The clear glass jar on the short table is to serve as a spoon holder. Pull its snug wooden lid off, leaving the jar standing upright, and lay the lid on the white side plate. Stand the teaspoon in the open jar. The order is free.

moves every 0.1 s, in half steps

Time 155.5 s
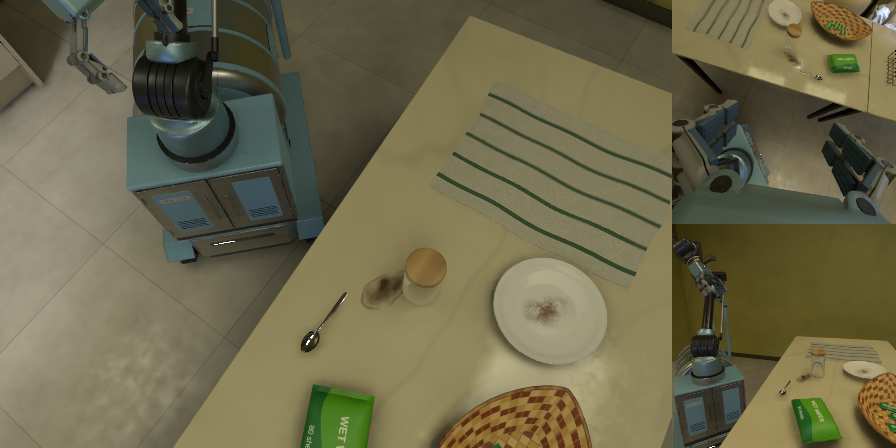C566 R421644384549582470452496412120

R499498504
R507502497
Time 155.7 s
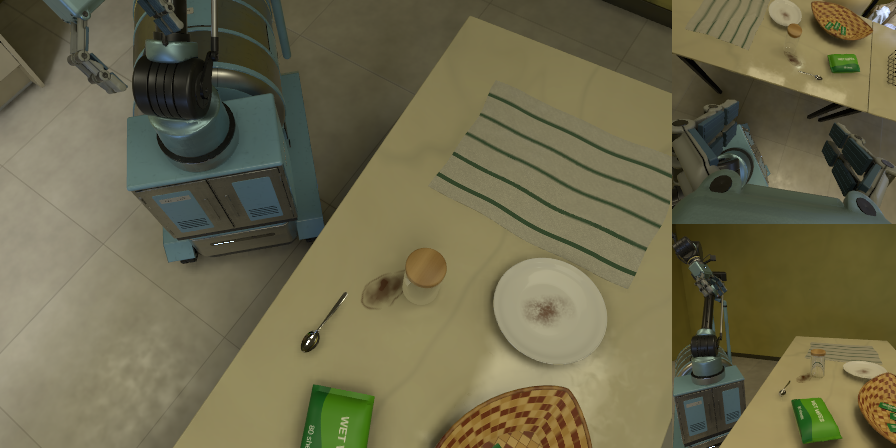C566 R421644384548582470452496412120

R519510488498498498500
R538520476497498497500
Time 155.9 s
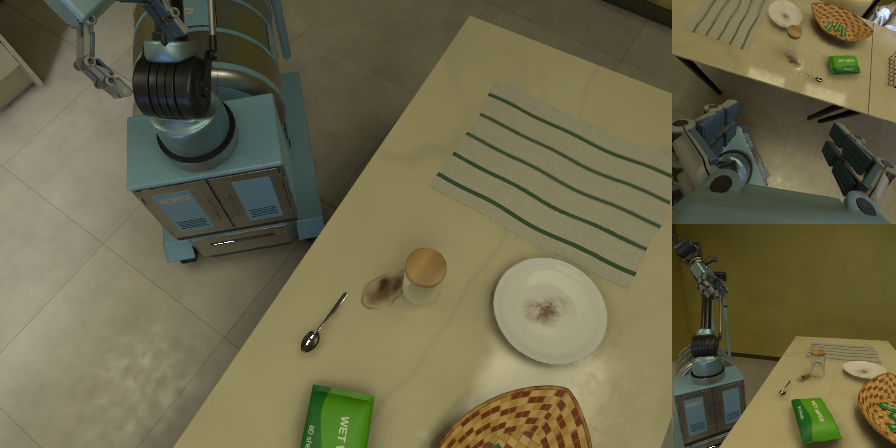C566 R424646382549582470453496412120

R554528467495498497500
R568534460495496495500
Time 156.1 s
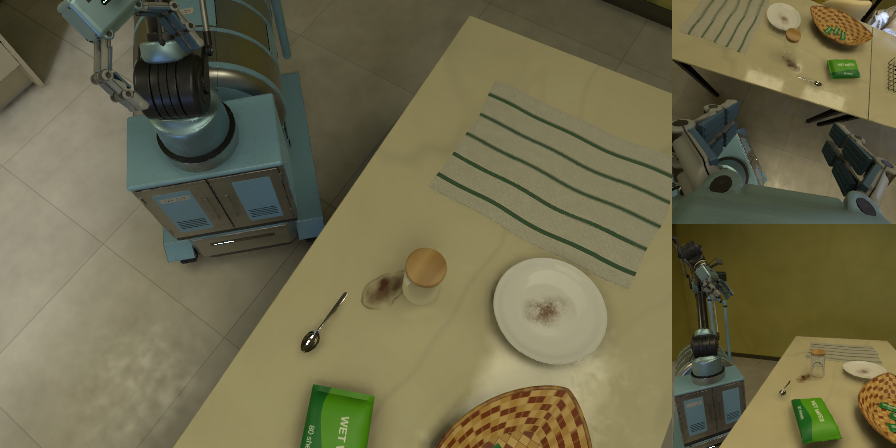C566 R430649378550581469453495412120

R580540452495494493500
R588544446493494492500
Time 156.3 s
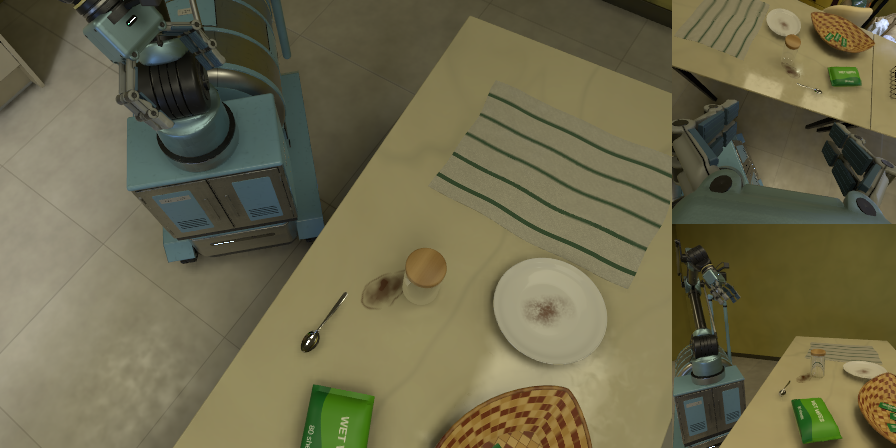C566 R438654372552580469455495411120

R592546444493496492500
R592546446494496490500
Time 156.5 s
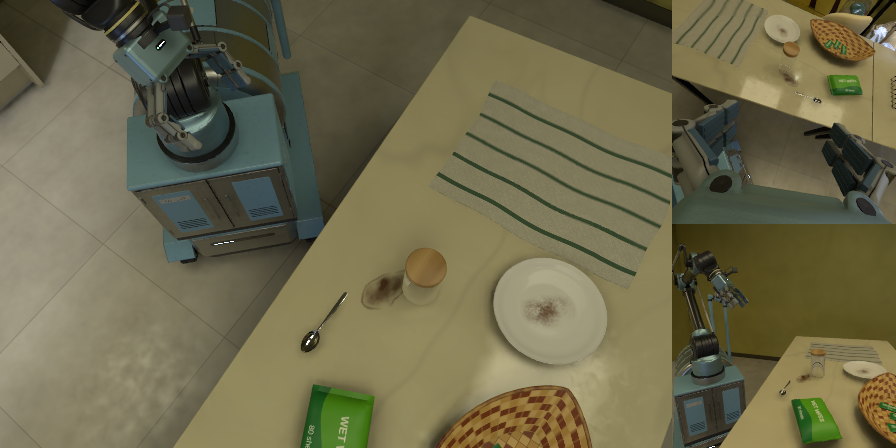C566 R448659366554578468456494410120

R590546446494494490500
R590546446494494490500
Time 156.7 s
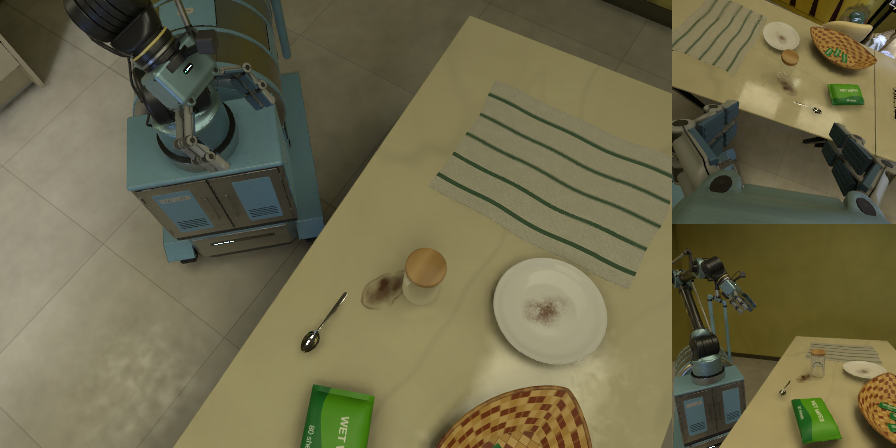C566 R457664360557575468458494410120

R590546444496494491500
R590546444496496489500
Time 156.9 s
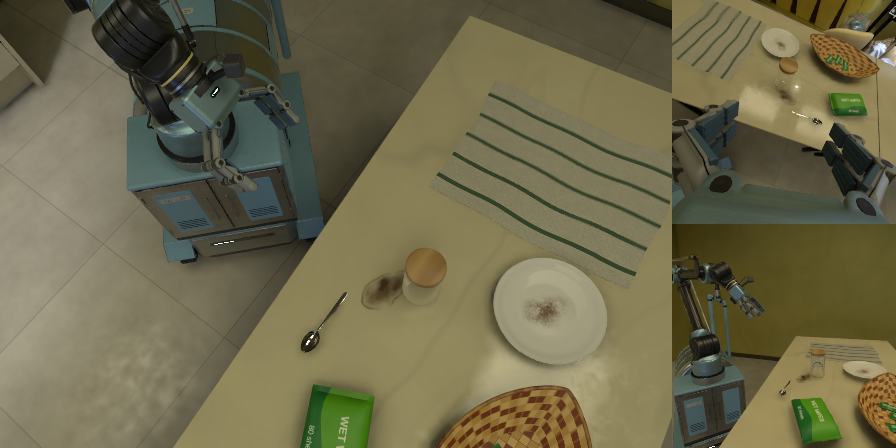C566 R467669354560573468459494409120

R590546444496496489500
R590546446496494489500
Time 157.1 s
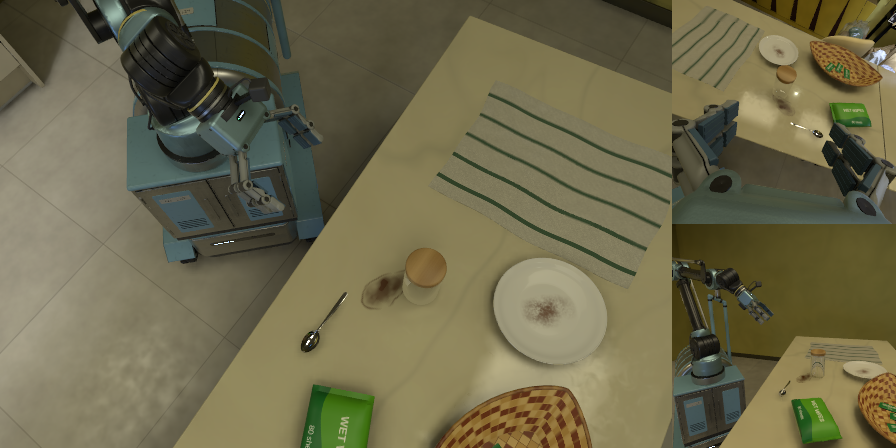C566 R476674348563570468460494408120

R590546444498494491500
R590546444498494491500
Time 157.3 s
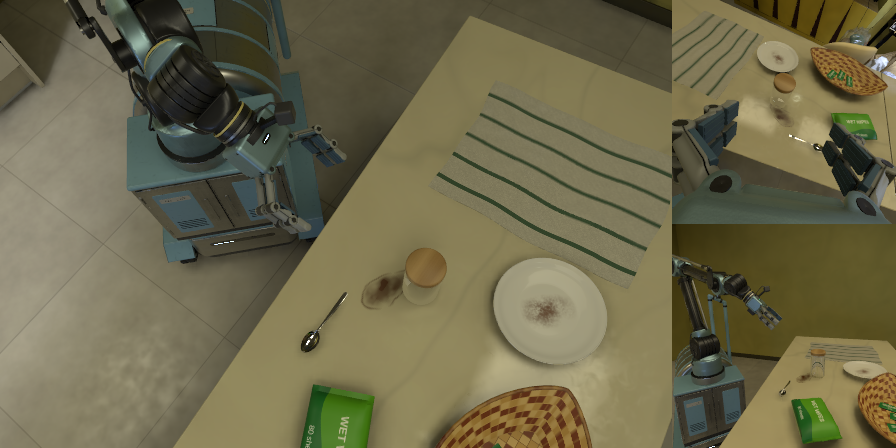C566 R485679342566568469462495408120

R591546442498494489500
R588546446498494489500
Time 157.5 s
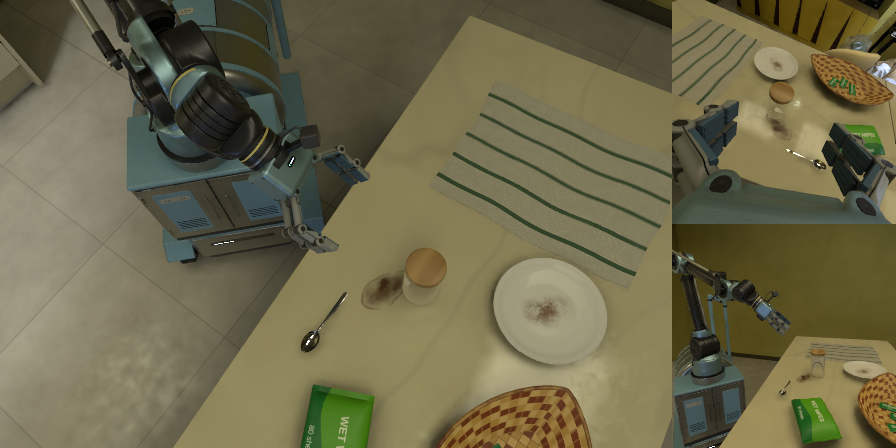C566 R495684336569566470464496407120

R585550449500494490500
R581550458501494488500
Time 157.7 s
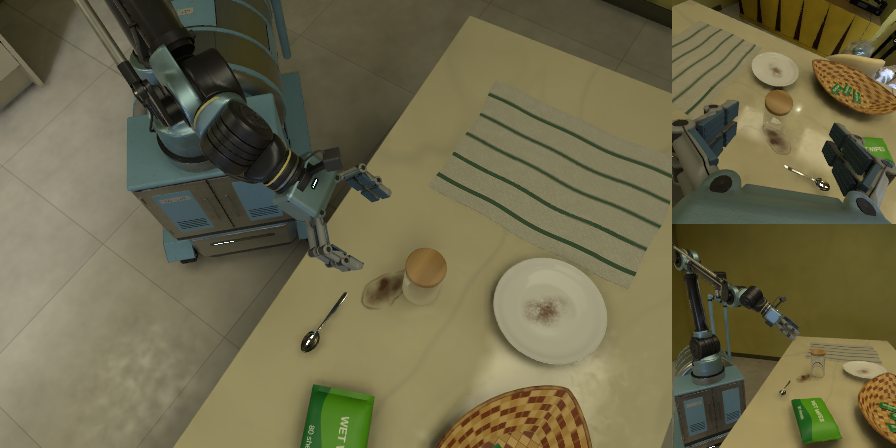C566 R504690331572563472466497406120

R573552467501494488500
R560546476500494490500
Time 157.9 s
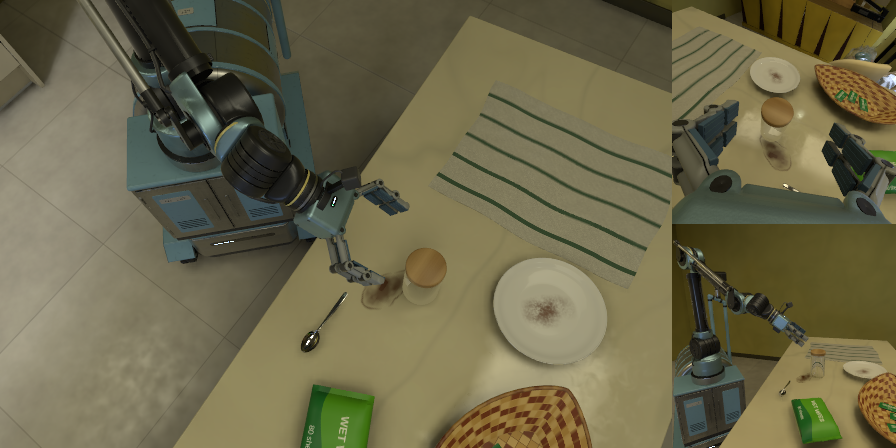C566 R511695328576560473468499405120

R542536485500496492500
R524522491
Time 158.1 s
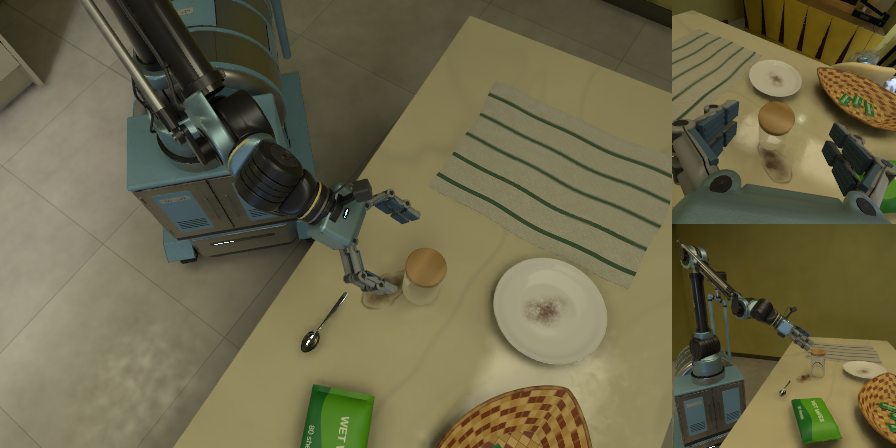C566 R515699326577558474469499405120

R511508498500500498500
hold
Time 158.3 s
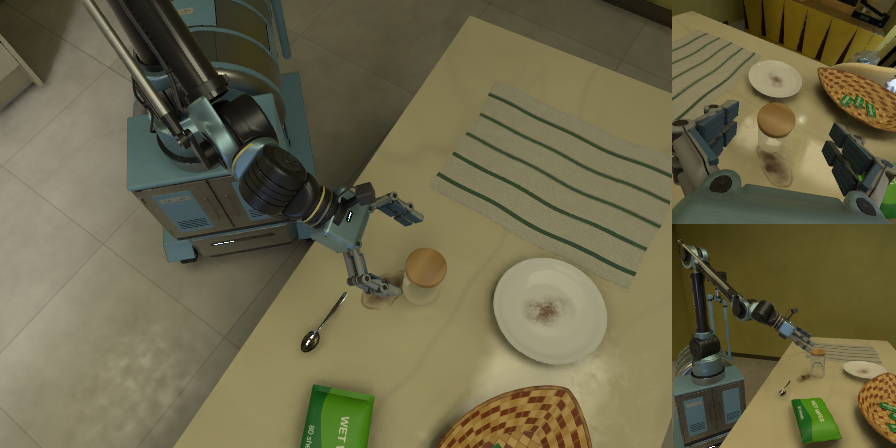C566 R516700326578557474469500405120

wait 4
R500496502
hold
R499496504
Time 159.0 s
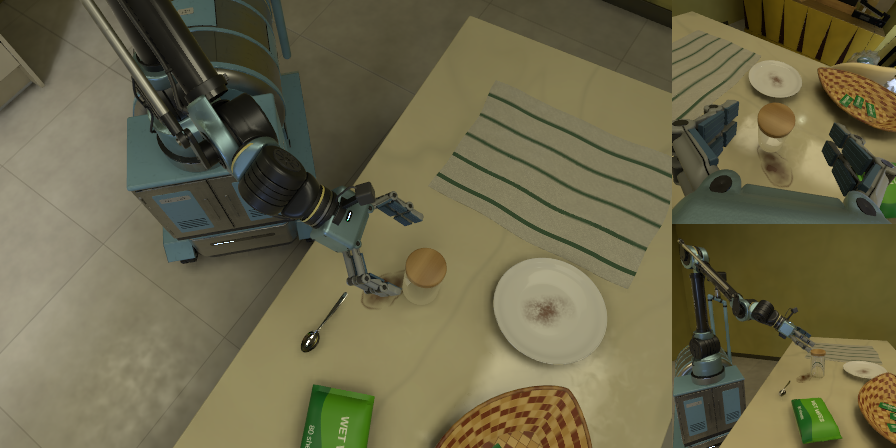C566 R516699326578558474469500405120

hold
hold
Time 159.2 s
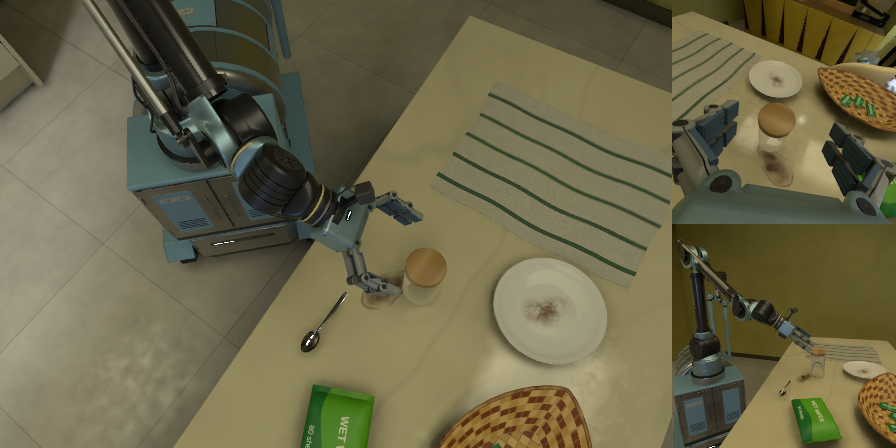C566 R516699326578558474469500405120

R514506501500498500489
R528516502500498500474
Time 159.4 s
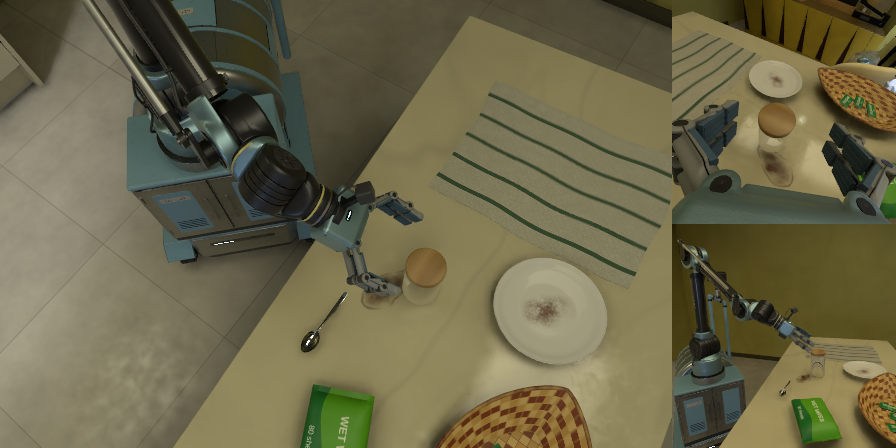C566 R517700326578558475469500405118

R541524501
R543526501500500500484
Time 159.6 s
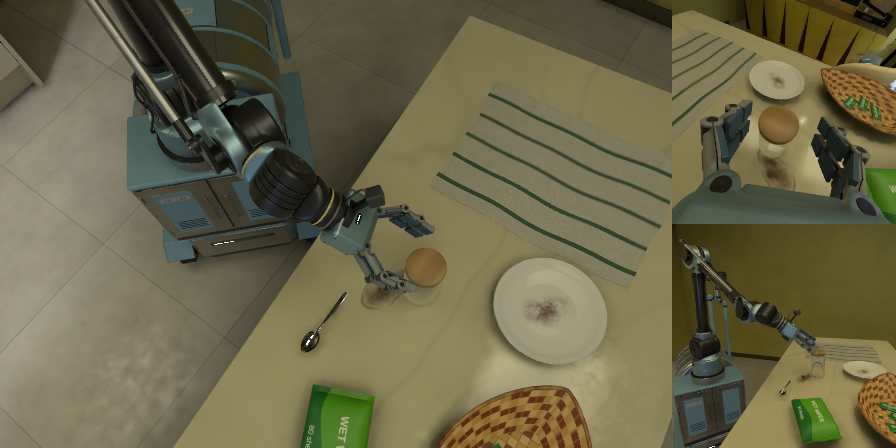C566 R521703326578558475469500405093

R537524498
R528520496
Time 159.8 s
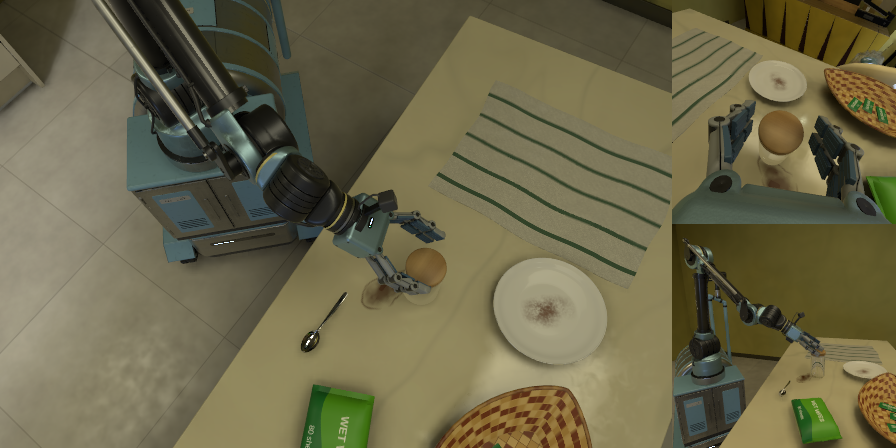C566 R525706325578558475469500405086

hold
R504502501
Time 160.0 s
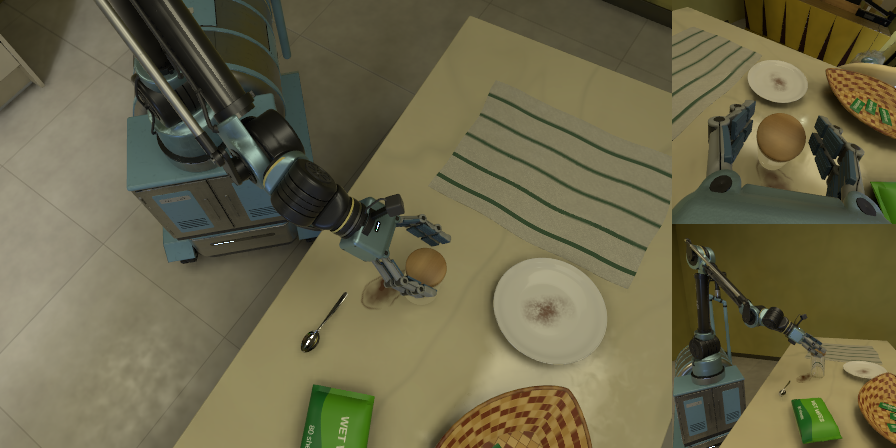C566 R527707325578558475469500405086

hold
hold
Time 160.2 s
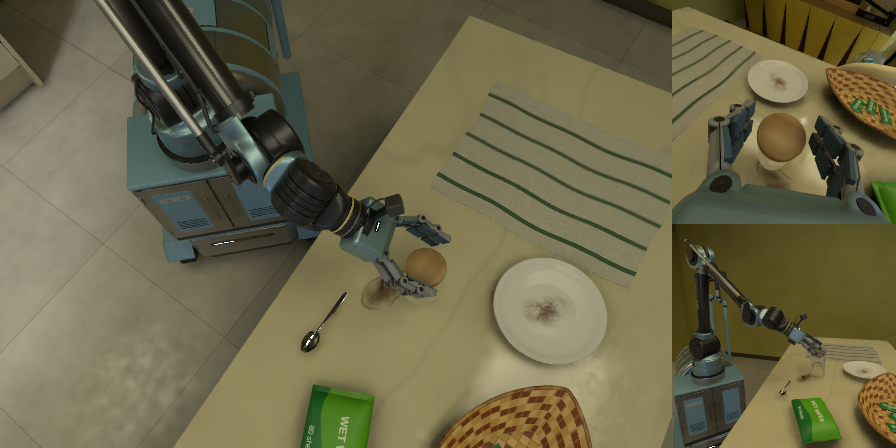C566 R527707325578558475469500405086

R500496502500500500460
R500496502500500500460
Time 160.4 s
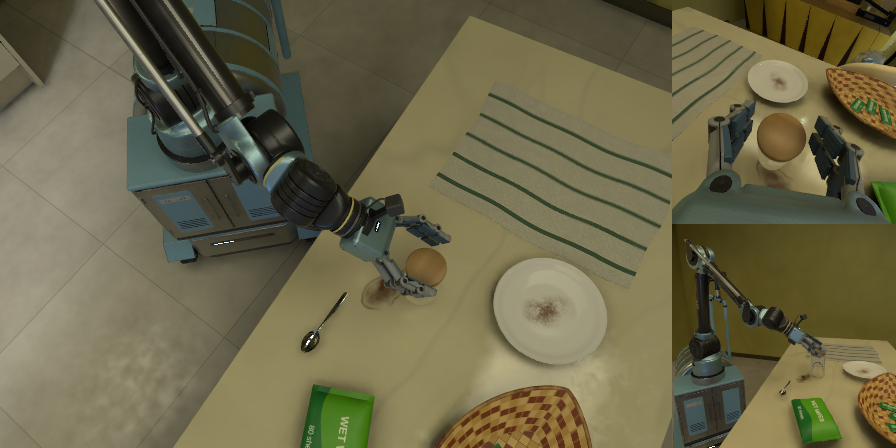C566 R527707325578558475469500405084

R500498502500500500460
R500498502500500500460
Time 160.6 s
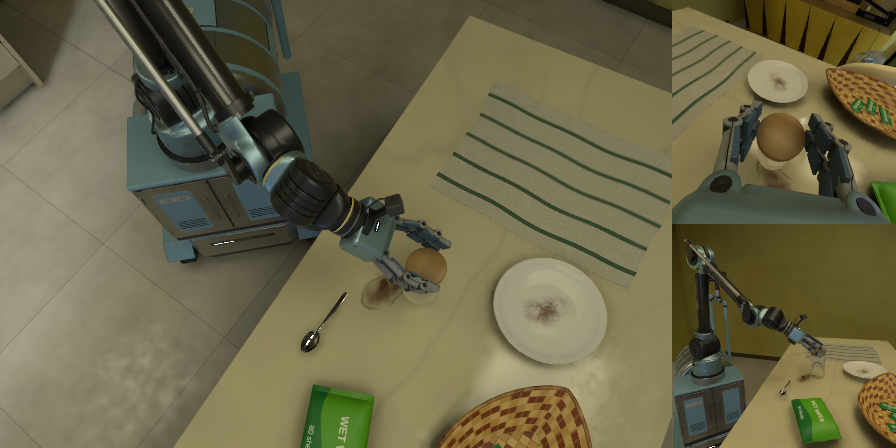C566 R527707325578558475469500405068

R502498502498500500490
R502498502498500500490
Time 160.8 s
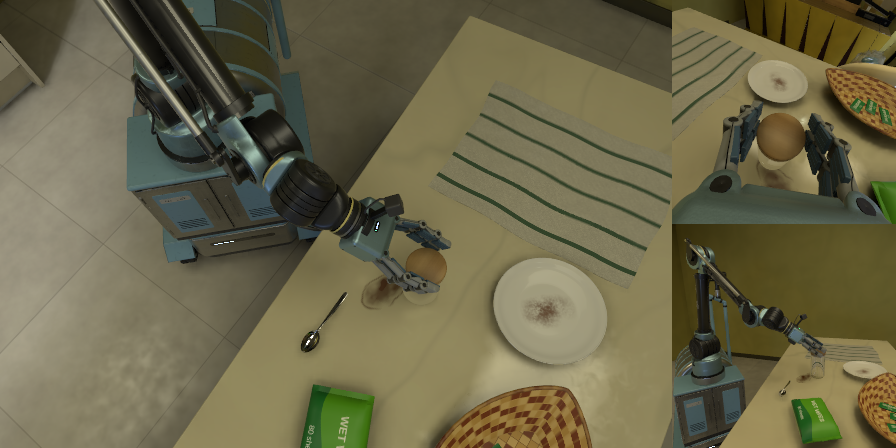C566 R527707325578557475469500405068

R502498502500500500490
hold
hold
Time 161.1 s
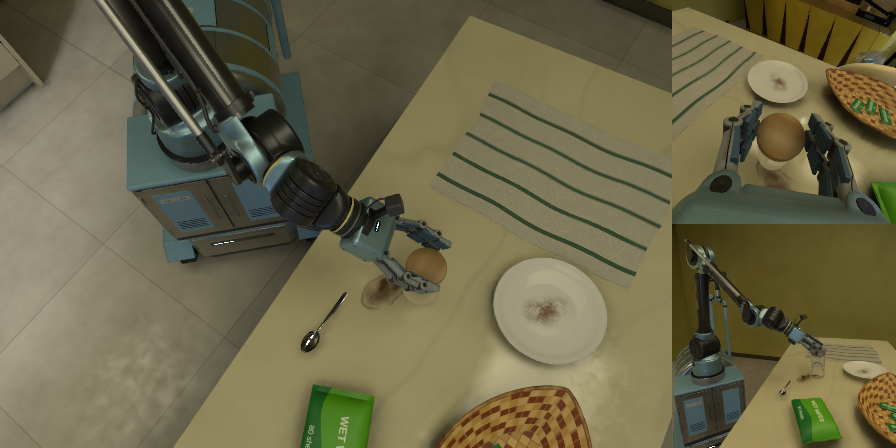C566 R527707325578557475469500405068

hold
hold
R498496491507500495500
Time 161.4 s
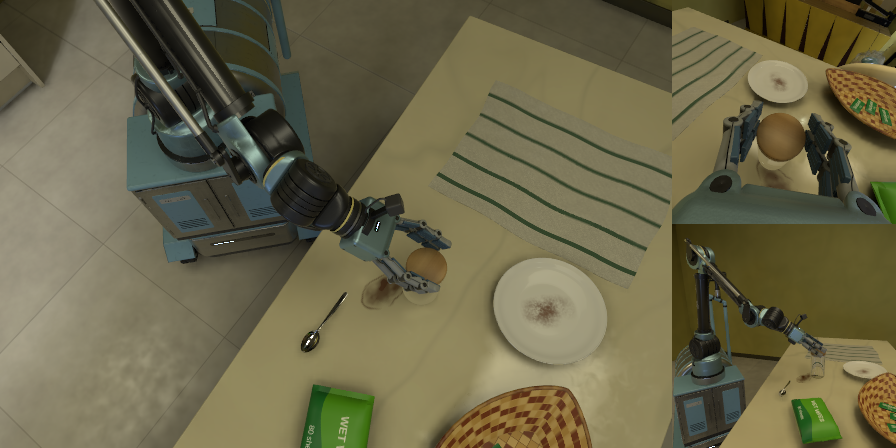C566 R527707325578557475469500405068

R494492480518500494500
R489490465528500492500
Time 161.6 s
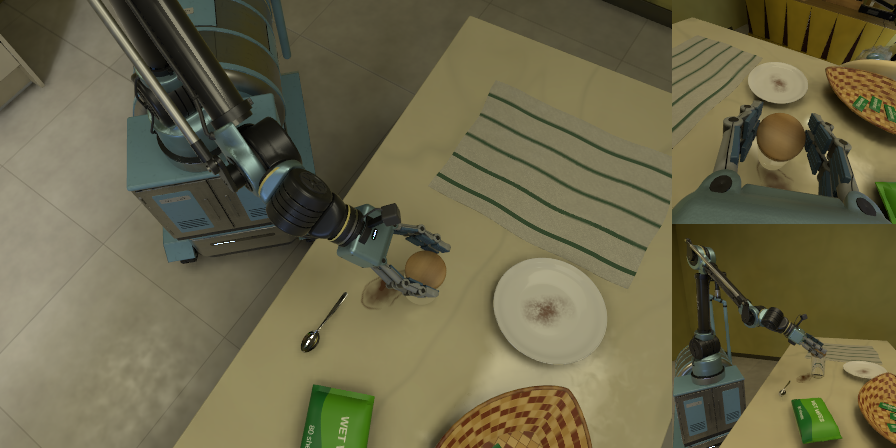C566 R526706322580557480470509405068

R487490458533500489500
R486494454537500488500
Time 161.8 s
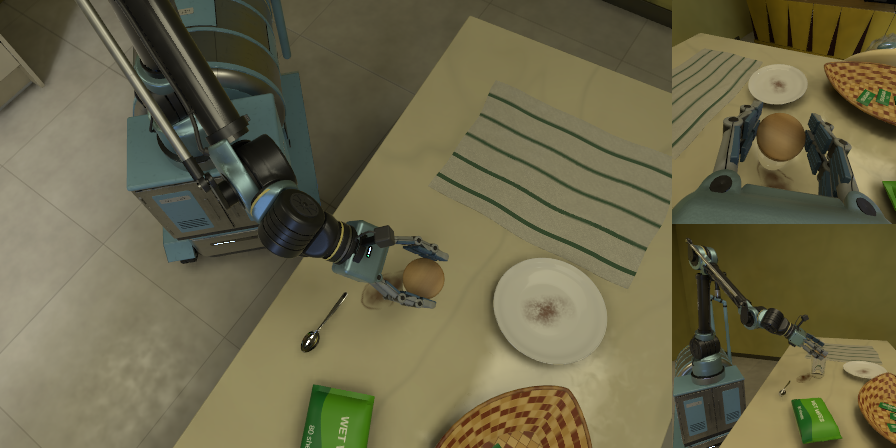C566 R525706318581556485470519407068

R485498456537500488500
R485502456537500488500
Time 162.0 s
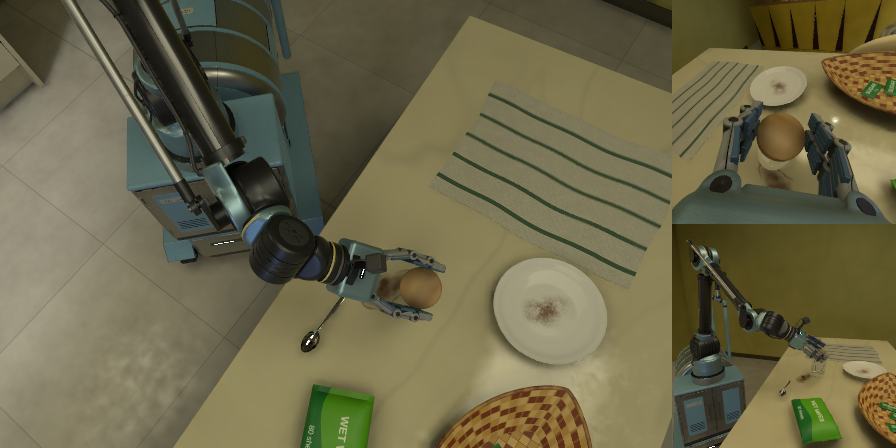C566 R523706313584553495472537411068

R487506456536500487500
R490508463531500490500
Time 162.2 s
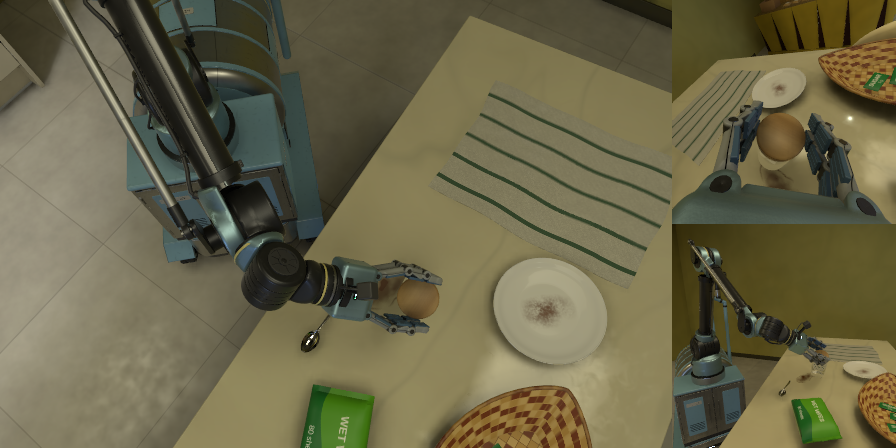C566 R521707308587550502474549417068

R493506476522500495500
R498496498504500499500
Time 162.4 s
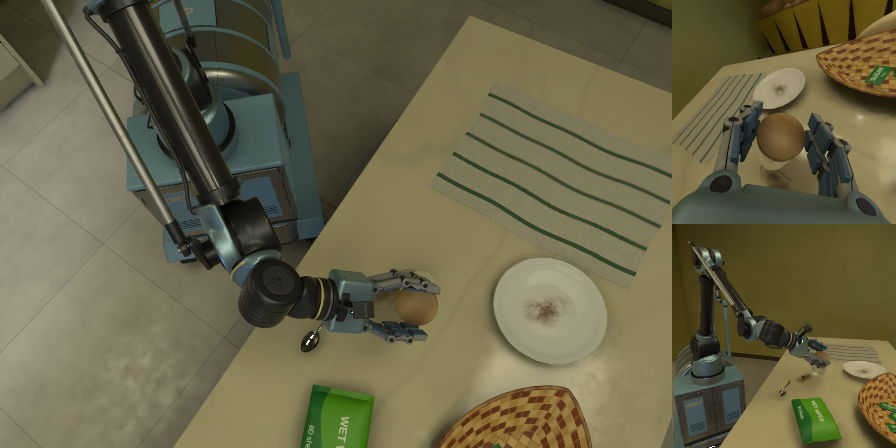C566 R521708306588548505475554420068

R503490515487500503500
R509486535474500509500
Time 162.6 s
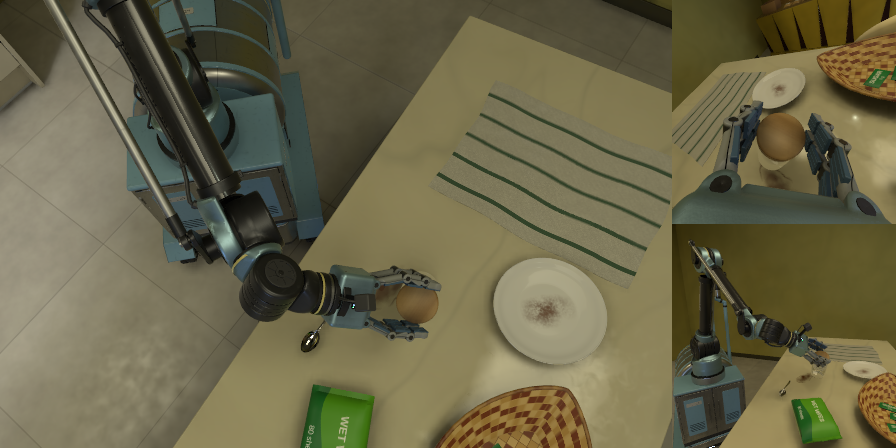C566 R521707308587550502474548416068

R511486543467502511500
R514488550463502512500
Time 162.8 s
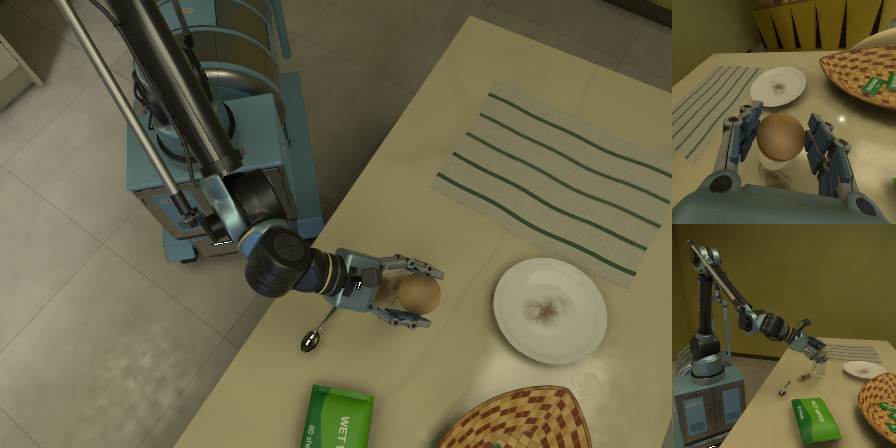C566 R522706311585553497472539413068

R514492548461500512500
R514496548461500512500
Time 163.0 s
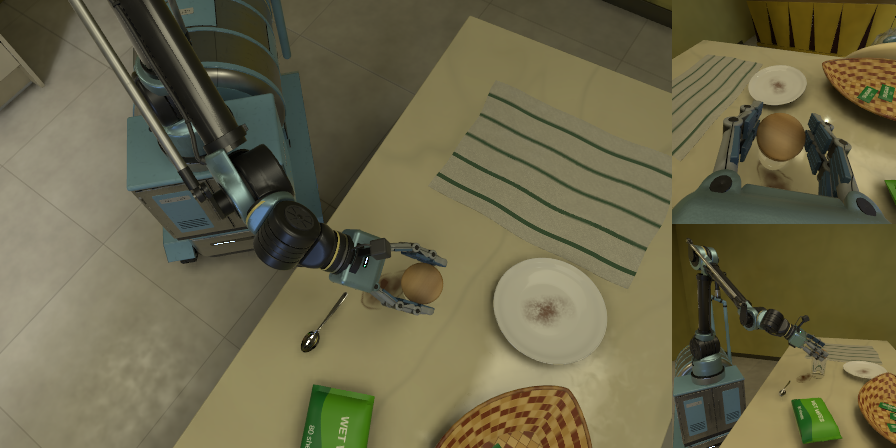C566 R524706317582556487470522407068

R512500546463500510500
R510500539469500510500
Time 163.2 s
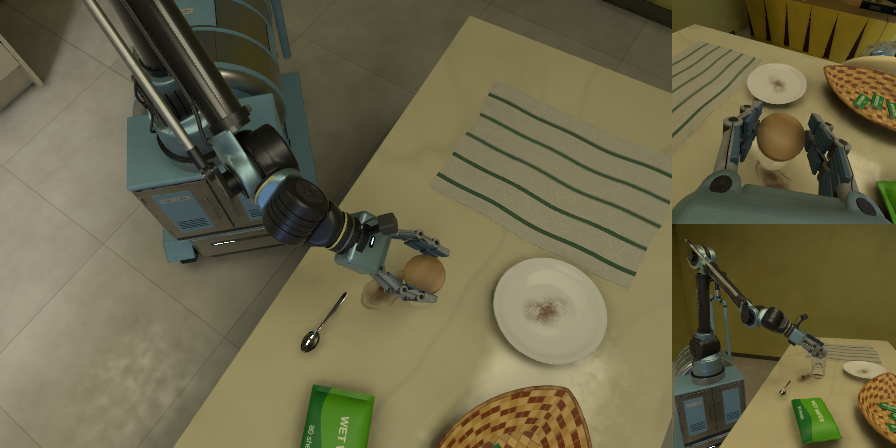C566 R526706321580557479469508405068

R508500528476500507500
R505500515
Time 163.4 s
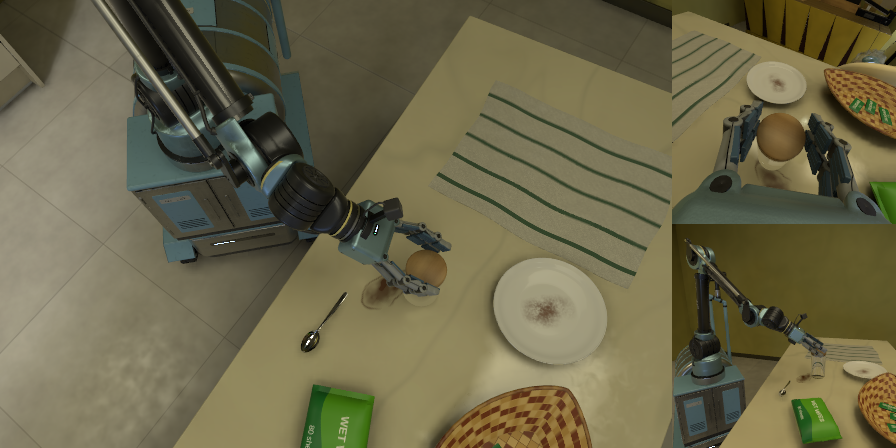C566 R526706324578557475469501405068

R500500508496500501500
hold
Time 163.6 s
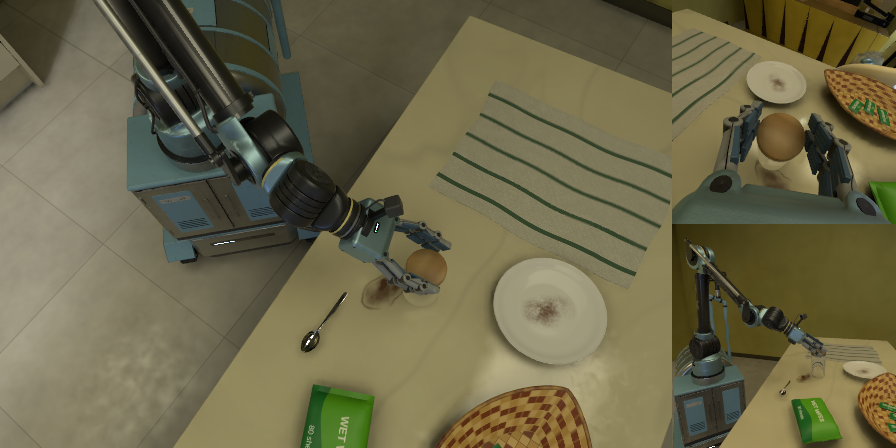C566 R526706324578557475469500405068

hold
R500480502
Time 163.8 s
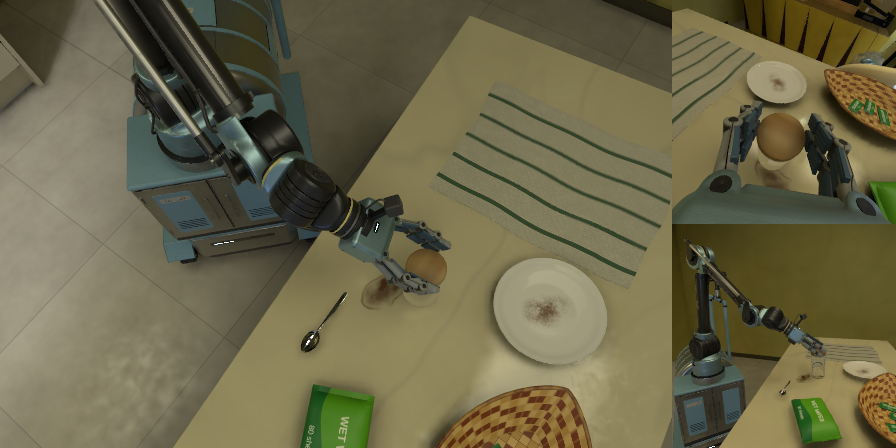C566 R526706324578557475469500405068

R502464502
R508448502
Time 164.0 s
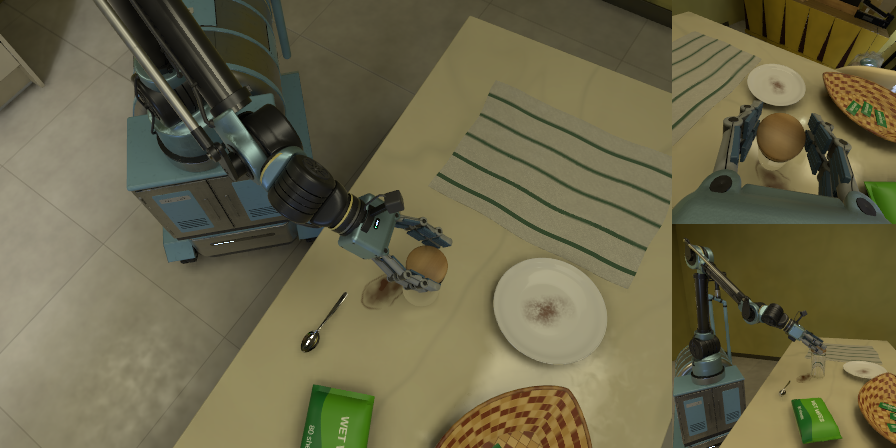C566 R527702324578557475469500405068

R521446496
R544458493
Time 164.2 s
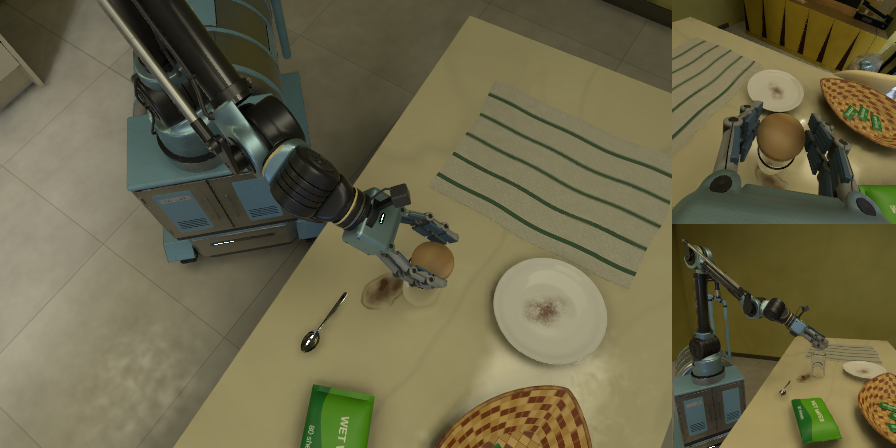C566 R528698324578558475469500405068

R570478489
R591494485
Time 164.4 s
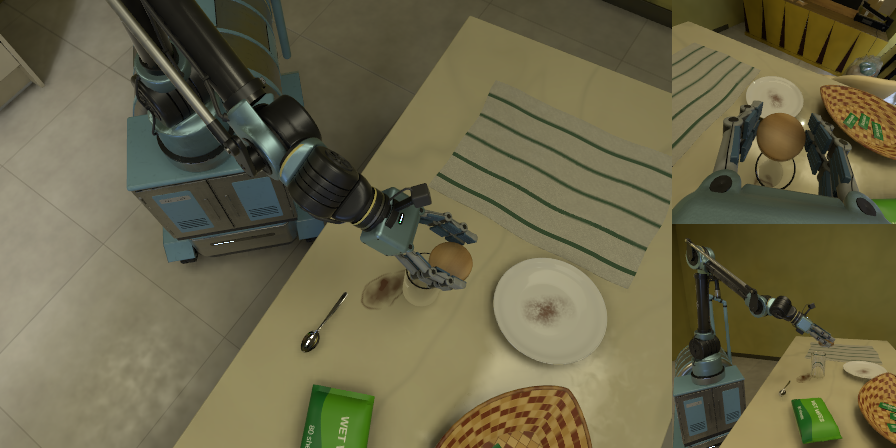C566 R535695322578558475469500405068

R600498485
R604500484
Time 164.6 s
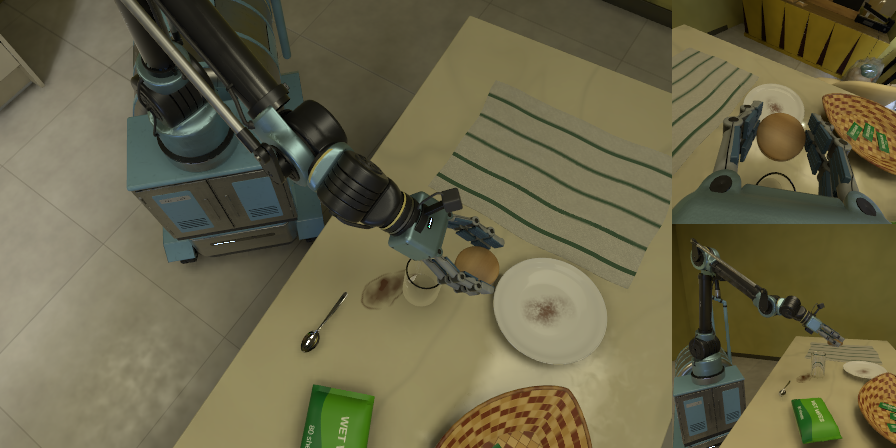C566 R548695320578558475469500405068

R602500483
R602502482
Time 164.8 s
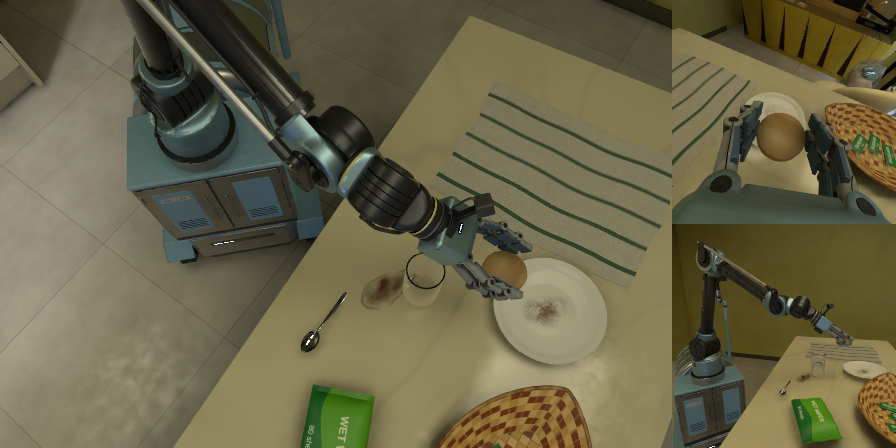C566 R559696318578558475469500405068

R601504485
R598516485
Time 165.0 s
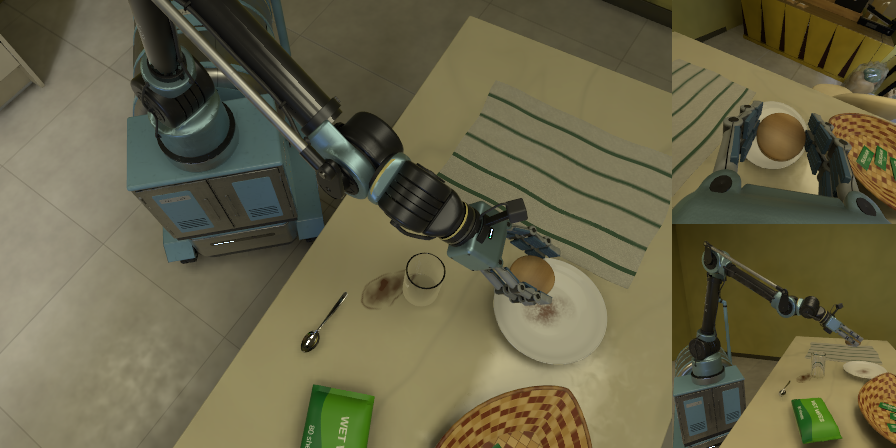C566 R569697316578558475469500405068

R591532485
R570558489
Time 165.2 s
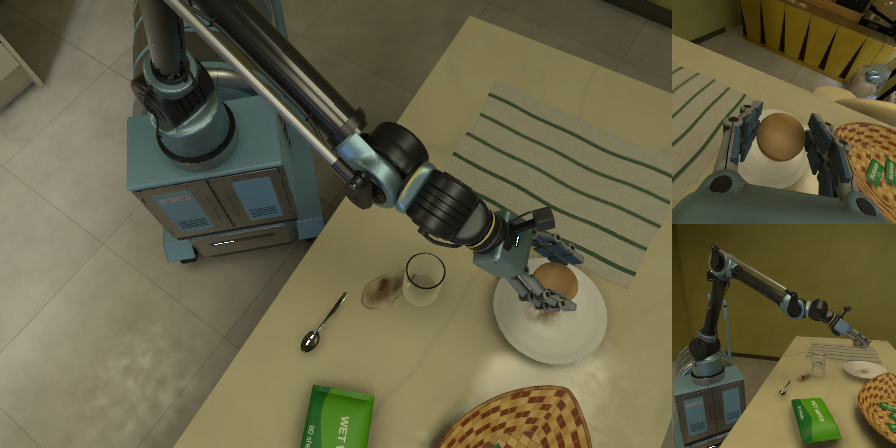C566 R578701314578557475469500405068

R548580494
R525594497
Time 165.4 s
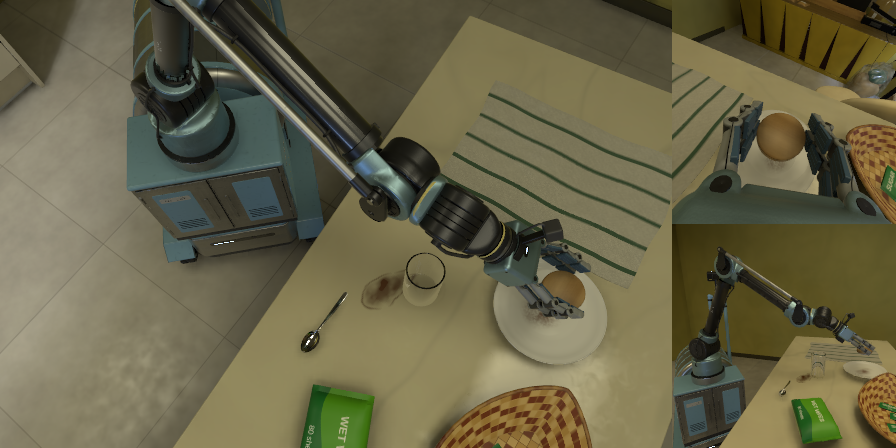C566 R583710313578557475469500405068

R515596499
R506582501
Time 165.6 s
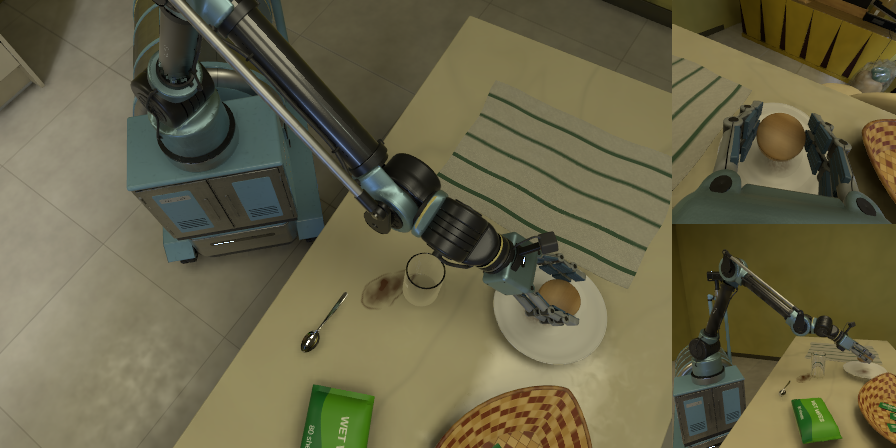C566 R584720313578557475469500405068

R504564501
R502546502
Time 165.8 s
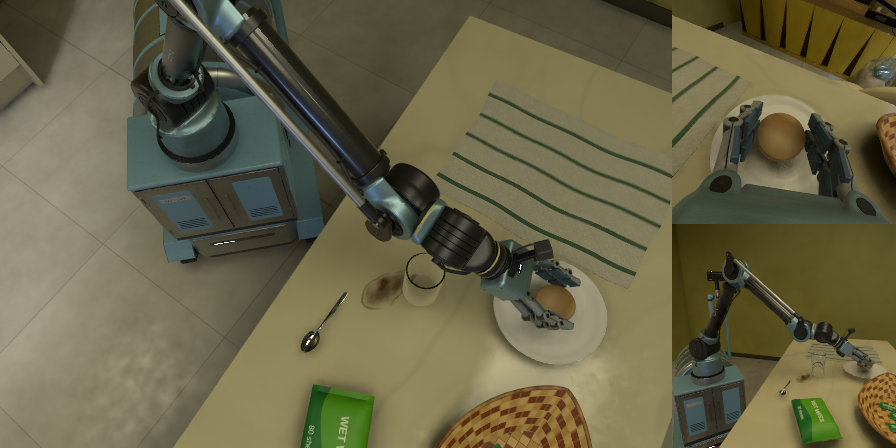C566 R584727313578557475469500405068

R500532502
R500516502
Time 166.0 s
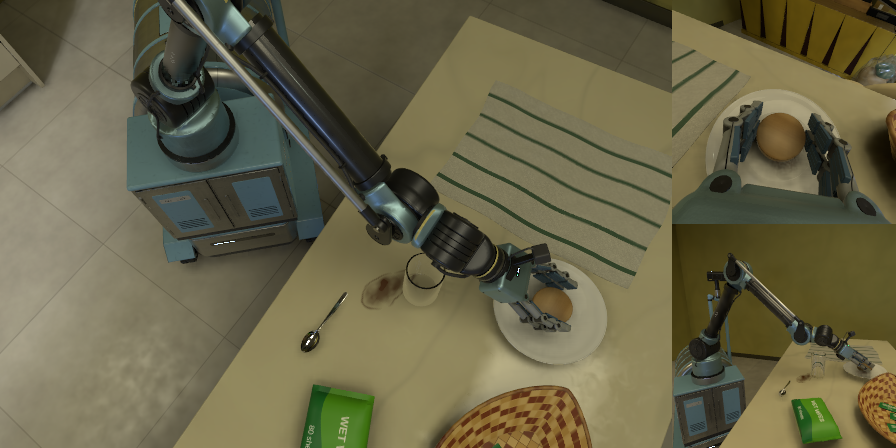C566 R584730313578557475469500405068

hold
hold
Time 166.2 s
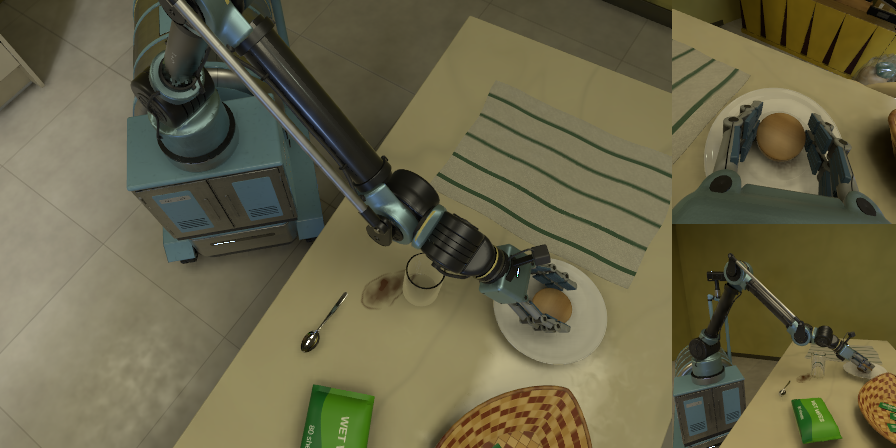C566 R584730313578557475469500405068

R500496502
hold
R498500502
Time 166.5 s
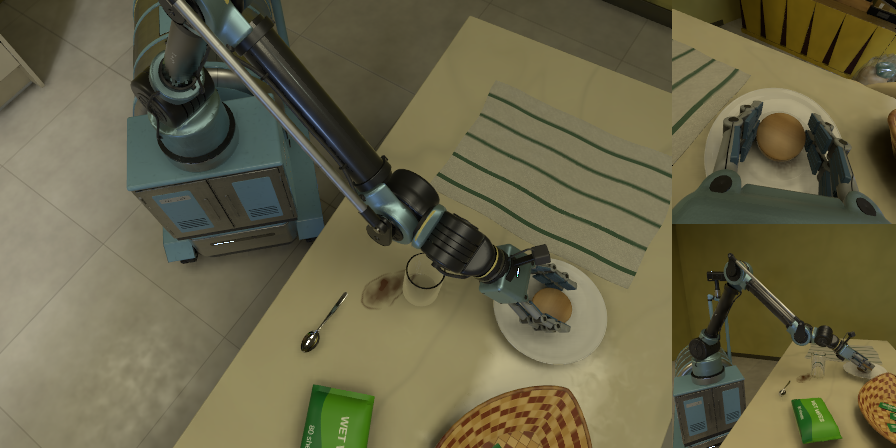C566 R584730313578557475469500405068

R498506500
R498508500
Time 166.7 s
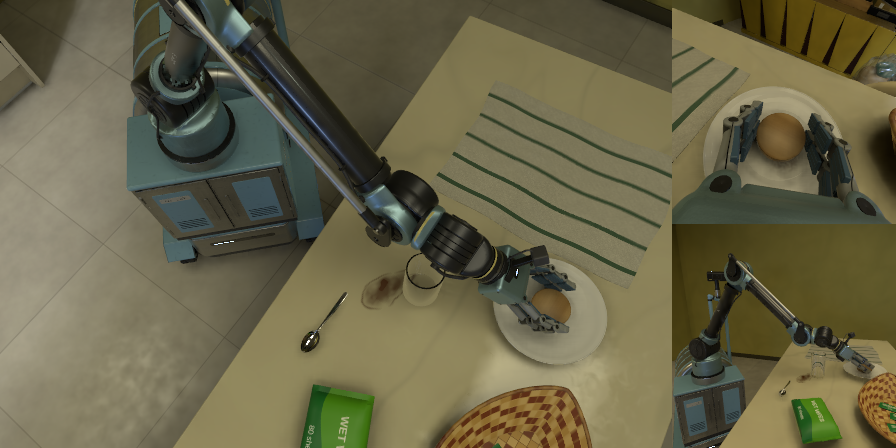C566 R584731313578557475469500405068

R500508502
R500506502
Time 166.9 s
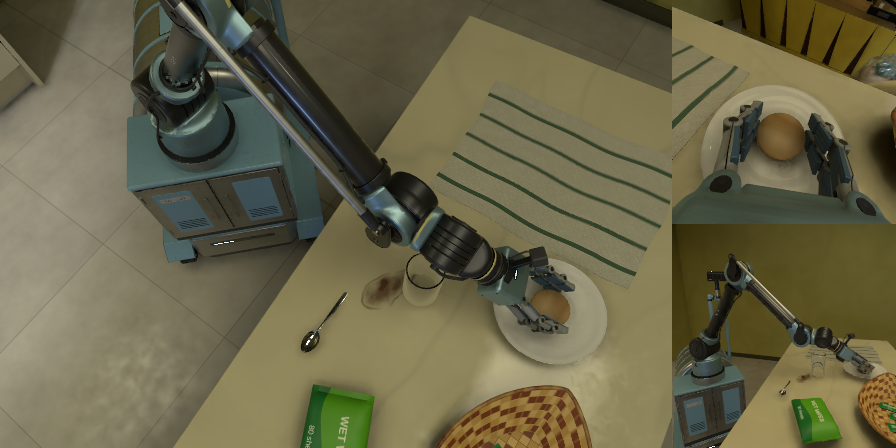C566 R584732313578557475469500405068

R500498502
hold
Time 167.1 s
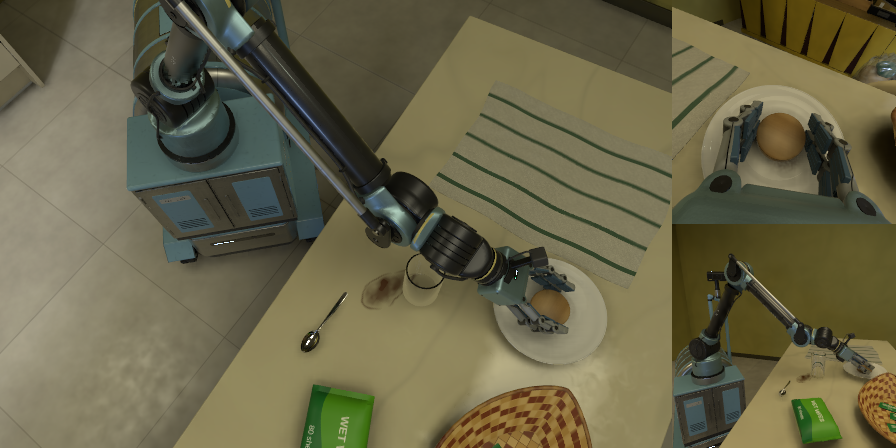C566 R584732313578557475469500405068

hold
hold
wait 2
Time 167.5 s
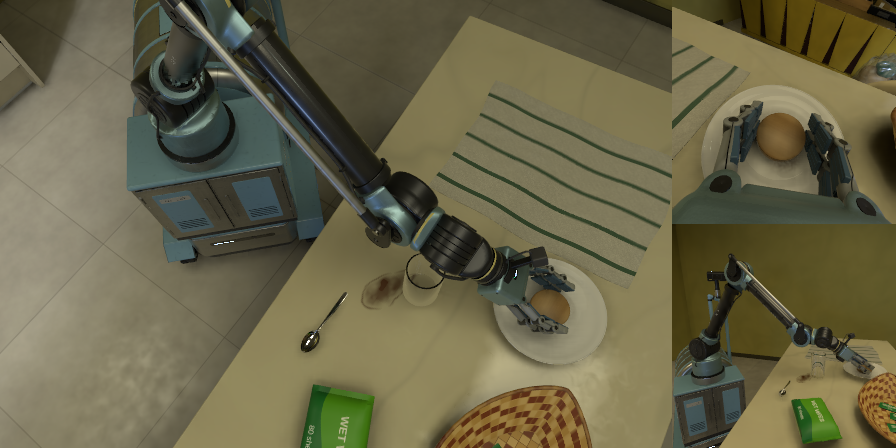C566 R584732313578557475469500405068

R500498502500500500516
hold
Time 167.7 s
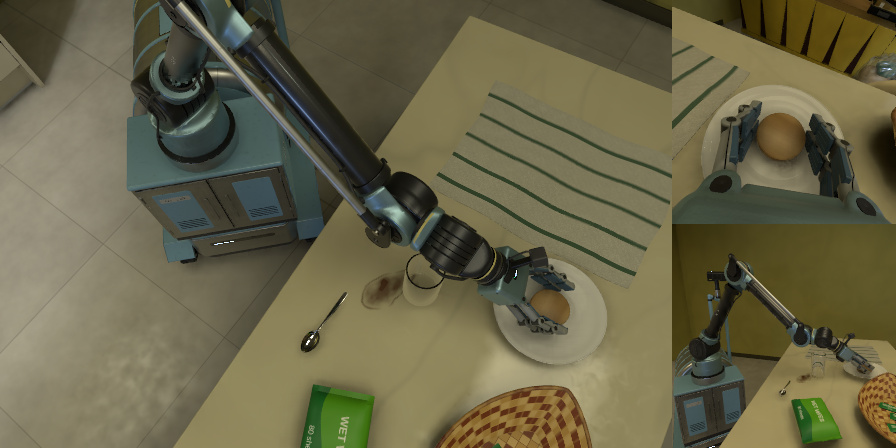C566 R584732313578557475469500405079

hold
hold
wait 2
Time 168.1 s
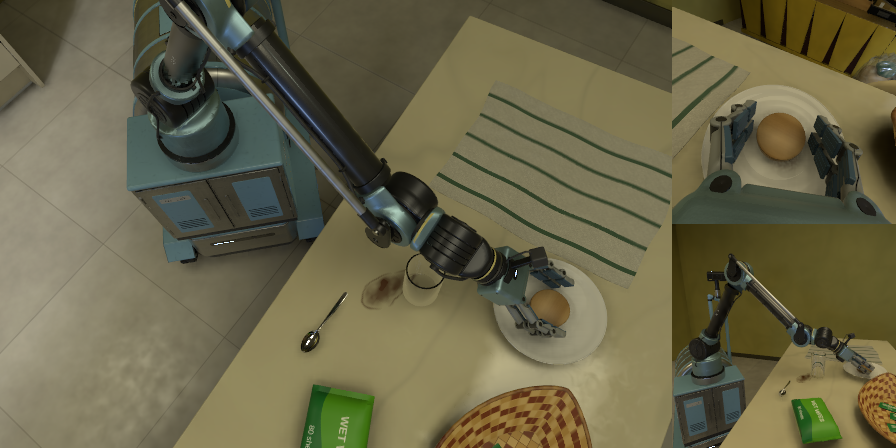C566 R584732313578557475469500405084

R500480502
R497460503
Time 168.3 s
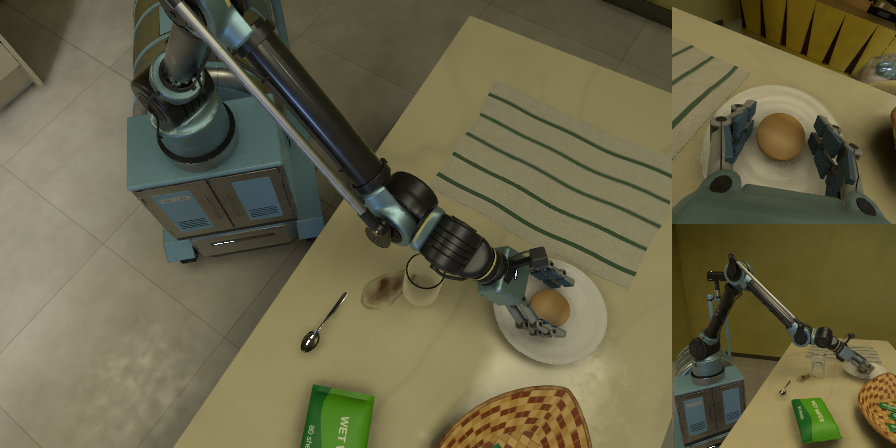C566 R584731313578557475469500405084

R493446505498498502500
R491442504497496503496
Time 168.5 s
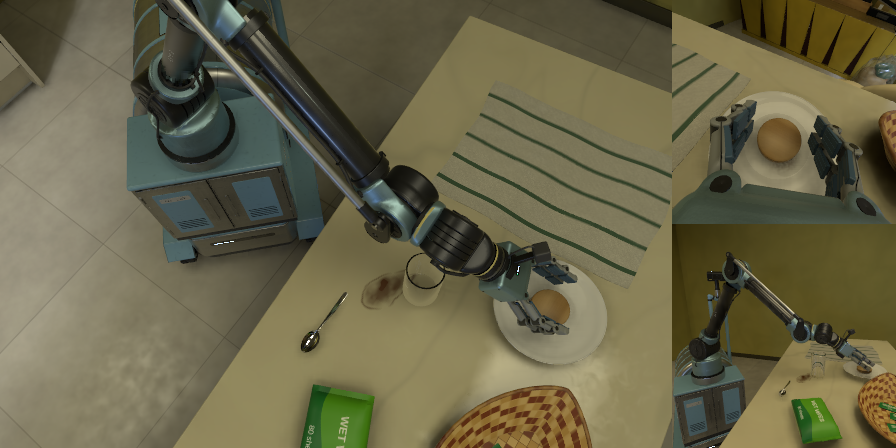C566 R583725313578557475470500405084

R485434505494494511500
R481428504488490516493
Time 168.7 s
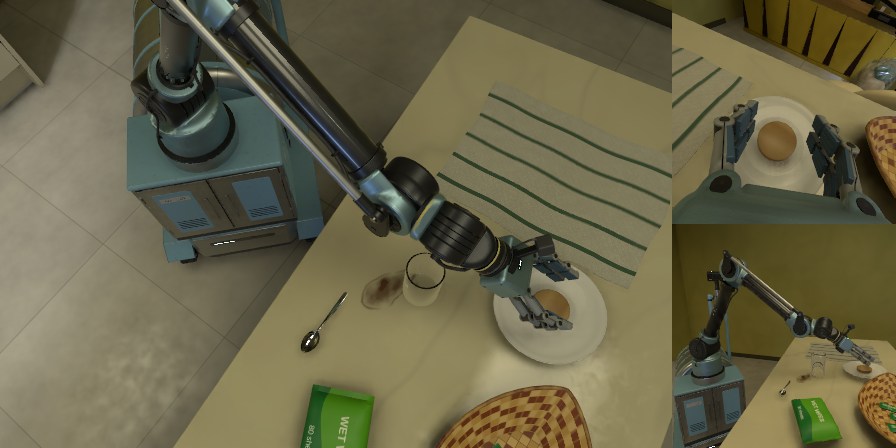C566 R582719313576560476472497404080

R474414505483486523500
R468406505480484526497
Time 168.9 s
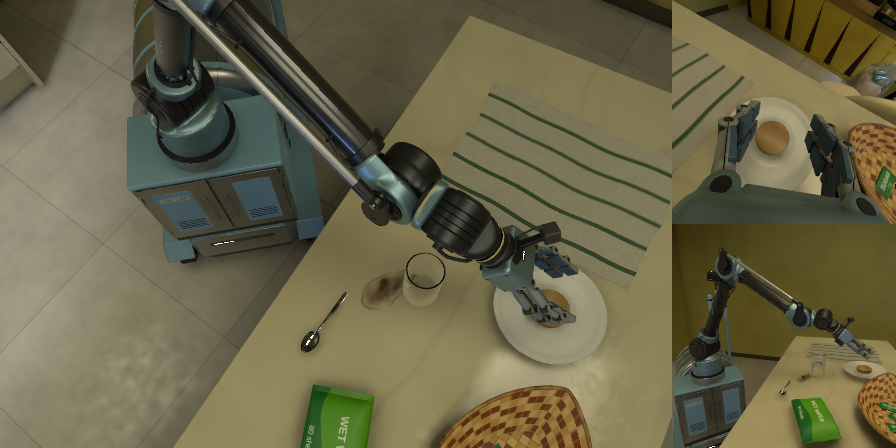C566 R579711314573564476477490403075

R459412509480484526500
R458430507483486523500
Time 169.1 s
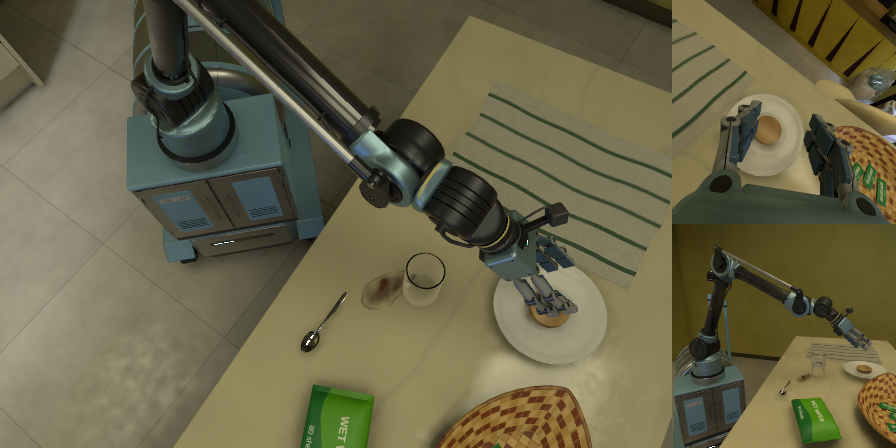C566 R575701314567570475485481403071

R462452506485488521500
R464468506486488519494
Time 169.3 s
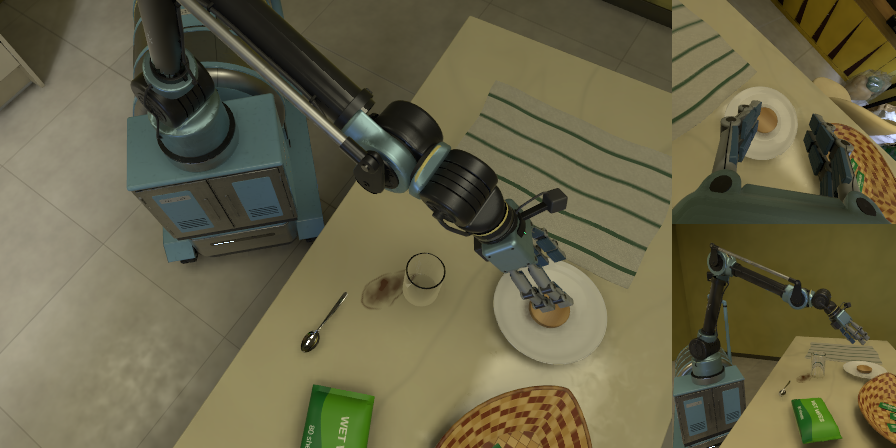C566 R571696315563573475491475404071

R458478507484486525500
R443478510481484533496
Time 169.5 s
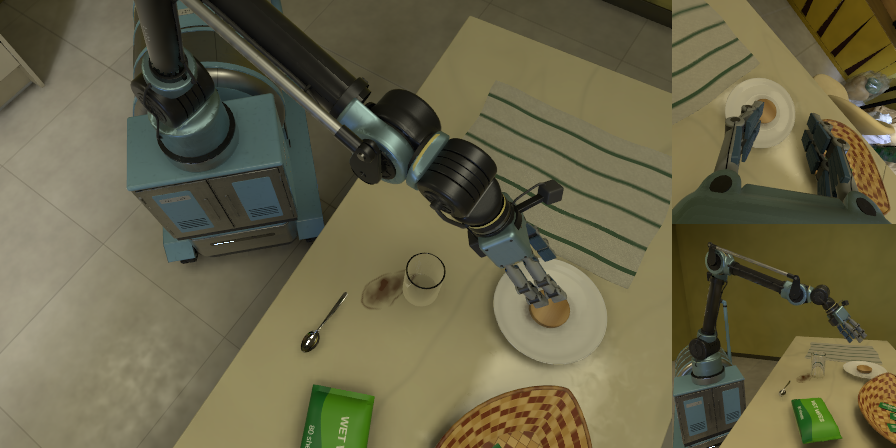C566 R566694315558577474498469405065

R424484512475478542500
R405492514473476549495
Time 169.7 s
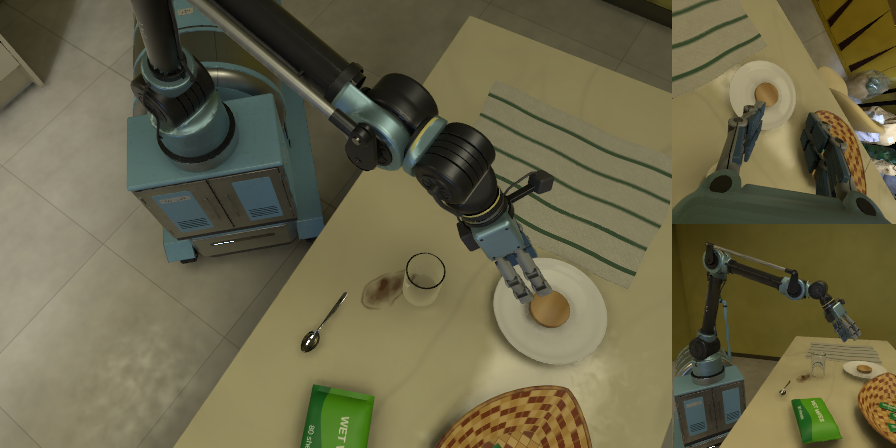C566 R561692316552581472506464407061

R392496515472474553500
R388498516472476555496
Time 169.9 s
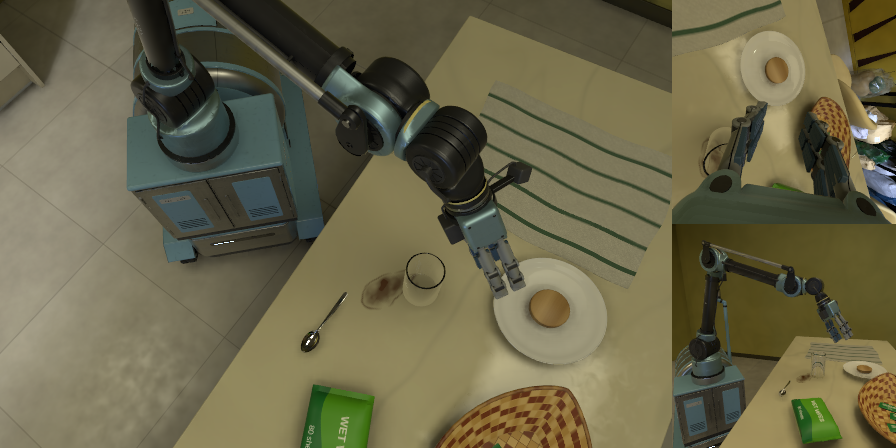C566 R548692318536587466526456414056

R386498516473478556500
R388500516477480558495
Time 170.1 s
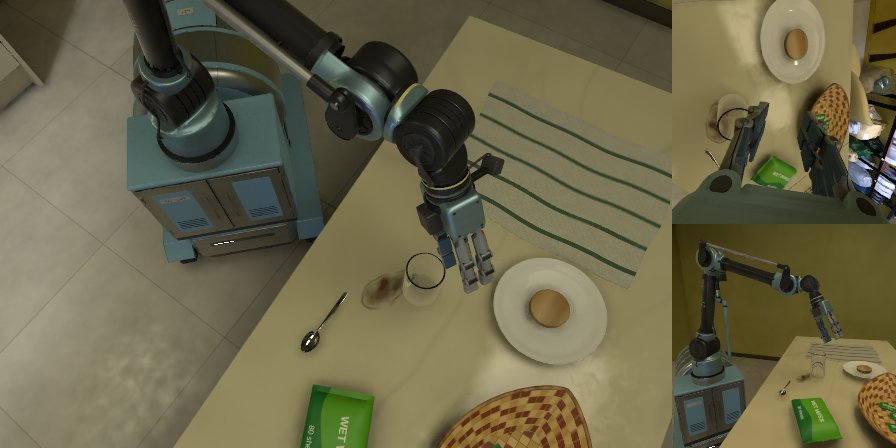C566 R536692319522589460542455421051

R386498518479480559500
R388500516479482559496
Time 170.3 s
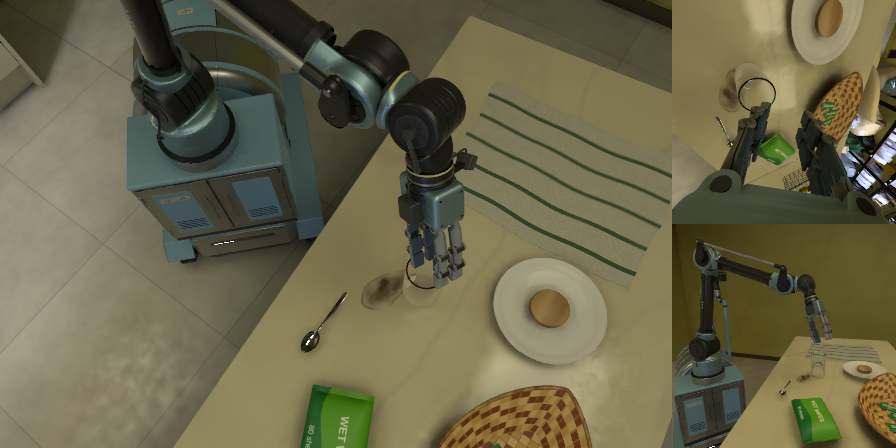C566 R524692321507589455556459428046

R394504516480486555500
R411512513483490551500
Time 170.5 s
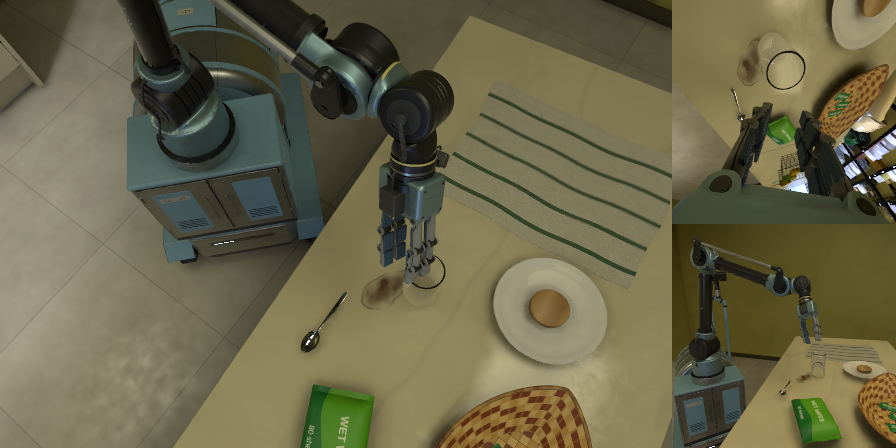C566 R513692322493585448568466435042

R432516512486492544500
R449520507490494537496
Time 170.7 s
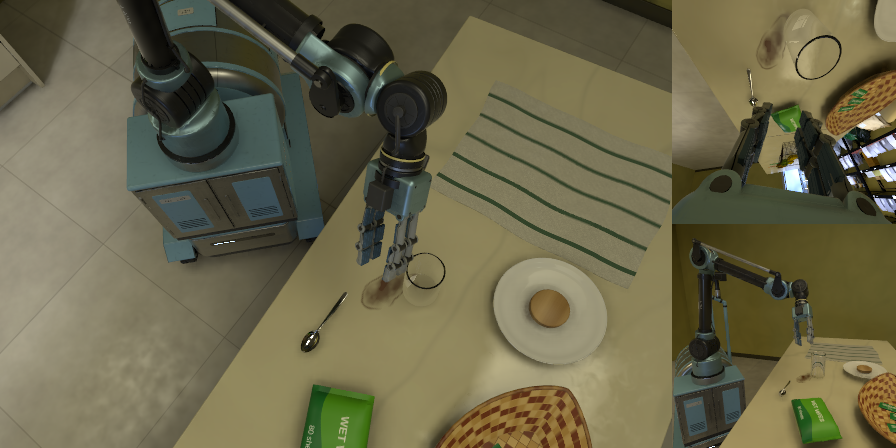C566 R506694323482581444575474439042

R459528507492496529500
R463540508492498525497
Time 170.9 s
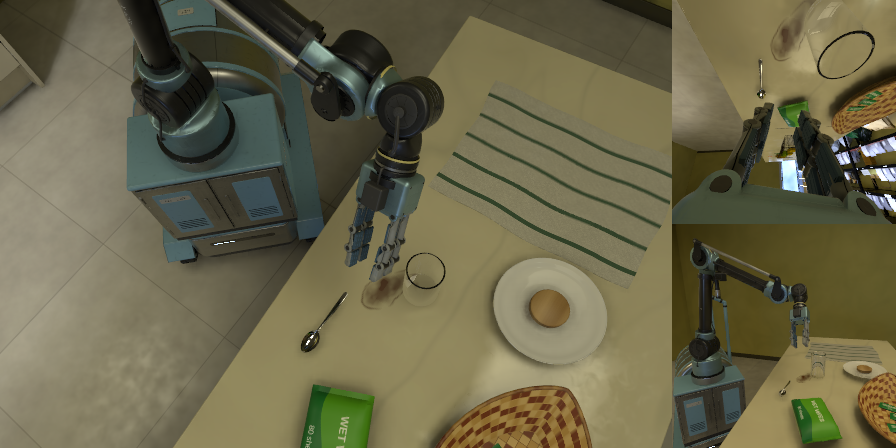C566 R501696324475577441578480441038

R464562506494500527500
R464582506493500531500
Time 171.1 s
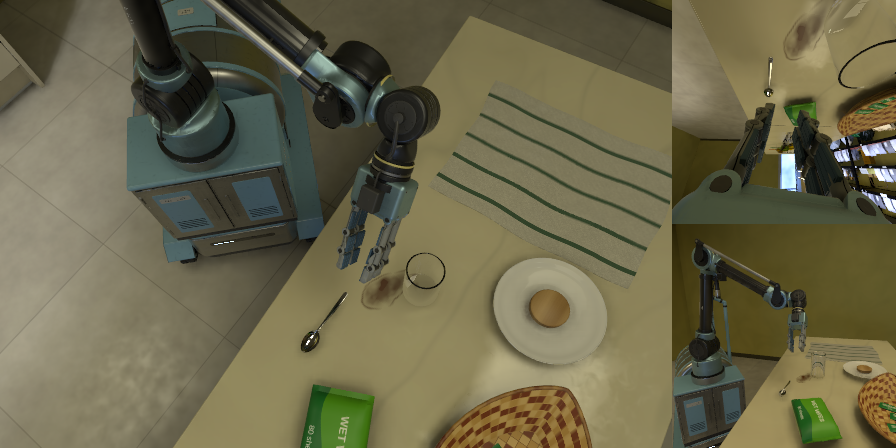C566 R497702324468572439580486442035

R470588506494500529500
R478580505494498525497
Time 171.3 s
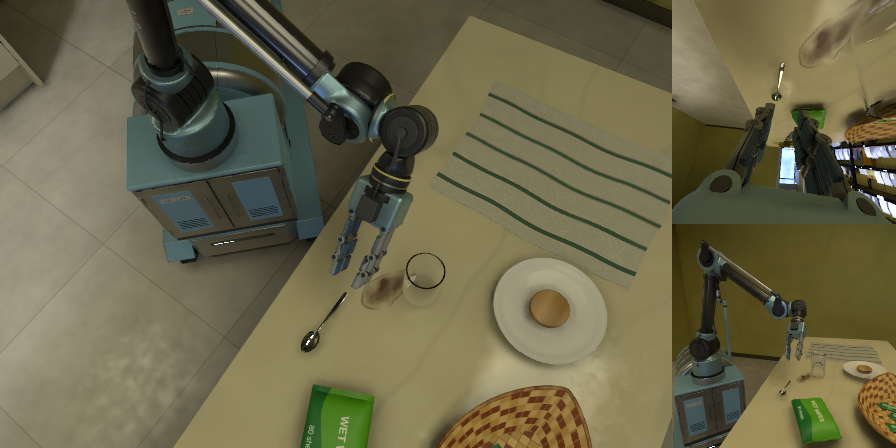C566 R494711325461567437582493443035

R487560503496500520500
R491540504497500514500
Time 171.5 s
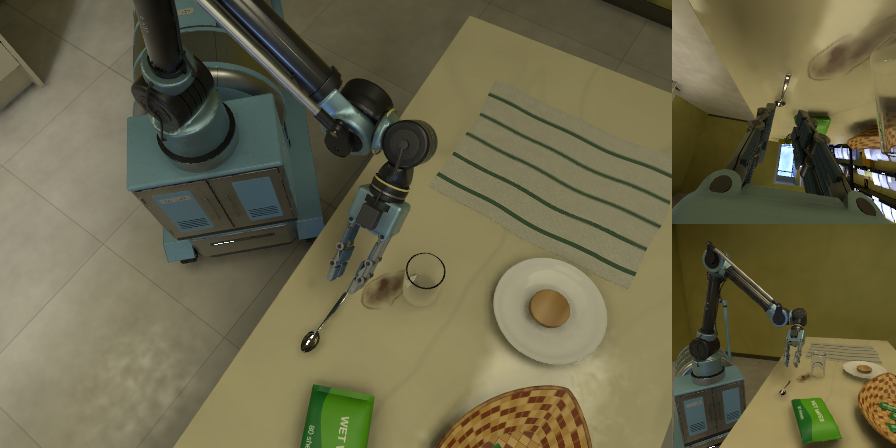C566 R492718325457563435582498443032

R495518503
R499506504
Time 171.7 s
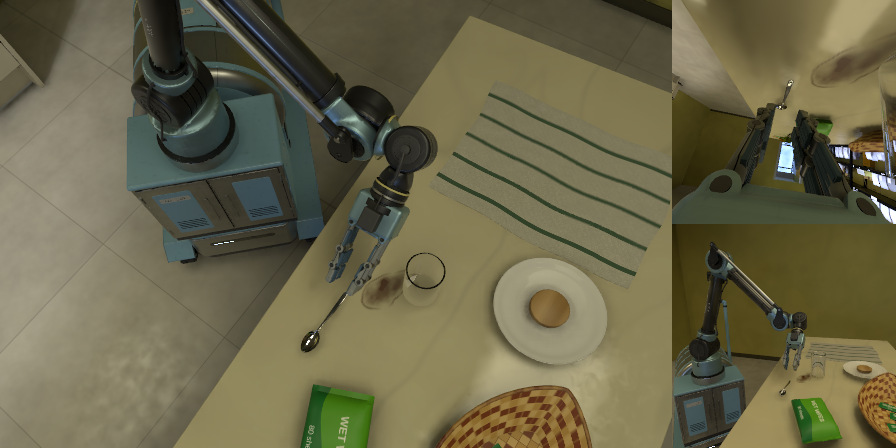C566 R492721325455561435583500444032

hold
hold
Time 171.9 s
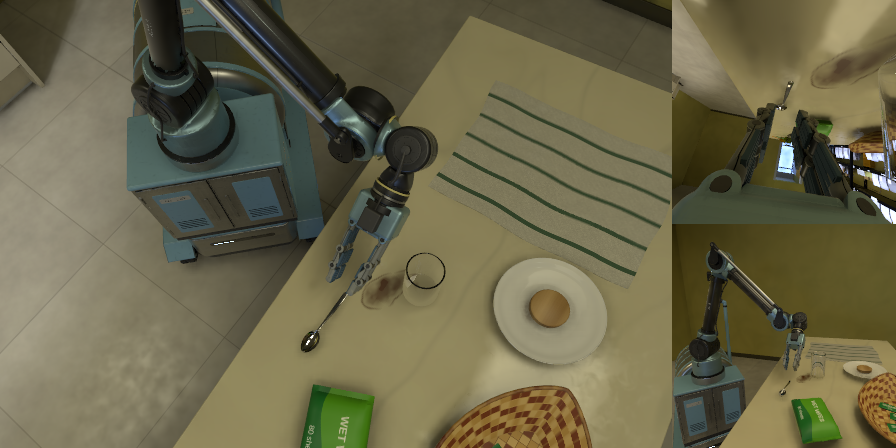C566 R492721325455561435582500443032

R492508490500500500496
R484520480500500500490
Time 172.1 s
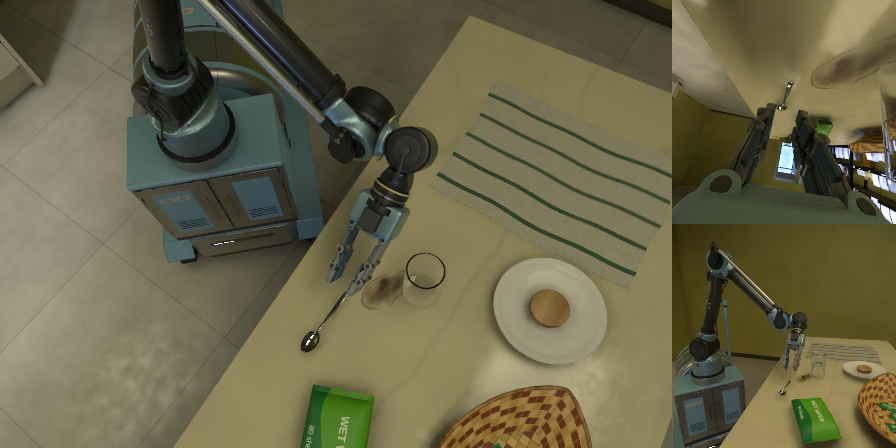C566 R492722324455561435582500443028

R478532471500500498500
R476536470500498498500
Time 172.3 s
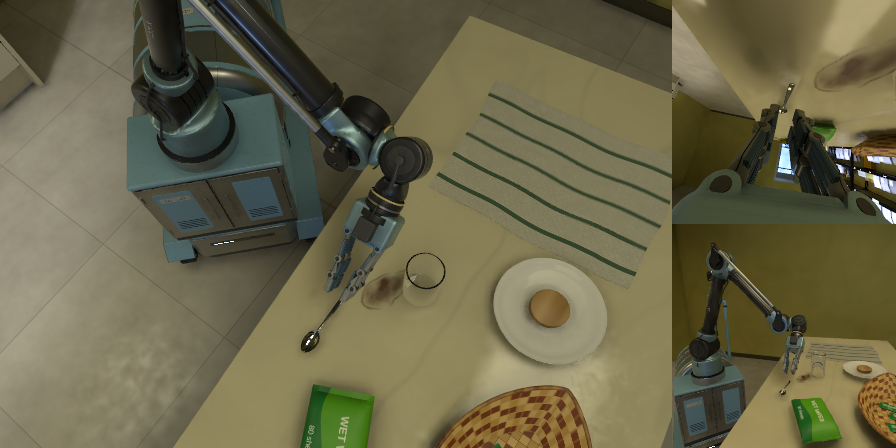C566 R489725321455561435582500443022

R480536477
R490528490
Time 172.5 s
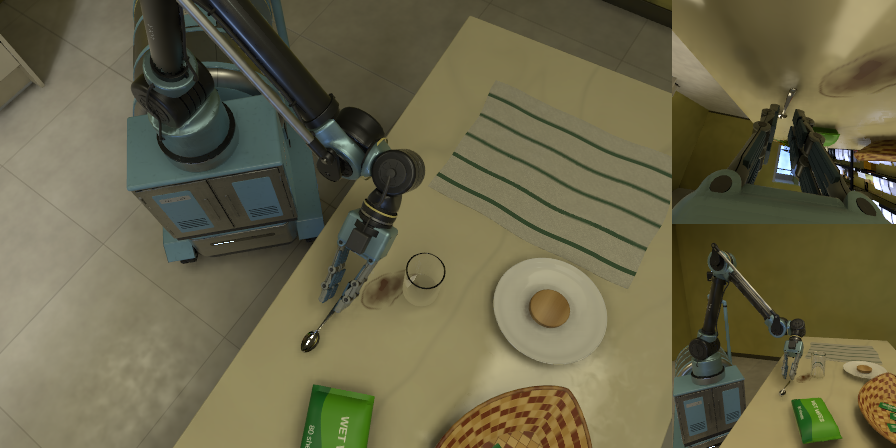C566 R487728318456562435583500444022

R497516497
hold
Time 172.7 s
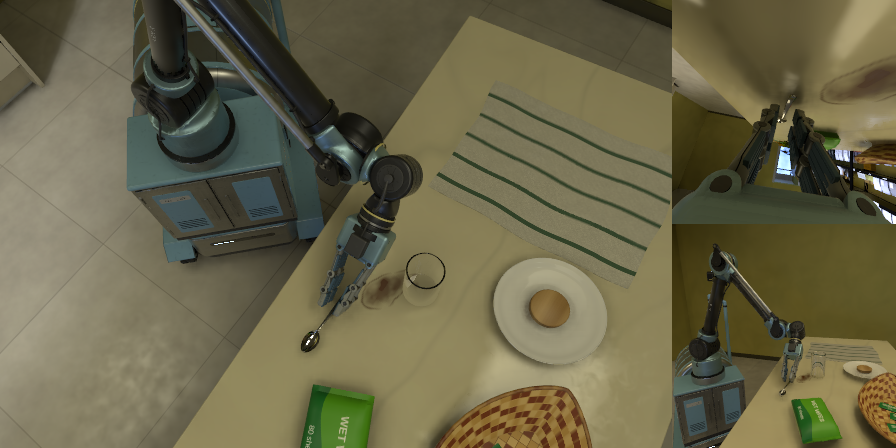C566 R486732317456562435583500444022

R500498502
hold
hold
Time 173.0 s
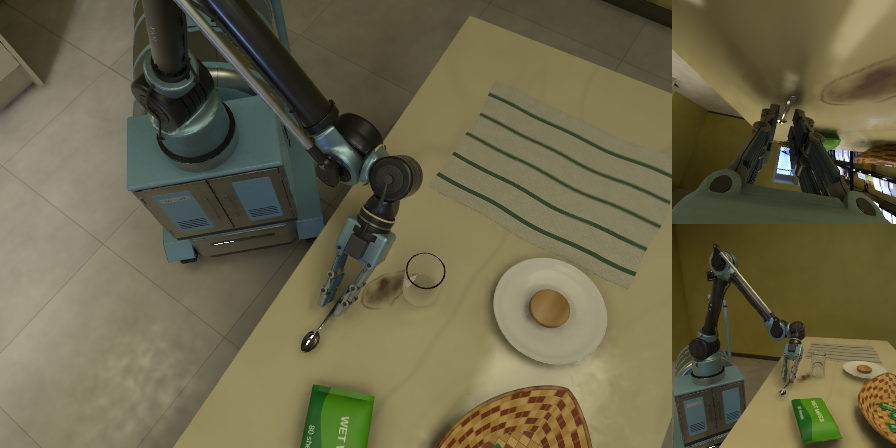C566 R486732317456562435583500444022

R500502502
R502506500
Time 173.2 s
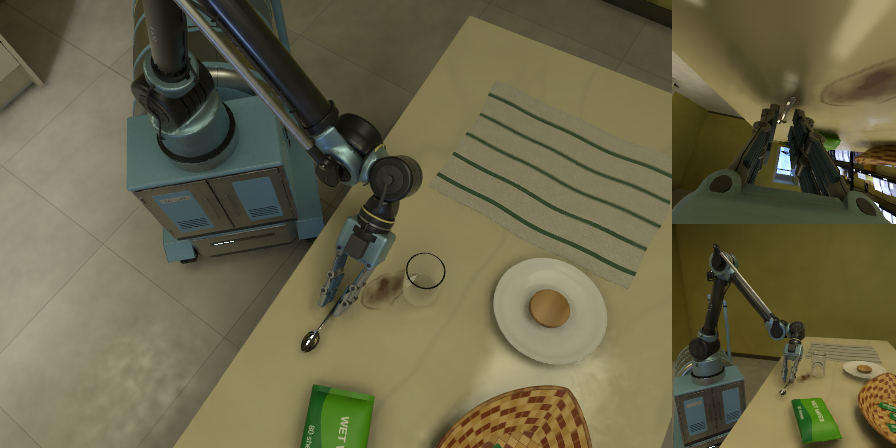C566 R486732317456562435583500444022

R502508500
R500508502
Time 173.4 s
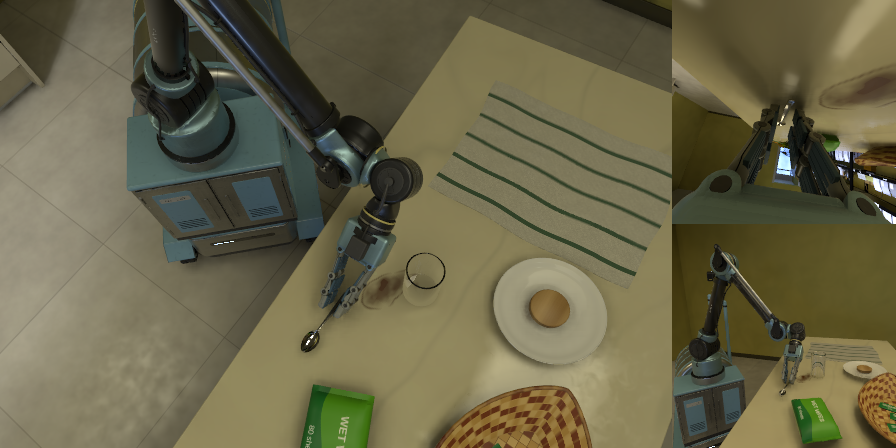C566 R487733317456562435583500444022

R500508502
R500498502
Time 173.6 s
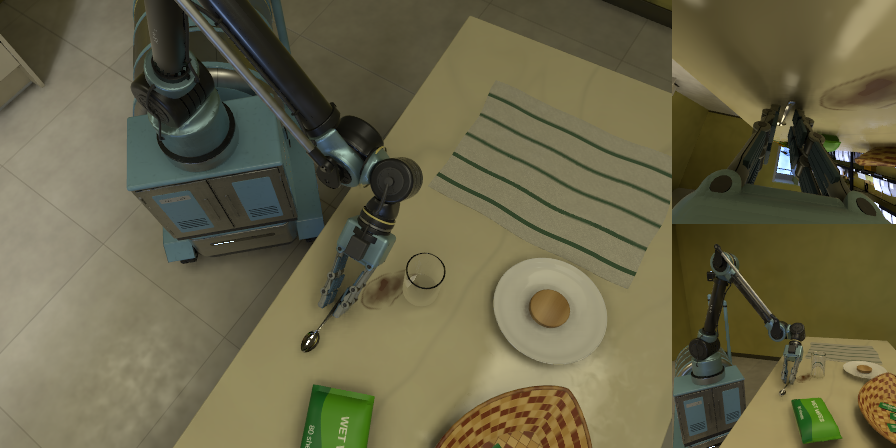C566 R486733317456561435583500444021

hold
hold
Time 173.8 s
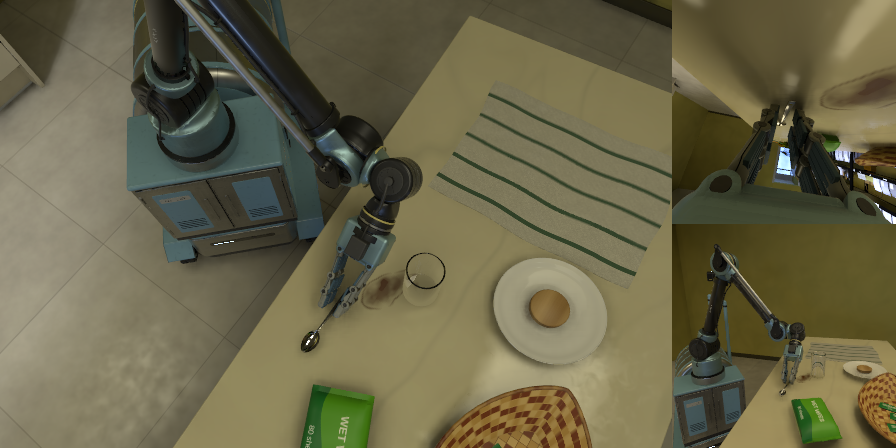C566 R486733317456562435583500444022

hold
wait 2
R502498502500500500478
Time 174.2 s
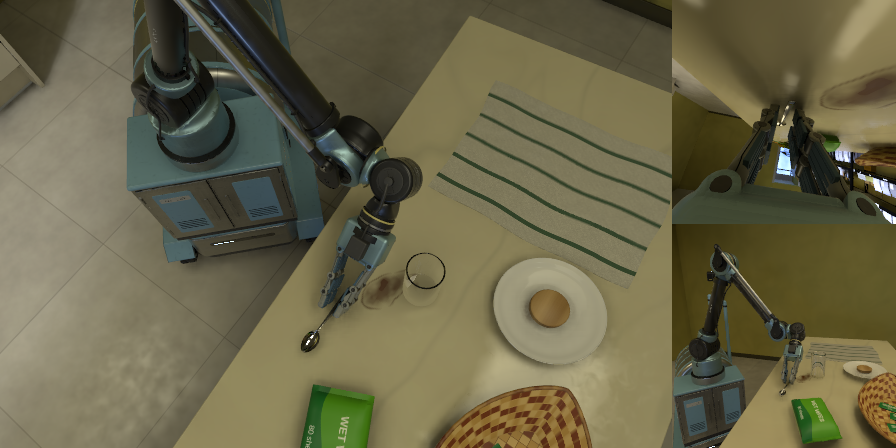C566 R486733317456562435583500444022

R502500502
hold
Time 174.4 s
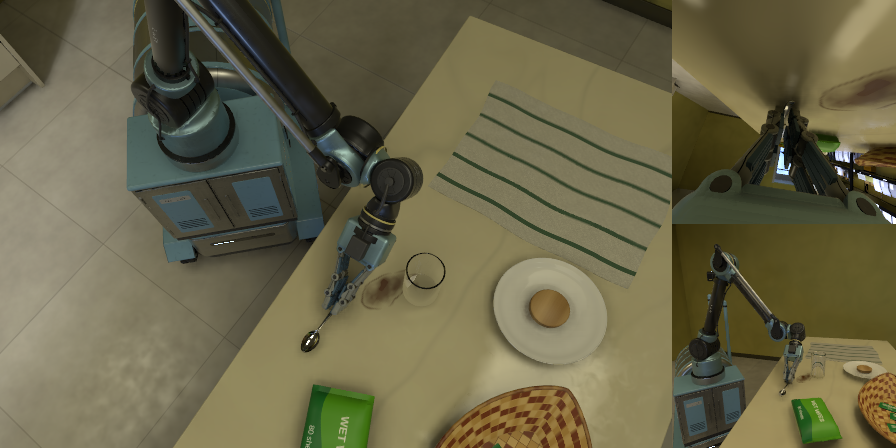C566 R487733317456562435583500444008

hold
hold
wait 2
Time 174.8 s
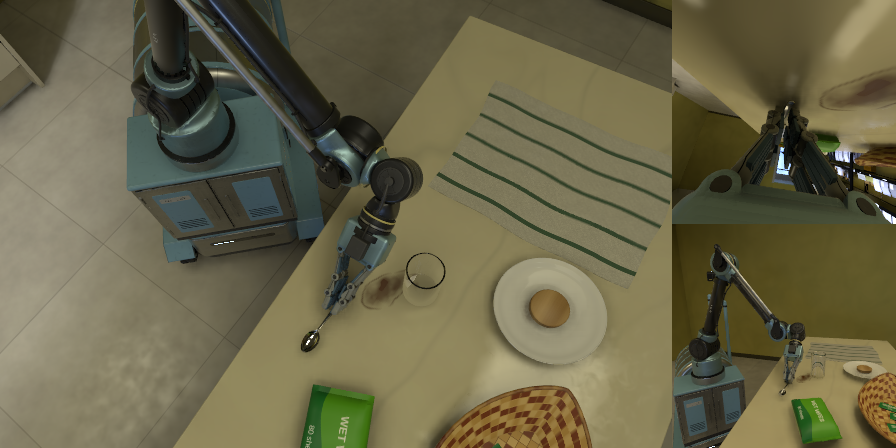C566 R487733317456562435583500444007

R500480500
R500462500
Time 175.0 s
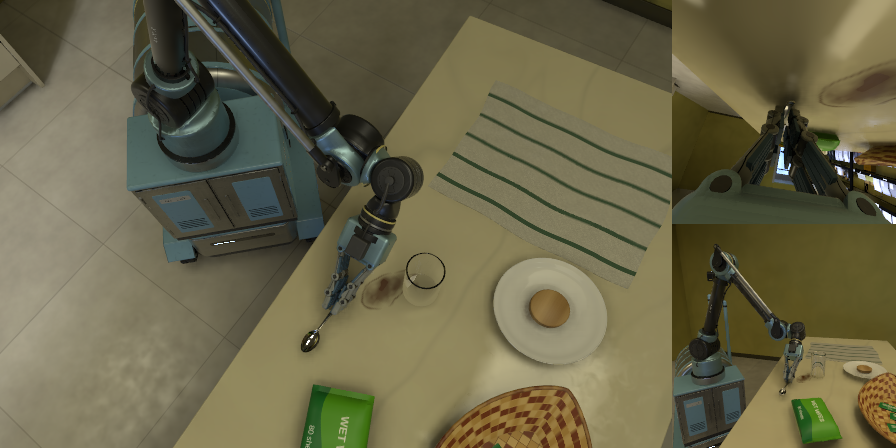C566 R487731317456562435583500444007

R500452502501502496500
R502452502502504492500
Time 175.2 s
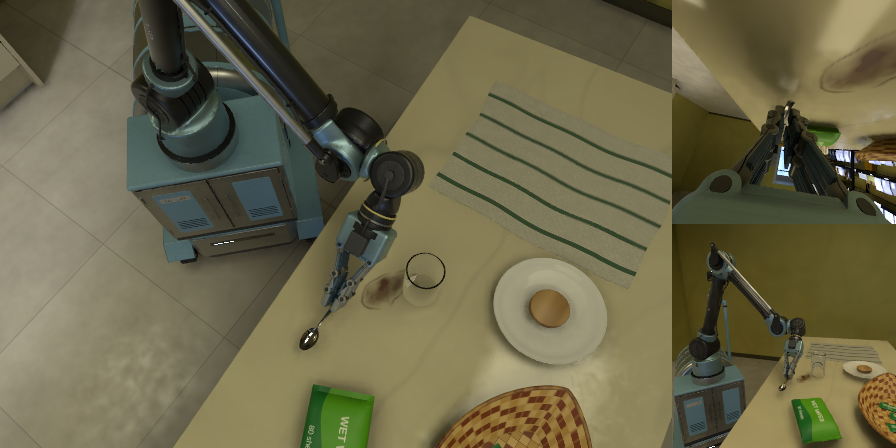C566 R487726317456563436582499443007

R503444503505508485500
R507434504509512475500
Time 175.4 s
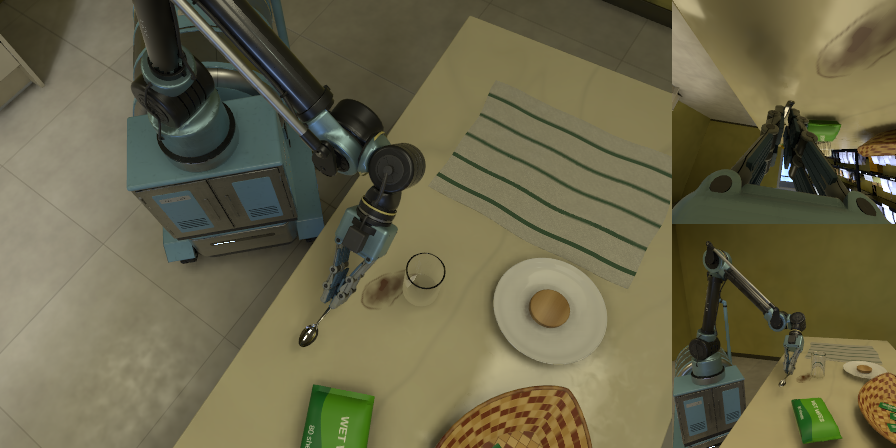C566 R487721317458567439580496440007

R509416504512516466500
R511404505513520460500
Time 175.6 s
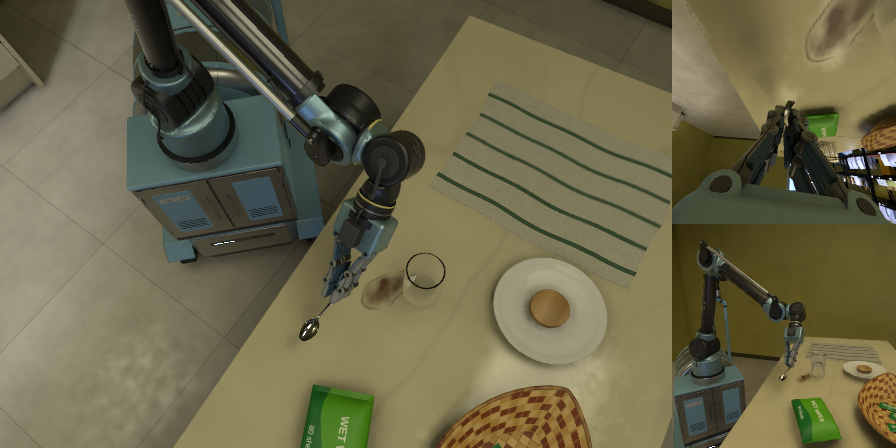C566 R488712318464575445575488435007

R515408505515520460500
R520422504514518464500
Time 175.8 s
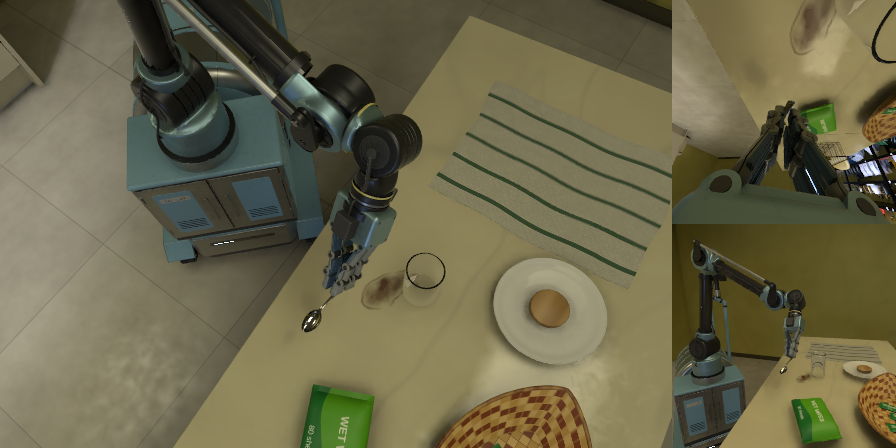C566 R490703318471583452568482428007

R520440504513516470500
R518452504510516474500
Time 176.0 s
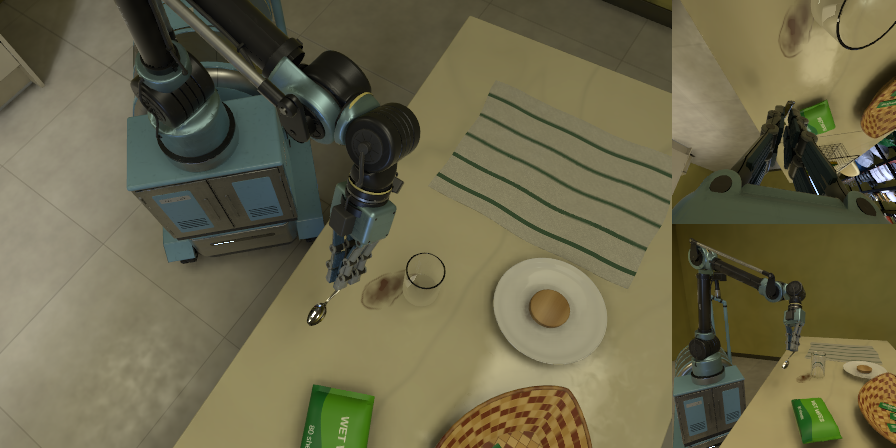C566 R492698319476587456563480425007

R521456505513518470500
R527450506516524463500
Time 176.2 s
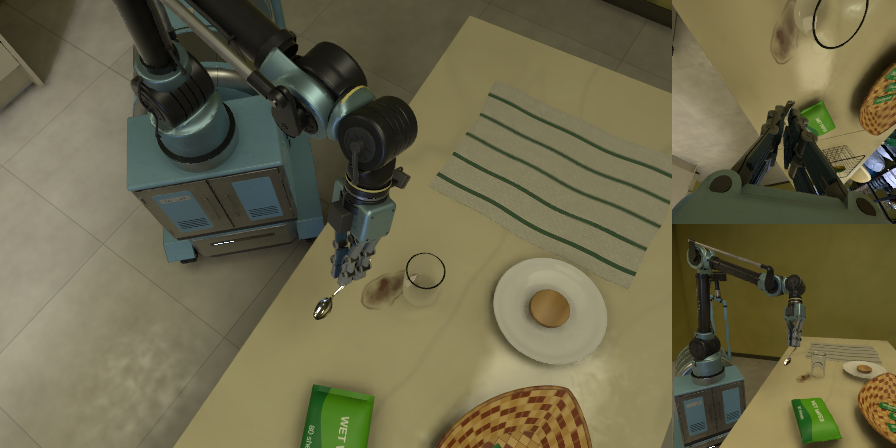C566 R494692319484592463553477419007

R535444508522530454500
R543442509525534450500
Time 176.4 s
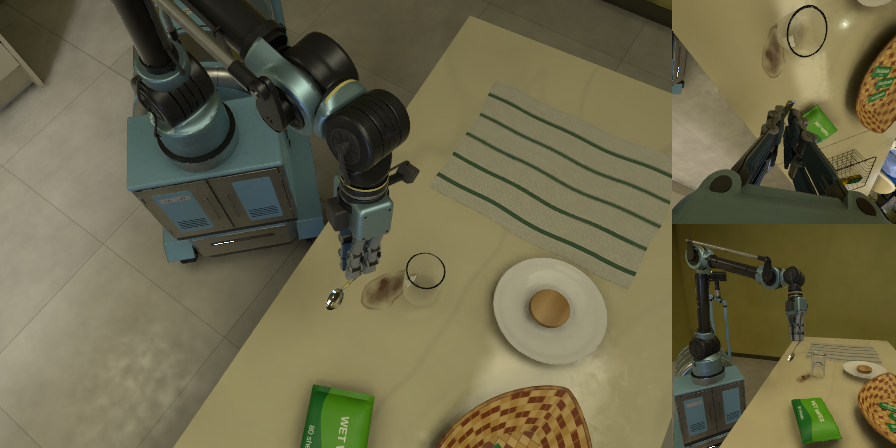C566 R498687320496596473539476411007

R549444511527538451500
R551450509527538453500
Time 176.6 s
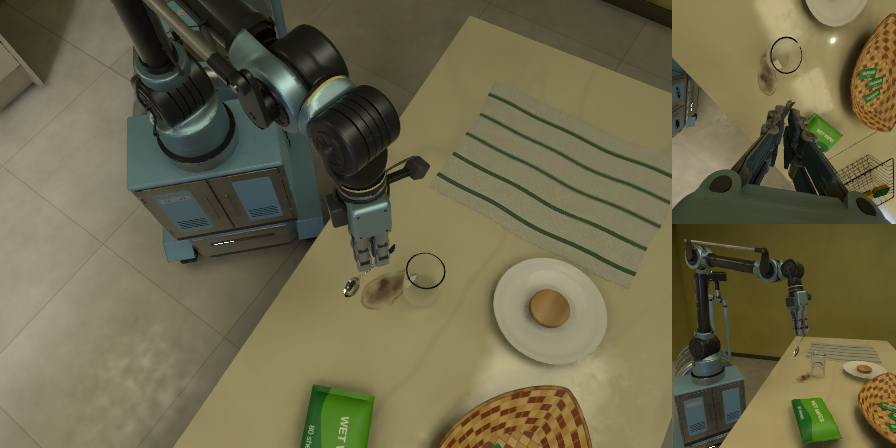C566 R503681321509598482523480405007

R553464510526536457500
R551476509523532460500
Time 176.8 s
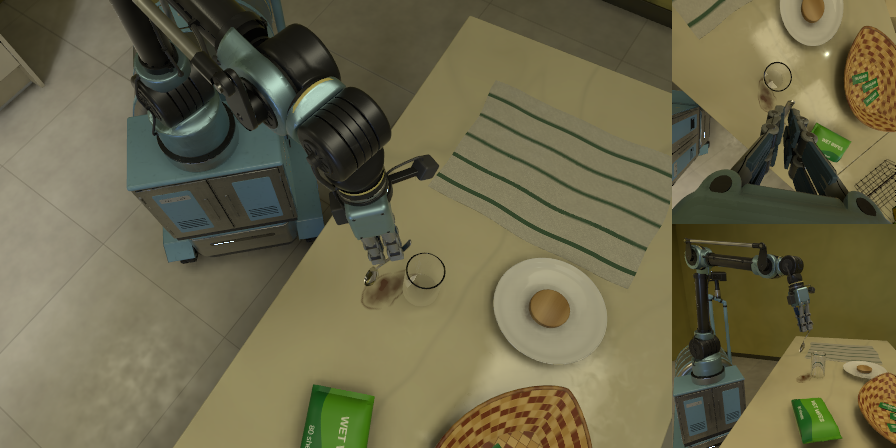C566 R509678321522597488508486401007

R553488512522528464500
R549498511519526469500
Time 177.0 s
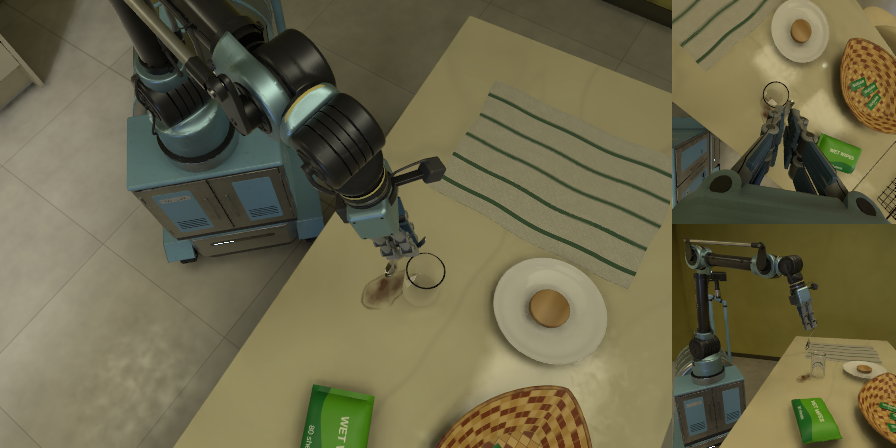C566 R514677322533594493497493400007

R539504507515520479500
R525504506509512486500
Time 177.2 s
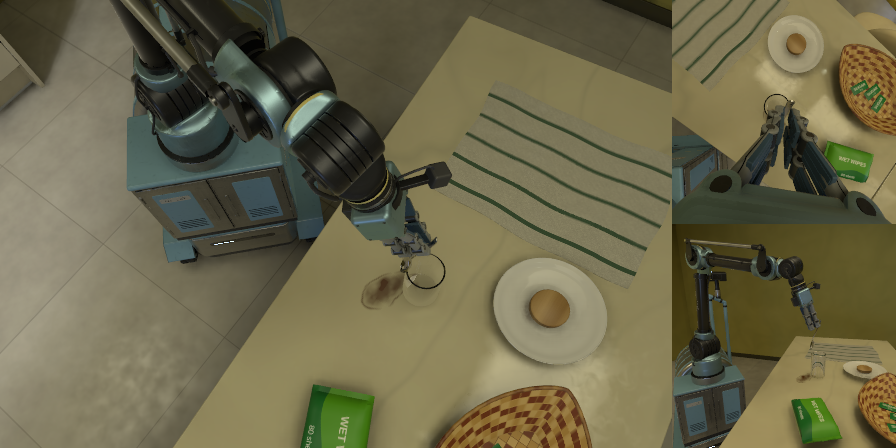C566 R517677323537593494491498400007

R514502503506506491500
hold
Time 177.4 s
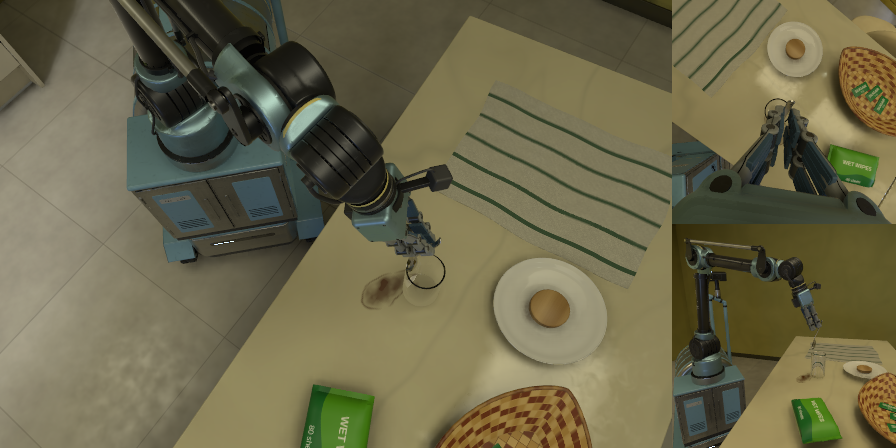C566 R519678323541591496488501401007

R502498502500500500500
hold
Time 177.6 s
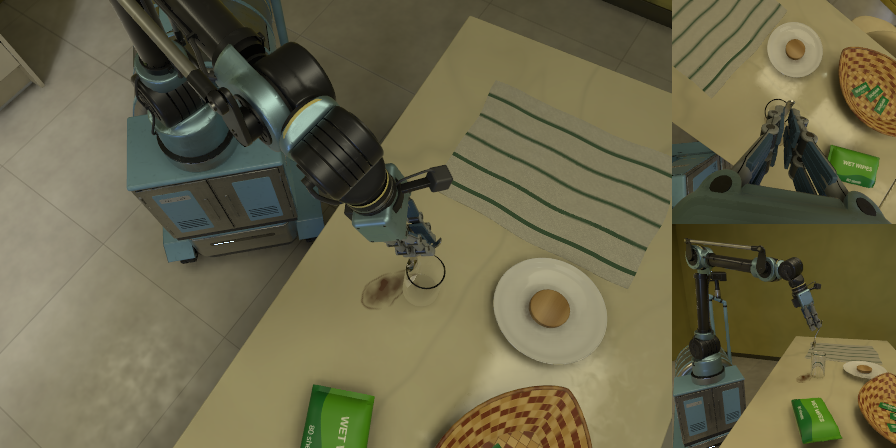C566 R519678323541591496489500401007

R501500504
R511506506
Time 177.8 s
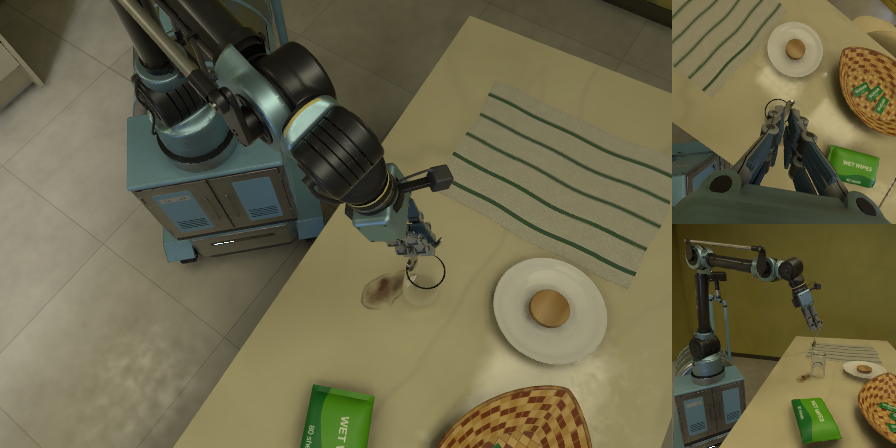C566 R519678323540591496489500401007

R523514509
R531528509
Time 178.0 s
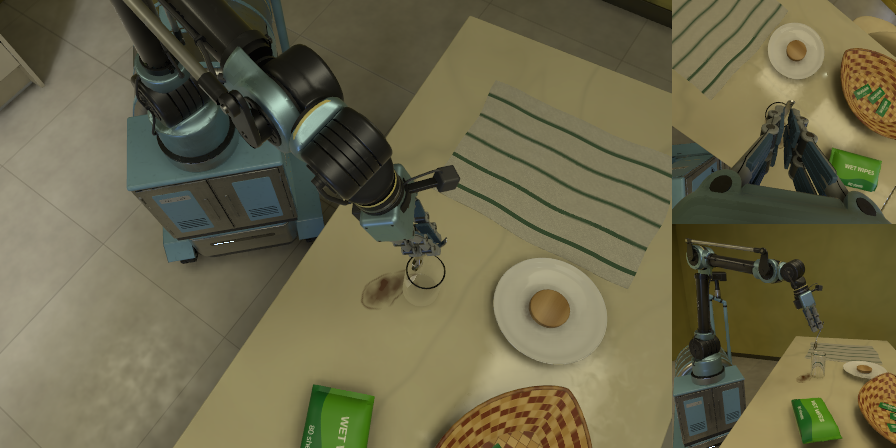C566 R521679324540591496489500401007

R530542511498498500500
R519558508
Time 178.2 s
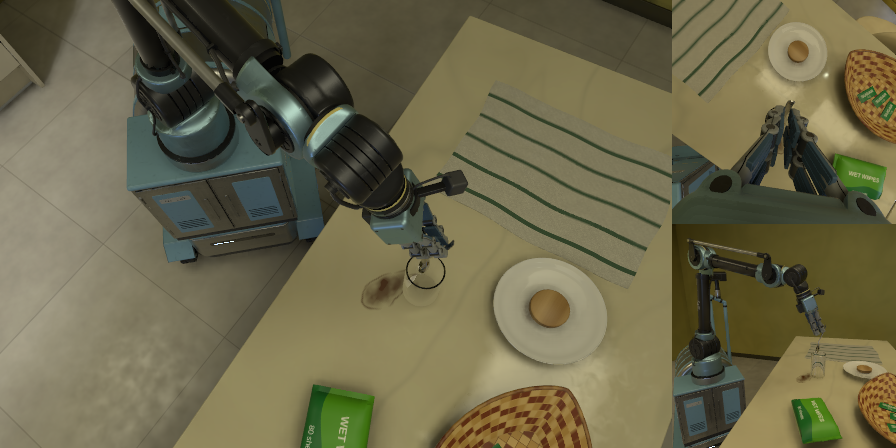C566 R525685325541591495489500401007

R507568504
R500574500
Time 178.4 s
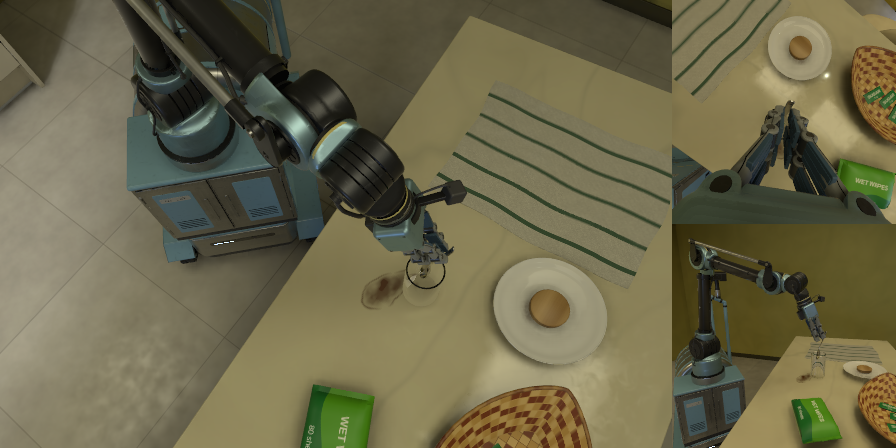C566 R525693325541591495489499401007

R498572502
R499560504
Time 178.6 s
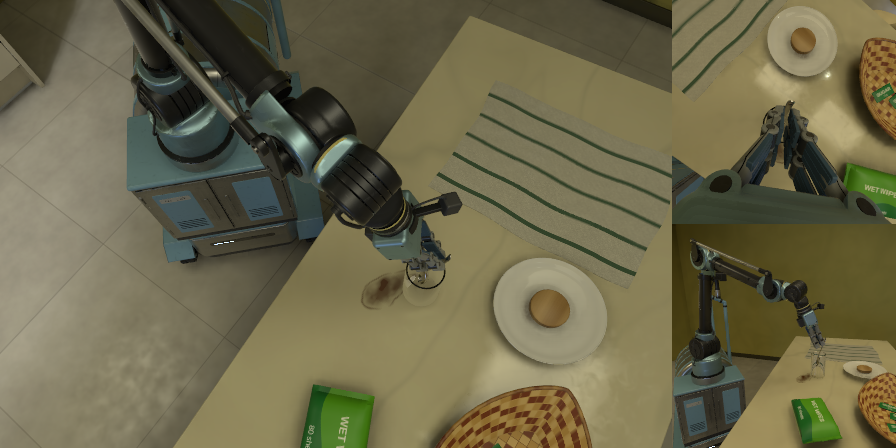C566 R525699325541591495489500401007

R500546502
R500532502
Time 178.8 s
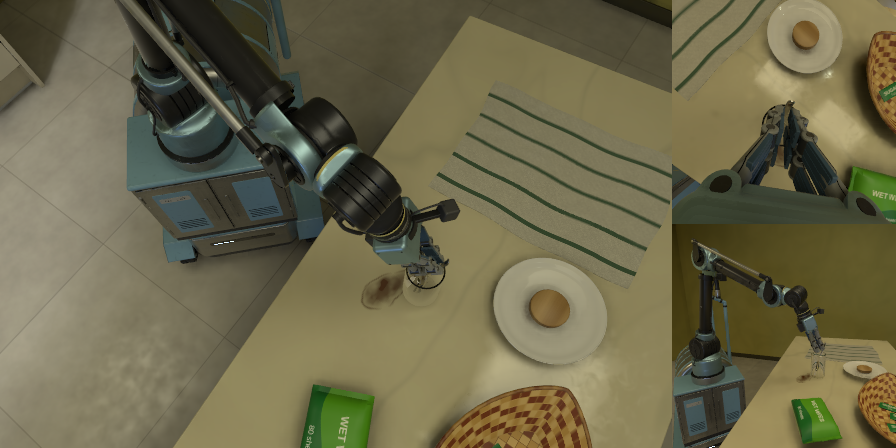C566 R525706325541591495489500401007

R500524502
R500520502
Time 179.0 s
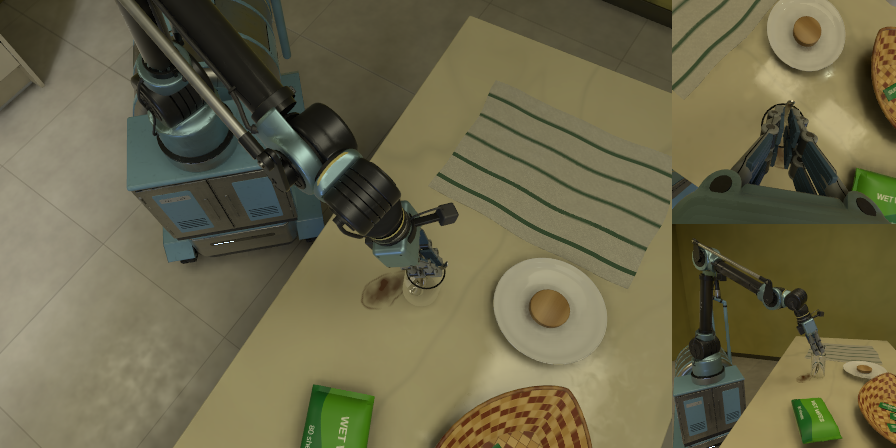C566 R525708325541591495489500401007

R500516502
R500508502
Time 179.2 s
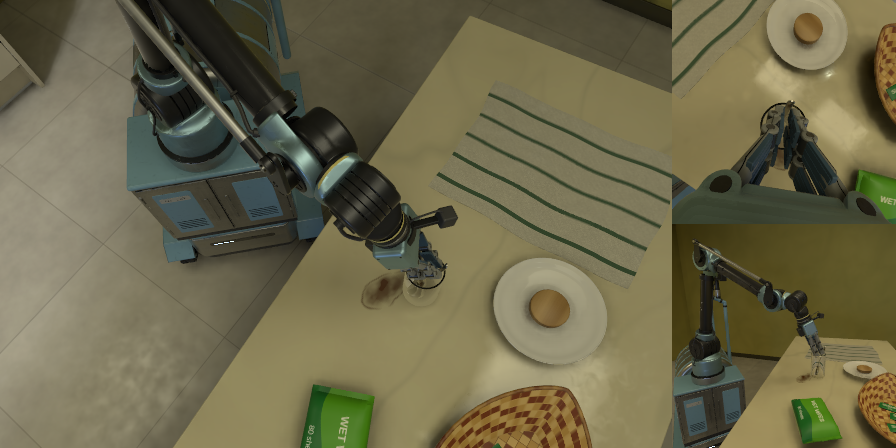C566 R525710325541591495489500401007

hold
R500498502
hold
R500498502500500500510
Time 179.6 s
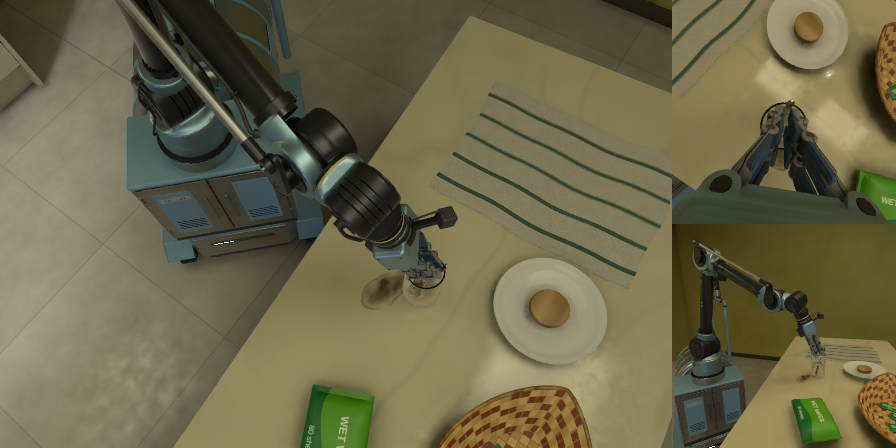C566 R525710325541591495489500401007

R500496502500500500507
hold
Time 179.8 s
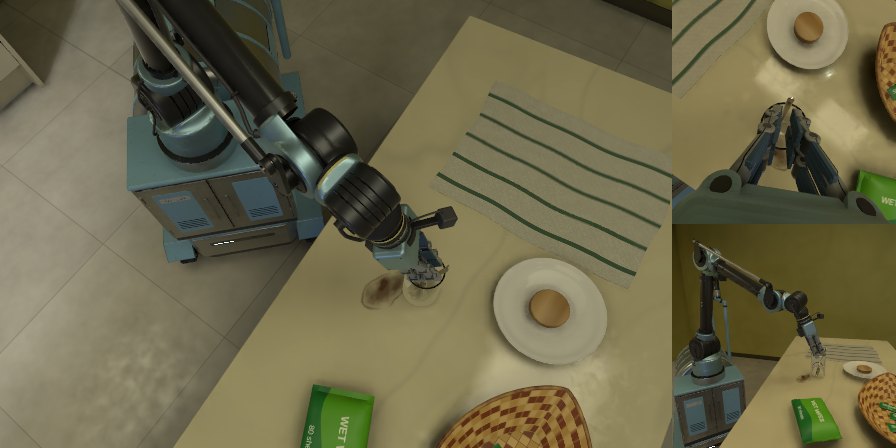C566 R525710325541591495489500401015

hold
R500496502
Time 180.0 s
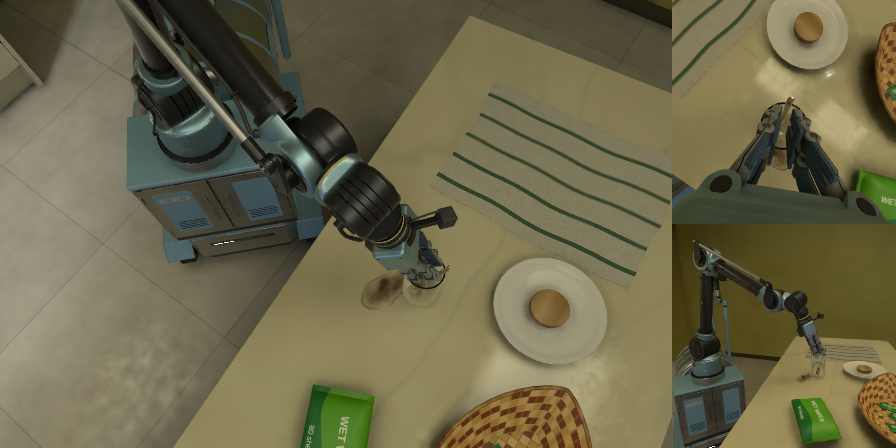C566 R525710325541591495489500401015

R500482502
R500466502
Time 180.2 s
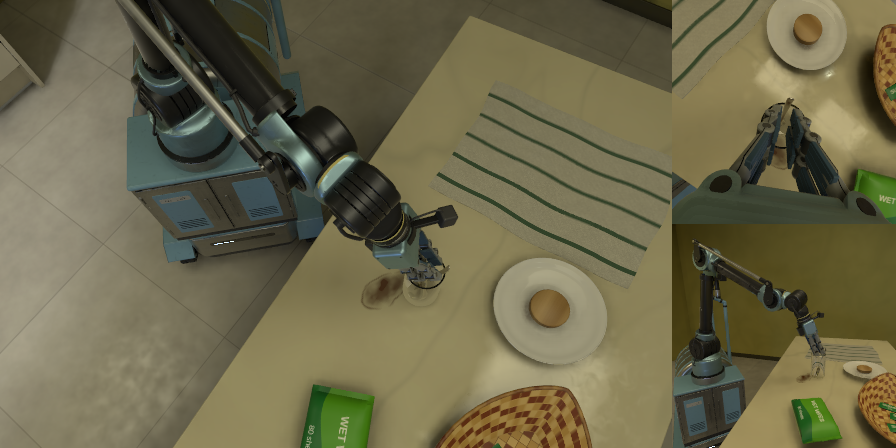C566 R525708325541591495489500401014

R497454503500500500503
R495450503499500496513
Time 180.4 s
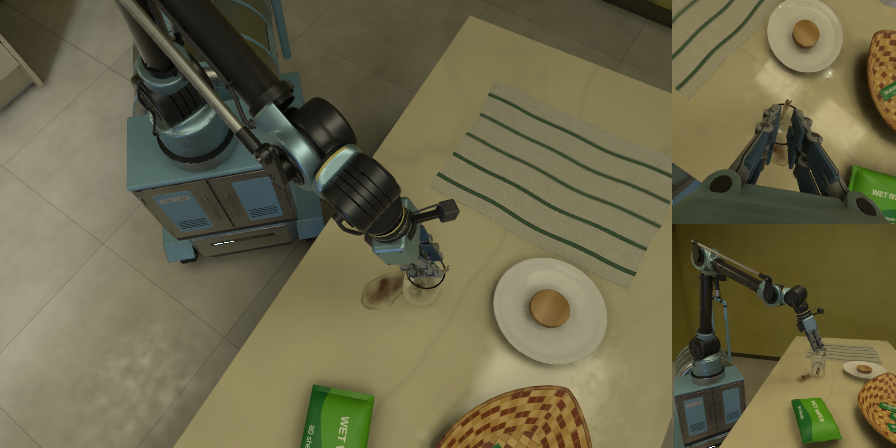C566 R525703325541591496490500401021

R485446505499500487500
R474438505498500479516
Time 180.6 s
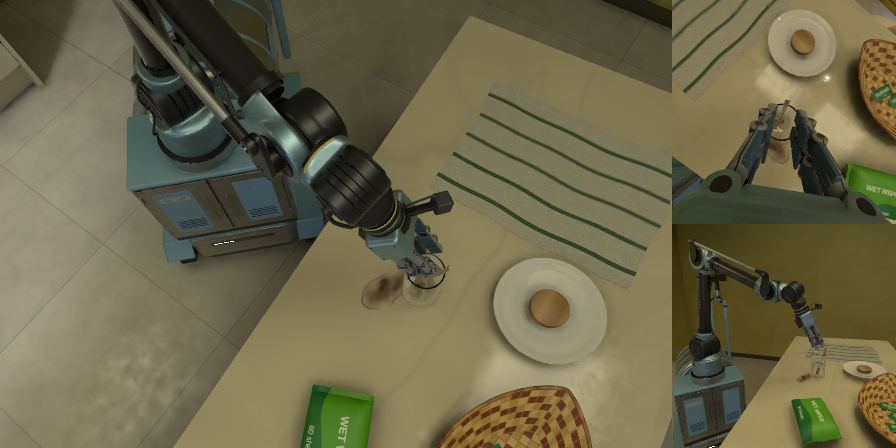C566 R523698325545589495490500401031

R462426506496500472500
R456416507495500466517
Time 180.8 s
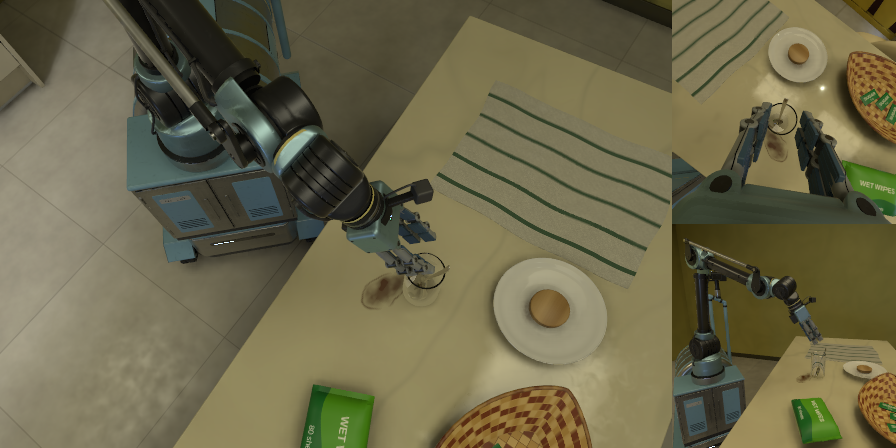C566 R519690325554584494490499401047

R458418507497500467500
R464428504498500471506
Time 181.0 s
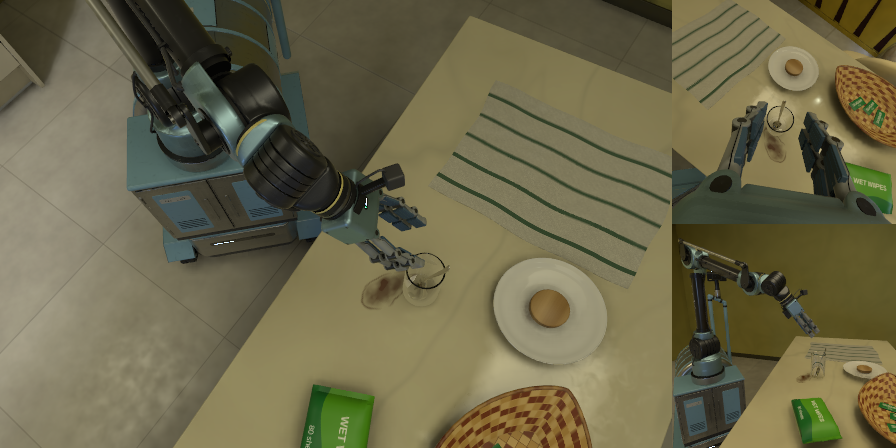C566 R515682326564577493490500401058

R474448505496500479500
R483466504497500485500
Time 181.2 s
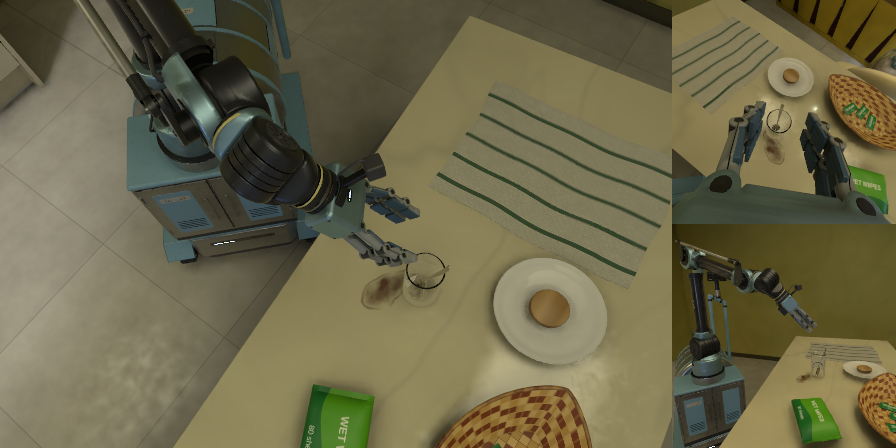C566 R513678326568573493490500401060

R491482502
R498492502
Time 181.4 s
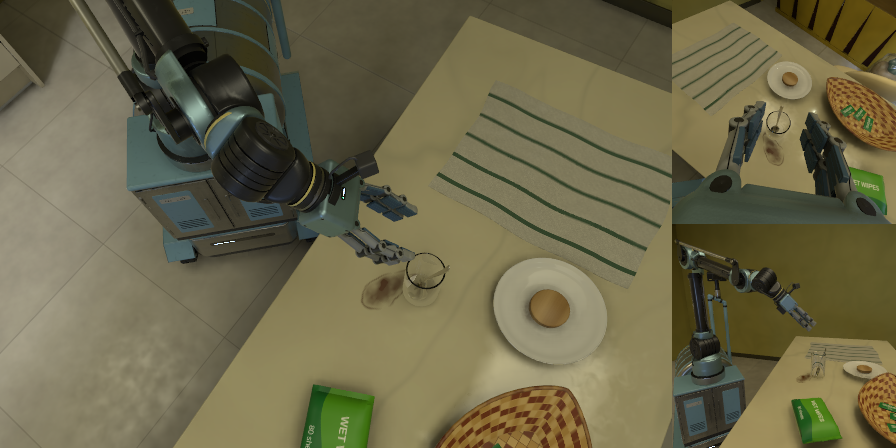C566 R511676326570571492490500401060

hold
hold
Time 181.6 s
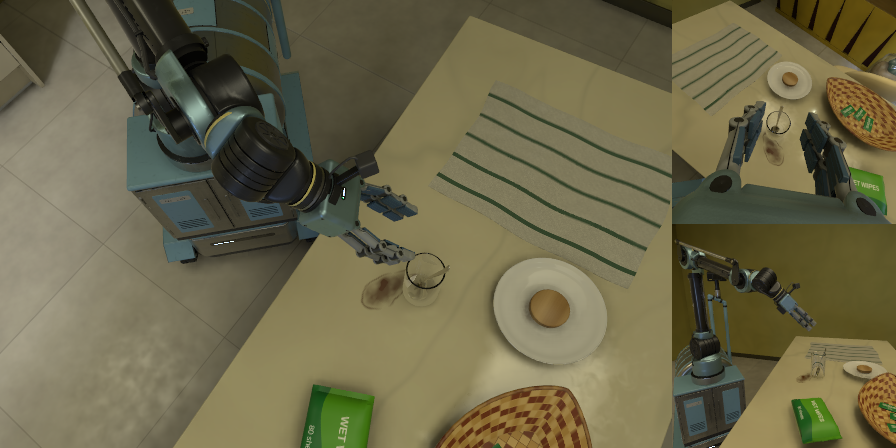C566 R512676326570571492490499401060

hold
hold
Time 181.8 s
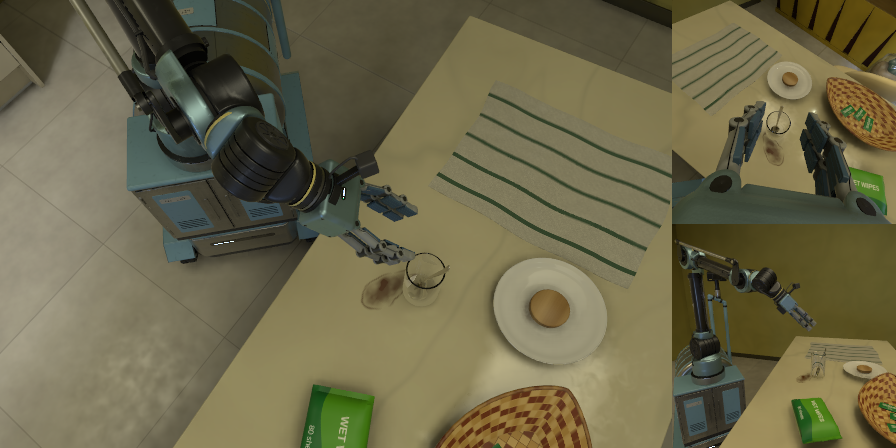C566 R512676326570571492490499401060

hold
hold
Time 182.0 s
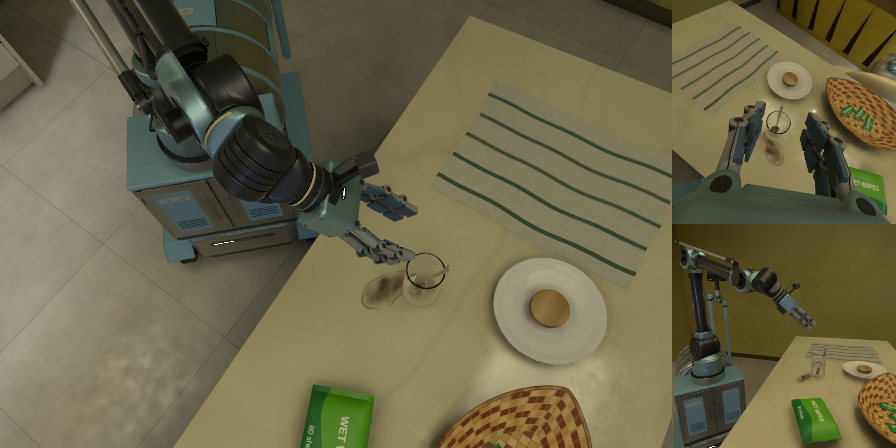C566 R512676326570571492490499401060

hold
hold
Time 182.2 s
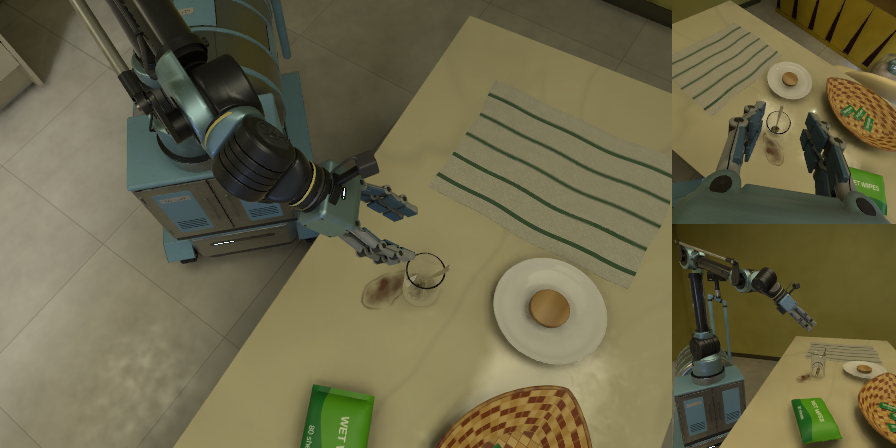C566 R512676326570571492490499401060

done
